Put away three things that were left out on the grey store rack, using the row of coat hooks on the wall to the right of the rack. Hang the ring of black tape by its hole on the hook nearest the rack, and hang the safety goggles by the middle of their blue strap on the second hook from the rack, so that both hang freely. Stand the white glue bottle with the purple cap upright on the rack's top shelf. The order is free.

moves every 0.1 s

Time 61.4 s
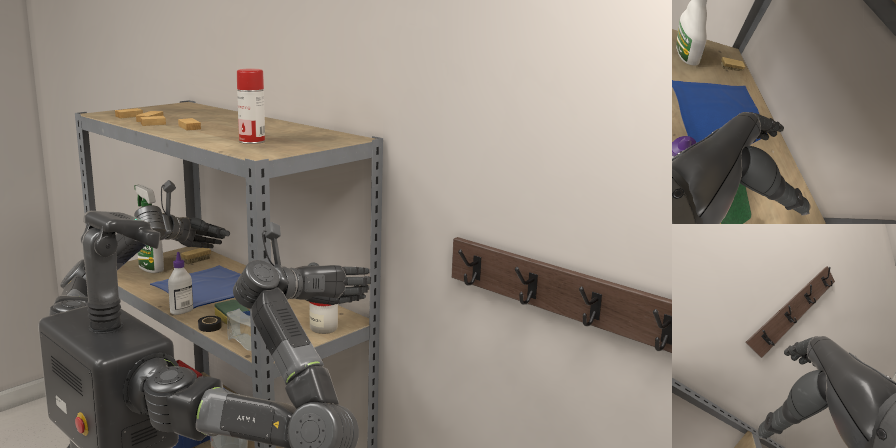C517 R505641627527527592596496473096t515488623i521606624m504606625r487607622l472604602e498679537 L428659750595527517525473407096t515512623i521394624m504394625r487393622l472396602e334691740

R500499500 Lr500501500
L499500500500502501500t500497501i500502501m500501500r500502500l500501501
L498499501501504503500t500489503i500505502m500503501
L493500503503507507500t500495501i500502501m500502500
L488502504504510510500t500502500i500499500
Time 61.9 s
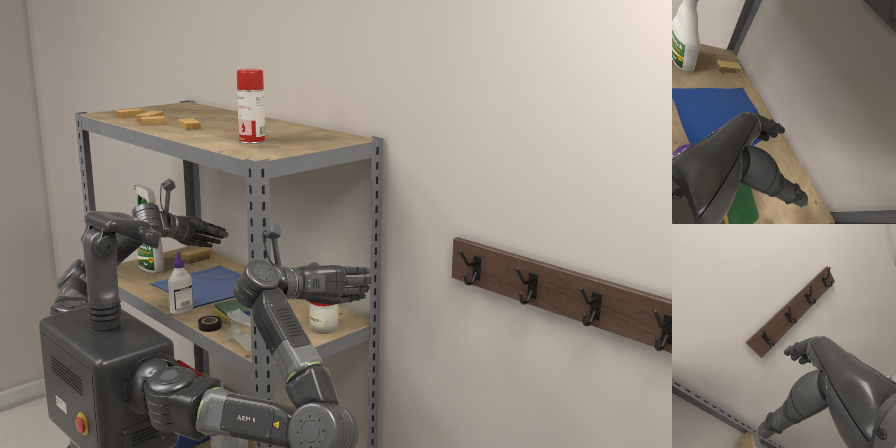C517 R505641627527527592596497473096t515488623i521606624m504606625r487607622l472604602e498679537 L427660750594532512521475405092t515505625i521398626m504396626r487395622l472397603e332690739

L482504506504512511500
L477506507504513511500
L473508507504514511500
L471509508504515510500
R500500500 L470510508504515509500
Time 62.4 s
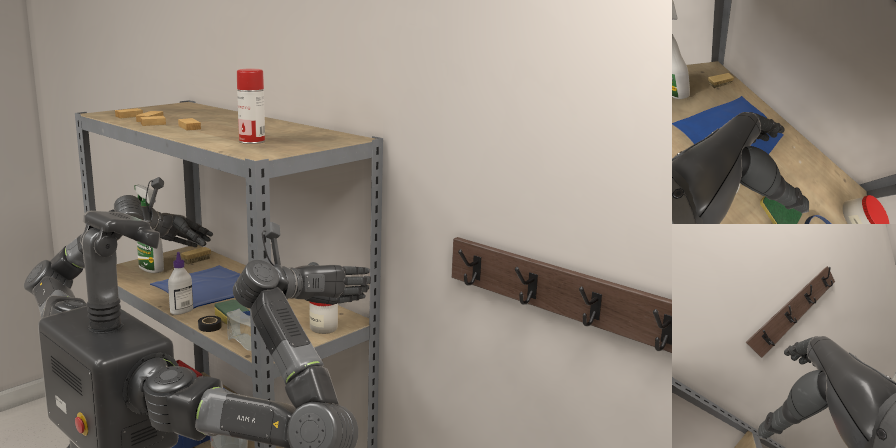C517 R505641627527527592596496473096t515488623i521606624m504606625r487607622l472604602e498679537 L413665753586550491499485401096t515510624i521397625m504396625r487395622l472397603e313688732

L469511508505516508500
L471511506505517506500
L472512505504518504500
L474513506503518503500
L476514507503518502500
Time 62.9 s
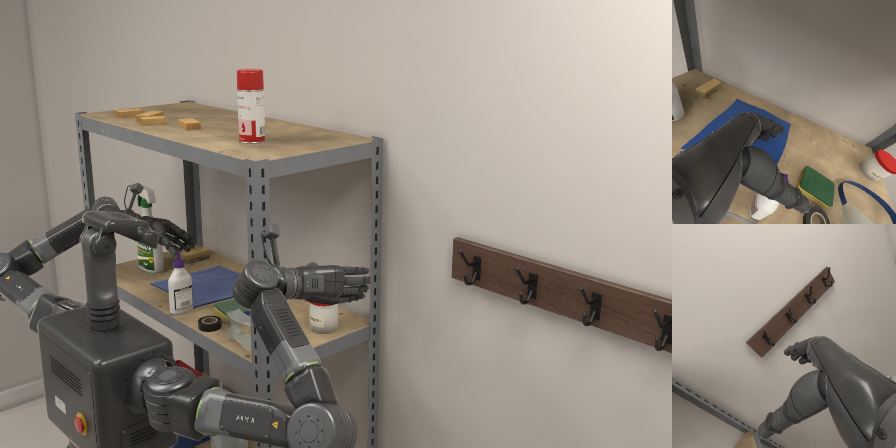C517 R504641627527527592596496473096t515488623i521606624m504606625r487607622l472604602e498679537 L397672755575559470469491405096t515510624i521397625m504396625r487395622l472397603e292677715

L479515509503518500500
L481516511503518499500
L482518513504518500500
L484518513504518500500
L488518510503518500500
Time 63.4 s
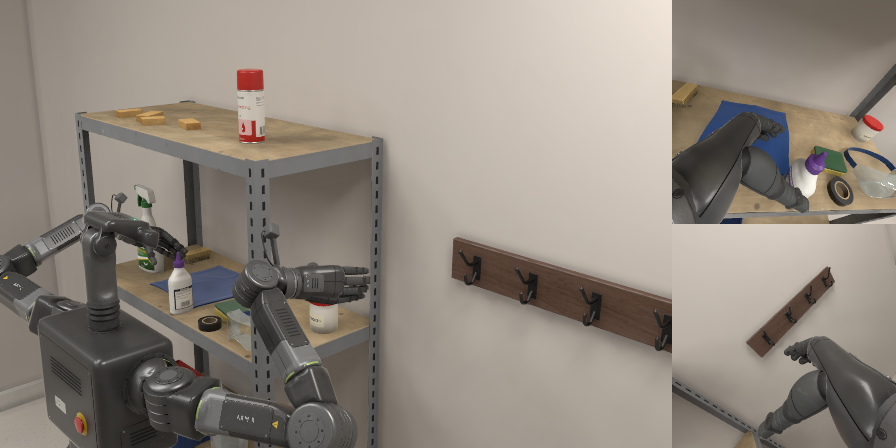C517 R504641627527527592596496473096t515488623i521606624m504606625r487607622l472604602e498679537 L387680761563560452441497419096t515510624i521397625m504396625r487395622l472397603e289678712

L494517506503517499500
L500514502503514499500
L503510499502509500500
L504506497501505501500
hold
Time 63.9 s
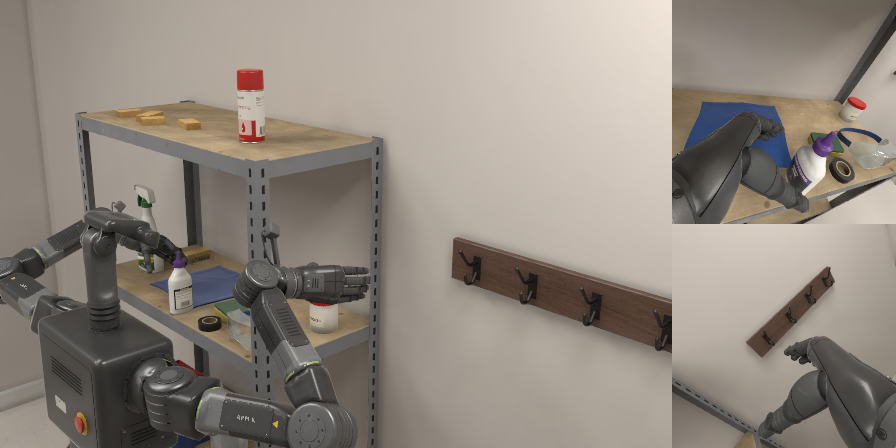C517 R504641627527527592596496473096t515488623i521606624m504606625r487607622l472604602e498679537 L386686761554561443428500431096t515510624i521397625m504396625r487395622l472397603e293681716

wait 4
L502499500
hold
L502499500
L502499500
hold
hold
L504503496
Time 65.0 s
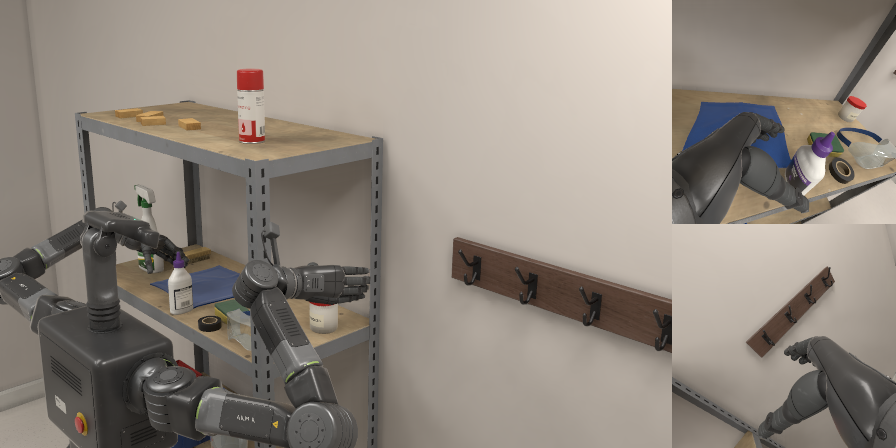C517 R504641627527527592596496473096t515488623i521606624m504606625r487607622l472604602e498679537 L386686761554562443428500431096t515510624i521397625m504396625r487395622l472397603e293681717

L509509490500499500500
L514513485500498500500
L515515484
L515515485501499500500
L514515486
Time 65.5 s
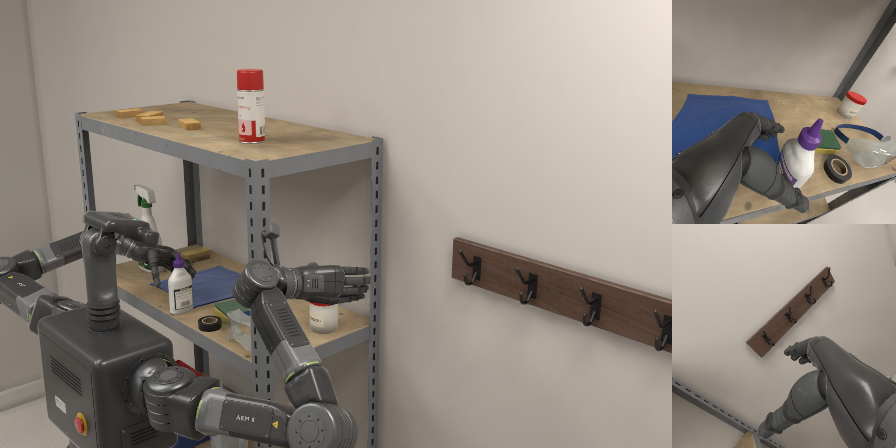C517 R504641627527527592596496473096t515488623i521606624m504606625r487607622l472604602e498679537 L393693753555562444429500430096t515510624i521397625m504396625r487395622l472397603e291679714

L513513488
L512511490
L509508493
hold
hold
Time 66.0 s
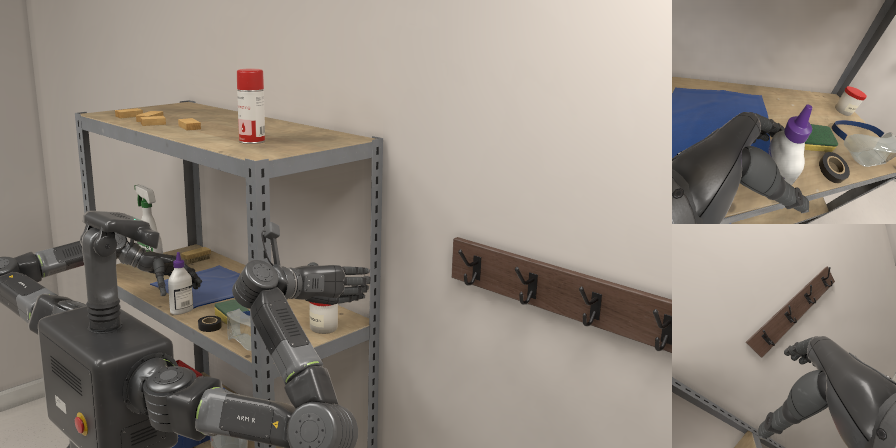C517 R504641627527527592596496473096t515488623i521606624m504606625r487607622l472604602e498679537 L397698749555562444429500430096t515510624i521397625m504396625r487395622l472397603e290679714

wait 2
Lt500498501i500499500r500501500l500499499
Lt500493501i500504500m500505500r500505500l500502501
Lr500505500
Li500505500m500505500r500505500
Lt500498500i500505500m500505500r500505500
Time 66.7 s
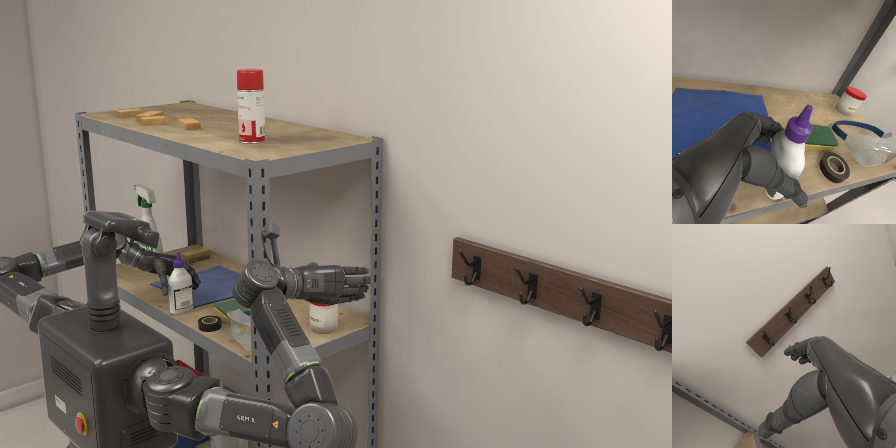C517 R504641627527527592596496473096t515488623i521606624m504606625r487607622l472604602e498679537 L397698750555562445429500430089t515505624i521401625m504400625r488400622l472398604e290679714

Li500505500m500505500r500505500
Li500505500m500505500r500505500l500497498
Li500505500m500505500r500505500
Lt500500499i500505500m500505500r500505500
Lt500497500i500505500m500505500r500505500
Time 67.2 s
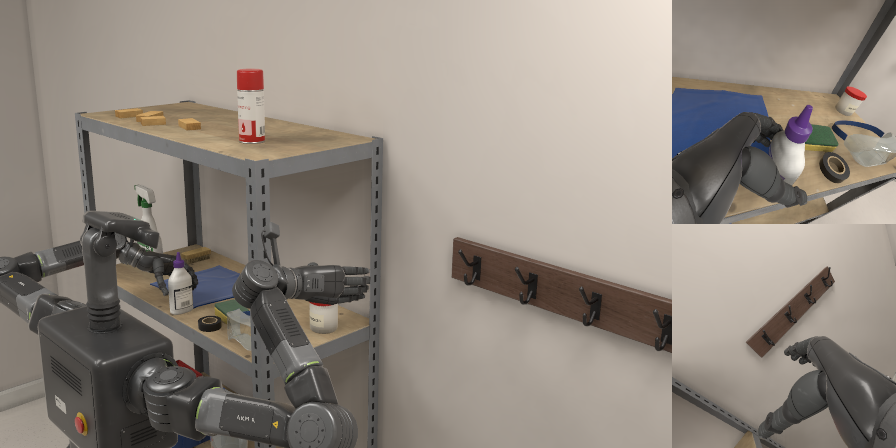C517 R504641627527527592596496473096t515488623i521606624m504606625r487607622l472604602e498679537 L397698750555562445429500430078t515503625i521410625m504409625r488409621l472396602e290679714

Lt500496500i500505500m500505500r500505500
Lt500496500i500505500m500505500r500505500
Lt500496500i500505500m500505500r500505500
Lt500496500i500505500m499500500r500505500
Li500505500m500499500r500505500
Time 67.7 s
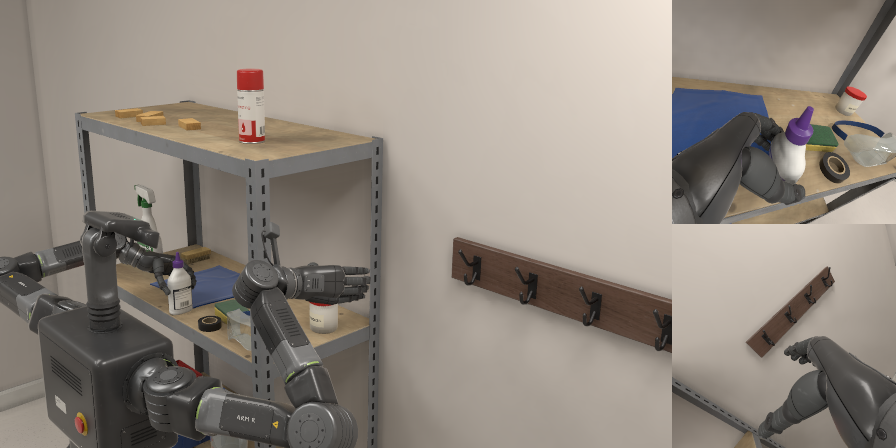C517 R504641627527527592596496473096t515488623i521606624m504606625r487607622l472604602e498679537 L397698750555562445429500430065t515497625i521418625m504415625r488416621l472396602e290679714

Lt500496500i500501500m500498500r500505500
Li500499500r500505500
Lt499500500r500505500
Lt500491500i500506500m500503500r500501500
Lt501481499i500511499m500506499r500502500l500500501
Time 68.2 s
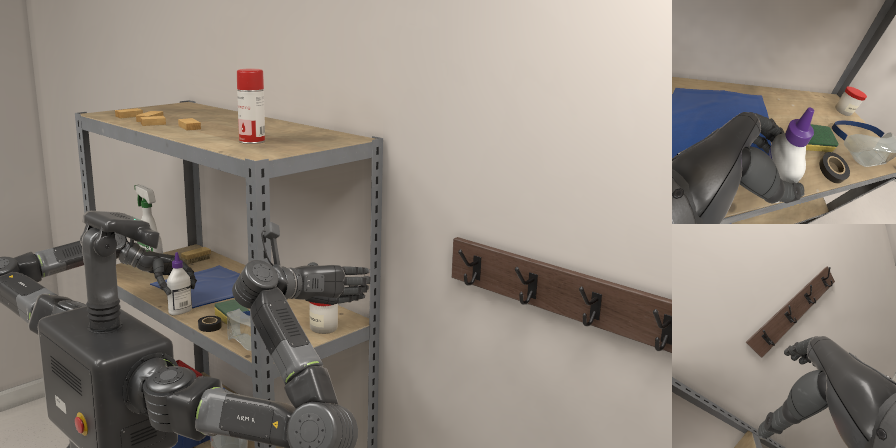C517 R504641627527527592596496473096t515488623i521606624m504606625r487607622l472604602e498679537 L397698750555562445429501430061t515494625i521421626m504415625r488421622l472396602e291679714

Lt501473497i500514498m500508499r500504499l500501501
Lm500505499
Lt501474496i499516497m500508499
Li499516497
hold
Lt500474496
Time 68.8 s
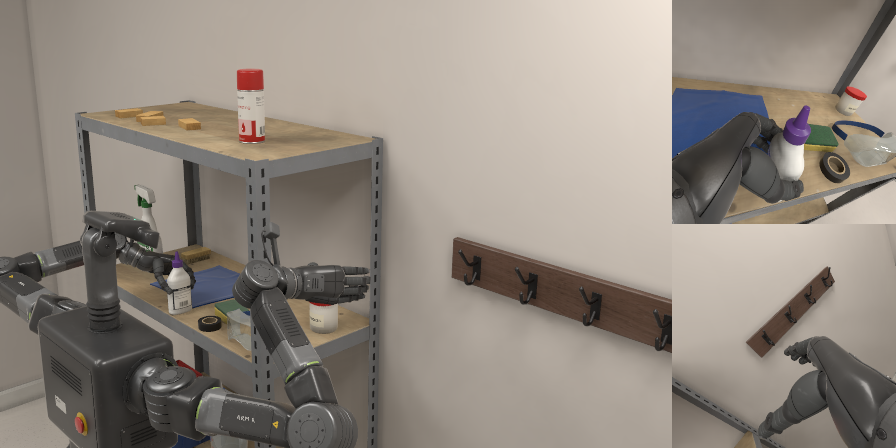C517 R504641627527527592596496473096t515488623i521606624m504606625r487607622l472604602e498679537 L397698750555562445429501430056t516491624i521422625m504418625r487421621l472397603e290679714

L501497500
L501488499
L501475498499499501500
L500461493
L498451487499499502500
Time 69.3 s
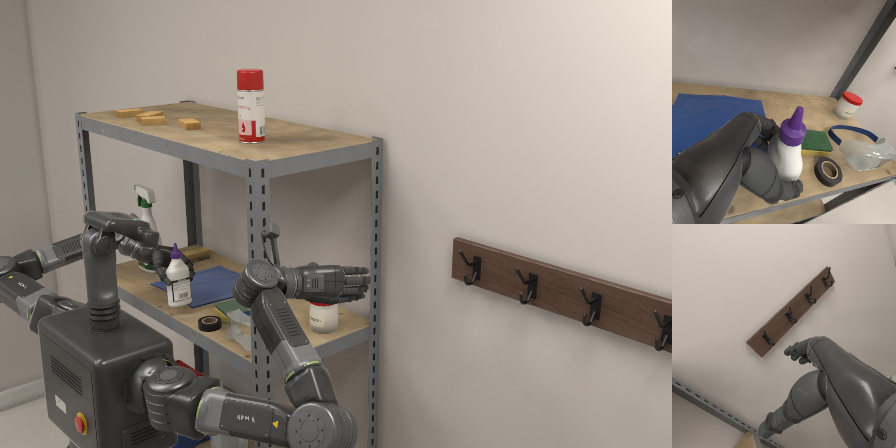C517 R504641627527527592596496473096t515488623i521606624m504606625r487607622l472604602e498679537 L397689748555562444430499429056t515490624i521422625m504418625r487421621l472397603e291679714

L496446482
L495446479500499501500
L494448478500499500500
L493448477500499499500
L492449477501499498500
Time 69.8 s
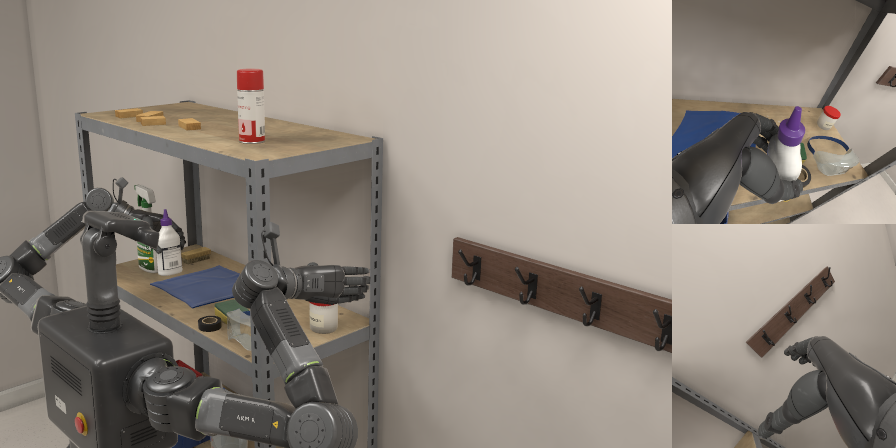C517 R504641627527527592596496473096t515488623i521606624m504606625r487607622l472604602e498679537 L393662738556563446431498428055t515490624i521422625m503418625r487421621l472397603e294681718

L490449477502499497500
L488449477502498496500e527506522
L487449477502497495500e530499521
L487450478503497493500
L487449478503497492500
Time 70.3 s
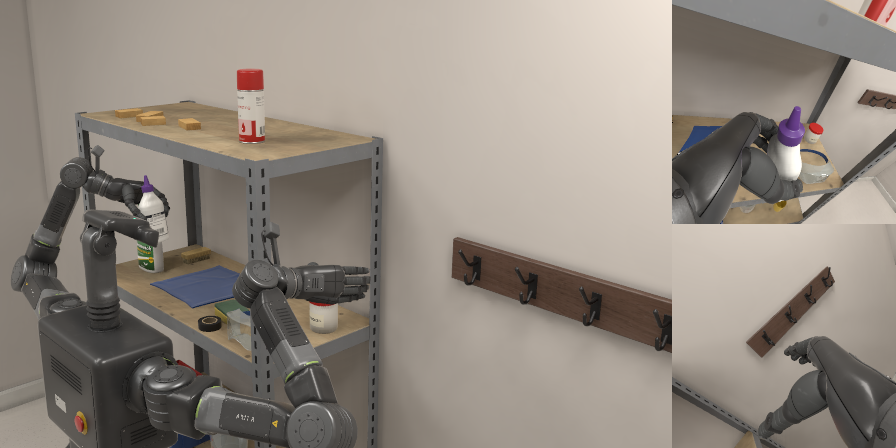C517 R504641627527527592596496473096t515488623i521606624m504606625r487607622l472604602e498679537 L387636726563560451435507424055t515490624i521422625m503418625r487421621l472397603e308681729

L488449480503496492500
L490448481502495492500
L493447482502494492500
L497446482502494493500e522458499
L501445484501493493500e515455492
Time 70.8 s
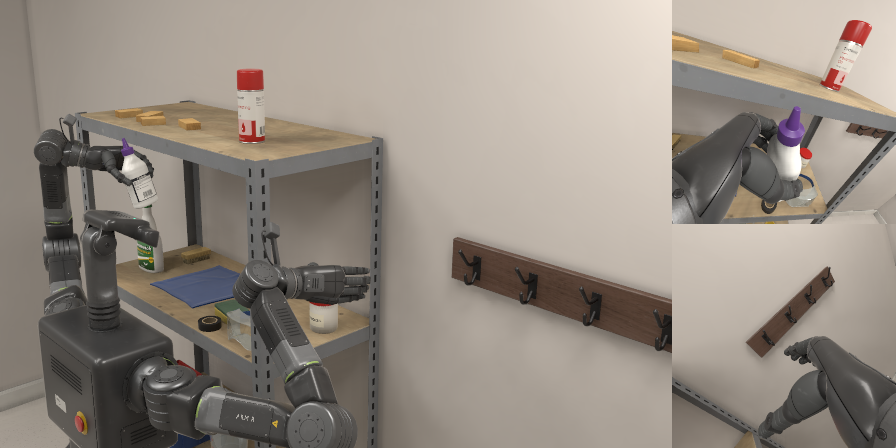C517 R504641627527527592596496473096t515488623i521606624m504606625r487607622l472604602e498679537 L382609717575552460444519419055t515490624i521422625m503418625r487421621l472397603e324665734

L504445486501493494500e511454487
L508445488500493495500e514453484
L512446491499492496500e513454480
L518447495499491496500e516455477
L523449500498490497500t500475497m501508499r501505500
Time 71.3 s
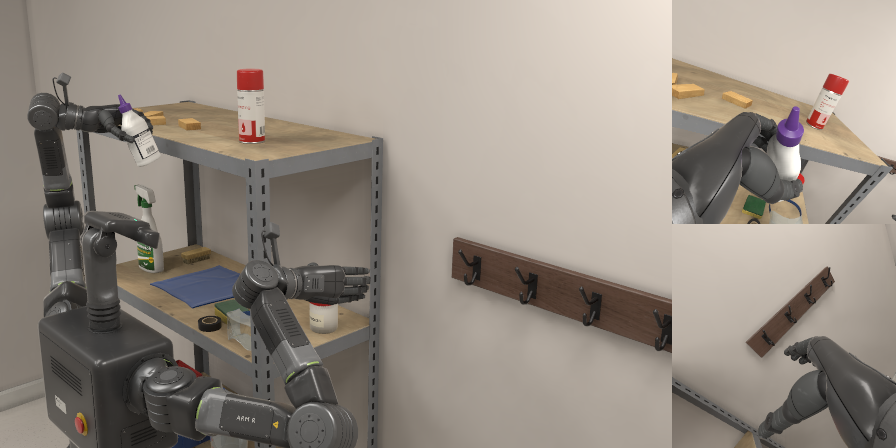C517 R504641627527527592596496473096t515488623i521606624m504606625r487607622l472604602e498679537 L386584712583546470456522413055t515490624i521423625m503418625r487421621l472397603e331641725

L531455507497489500500
L538462515496489502500
L543472523495489503500
L545482529495488505500
L546493533494488507500
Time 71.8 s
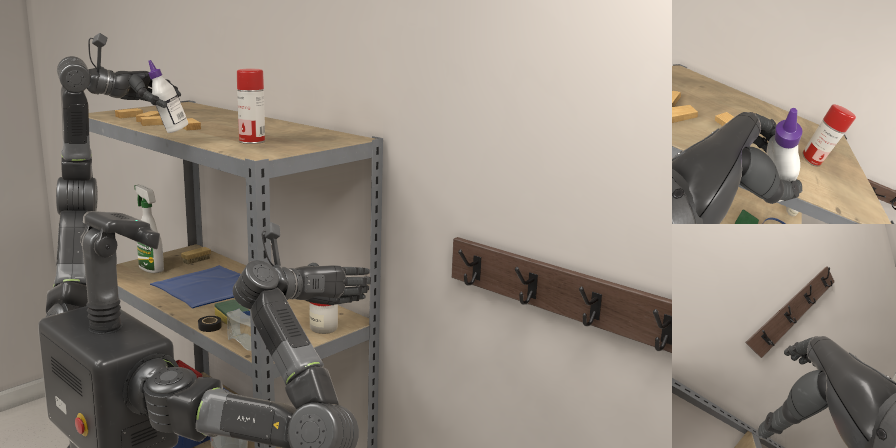C517 R505641627527527592596496473096t515488623i521606624m504606625r487607622l472604602e498679538 L406564721586549484475514404055t514490624i521423625m504418625r487421622l472397603e347622711

L544500534494489507500
L539508532494489508500
L532513527494489509500
L520513517495491508500
L510510509497494505500
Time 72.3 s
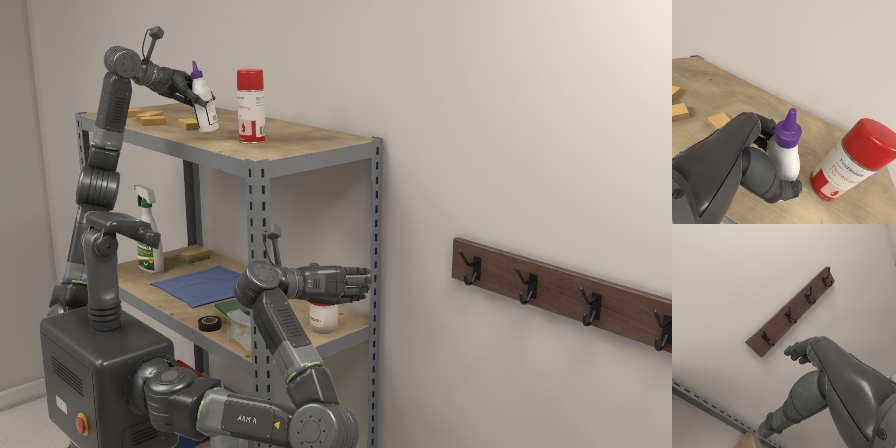C517 R505641627527527592596497473096t515488623i521606624m504606625r487607622l472604602e498679538 L424568735580560494492501400054t514490624i521423625m504418625r487421622l472397603e362615698

L502505504498497502500
hold
hold
hold
Lt502475496i499513498r501506499
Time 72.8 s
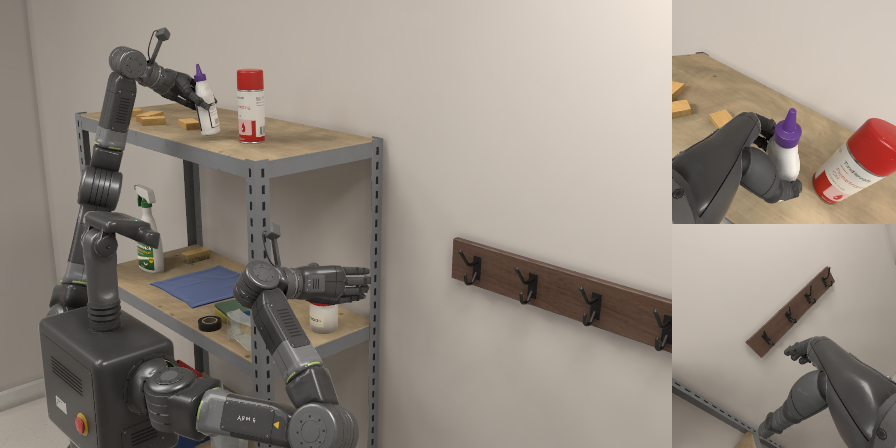C517 R505641627527527592596496473096t515488623i521606624m504606625r487607622l472604602e498679538 L424570736579561495494499400054t514490624i521423625m504418625r487421622l472397603e363615698

hold
hold
L498500502
hold
hold
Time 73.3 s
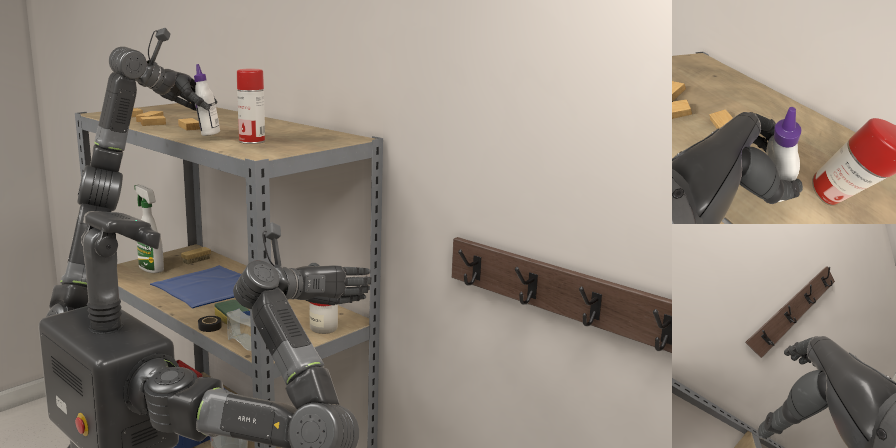C517 R505641627527527592596497473096t515488623i521606624m504606625r487607622l472604602e498679538 L424570736579561495494499400054t515490624i521423625m504418625r487421622l472397603e363615699

hold
hold
L499500498501500503500
L499500496503500506500
L498501494504500508500
L498501494504500509500
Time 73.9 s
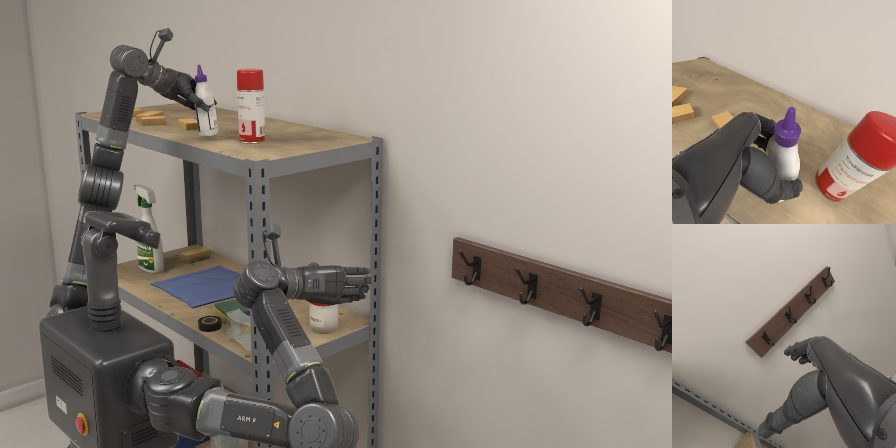C517 R505641627527527592596497473096t515488623i521606624m504606625r487607622l472604602e498679538 L424571734574567497494502400054t515490624i521423625m504418625r487421622l472397603e365613695

L498502495503500508500
L499503496502500506500
L499504500
L499505502
L498504503500500500500
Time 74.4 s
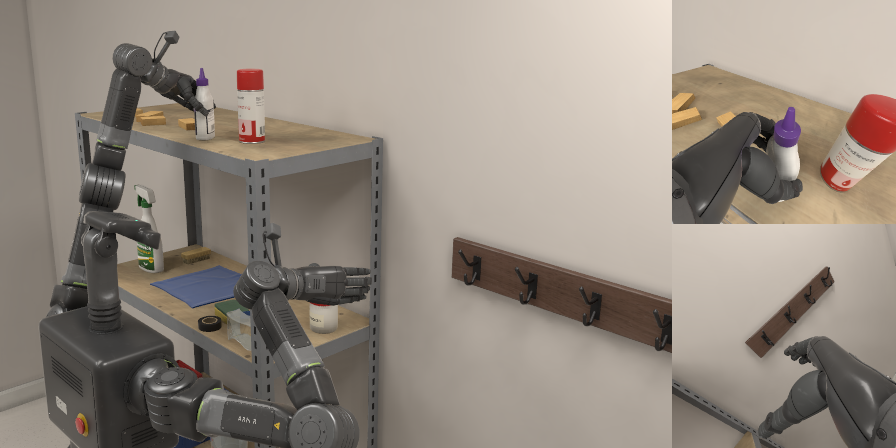C517 R505641626527527592596497473096t515488623i521606624m504606625r487607622l472604602e498679538 L424573733568573499494505400054t515490624i521423625m504418625r487421622l472397603e366613693

hold
hold
hold
L499500500t499488499i500507499m500504499r501503500
Lt501500500i500501500m500501500r500501500
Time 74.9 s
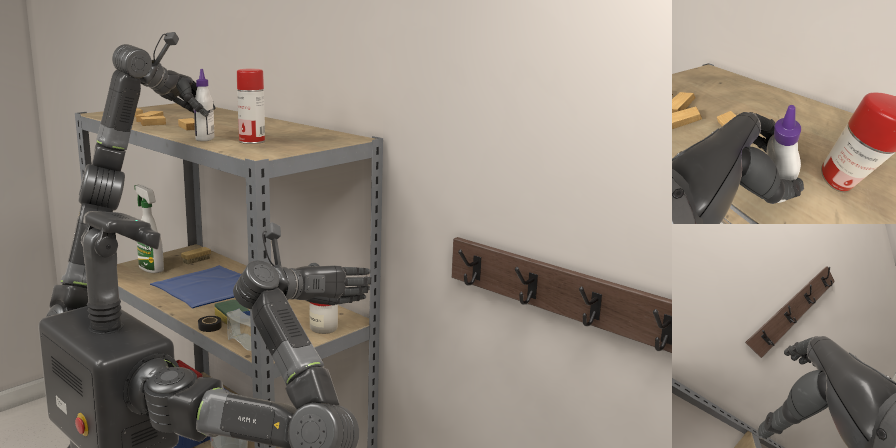C517 R505641627527527592596497473096t515488623i521606624m504606625r487607622l472604602e498679538 L423573733568573499494505400054t517490624i521423625m504418625r487421622l472397603e365613695

L498500502t500501500i500499500m500499500r500499500
Lt500501500i500498500m500498500r500498500
Lt499501500i500498500m500497500r500497500
L498500501t499502500i500497500m500497500r500497500
L495499501500500499500t498507500i500489500m500492500r500489500
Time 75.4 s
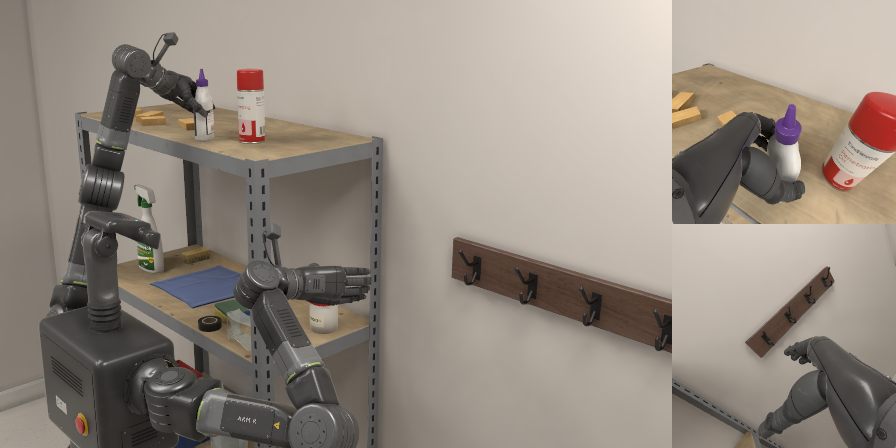C517 R505641627527527592596497473096t515488623i521606624m504606625r487607622l472604602e498679537 L423573733568573499494505400061t517493624i521420625m504415625r487418622l472397603e365614695

L490499502t498511500i500484500m500488500r500485500l500499499
L481498502500500498500t499513500i500483500m500485500r500485499e482503512
L472497501500500496500m500491500r500489500
L464497502499500493500t500504500
L463498502499501492500r500498500
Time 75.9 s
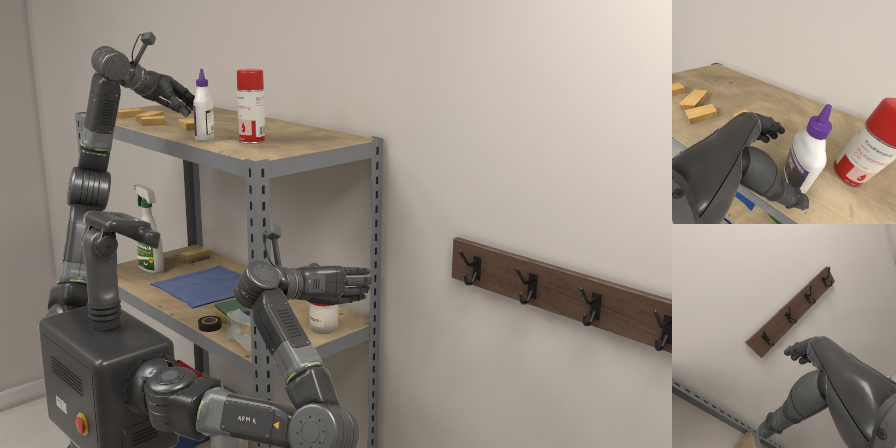C517 R505641627527527592596497473096t515488623i521606624m504606625r487607622l472604602e498679537 L413572733573569500494505400093t516508624i521399625m504399626r487399622l472396602e355616703

L469498502499501492500
L479499502499501493500
L490500501
hold
L501499500500500500500
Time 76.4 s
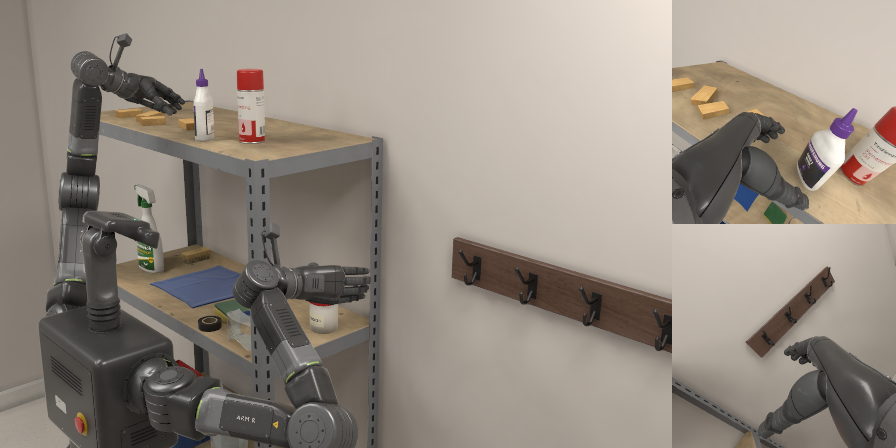C517 R505641627527527592596496473096t515488623i521606624m504606625r487607622l472604602e498679537 L403572733579562498494505400093t516508624i521399625m504399625r487399622l472396602e348620709

hold
hold
hold
hold
L500500502
hold
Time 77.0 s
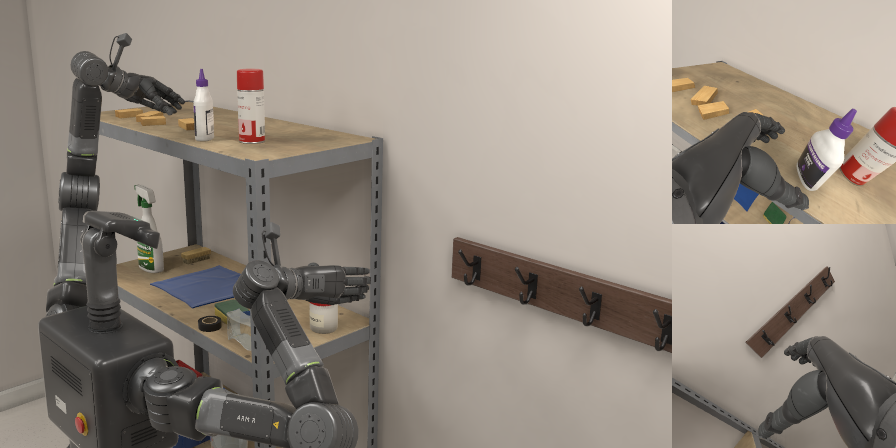C517 R505641627527527592596496473096t515488623i521606624m504606625r487607622l472604602e498679537 L403571733579561498494505400093t516508624i521399625m504399625r487399622l472396602e347620709

Ll500500501
L500499501l500501501
Ll500502502
Ll501503502
R501500503500499502500 L500500500502501500500t499498500i500501500r500503500
R503500507500498505500 L498501497504504499500t500492502i500504501m500502500l500504502
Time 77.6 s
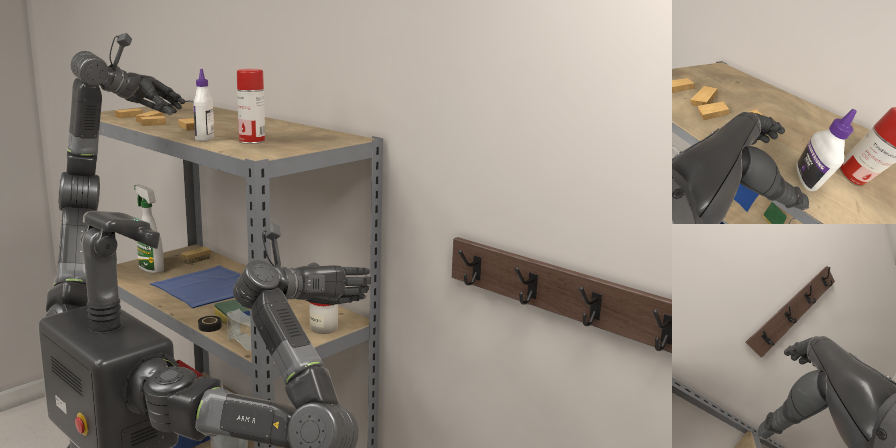C517 R505641627526527593596497473096t515488623i521606624m504606625r487607622l472604602e498679538 L403571733579561499493506400093t515507624i521400625m504399625r487400622l472399604e347620709

R507502518499496508500 L494505490508507498500t500498500i500502500r500502500l500502501
R511506533498494511500 L488509480512509497500t500495501i500503501m500501500r500501500l500502501
R514510546498492513500 L483516471514510496500t500487501i500507501m500503500e474526523
R515514551498492513500 L481523464514511497500t500501500i500499500m500501500e472528522
R513519550498492512500 L482532461514511498500t500494500i500503500m500503500e473531521
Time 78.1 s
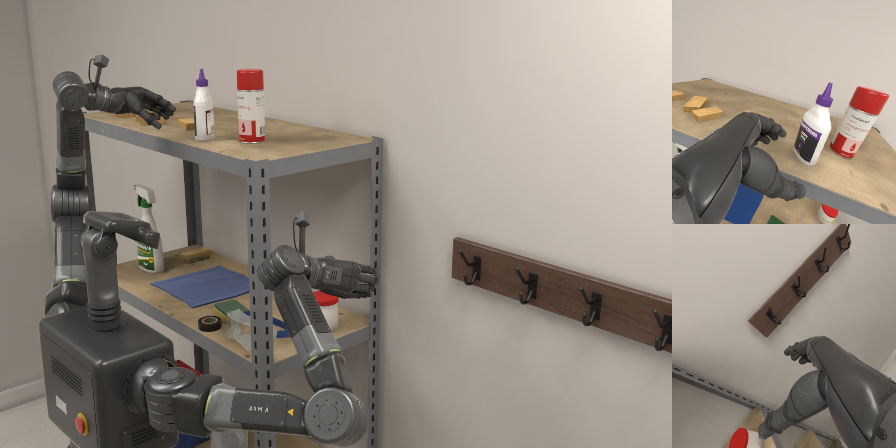C517 R510646644510533594597516484096t515488623i521606624m504606625r487607622l472604602e504679551 L397578721582557499480527406077t515496626i521406627m504403625r487402622l472402605e337631719

R509525547498491512500 L485538462514511499500t500508498i500497499m500500499
R504529543501491512500 L492545468512511500500t500498500i500501500m500502500
R498528540506492513500 L499549475510510502500t500506499i500497499m500499500
R495522537510495514500 L505552483508509503500t500504499
R495513533512497513500 L509553488506509503500e478538512
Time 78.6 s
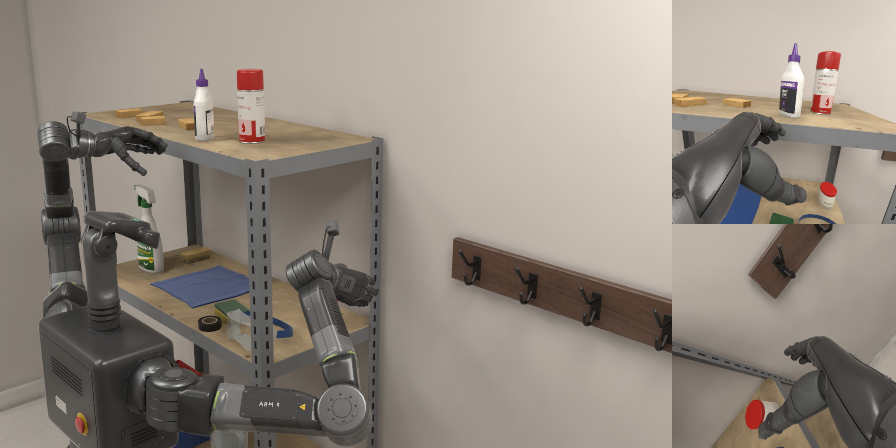C517 R510659667489528595592538500096t515488623i521606624m504606625r487607622l472604602e508687564 L394601706582558497465546418083t515502625i521403625m504403625r487402622l472402606e326649728

R496505529514499513500 L514554493504510504500
R496501524514500513500 L518554497503510504500
R497500518514501512500 L522552500503509505500
R498500513513502511500 L525551502502509505500
R499501508511502509500 L529549504502510506500
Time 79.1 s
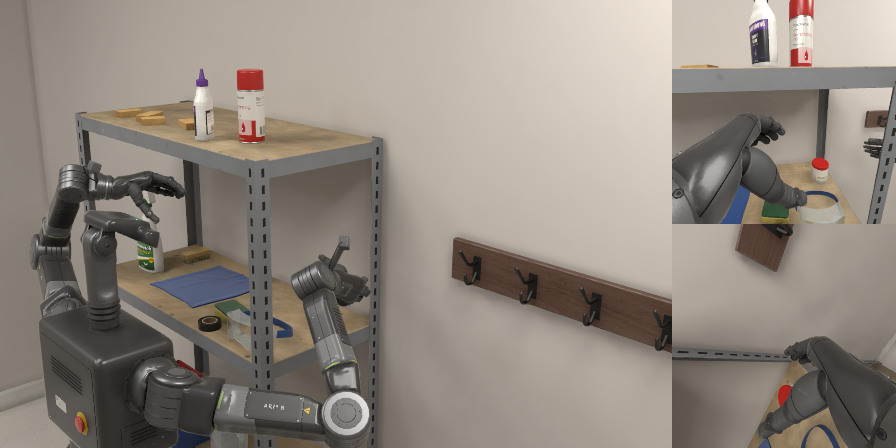C517 R508660679486501599582556511096t515488623i521606624m504606625r487607622l472604602e508695571 L403629704576564488449548428086t515504624i521403625m504403625r487402622l472402606e316668731

R500501504508502507500 L531547506501510505500
R500500502505501504500 L532546507501510505500
R500500500 L532545508501509504500
L532545508502509504500
L532546507502509503500
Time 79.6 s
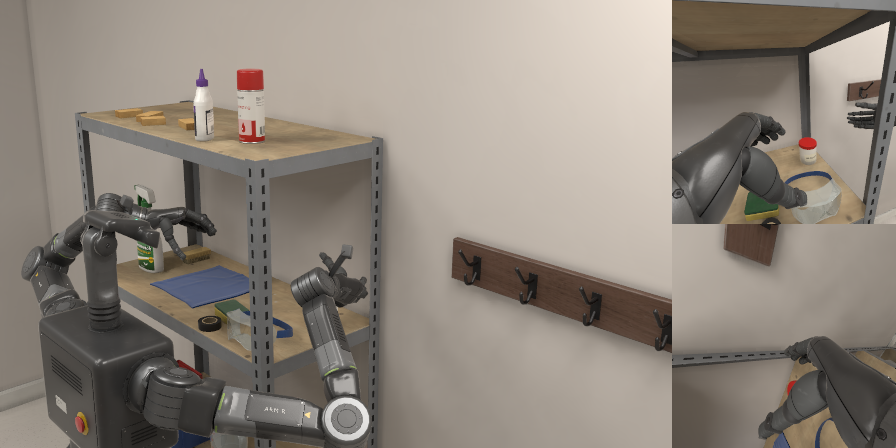C517 R508660680488492599578560514096t515488623i521606624m504606625r487607622l472604602e508698571 L419654707567570477433544440086t515504624i521403625m504403625r487402622l472402606e313678731

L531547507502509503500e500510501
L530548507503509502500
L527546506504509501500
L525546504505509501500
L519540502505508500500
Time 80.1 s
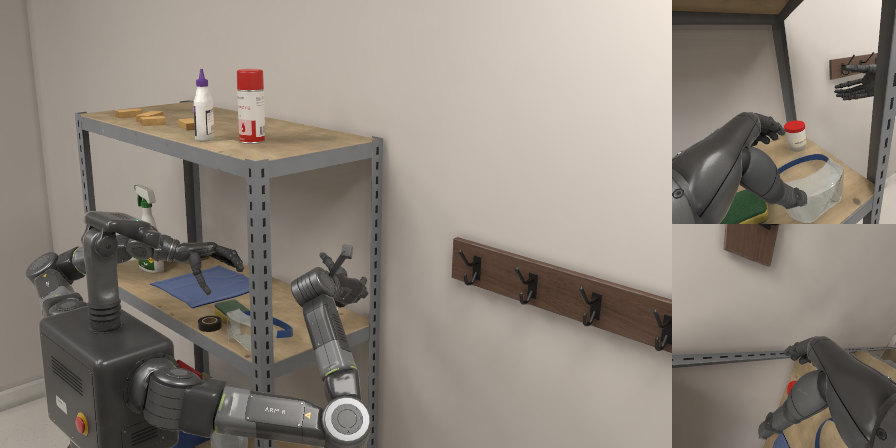C517 R508660680488493599578560514096t515488623i521606624m504606625r487607622l472604602e508698571 L434679710560574471423545455086t515504624i521403625m504403625r487402622l472402606e315684733

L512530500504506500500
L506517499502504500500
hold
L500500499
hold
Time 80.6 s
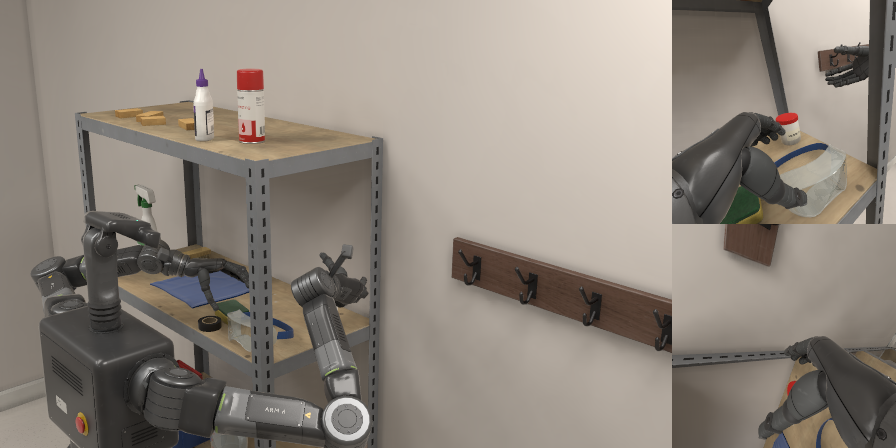C517 R508660680487493599578560514096t515488623i521606624m504606625r487607622l472604602e508698571 L437688710558576469420546462086t515504624i521403625m504403625r487402622l472402606e316686734

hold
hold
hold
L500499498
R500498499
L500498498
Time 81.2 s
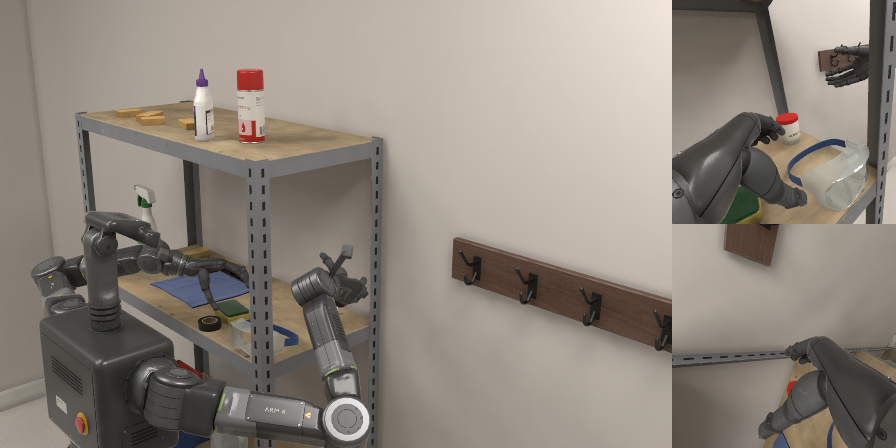C517 R508660680488493599578560514096t515488623i521606624m504606625r487607622l472604602e508698571 L437688710558575470420546462086t515504624i521403625m504403625r487402622l472402606e317686734

hold
L500499499
hold
L501499495
L504499486498501502500
L508499477496502504500
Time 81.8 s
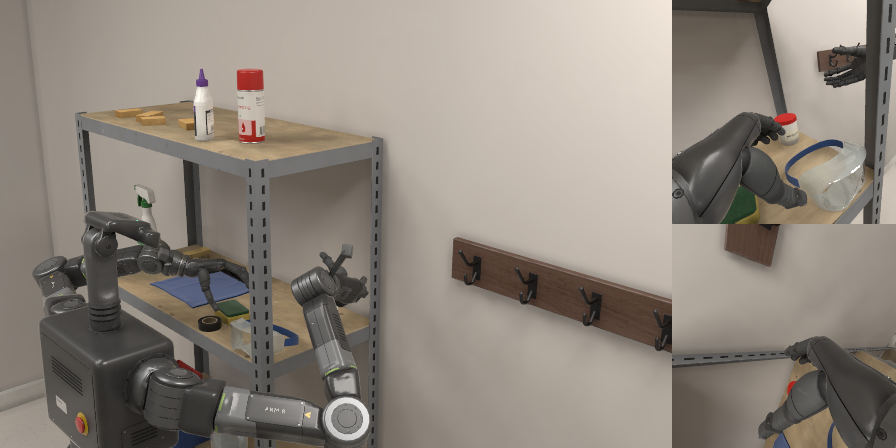C517 R508659680487493599578560514096t515488623i521606624m504606625r487607622l472604602e508698571 L438688708557576468419545462086t515504624i521403625m504403625r487402622l472402606e318686735

L511500471494503506500
L511505474495503505500
L508515483497502503500
L504523492
L502524495
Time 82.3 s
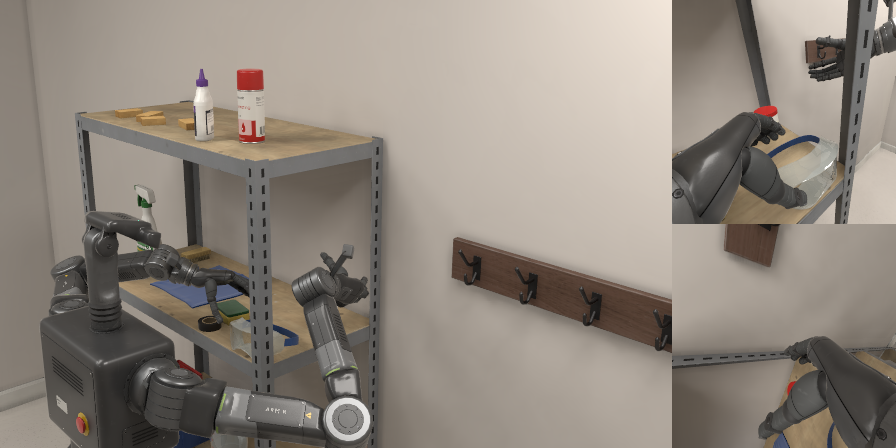C517 R508659680488493599578561514096t515488623i521606624m504606625r487607622l472604602e508698571 L442692698551577461415537462086t515504624i521403625m504403625r487402622l472402606e328688738

L502523496e499507500
L503522496e500505500
L504521496
L503518496
L502513497
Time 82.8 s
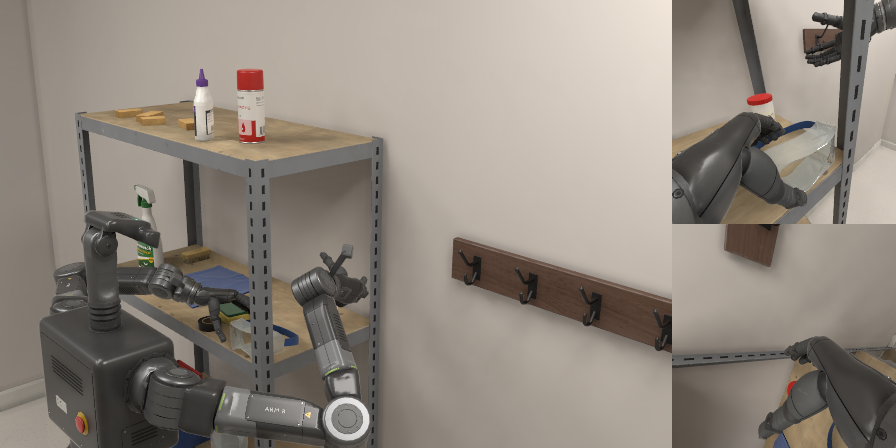C517 R508659680488493599578560514096t515488623i521606624m504606625r487607622l472604602e508698571 L444705696551577461415537462086t515504624i521403625m504403625r487402622l472402606e328691738

L500506499
hold
R499499499
L500499499
Lt500497500i500503500m500502500r500502500
Lt500494500i500506500m500505500r500505500l500502501
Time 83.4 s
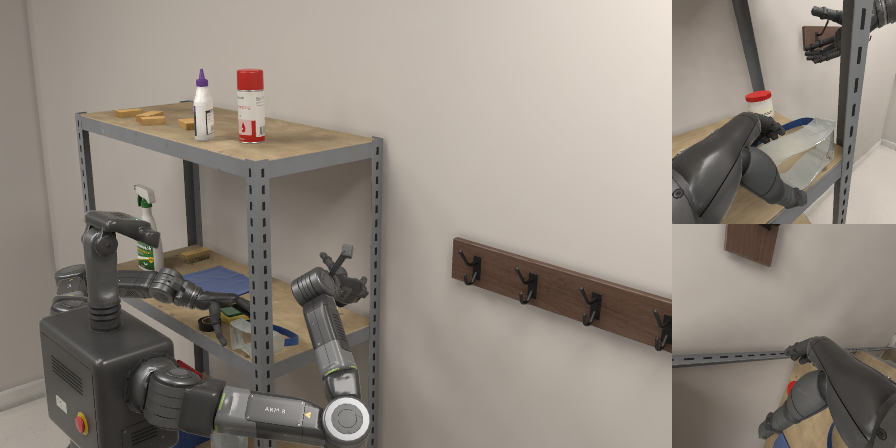C517 R508659680488493599578560514096t515488623i521606624m504606625r487607622l472604602e508698571 L444706695551577461415537462085t515503624i521404625m504403625r487402622l472402606e329692738

Lt500494500m500505500r500505500
Lt500494500i500505500m500505500r500505500l500503501
Lt500494500i500506500m500505500r500505500l500504502
Lt500494500i500506500m500505500r500505500l500502501
Lt500495500i500506500m500505500r500505500l500504502
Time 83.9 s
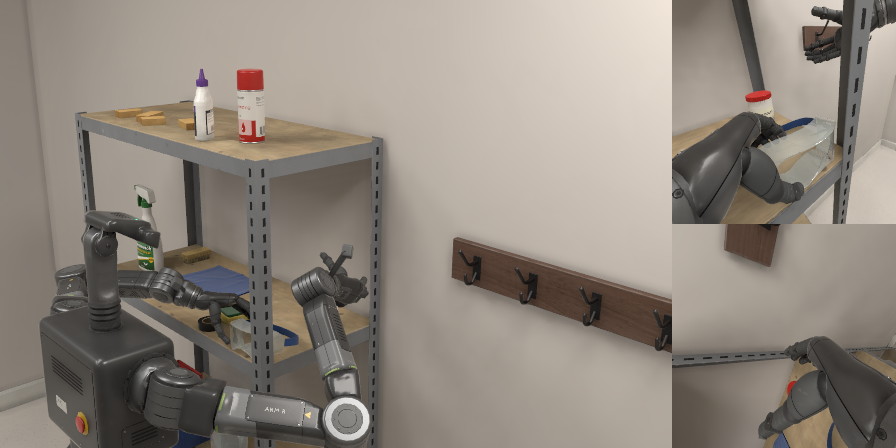C517 R508660680488493599578560514096t515488623i521606624m504606625r487607622l472604602e508698571 L444706695551577461415537462066t515493624i521413625m504411625r487411621l472406608e329692738

Lt500495500i500505500m500505500r500505500l500505502
Lt500495500i500505500m500505500r500505500
Lt500495500i500505500m500505500r500505500l500505501
Lt500496500i500505500m500505500r500505500
Lt500496500i500505500m500505500r500505500l500503500
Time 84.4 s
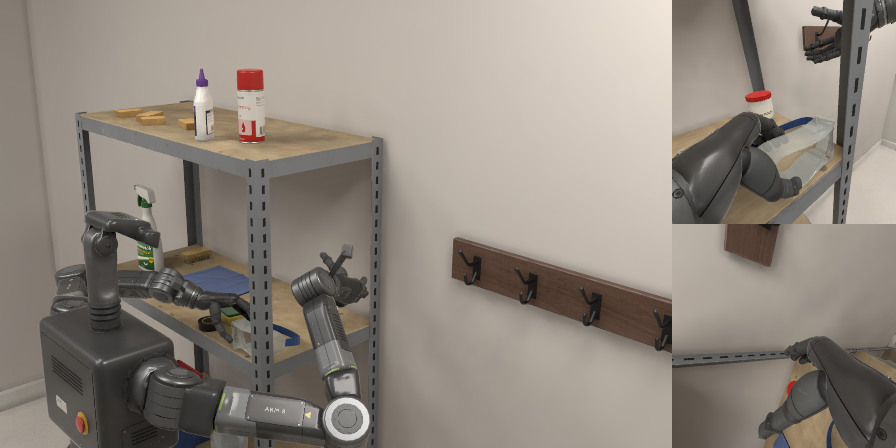C517 R508659680488493599578560514096t515488623i521606624m504606625r487607622l472604602e508698571 L444706695551577461415537462051t515487624i521421625m504419625r487419622l472414610e329692738

Lt500496500i500505500m500505500r500505500l500503499
Lt500496500i500505500m500505500r500505500l500503500
Lt500501500i500499500m500505500r500505500l500504500
Li500499500m500505500r500505500l500505500
Lm500505500r500505500l500499500
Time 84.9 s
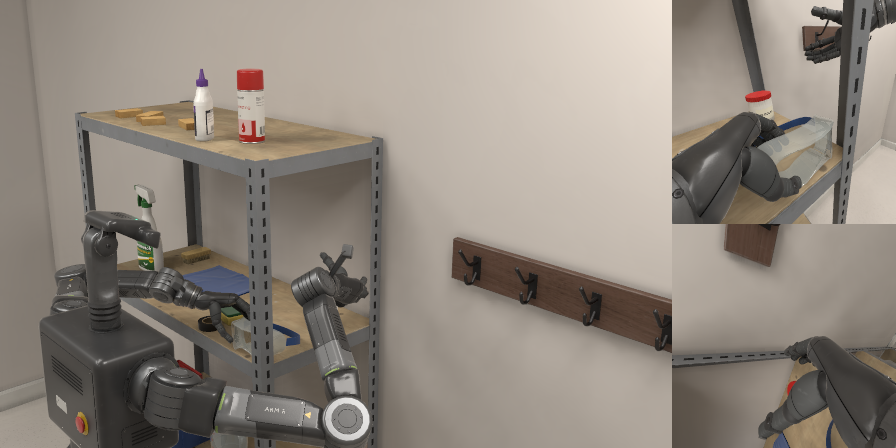C517 R508659680488493599578560514096t515488623i521606624m504606625r487607622l472604602e508698571 L444706695551577461415537462046t515486624i521423625m504427625r487427622l472419609e329692738

Lm500505500r500505500
Lt500496500i500502500m500501500r500503500l500499500
Lt500486498i500507499m500502499l500499500
Lt501478496i500511498m500504498l500501500
Lt501476496i500511498m500506498
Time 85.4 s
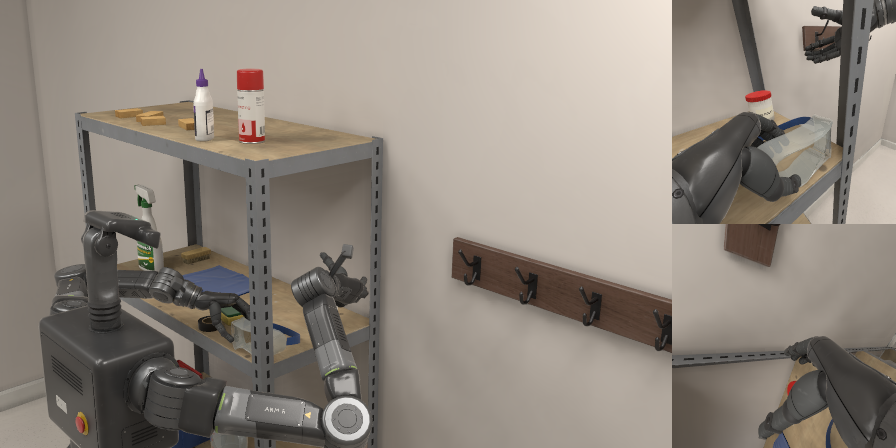C517 R508659680487493599578560514096t515488623i521606624m504606625r487607622l472604602e508698571 L444706695551577461415537462042t516484624i521425625m504428625r487431622l472417609e329692738

Lt501476496i500513498m500509498r500504499
hold
Lt501477495
hold
hold
Rt500505501i500495501m500495500r500495500l500497502 L500489503
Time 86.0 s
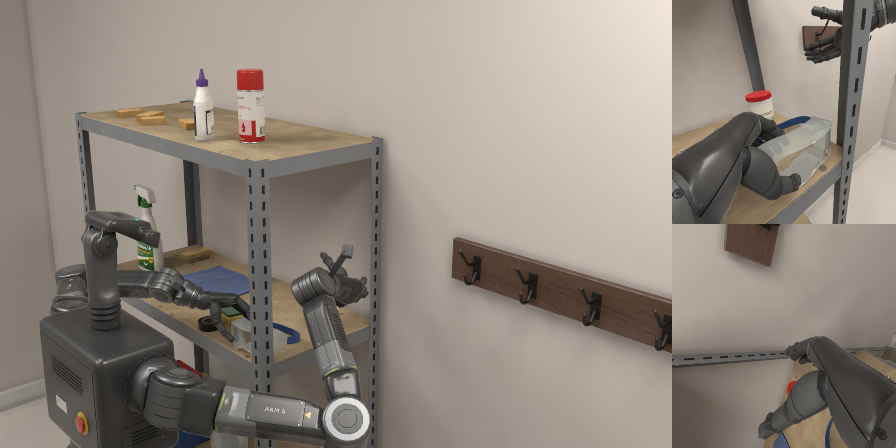C517 R508659680487493599578560514096t515488623i521606624m504606625r487607622l472604602e508698571 L444706695551577461415537462041t516483625i521425625m504429626r487432621l472418609e329692738

Rt500510501i500490501m500489500r500489500l500492504 L502478507499499500500
Rt500507502i500496501m500496500r500493500l500495503 L504465515496497499500
Rt500519502i500491501m500494500r500494500l500495502 L505458522493496498500
Rt500503500i500496500l501500500 L507456531490494498500
R499499500500500501500t500508501i500495501m500497500l500498501 L509458537488493498500
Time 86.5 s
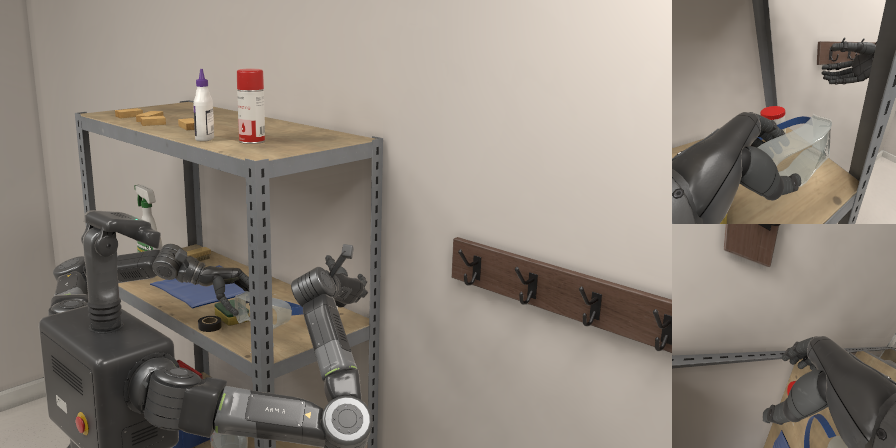C517 R508659680488493599578560514074t515505626i521593626m504596625r488596622l472597606e508698571 L447690705554573457418534454041t516483625i521425625m504429626r487432621l472418609e329687739

R498500502502501503500t501521499i500489501m500492500 L512462540486493499500
R497500506504501506500t500496499i500501499m500499500l500499500 L515465540485492499500
R494502515506500510500t500506500i500496500m500497500l500499500 L519470536484493500500
R491504523508500513500t499484498i500507499m500503500 L522476531483493502500e524493505
R488506531509500515500e497514531 L525480526482494503500e528491504
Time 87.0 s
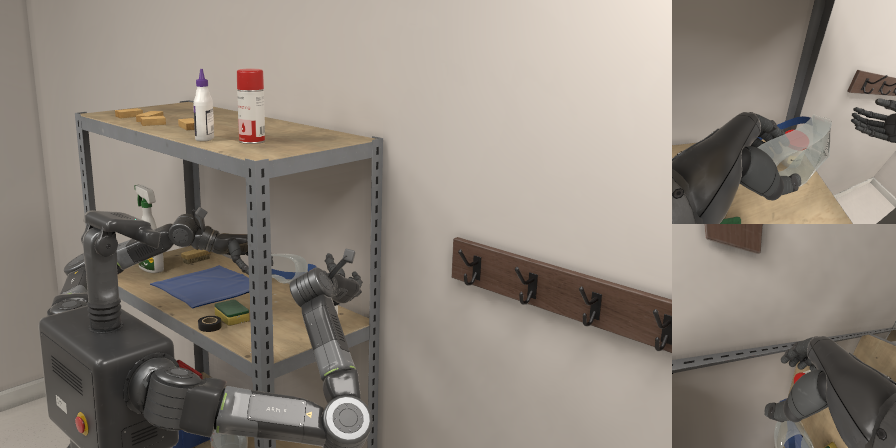C517 R507660685489485598571568518066t515510626i521589626m504592625r488595622l472595606e508701578 L455674722559561447424520438041t516483625i521425625m504429626r487432621l472418609e338684741

R487505534509500515500i500505499e495513534 L526483523482495503500t500477495
R486503536509500516500 L525483523482496503500
R485506536509500516500 L523484524481497503500
R485505535509500516500 L519481524481497502500
R485504534508499516500 L516479523482497502500
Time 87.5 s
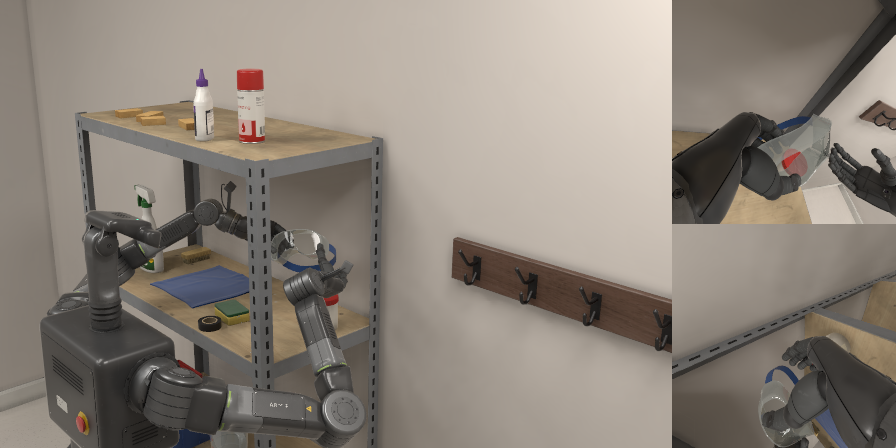C517 R500662703496467594550581530080t514499624i521594625m504594625r488595622l472595606e503709597 L468665735560544433428493431041t516483625i521425625m504429626r487432621l472418609e354681742

R487502532508499516500 L513480518483497501500
R489499529507499514500 L512485510484497501500
R493497522505499510500 L511493501487497501500
R496494514503499507500 L510496495491498501500
R498495505 L506499494
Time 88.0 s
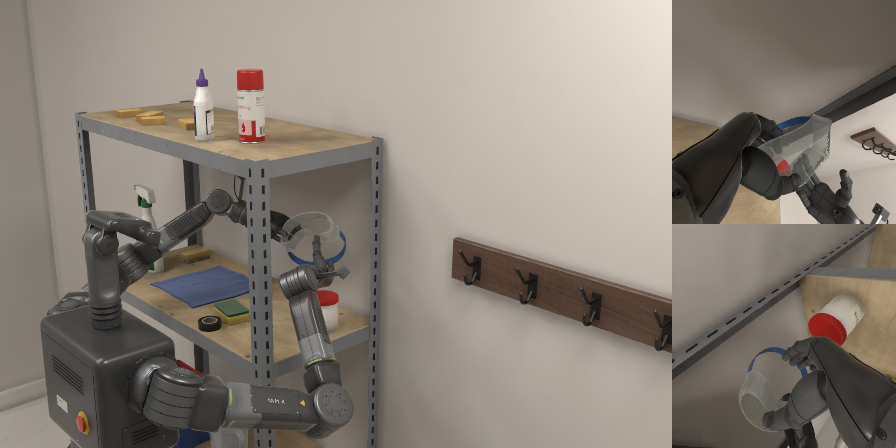C517 R495662719504456590529587541080t514499624i521594625m504594625r488595622l472595606e497712610 L475657741562525426432471433041t516483625i521425625m504429626r487432621l472418609e363679741

R499497500
Lt499477494
hold
hold
hold
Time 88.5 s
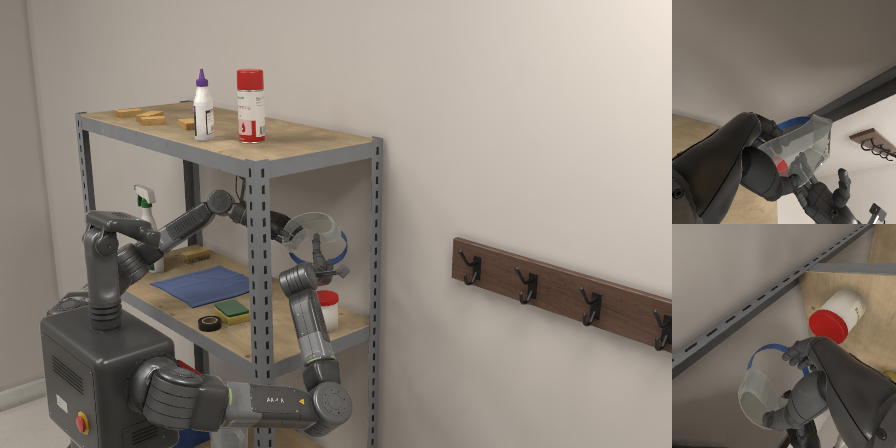C517 R495662720504456590528587541080t514499624i521594625m504594625r488595622l472595606e497712611 L476657741563525426432470433041t515483624i521426625m504430625r487432621l472418609e363679741

hold
R500498497 L500498497
hold
hold
L499499498
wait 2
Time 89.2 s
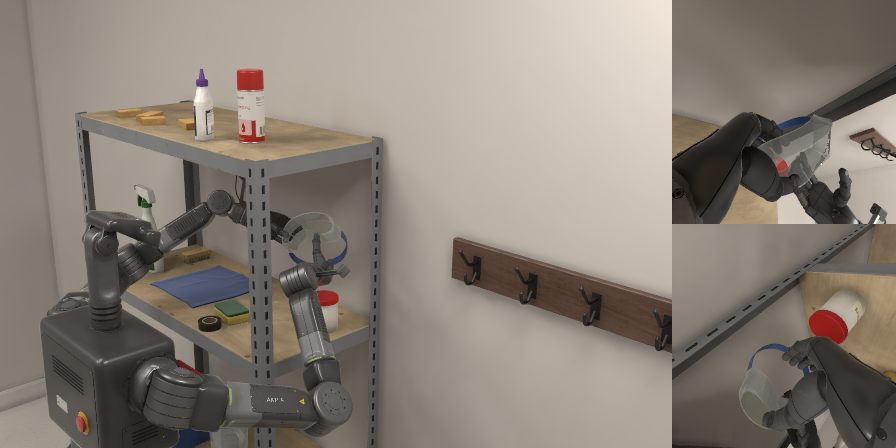C517 R495662719504456590528587541080t514499624i521594625m504594625r488595622l472595606e497712611 L476657740563525426432470433041t515483624i521426625m504430625r487432621l472418609e363679741

R502495504501498499500 L501499497
R503492509502497497500 L503500496
R503489513502497497500 L504501495
R502489514501498498500 L504502495
R502488513 L503501495
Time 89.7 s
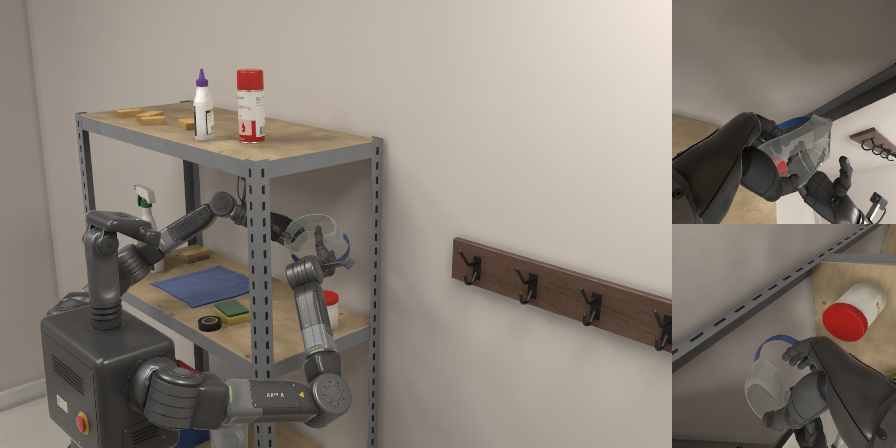C517 R496658726499455589529585544080t514499624i521594625m504594625r488595622l472595606e497709614 L477658739563525426432470433041t515483624i521426625m504430625r487432621l472418609e364680741

R501488512 L503501495
R501490510 L503500495
R501491508 L503500495
R501495504
R500497500
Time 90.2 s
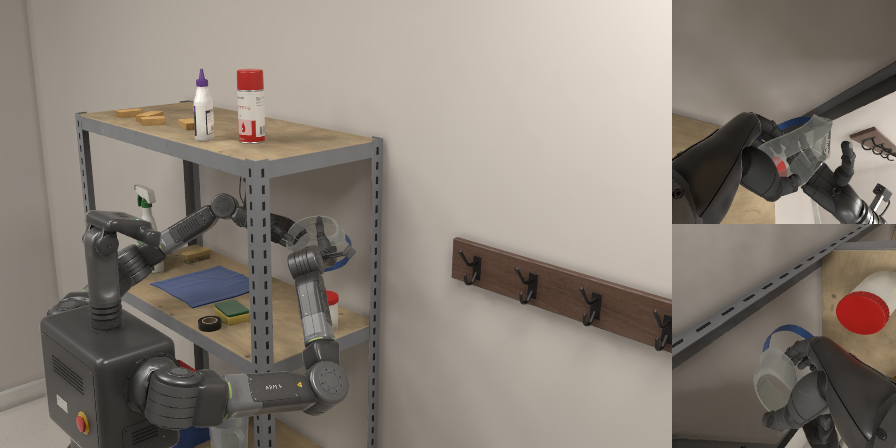C517 R497654731499455589529585544080t514499624i521594625m504594625r488595622l472595606e495704619 L478659738563525426432470433041t515483624i521426625m504430625r487432621l472418609e365680740

hold
hold
hold
Rt501504500i500498500m500497500r500498500l501489503
Rt501506500i500495500m500495500r500495500l501487503 L500499498
Rm500495500
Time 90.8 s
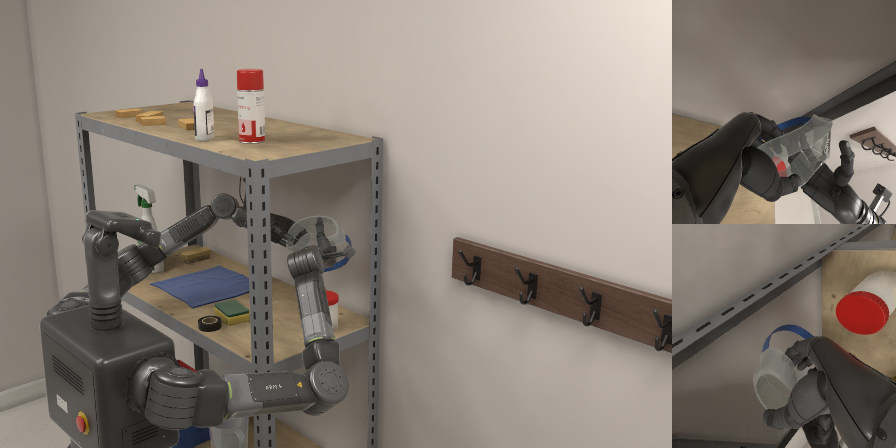C517 R497654731499455589529585544072t515503624i521591625m504591625r488592622l473584609e495704619 L478659738563525426432470433041t515483624i521426625m504430625r487432621l472418609e365680740

Rt500506500i500495500m500495500r500495500l500494500
Rt500506500i500495500m500495500r500495500l500496500
Rt500505500i500495500m500495500r500495500l500496500
Rt500505500i500495500m500495500r500495500l500495500
Rt500505500i500495500m500495500r500495500
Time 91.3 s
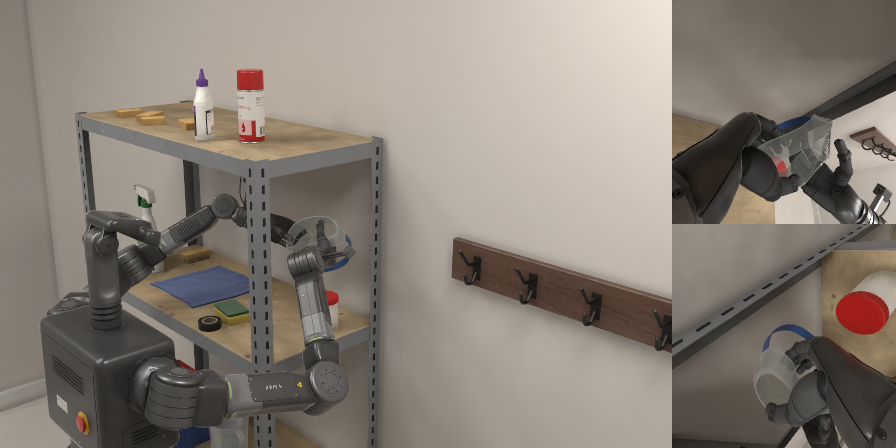C517 R497654731499455589529585544059t515510624i521584625m504584625r488585622l473578609e495704619 L479659738563525426432470433041t515483624i521426625m504430625r487432621l472418609e365680740

Rt500505500i500495500m500495500r500495500l500496500
Rt500504500i500495500m500495500r500495500l500495500
Rt500504500i500495500m500495500r500495500
Rt500504500i500495500m500495500r500495500l500495500
Rt500504500i500500499m500495500r500495500l500495500
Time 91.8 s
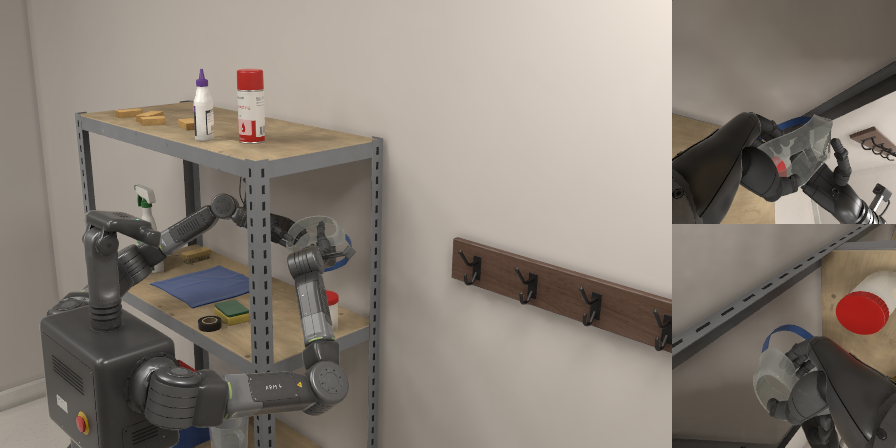C517 R497654731499455589529585544046t515516624i521578626m504576625r488577622l473571609e495704619 L479659738563525426432470433041t515484624i521426625m504430625r487432621l472418609e365680740

Rt500499500i500501500m500495500r500495500l500495500
Rm500495500r500495500l500498500
Rt500502500m500499500l500505500 Lt501476495i499512497m501508497l499500500
Rt501512498i500495499m500499499
Rt501521496i500490498m500497498l500504500
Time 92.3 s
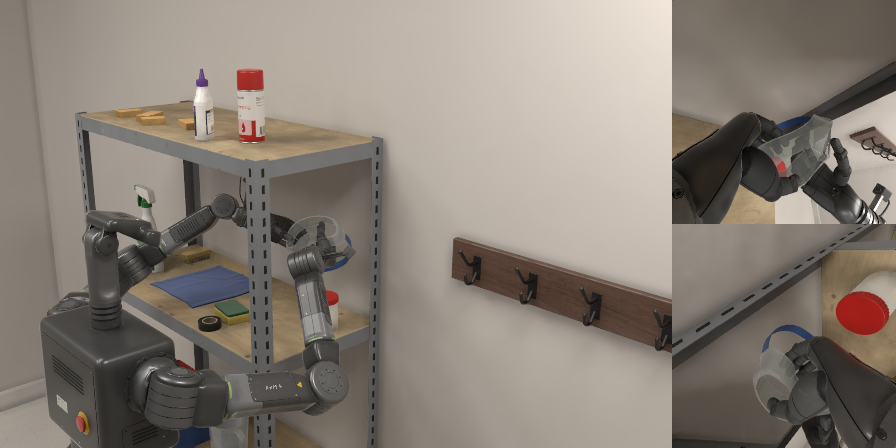C517 R497654731499455589529585544044t515517624i521578625m504573626r488571622l473572609e495704619 L479659738563525426432470433041t515484624i520426625m504430625r487432621l472418609e365680740

Rt501524495i500488498m500493498
Rl500499500
Ri500486498m500491498r500499500
hold
Rl500499500
hold
Lt500488498i500506499m500504499r500501500
Lt499500500i500501500m500501500r500501500
R500499497 Lt500501500i500499500m500499500r500499500l500499500
Lt500501500i500498500m500498500r500498500l500498500
Lt500501500i500498500m500498500r500497500l500497500
Lt500502500i500498500m500497500r500497500l500497500
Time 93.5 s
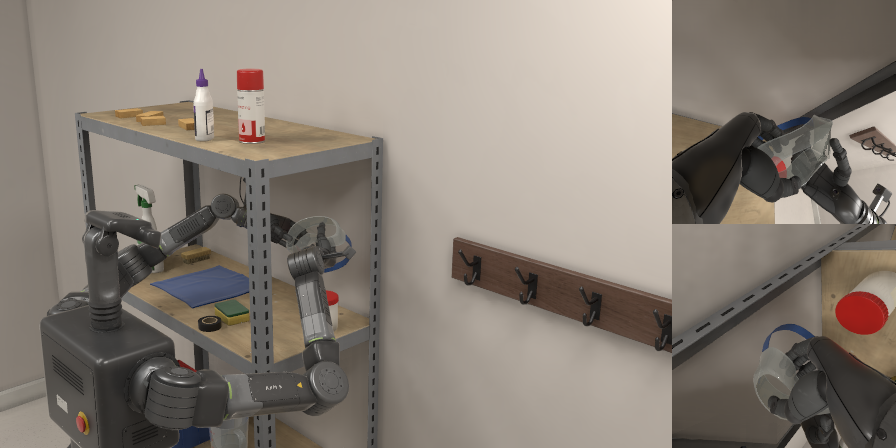C517 R497654730499455589529585544041t516519624i521578625m504573625r488570622l473571609e495704619 L479659738563525426432470433046t515486624i520423625m504427626r487430621l472416609e365680740

Rt500519496i500489499m501493498l500499500 Lt500507500i500491500m500488500r500487500l500494499
Rt500515497i500491499 Lt500511500i500485500m500484500r500485501l500490497
Rr500499500 Lt500514500i501483500m500482500r501483501l500487496
Lt500512500i501488500m500486500r500483500l500489496
Rt501516497 Lt500507500
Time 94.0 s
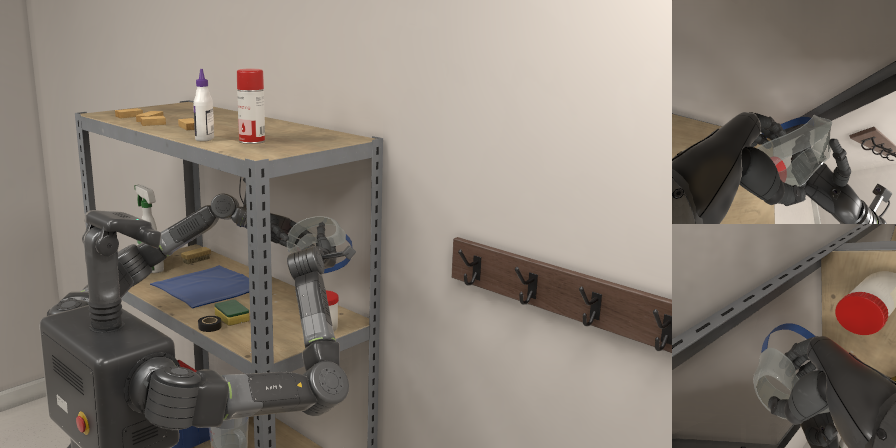C517 R497654730499455589529585544041t515519624i521577625m504573625r488570622l473571609e495704619 L479659738563525426432470433081t515501624i521404625m504406626r488408623l472400605e365680740

Ll501499500
Ll500502501
Ll500502501
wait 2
R500500495 L499497498
R501501490 L499495499
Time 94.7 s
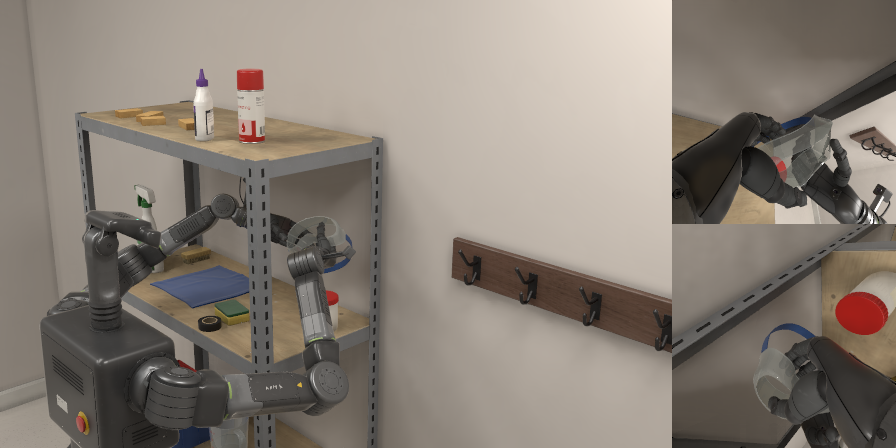C517 R497654730499455589529585544041t515519624i521577625m504573625r488570622l473571609e495704619 L478659738563525426432470433086t515504624i521403625m504403626r487402622l472401605e364680740

R502503480500500501500 L495491503
R502505470501501504500 L491488508e496492499
R502506469502502509500 L489488510e496493500
R503504476503503514500t502519496i499490499m500493498 L491493506
R504503483503503517500t503521496i499489499m500492498 L495498504
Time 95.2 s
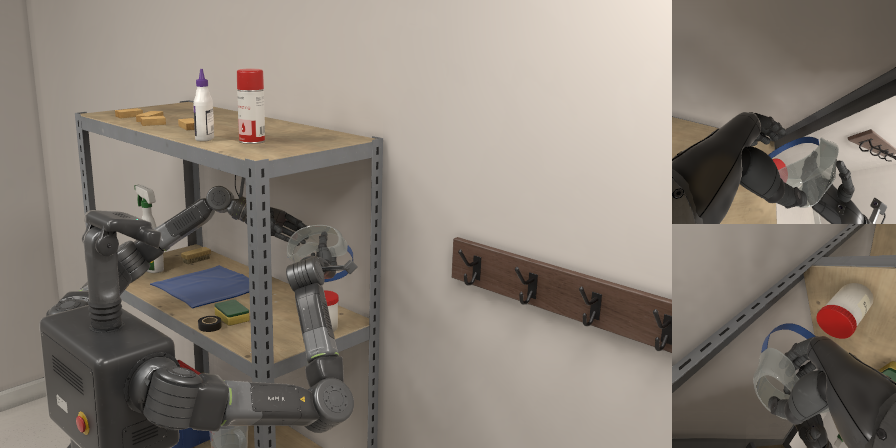C517 R498657719505454588523587544041t515519624i521577625m504573625r488570622l473571609e498710611 L475655742563525426432470433086t515504624i521403625m504403626r487402622l472401605e363678741

R506500486504503519500t502518496i499490499m500493498 L497498503
R507497487504504519500t502516497i500491499 L498499501
R509495486504504519500
R510493485504504519500t501516497 L499499498
R511493485504504519500l499500500
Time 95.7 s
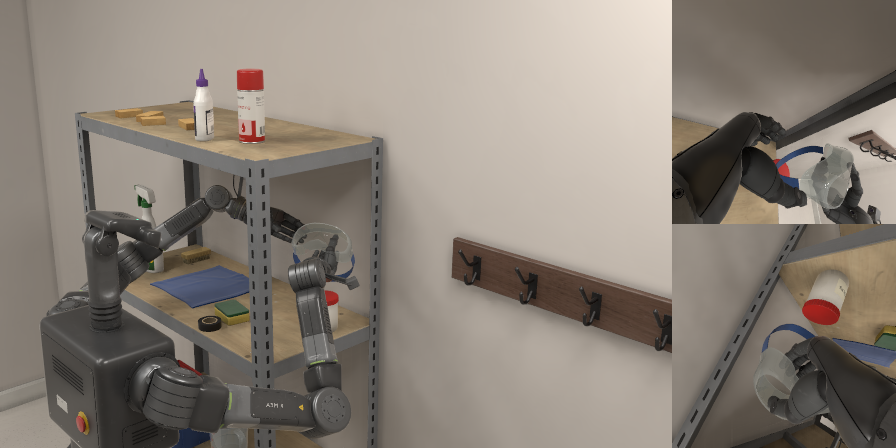C517 R503656711528454584494586550041t516519624i521578626m504573625r488570622l473571609e496714611 L474655743563525426432470433086t515504624i521403625m504403626r487402622l472401605e362678741

R512492486504504519500
R513492486505504519500
R514491485505504519500
R514492484505504518500
R513492484505504518500
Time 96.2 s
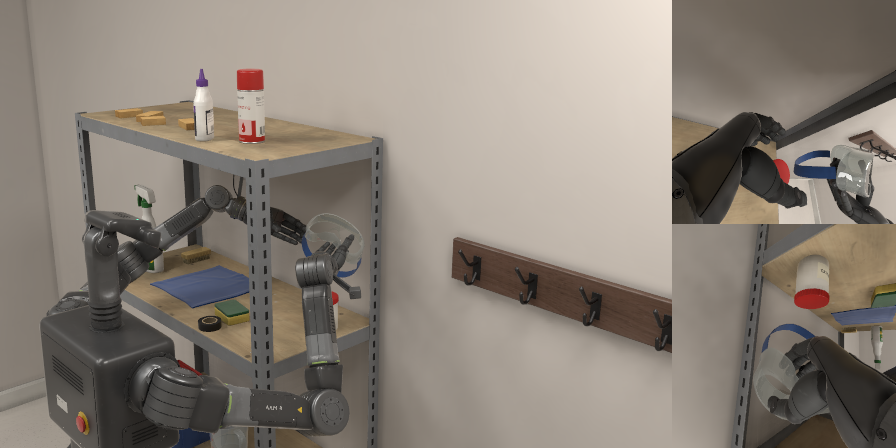C517 R510653705547460579472577557041t516519624i521578626m504573625r488570622l472571609e495715612 L474655743563525426432470433086t515504624i521403625m504403626r487402622l472401605e362678741

R513493483506504519500
R513494483506504518500t501517496i499490498l501500500
R514495483506504518500t501519496i499489498
R513496482507504518500t501522495i499488498m500492498l500499500
R513497481507504518500t501523495i500488498
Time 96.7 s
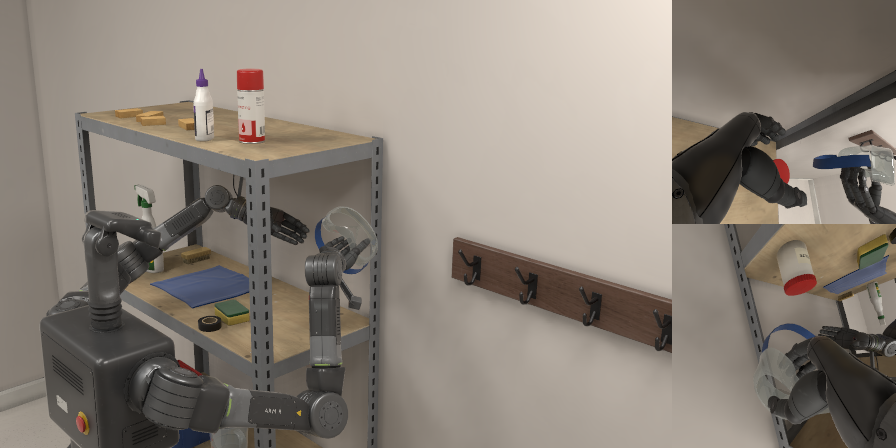C517 R519651696565472570452556567041t515519624i520577625m504573625r488570622l473571609e494716613 L474655743563525426432470433086t515504624i521403625m504403626r487402622l472401605e362678741

R513498480507504518500
R513499479507504518500
R512500479508505517500
R512500479508505517500
R512501478509504517500
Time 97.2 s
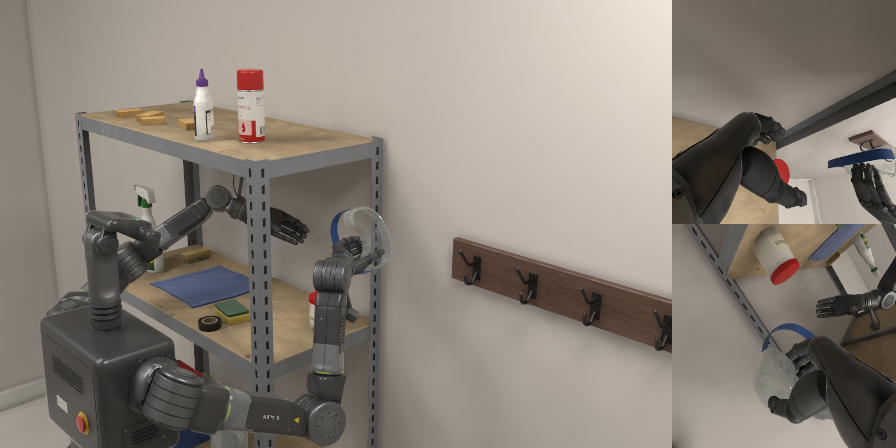C517 R525652687576484563444532576040t515519624i521577625m504573625r488570622l473571609e493719612 L474655743563525426432470433086t515504624i521403625m504403626r487402622l472401605e362678741

R512501478509504517500
R512501478509504517500
R513501477509504517500
R513502477510504516500e499507495
R513500478511504516500e503506488
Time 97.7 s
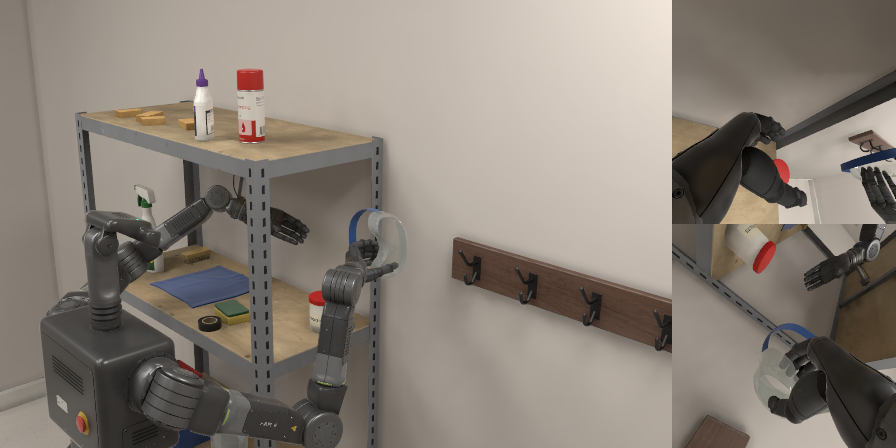C517 R533654674583501556444499583040t515519624i521577625m504573625r488570622l473571609e492723611 L474655743563525426432470433086t515504624i521403625m504403626r487402622l472401605e362678741

R513498477511504516500
R514497477511504516500
R513497478511504515500
R514496479511505515500
R514496478511505515500
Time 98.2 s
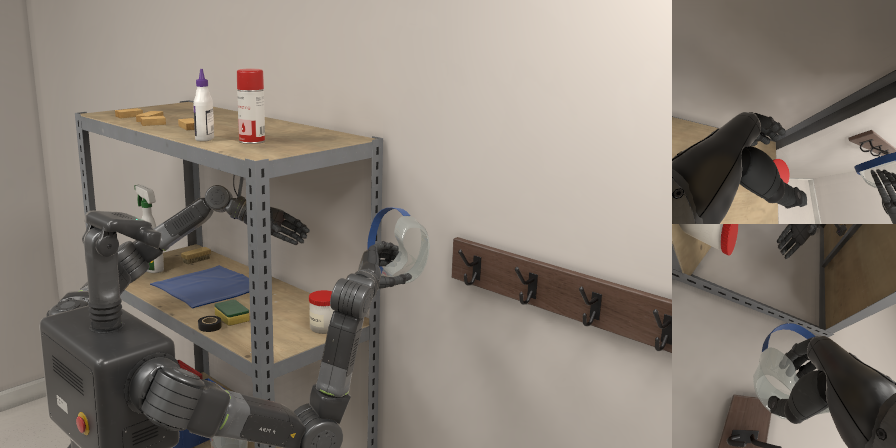C517 R540654663585514551455468583040t515519624i521577625m504573625r488570622l473571609e492724609 L474655743563525426432470433086t515504624i521403625m504403626r487402622l472401605e363678741

R514496477512504515500
R515496477513504514500
R515497476513504514500
R515498476512505514500e504501490
R515498475512505514500e505502487
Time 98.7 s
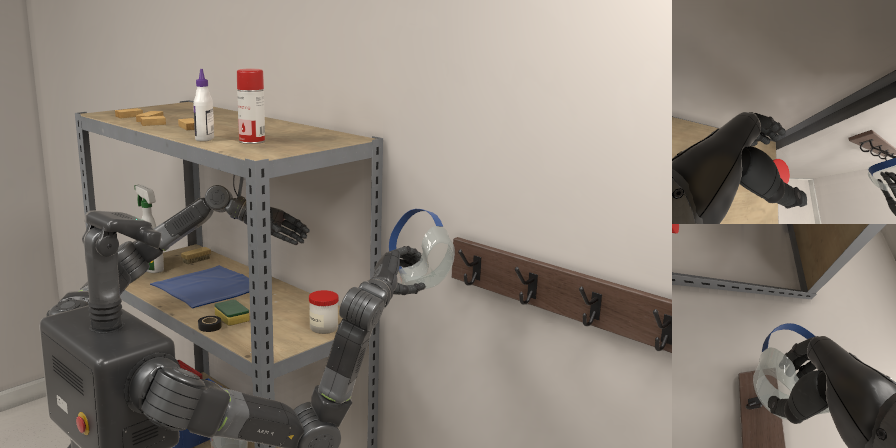C517 R548653652583526549474440576040t515519624i521577625m504573625r488570622l473571609e492724609 L474655743563525426432470433086t515504624i521403625m504403626r487402622l472401605e363678741

R516499473513505514500
R516501471513504514500
R515502471513504514500
R515503470513504514500
R515504470513504514500
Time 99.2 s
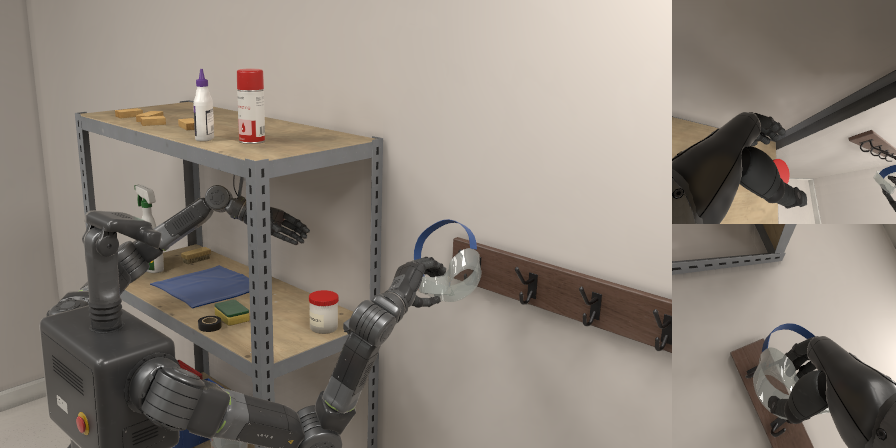C517 R557654637579535550497420560041t515519624i521577625m504573625r488570622l473571609e493725607 L474655743563525426432470433086t515504624i521403625m504403626r487402622l472401605e363678741

R515506470513505514500
R514506471513505514500
R514506473513504514500
R515506476513504513500
R515506480513504513500
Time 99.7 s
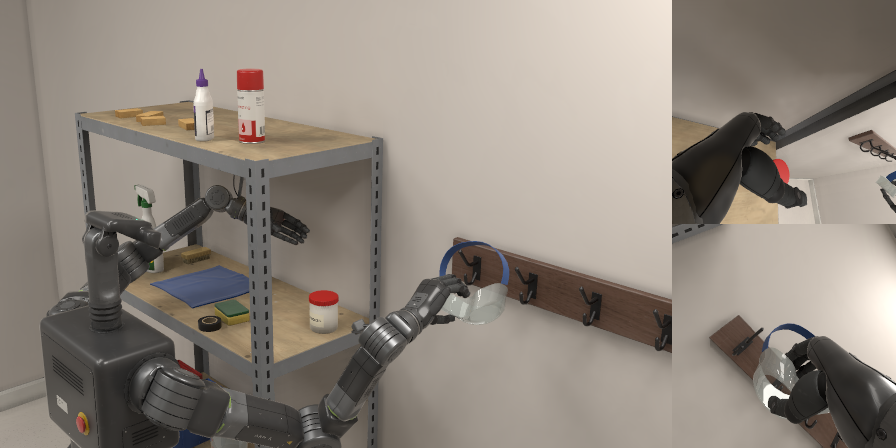C517 R564658625573542554520411542041t515519624i521577625m504573625r488570622l473571609e493724608 L474655743563525426432470433086t515504624i521403625m504403626r487402622l472401605e363678741

R514504485513504513500
R512503491513504512500e500500499
R510502496511503510500e500502496
R507501498508503507500e500501500
R503499500505502504500
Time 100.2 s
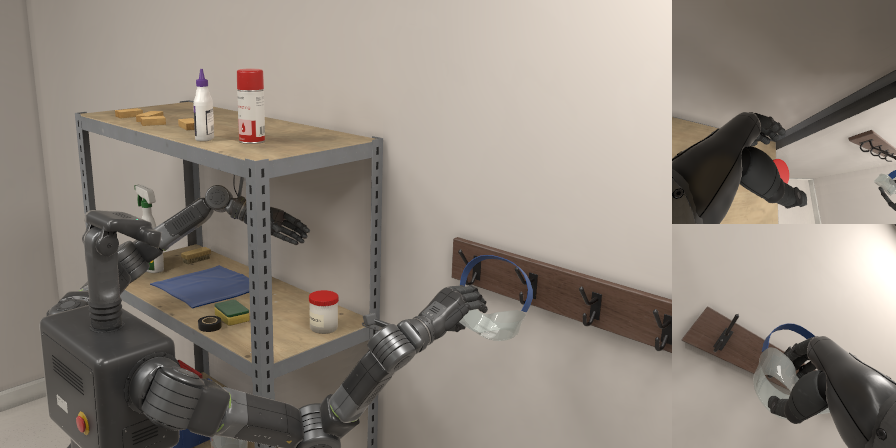C517 R571661620567544559541411520041t515519624i521577625m504573625r488570622l473571609e493724608 L474655743563525426432470433086t515504624i521403625m504403626r487402622l472401605e363678741

hold
R499498500500500500500
hold
hold
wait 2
R498499500 L498499500
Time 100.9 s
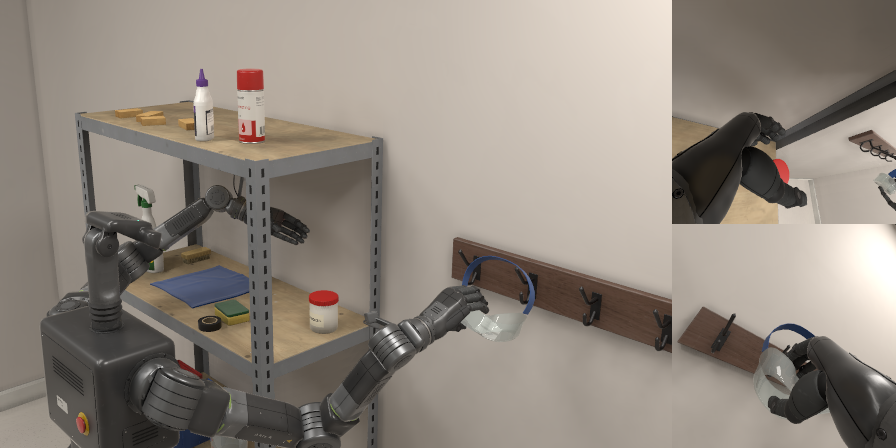C517 R572661620567544559543411517041t515519624i521577625m504573625r488570622l473571609e493723609 L474655743563525426432470433086t515504624i521403625m504403626r487402622l472401605e363678741

hold
R498499500
hold
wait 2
R506499505499499500500
R513500511499498500500
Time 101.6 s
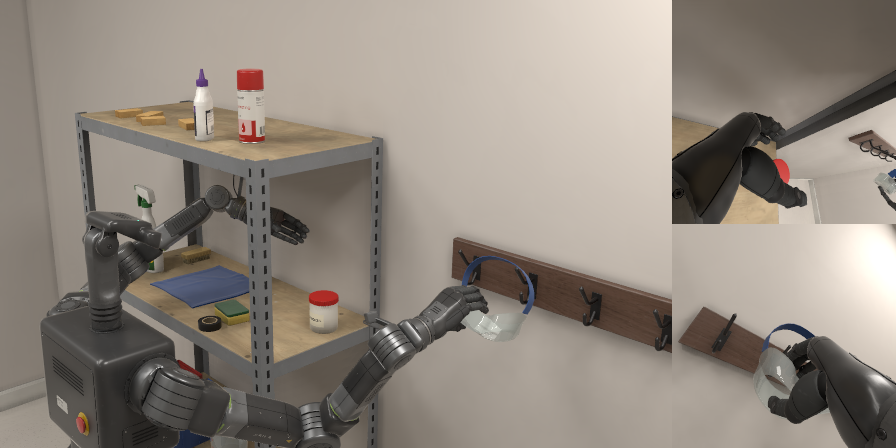C517 R572661621567545560543412518041t515519624i521577625m504573625r488570622l473571609e493723609 L474655743563525426432470433086t515504624i521403625m504403626r487402622l472401605e362678741

R517500515499498499500
R518500516500499498500
R517501515501500498500
R515503515503500498500
R514507513503500497500e497506498
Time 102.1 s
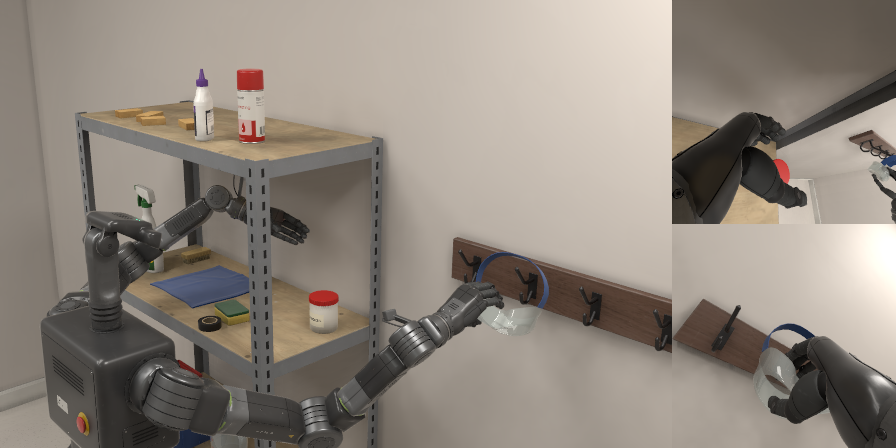C517 R582662629566543561541411518041t515519624i521577625m504573625r488570622l473571609e493721611 L474655743563525426432470433086t515504624i521403625m504403626r487402622l472401605e362678741

R513511512504501496500e497513491
R512515510504501495500
R510517510505500495500
R509518509505500495500
R509518509505500495500e494515492
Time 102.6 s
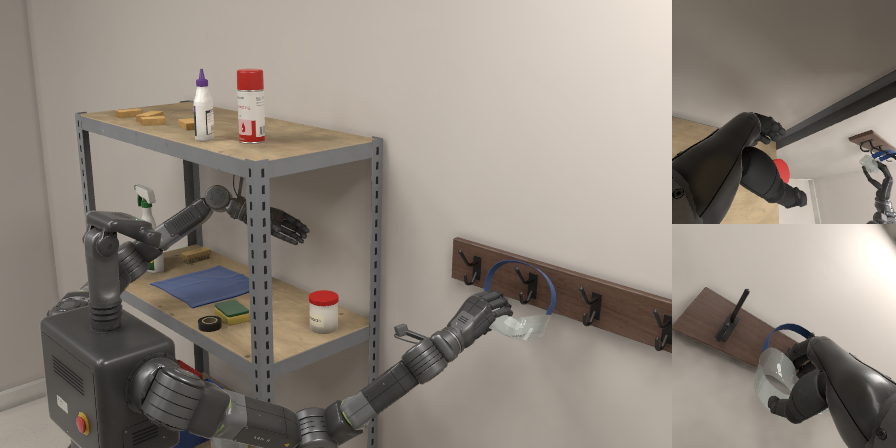C517 R588670635570533564534407511041t515519624i521577625m504573625r488570622l473571609e491727609 L474655743563525426432470433086t515504624i521403625m504403626r487402622l472401605e362678741

R509518509505500494500e496515485
R509518508505500495500e496513488
R508517507505500496500
R506513505503500496500
R503506503
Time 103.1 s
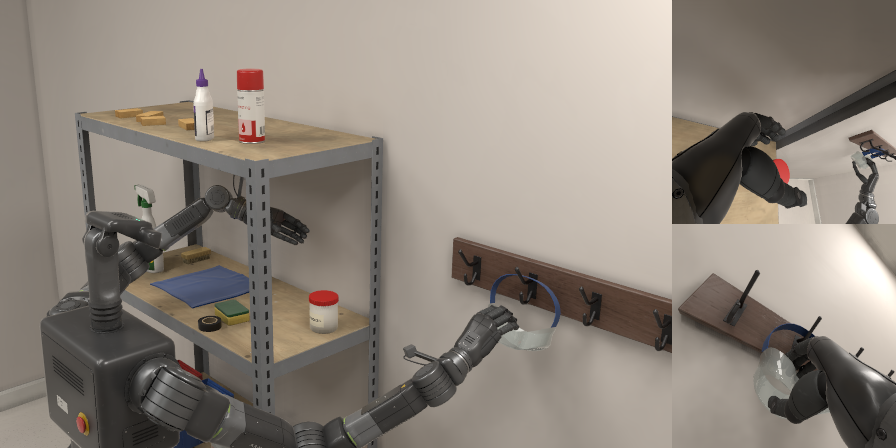C517 R593679640572522566526404504041t515519624i521577625m504573625r488570622l473571609e489733604 L474655743563525426432470433086t515504624i521403625m504403626r487402622l472401605e362678741

R500501501501500499500
hold
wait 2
Rt500512498i500494499m500496499
R498498499t500499500i500499500m500499500
Ri500501500m500501500r500501500l500501500
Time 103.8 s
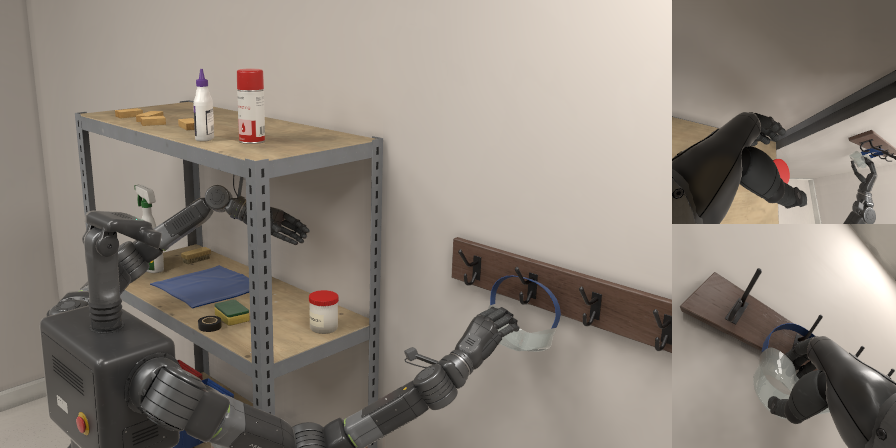C517 R593679640572521566525403503042t515518625i521577625m504573626r488570622l473570609e489733604 L474655743563525426432470433086t515504624i521403625m504403626r487402622l472401605e362678741

R498499498t500499500i500502500m500502500r500502500l500502500
R497499498t500499500i500503500m500503500r500503500l500503500
R496498496t500498500i500503500m500503500r500504500l500504500
R491498492t500492500i500508500m500509500r500513500l500513500
R486498487t500488500i500512500m500514500r500514500l500518499
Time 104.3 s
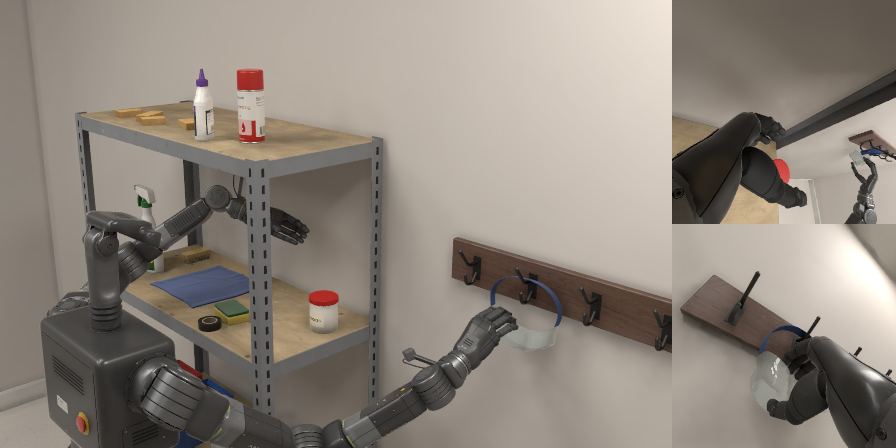C517 R592679639572521566525403503051t515514625i521583625m504578626r488576622l473577610e488734604 L474655743563525426432470433086t515504624i521403625m504403626r487402622l472401605e362678741

R481498483t500488500i500511500m500513500r500515500l500515498
R478496481t500493500i500505500
R476496479i500499500
R475497478i500498500l499503499
R479497480
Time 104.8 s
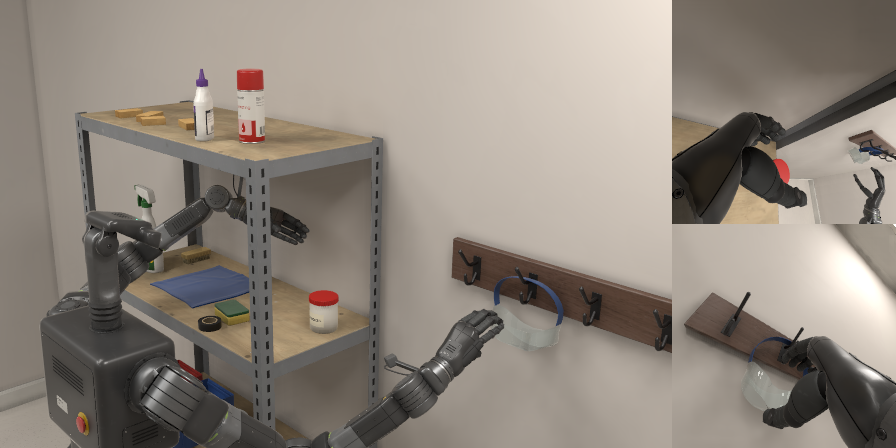C517 R581678629572521566525403503074t515502625i521591625m504591626r488591622l473590609e483741601 L474655743563525426432470433086t515504624i521403625m504403626r487402622l472401605e362678741

R485497486
R492498493
hold
hold
hold
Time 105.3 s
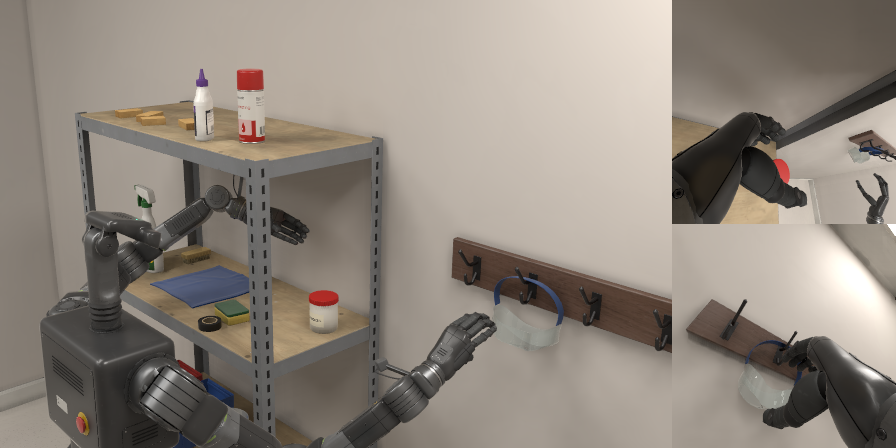C517 R577678625572521566526403503073t515502625i521591625m504591626r488591622l473592608e481743600 L474655743563525426432470433086t515504624i521403625m504403626r487402622l472401605e363678741

hold
Li499500500m500501500
Lt500502500i498498500m500516497r500507500l500502501
Lt500505499i496495499m501537484r501531493l502519505
Lt500507499i495493499m502548462r502551471l506549494
Lt500506499i496494499m502533457r503546450l507557468
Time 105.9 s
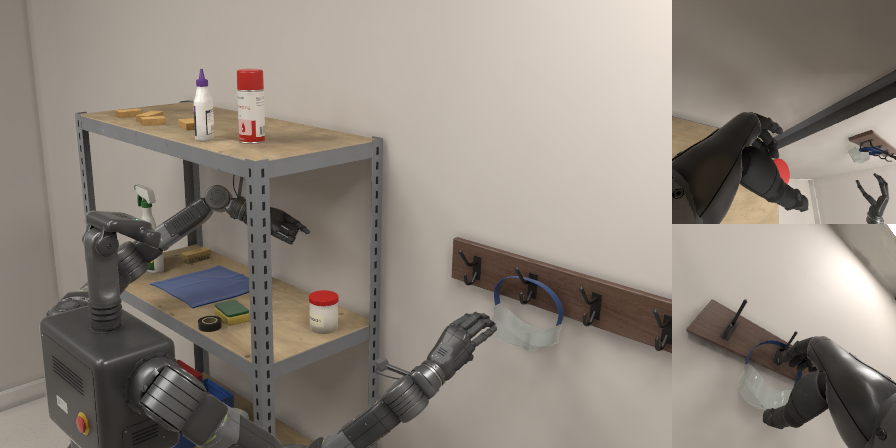C517 R577678625572521566525403503073t515502625i521591625m504591626r488591622l473592608e481743600 L474655743563525426432470433073t514510623i516396624m505449598r488447603l476440606e362678741

Lm501515471r503524458l504535452
Lr501506478l501510464
Lm500501494l500499486
Lr500500495l501499495
L498499499500499502500t501495501i500505501l501499497
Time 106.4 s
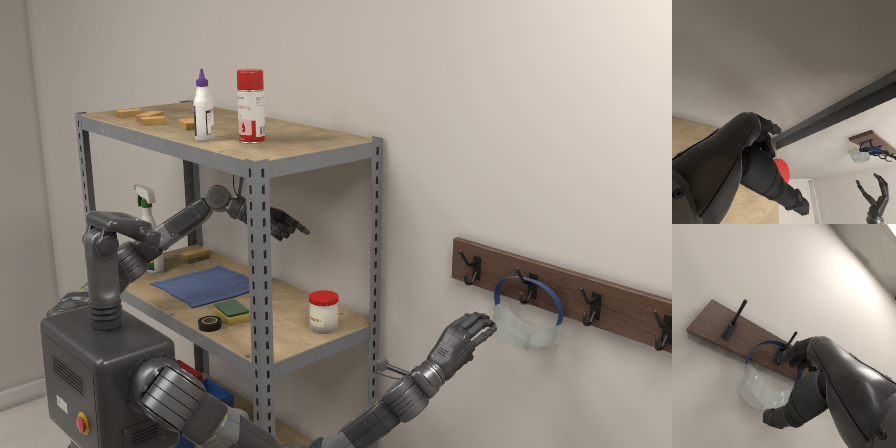C517 R577678625572521566525403503073t515502625i521591625m504591626r488591622l473592608e481743600 L474655743563525426432470433071t515512623i515396624m506456576r490460569l479462562e362678741

L498501497500497505500t501489501i500510501
L497504492501495509500t500495501i500505501m500500499r500500498l500500499
L495510485502493513500t500490502i500510501m500500497r500500497l500500498
L491515480503491516500t500497500i500500499m500501500r500500499l500500499
L488519477503490518500t500495500i500503500m500501500
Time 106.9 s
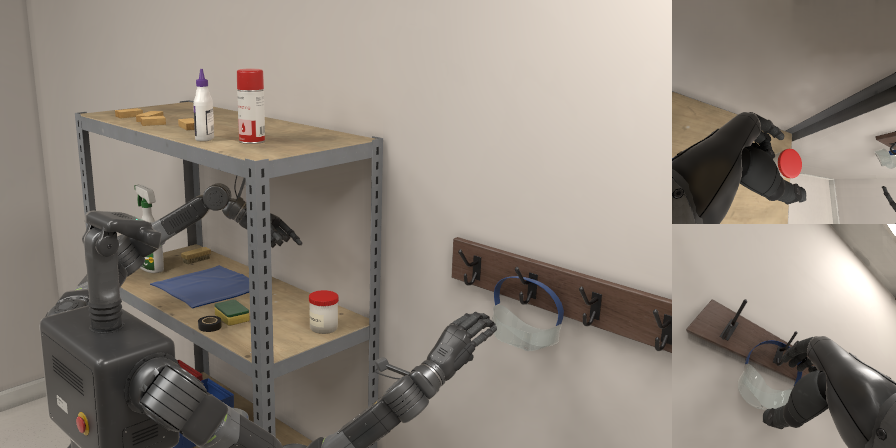C517 R577678625572521566525403503073t515502625i521591625m504591626r488591622l473592608e481743600 L471661737564540435448460425052t515500625i515408626m506457574r490460565l479461559e360673740

L486519477503490518500t500488501i500509501m500500498r500499498l500500499
R499499499 L484517477503490517500t500501500i499500500m500500501r500500501l500500501
L482514479504489516500t500504499i500496499m500500501r500500501e496481496
L480511481505488516500
L478507482506488515500
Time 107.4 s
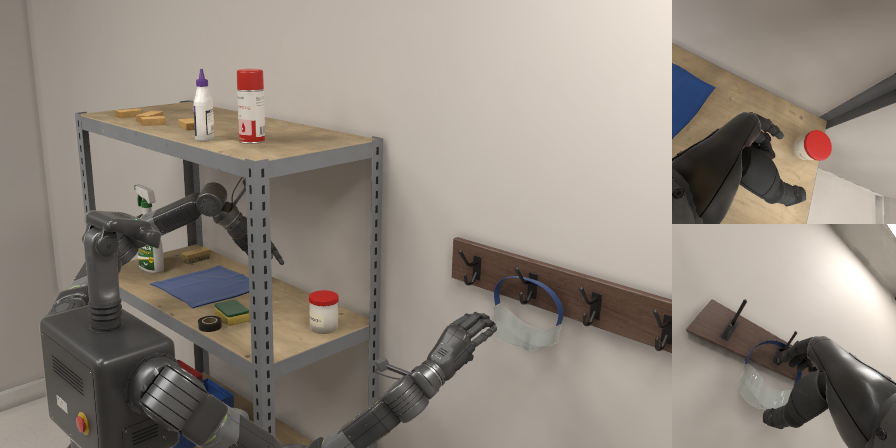C517 R577678625572521566525403503073t515502625i521591625m504591626r488591622l473592608e481743600 L463670727561562451478454414053t515500624i515406626m506457574r490460566l479461560e357664739

L477506483506488515500
L476506484507487514500
L476508482508487513500
L476512480509486512500
L476516479509486511500
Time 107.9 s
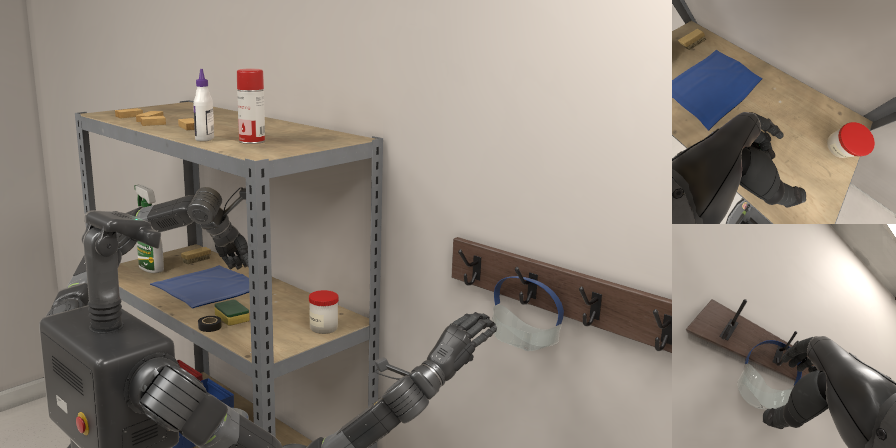C517 R577678625572521566525403503073t515502625i521591625m504591626r488591622l473592608e481743600 L450676719554581475510465407054t515501624i515406625m506457574r490460566l479461560e358656736

L471520482510487510500e501485493
L463523487511487509500e490479491
L455525495512488508500e478478491
L450524503511490506500e470483492
L450526510509492506500e467491494
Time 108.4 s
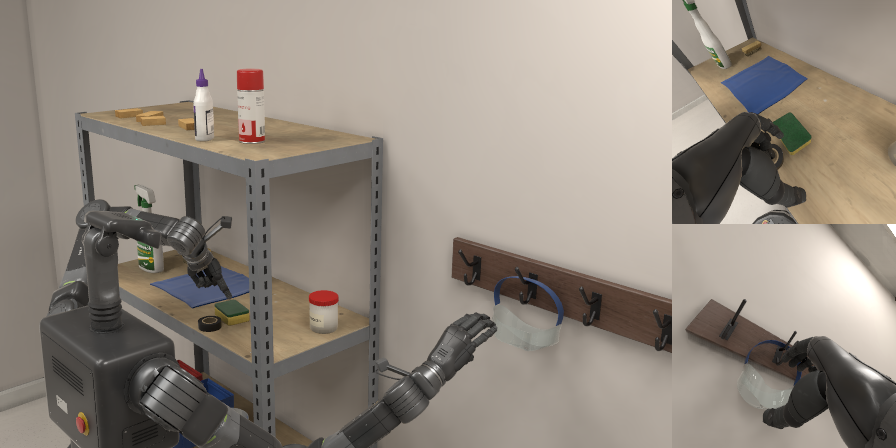C517 R577678625572521566525403503073t515502625i521591625m504591626r488591622l473592608e481743600 L429689717545589503533487406054t515501624i515406625m506457574r490460566l479461560e351647732

L455526513509492505500e470494495
L466525513508493505500e482498497
L480522508507495504500
L492515504504497503500
L498507501
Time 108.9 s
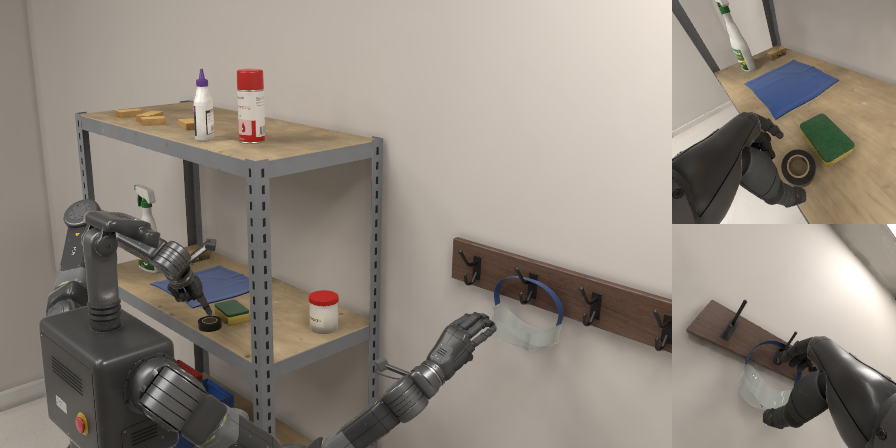C517 R577678625572521566525403503073t515502625i521591625m504591626r488591622l473592608e481743600 L417699722539591517541499409054t515501624i515406625m506457574r490460566l479461560e343646731

hold
hold
hold
L500508501501500501500
L502518503
L504523504
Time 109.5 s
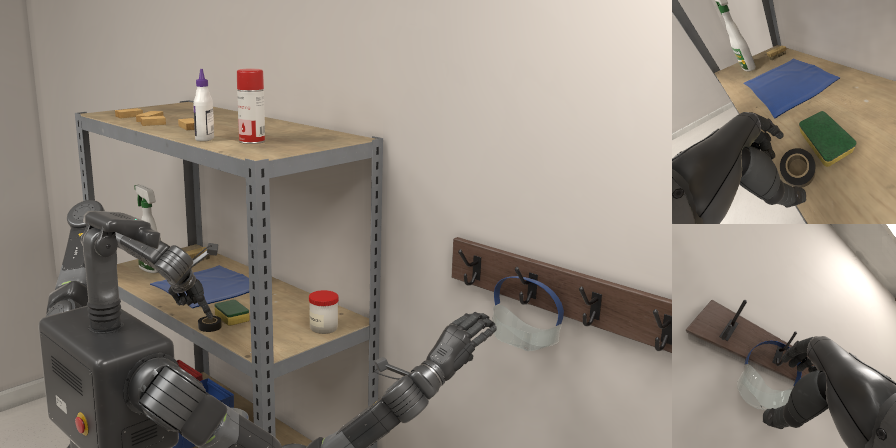C517 R577678625572521566525403503073t515502625i521591625m504591626r488591622l473592608e481743600 L417702723537591518542501409054t515501624i515406625m506457574r490460566l479461560e345648732

L505522503
L504520502
L502516501
L501509500
hold
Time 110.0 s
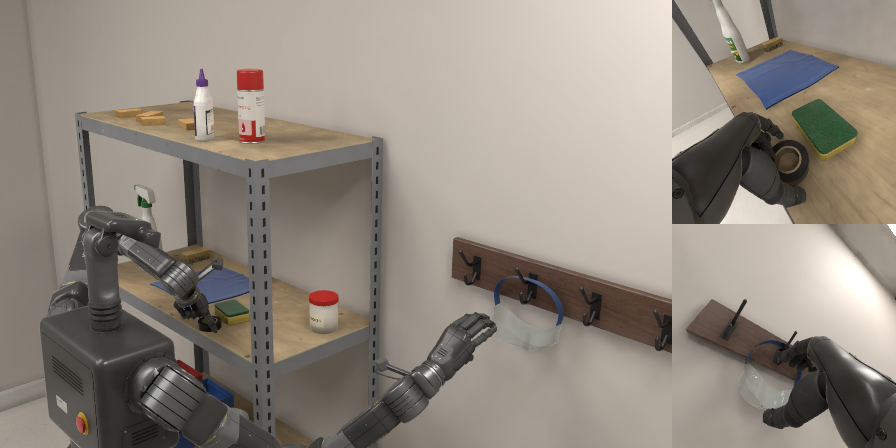C517 R577678625572521566526403503073t515502625i521591625m504591626r488591622l473592608e481743600 L419713724537591518542501409054t515501624i515406625m506457574r490460566l479461560e350652734

hold
hold
Lt500494500i500505500
hold
Lt500494500i500505500
Lt500495500i500505500
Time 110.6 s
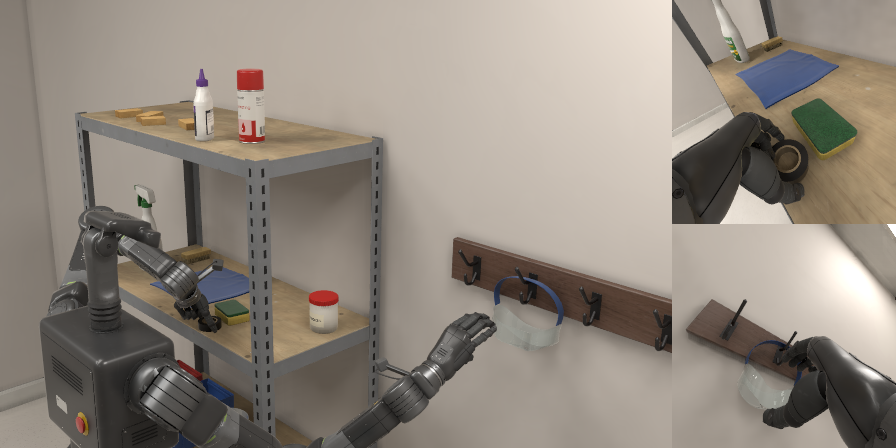C517 R577678625572521566525403503073t515502625i521591625m504591626r488591622l473592608e481743600 L419713724537591518542501409045t515494624i515412625m506457574r490460566l479461560e350652734

Lt500495500i500505500
Lt500495500i500505500
Lt500496500i500505500
Lt500496500i500505500
Lt500499500i500501500
Lt500494500i500505500m500500499r500500499l500500499
Lt501490499i501509499m500500497r500500497l500500497
Lt501488499i501511499l501500497
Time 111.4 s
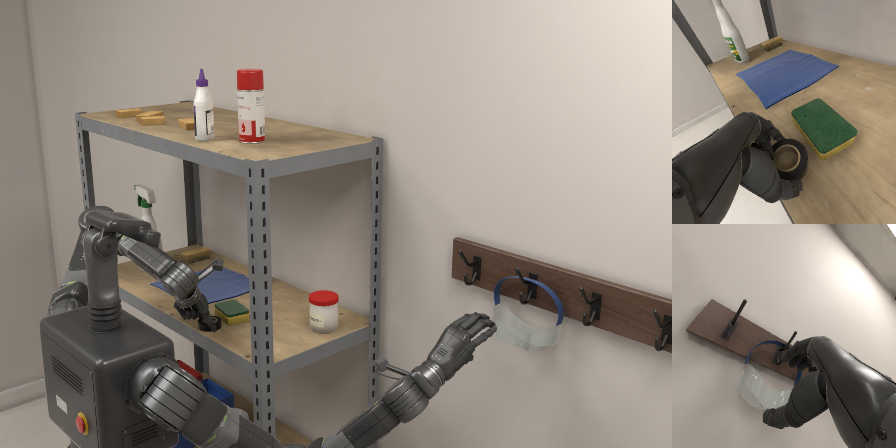C517 R577678625572521566525403503073t515502625i521591625m504591626r488591622l473592608e481743600 L419713724537591518542501409037t515489624i515418625m506457573r490460565l479461558e350652734

Lt501488499i501512499m500500497r500500497
Lt500488499i500513499m501500497r500500497l501499498
Lm501500497l501500498
Li501512499m500500497r500500497l500500498
Lm500500497r500500497l500500498
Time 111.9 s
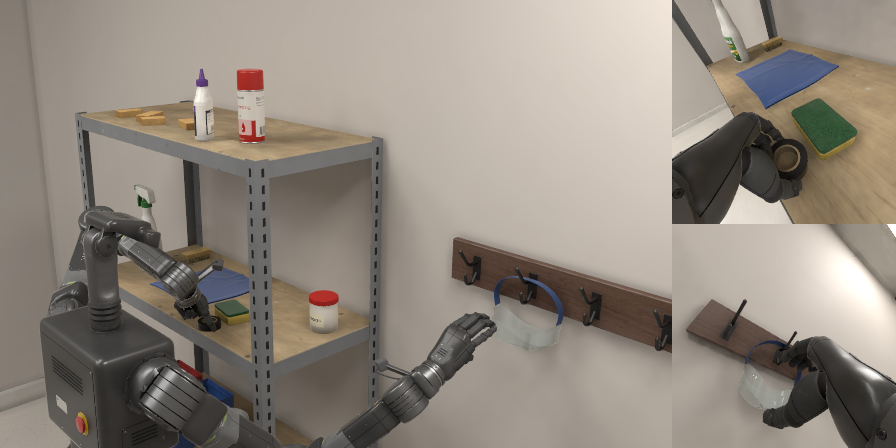C517 R577678625572521566525403503073t515502625i521591625m504591626r488591622l473592608e481743600 L419713724537591518542501409036t515488624i515418625m506457567r491460560l479461554e350652734

Rt500497500i500504500m500504500r500504500l500504498 L499497500e499496498
Rt500494500i500506500m500506500r500507500l499506497 L499489500499500499500m500500497r500499498l500499498e494494497
L501480499497501497500e488494496
Ri500503500 L507474497494502492500
L515474494491503489500m500499498r499499499l500499499
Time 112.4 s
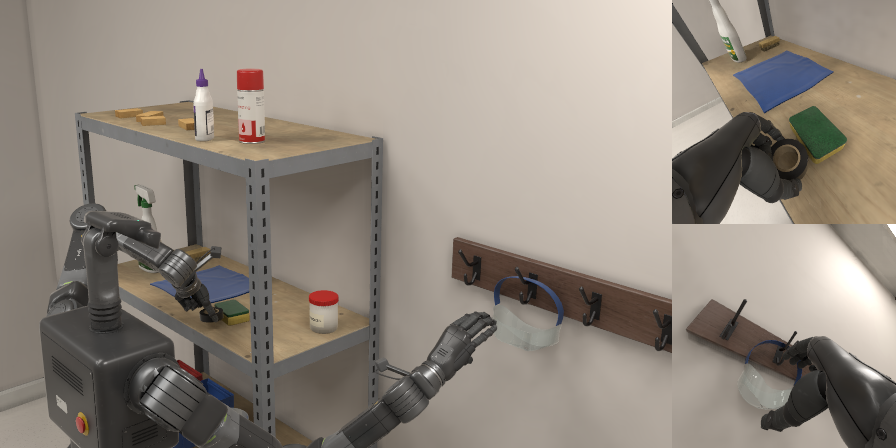C517 R577678625572521566525403503086t515496625i521597625m504597626r488598622l473594607e481743600 L422705724544589512540492409036t515488624i515418625m506457564r491459558l479460552e345650733

R497498501499497502500 L525477491489504487500
R496497504498494504500 L534481489488505486500
R491495510497490507500 L541484487488506486500t501488499m500499500r500499499l500499499
R484495516495487510500 L545486485487506487500e516500501
R477493521494486511500 L546486484487507487500e519500501
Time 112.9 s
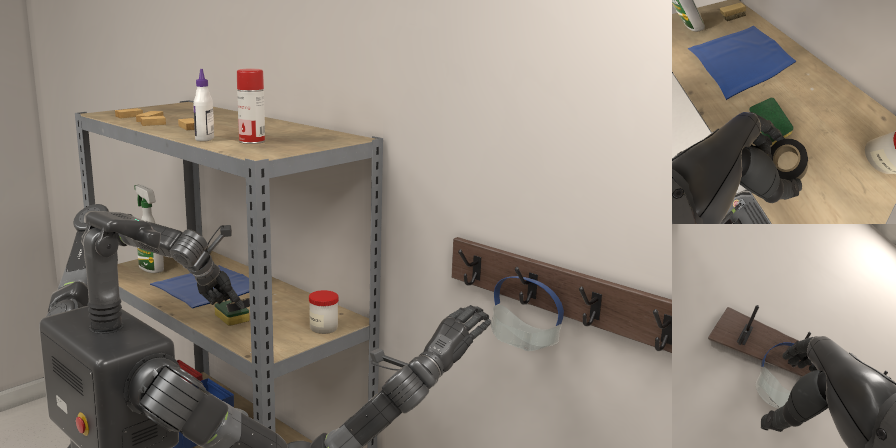C517 R573677629560530574533406511086t515496625i521598625m504597626r488598622l473594607e485741598 L440697717562578491528467410037t515488624i515418625m506455563r490458556l478458551e348650733

R472492525493485510500 L546486484487508487500e519503502
R468491524494484509500 L544485485487508488500e520505502
R467492521494483508500 L543485485487508489500e520506502
R466490517496483507500 L542484485487508488500e521508502
R467490514497482506500 L542485484486508488500e521509502
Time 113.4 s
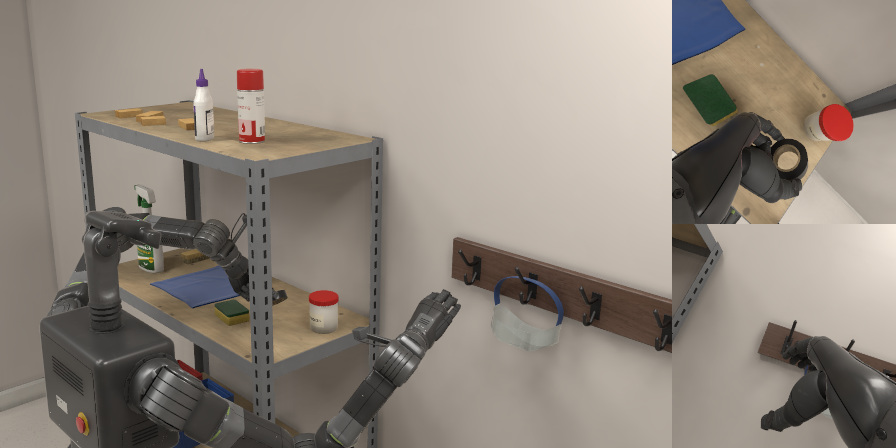C517 R554674642529547584542415533086t515496625i521598625m504597626r488598622l473594607e489736598 L466688708574556463505441419037t515488624i515418625m506455563r490458556l478458551e359652734

R470490513500481505500 L541486484486508488500
R474491514503481504500 L540487485487507487500
R478492517506481504500 L539488485486506487500
R480493519507482505500 L538489486486505487500
R481496520509484506500 L536490488486504487500
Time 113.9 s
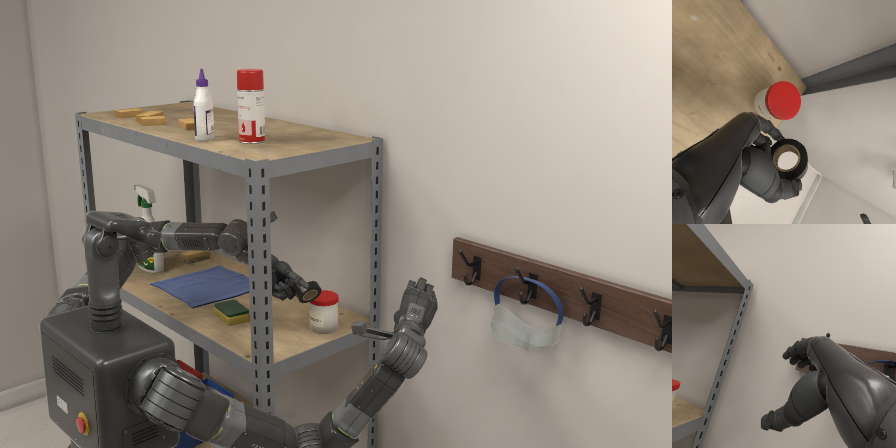C517 R543670650499542591537416540086t515496625i521598625m504597626r488598622l473594607e490732602 L486681700578531445484426435037t515488624i515418625m506455563r490458556l478458551e371659735

R481498521510486507500 L534492489487504487500e522516499
R480501521511486508500e487509512 L533493490486504486500
R479502521512487509500e488514502 L531494490486503486500
R479505522512488510500e487517497 L530495490487503486500
R478505522511488510500e486517498 L529494489487503486500
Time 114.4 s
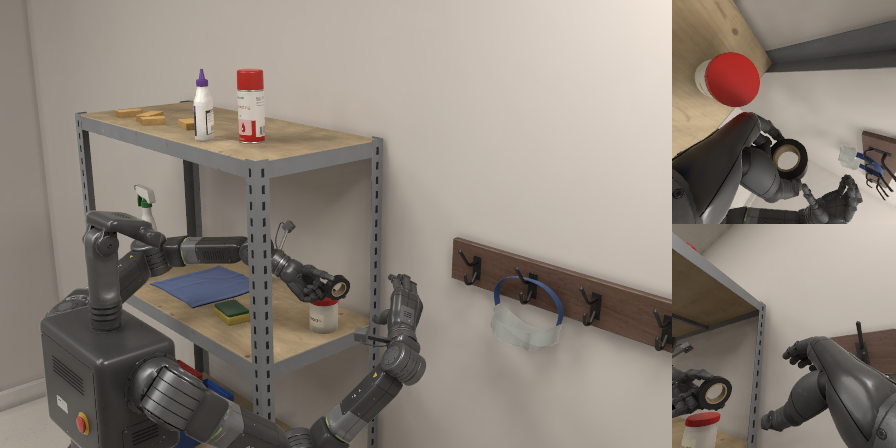C517 R532670662472522593541414532086t515496625i521598625m504597626r488598622l473594607e484737606 L503676695577498436462419456037t515488624i515418625m506455563r490458556l478458551e382669734

R479505522510488510500e487514500 L526495489487503487500
R481505522509489509500e488511503 L522496489488503489500
R486503518507492507500e491507504 L515496491491503491500
R491501512505494505500e494503503 L508497494494502494500
R494499506e498501501 L502498496
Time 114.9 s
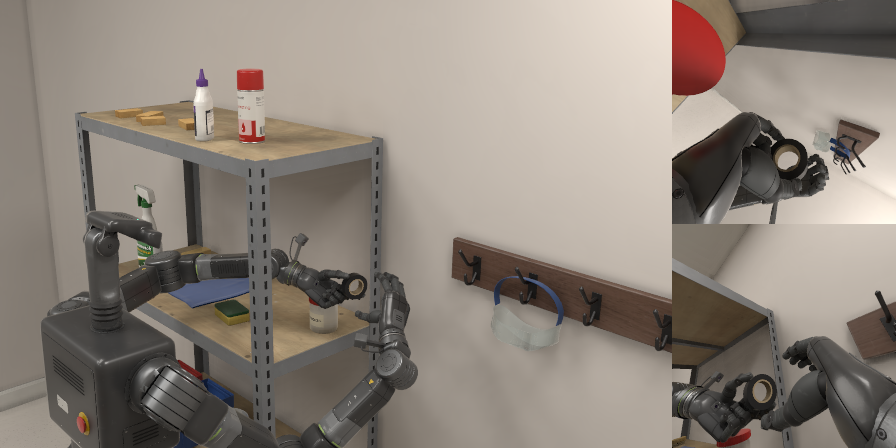C517 R523672672454503589548417528086t515496625i521598625m504597626r488598622l473594607e479742607 L514673690571473435445421473037t515488624i515418625m506455563r490458556l478458551e391680732

L499498498499500498500
R498499499500500500500
L499499500
hold
hold
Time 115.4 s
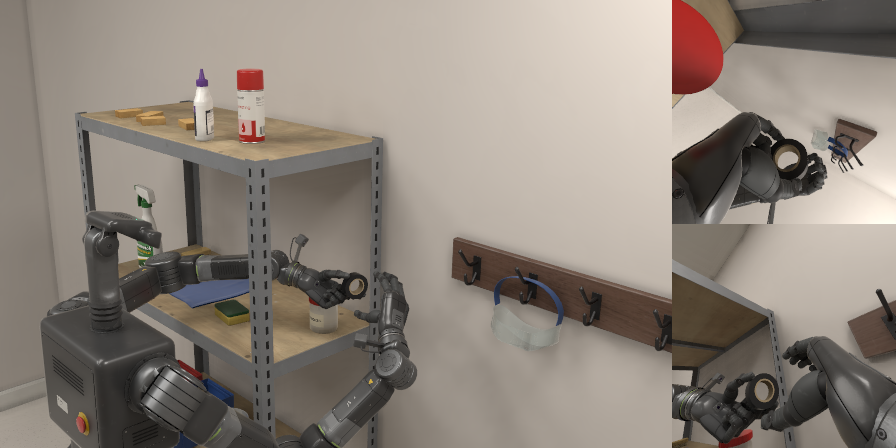C517 R523672672454503589548417528086t515496625i521598625m504597626r488598622l473594607e479742607 L514673690571472435444421474037t515488624i515418625m506455563r490458556l478458551e391681731

R495499507500500499500e501500498
R491499515e501501495 Lt502488499r500499500
R489500519500500498500e501501495
R488500520e501501495
R488499519e502501495
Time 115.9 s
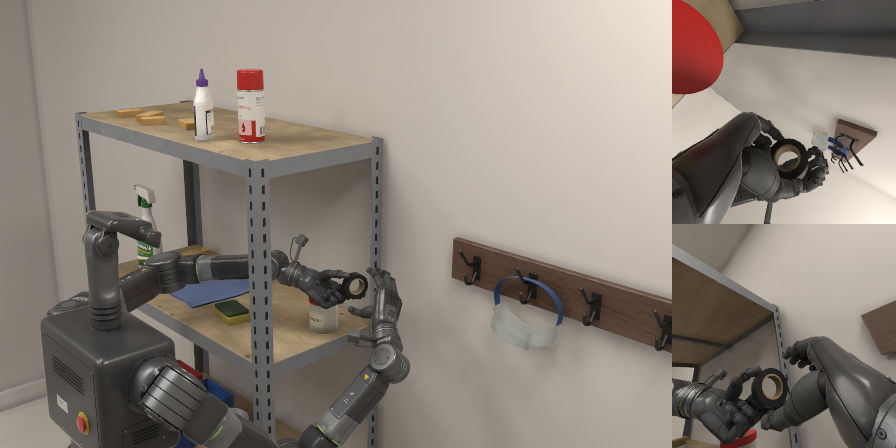C517 R519673680454504588546416528086t515496625i521598625m504597626r488598622l473594607e479743605 L514673689571472435444421474037t516488624i515418625m506455563r490457556l478458551e391681731

R489499518e503501495
R490499515e502500497
R492499513e501499499
R495499507e500499500
R497499502
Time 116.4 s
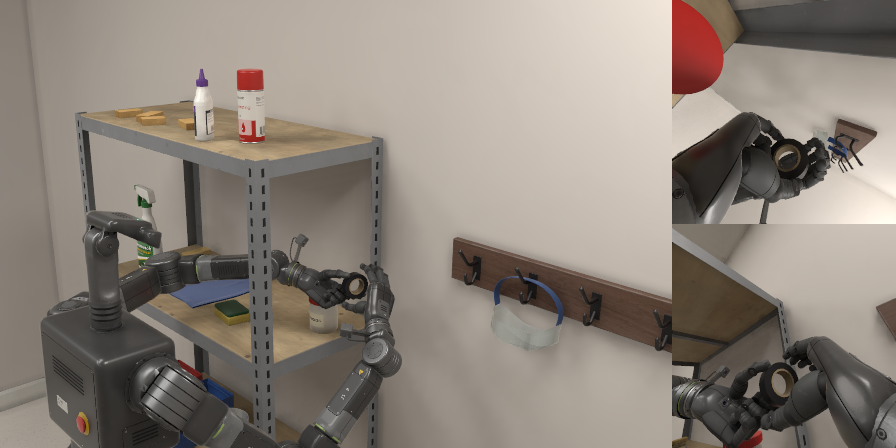C517 R516673686454504589546416528086t515496625i521598625m504597626r488598622l473594607e480743603 L514673690571472435444421474037t516488624i515418625m506455563r490457556l478458551e391681731

hold
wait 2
Rt500504500i500495500m500496500r500496500l500494502
hold
Rt500504500i500496500m500496500l500494501
Rt500504500i500496500m500496500r500496500
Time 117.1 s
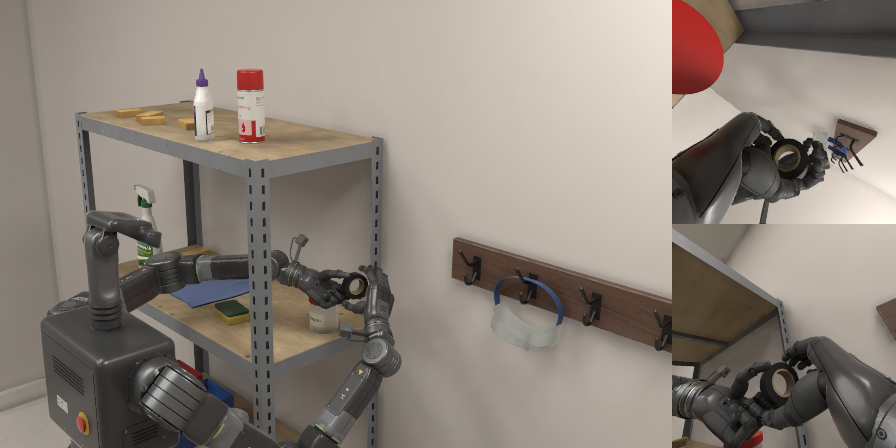C517 R515673686454504589546416528077t515501625i521592625m504593626r488594622l474584611e480743603 L514673690571472435444421474037t516488624i515418625m506455563r490457556l478458551e391681731

Ri500495500m500496500l499501499
Rt500503500m500496500r500496500l499502499
Rt500503500i500496500m500495500r500496500l499503498
Rt500503500i500495500m500495500r500496500l499503498
Rt500503500m500495500r500496500l499508498
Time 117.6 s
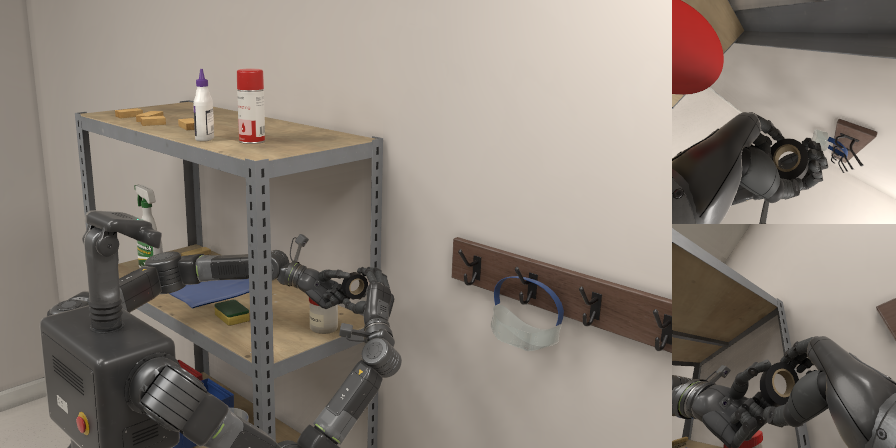C517 R515673686454504589546416528064t515506625i521585625m504585626r488587622l474582611e480743603 L514673690571472435444421474037t516488624i515418625m506455563r490457556l478458551e391681731

Rt500504500i500495500m500495500r500496500
Ri500495500m500494500r500496500l499507498 Lt500488499
Rt500504500i501500500m500500499r500495500
Rt500504500i500501500r500495500
Rt500500499i500499500m500498500r500494500
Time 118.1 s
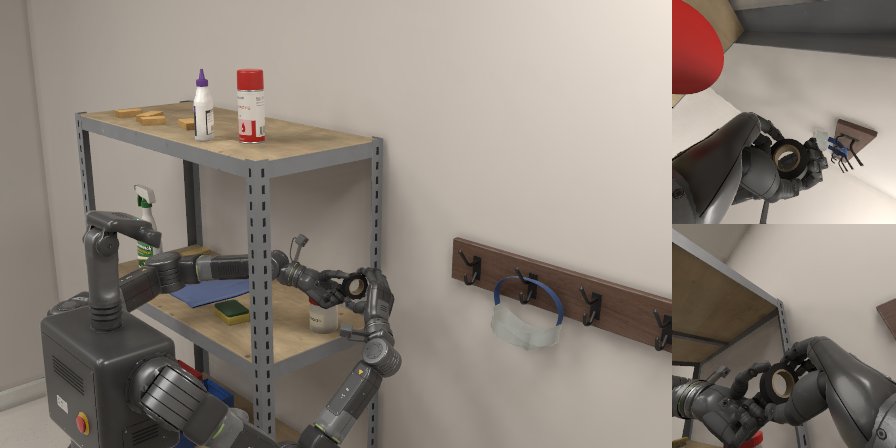C517 R515673686454504589546416528059t515510625i521583625m504584625r488580622l473590609e480743603 L514673690571472435444421474037t515488624i515418625m506455563r490457556l478458551e391681731

Rt500504500i500495500m500495500r500495500
Rt500508499i500492499m500494499
Rt501512499i500492499m500495499
hold
Rt501513499i499492499m500494499r500498500
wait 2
R499499499e502500497 Lt501494500i501506500
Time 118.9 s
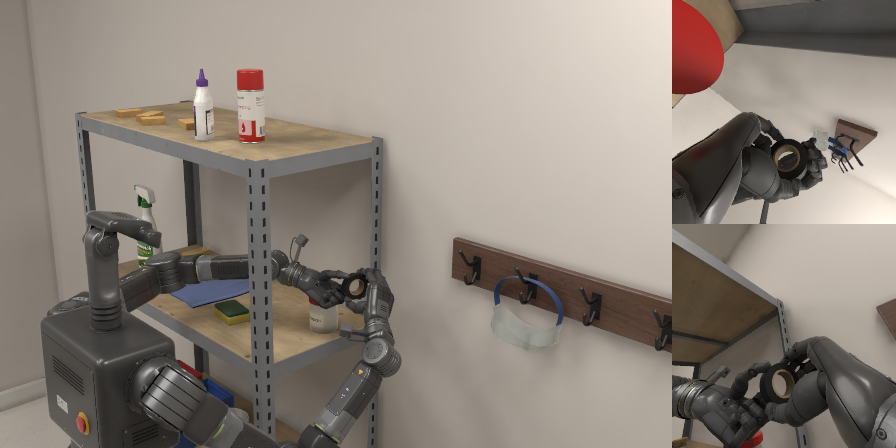C517 R515673686454503589546416528055t515511624i521581625m504582625r488575622l473590609e480743603 L514673690571472435445421474037t514488624i515418625m506455563r490457556l478458551e391681731

Re504499493 Lt499500500i501500500
Lt500501500i500499500
R499499498e504499493 Lt500502500i500499500
R499499499e503500494 Lt501502500i500499500
R500498498 Lt500503500i500498500
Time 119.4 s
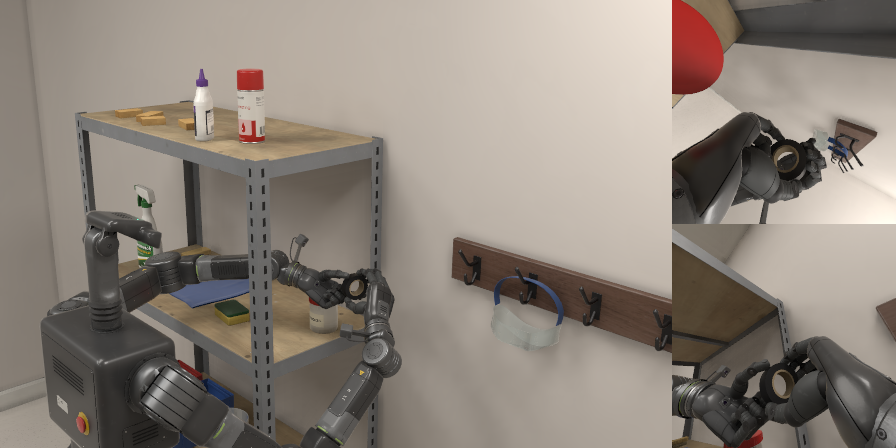C517 R516673686454504589546416528055t515511624i521581625m504581625r488575622l473590609e482742600 L514673690571472435445421474040t514490624i515416625m506455563r490457556l478458551e391681731

R502498494 Lt500508500i500492500m500501504r500501502l500502503
R505498488501501500500 Lt500510500i500490500m500501506r500502506l500501503
R509498479501504499500 Li500493500m500500506r500501505l501502506
R512497474501507497500 Lm500500506r500501503l500501504
R512496480501512494500 Lt501501500m500501505r500500502l500500503
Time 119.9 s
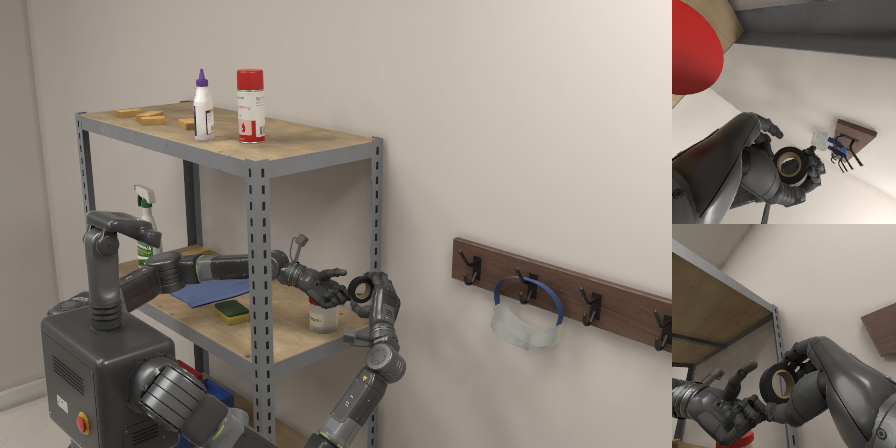C517 R519673680457503590547415525055t515511624i521581625m503581625r488575622l473590609e483743595 L514673690571472435444421474055t514500624i515406625m506456569r490459561l478460556e391681731

R510496493501515492500 Lm500501504r500500502l500500502
R507495504500517492500 Lr500500502
R505493510500517492500e497501505 Lr500500502
R504490512499518491500t499513499e496500510 Lr500500502l501500501
R505489512498518491500e498498513
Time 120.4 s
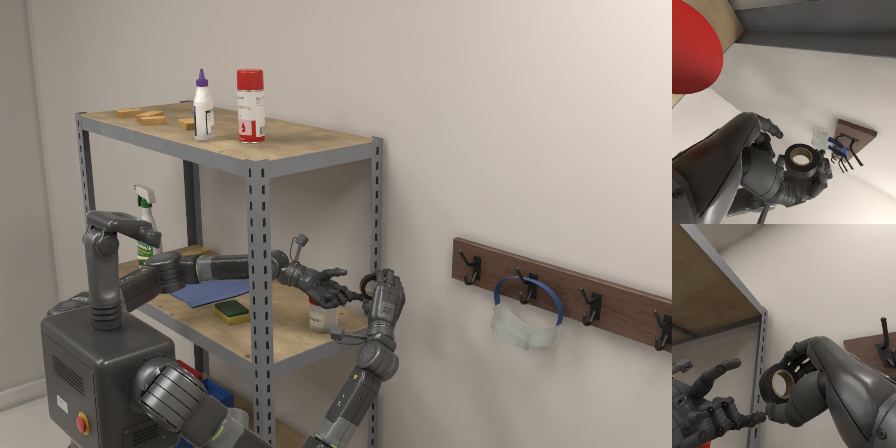C517 R525671679484507598540409513055t515511624i521581625m503581625r488575622l473590609e482744595 L514673689571472435444421474055t515501624i515406625m506457574r490459564l478460558e391681731

R507486509497517491500 Lr500501501
R509484505497516491500 Lr500501501l500501501
R511481499495516491500e505491511
R514480494493516492500e502490519
R517478490492516492500e504486520
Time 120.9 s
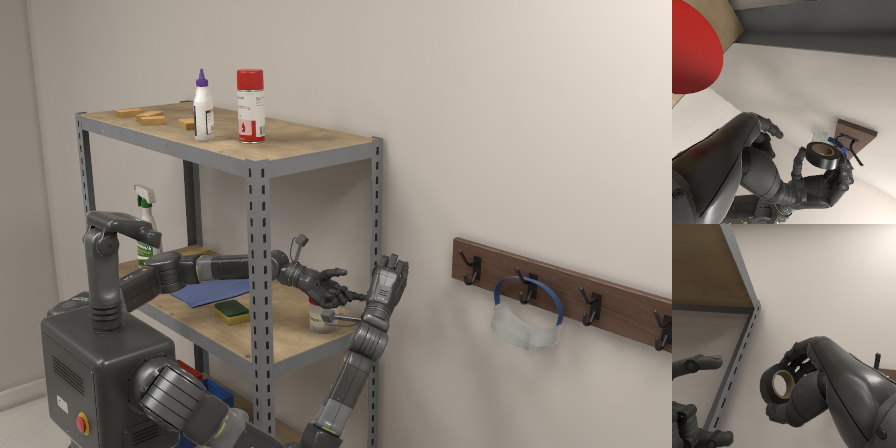C517 R532663682515514598528404509055t514511624i521581625m503581625r488575622l473590609e484740601 L514673689571472435444421474055t515501624i515406625m506457574r490460566l479461560e391681731

R520477488490515492500e507482519 L498499500
R521478486488514493500e510479516
R522479484487514494500e512477515
R521479483486513495500e514474512
R520478481486512497500e514470512
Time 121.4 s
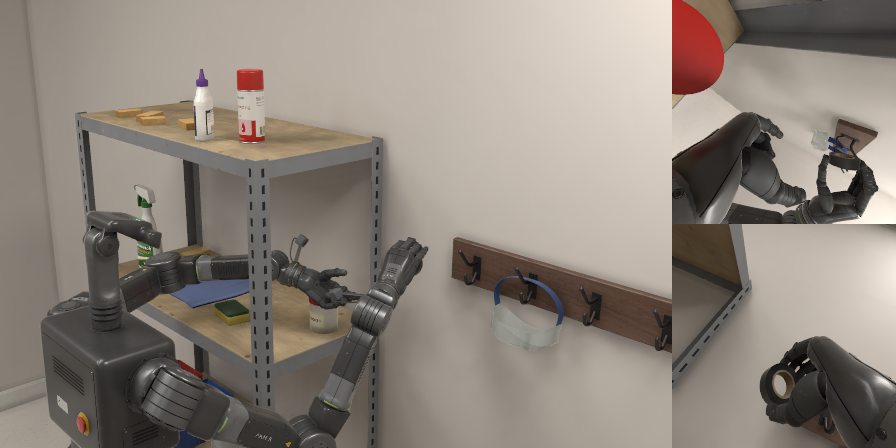C517 R546653674544531584519405525055t514511624i521581625m503581625r488575622l473590609e489729609 L514674690571472435445421474055t515501624i515406625m506457574r490460566l479461560e391681731

R520473477485512499500e517463509
R520468474485511501500
R522462471486511502500
R524460471487510503500
R525465477488509505500
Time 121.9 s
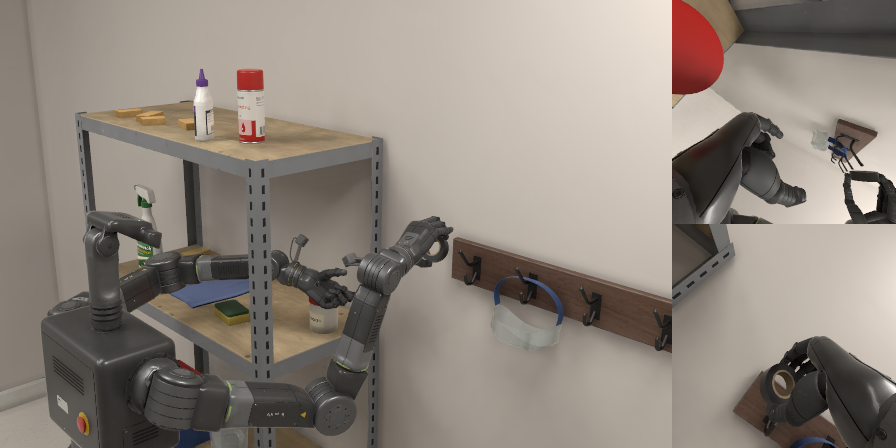C517 R558637660558551564528414543055t514511624i521581625m503581625r488575622l473590609e500705608 L514673689571472435444421474055t515501624i515406625m506457574r490460566l479461560e391681732

R527472483489509506500
R521487493491507505500
R514499501494505503500t501513499i500493500
R506504505497503501500
R501500503499501500500
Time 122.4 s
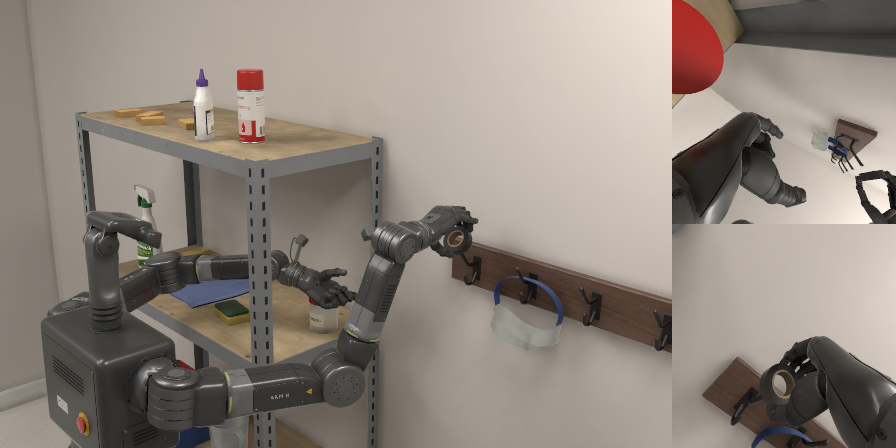C517 R569632656559564549539424551055t515511624i521581625m503581625r488575622l473590609e504690606 L514673690571472435445421474055t515501624i515406625m506457574r490460566l479461560e391681732

hold
R497498500
hold
hold
hold
R497499501
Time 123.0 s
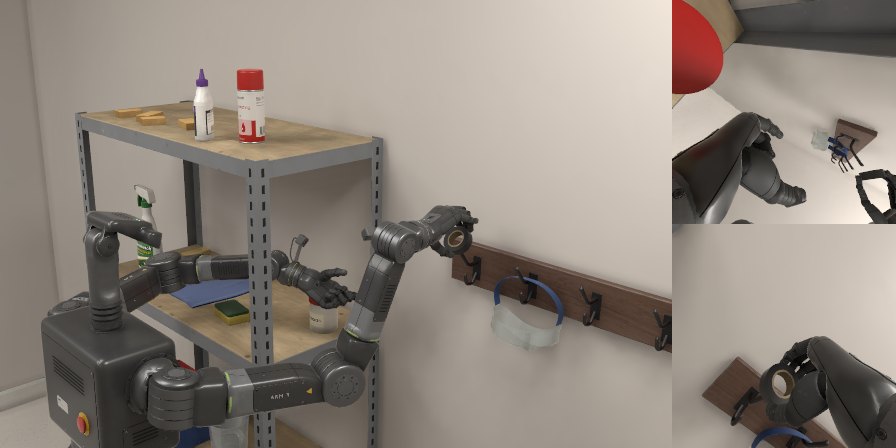C517 R569632656559564549539424551055t515511624i521581625m503581625r488575622l473590609e504690606 L514673689571472435444421474055t515501624i515406625m506457574r490460566l479461560e391681732

hold
R497498501
hold
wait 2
R501505502
R503512505500499500500
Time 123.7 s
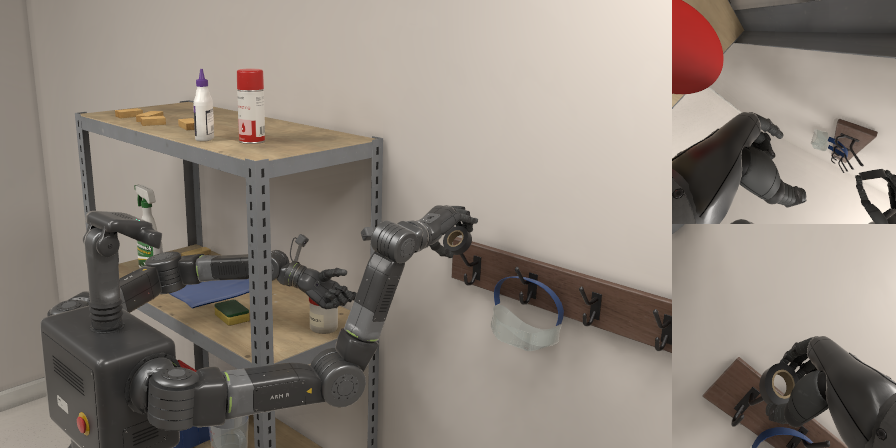C517 R569633656559564549539424551055t515511624i521581625m503581625r488575622l473590609e503691606 L514673689571472435444421474055t515501624i515406625m506457574r490460566l479461560e391681732

R504515506 L498499500
R504514505
R504512505
R503512505
R503512505
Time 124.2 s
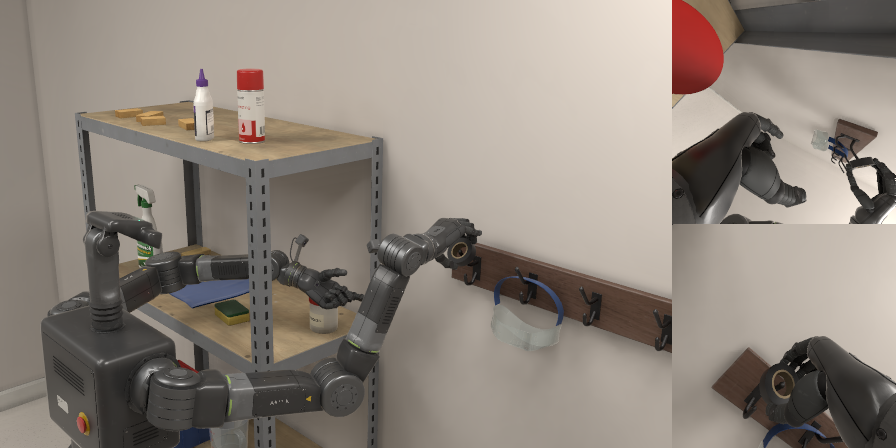C517 R572640659559564550539424552055t515511624i521581625m503581625r488575622l473590609e503696606 L514673689571472435445421474055t515501624i515406625m506457574r490460566l479461560e391681732

R503513504
R503512504
R503512505
R503511505
R503509504
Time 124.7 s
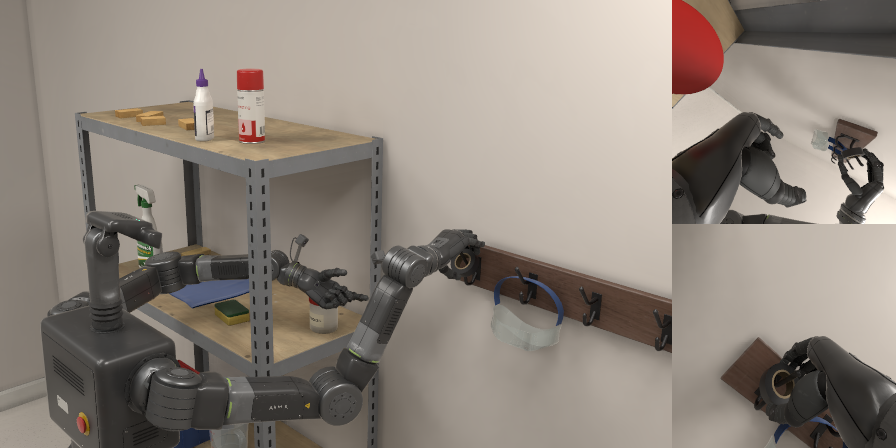C517 R575648662559564550539424552055t515511624i521581625m503581625r488575622l473590609e502701606 L514673689571472435445421474055t515501624i515406625m506457574r490460566l479461560e391681732

R501506502
hold
hold
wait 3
R498497500
hold
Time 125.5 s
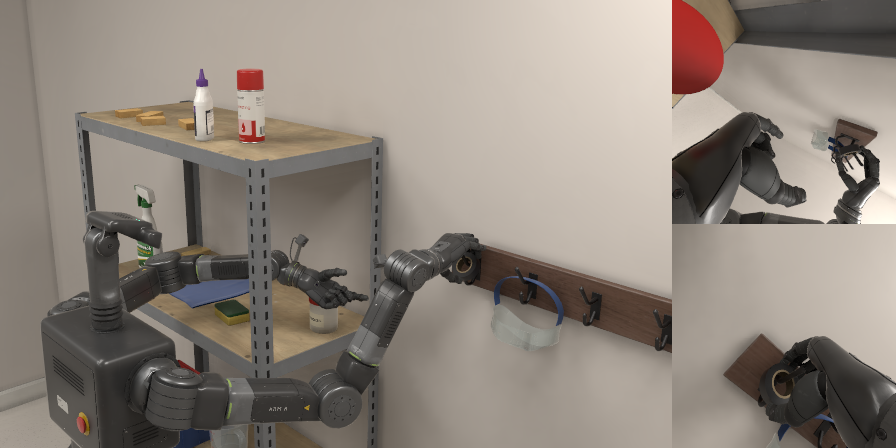C517 R575650662559564550539424552055t515511624i521581625m503581625r488575622l473590609e502702606 L514673689571472435444421474055t515501624i515406625m506457574r490460566l479461560e391681732

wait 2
Rt501507500i500496500m500497500
R497498499t500501500i500499500m500499500
Rt500499500i500501500m500501500r500501500
R497497499t500499500i500502500m500502500r500502500l500502499
R497495499t500498500i500503500m500503500r500503500l500503499
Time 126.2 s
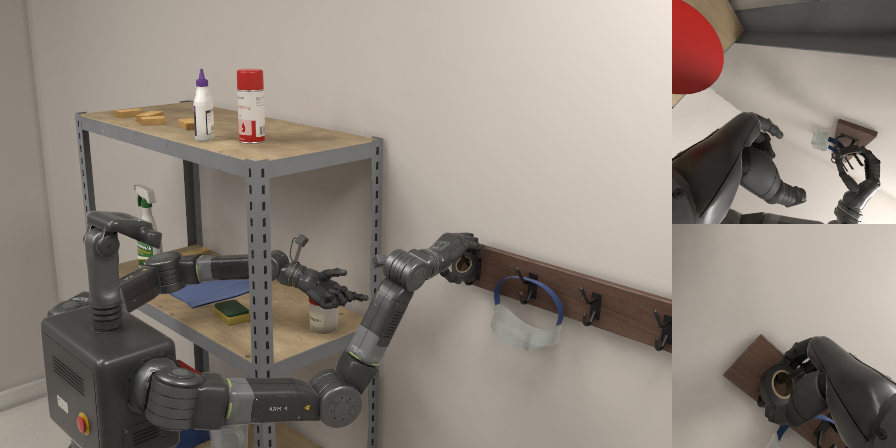C517 R575649662559564550539424552059t515509624i521582625m503583625r488575622l473590609e502702606 L514673689571472435444421474055t515501624i515406625m506457574r490460566l479461560e391681732

R495492497t500498500i500503500m500503500r500504500l500504499
R490486493t500493500i500508500m500508500r500513500l499508497
R486479489t500490500i500511500m500511500r500517500l500508497
R484473486t500492500r500515499l499507497
R484470484t500496500l499503499
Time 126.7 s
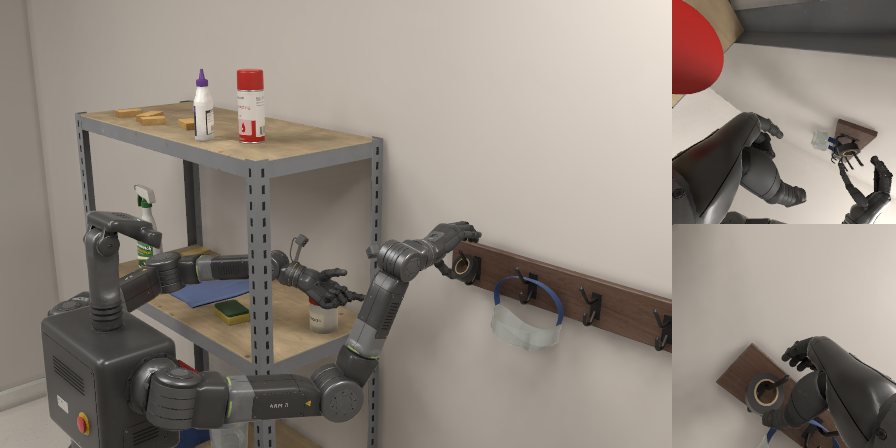C517 R571642658559564550539424552080t515499624i521594626m503594625r488593622l473598606e503698606 L514673689571472435444421474055t515501624i515406625m506457574r490460566l479461560e391681732

R487465480m501501500l499500500
R492460476l500498501
R495458474l500498501
R495460476
R496468481
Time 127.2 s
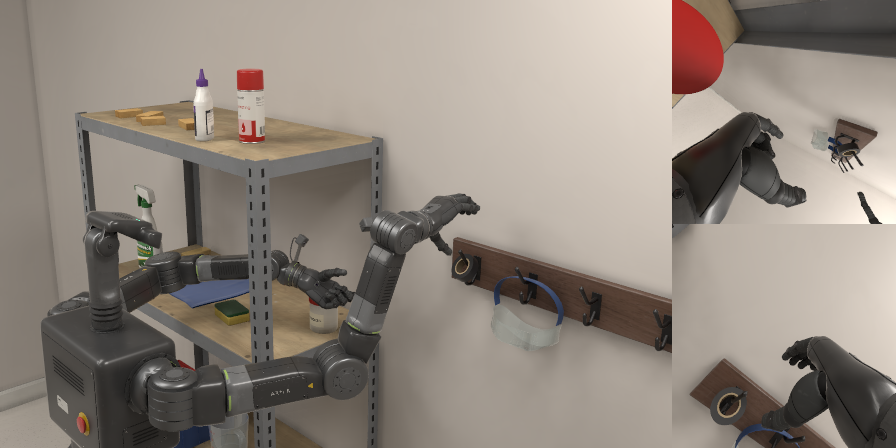C517 R567623646559564550539424552082t515498624i521595626m504595625r488596621l472597606e505682602 L514673689571472435444421474055t515501624i515406625m506457574r490460566l479461560e391681732

R497477487
R498488494
hold
R498498500
hold
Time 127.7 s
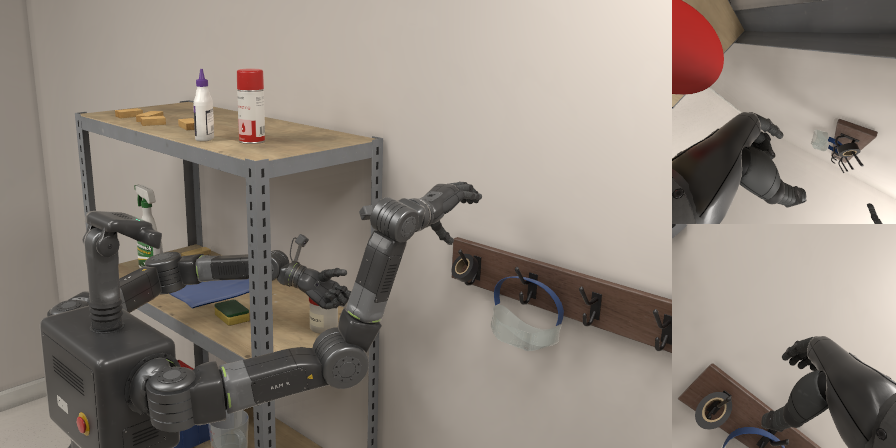C517 R567617643559564550539424552082t515498624i521595626m504595625r488596621l472597606e505676600 L514673690571472435445421474055t515501624i515406625m506457574r490460566l479461560e391681732

hold
hold
hold
hold
hold
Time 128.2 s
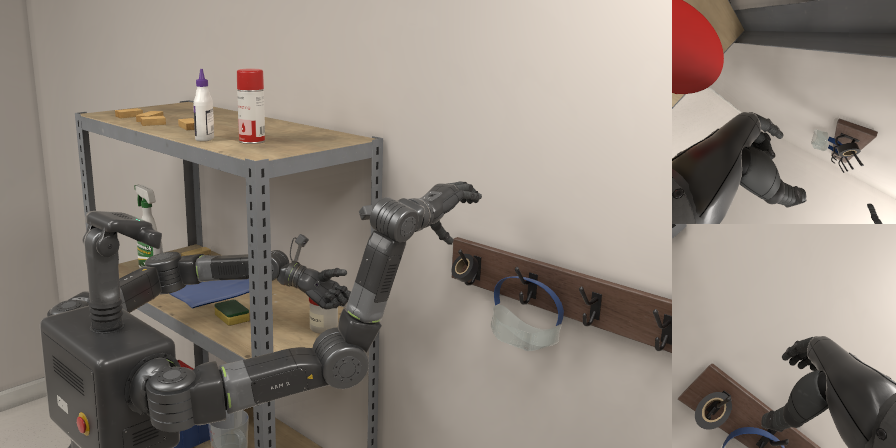C517 R567617642559564550539424552082t515498624i521595626m504595625r488596621l472597606e505676600 L514673689571472435444421474055t515501624i515406625m506457574r490460566l479461560e391681732

hold
hold
hold
hold
hold
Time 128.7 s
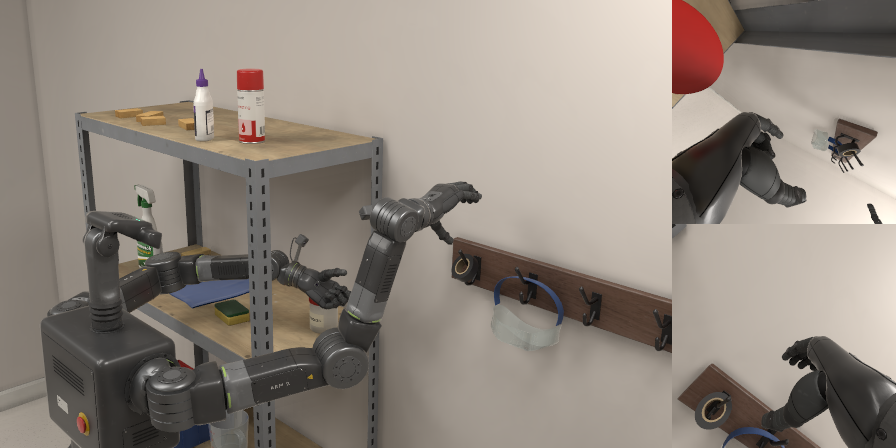C517 R567617642559564550539424552082t515498624i521595626m504595625r488596621l472597606e505676600 L514673689571472435444421474055t515501624i515406625m506457574r490460566l479461560e391681732

done
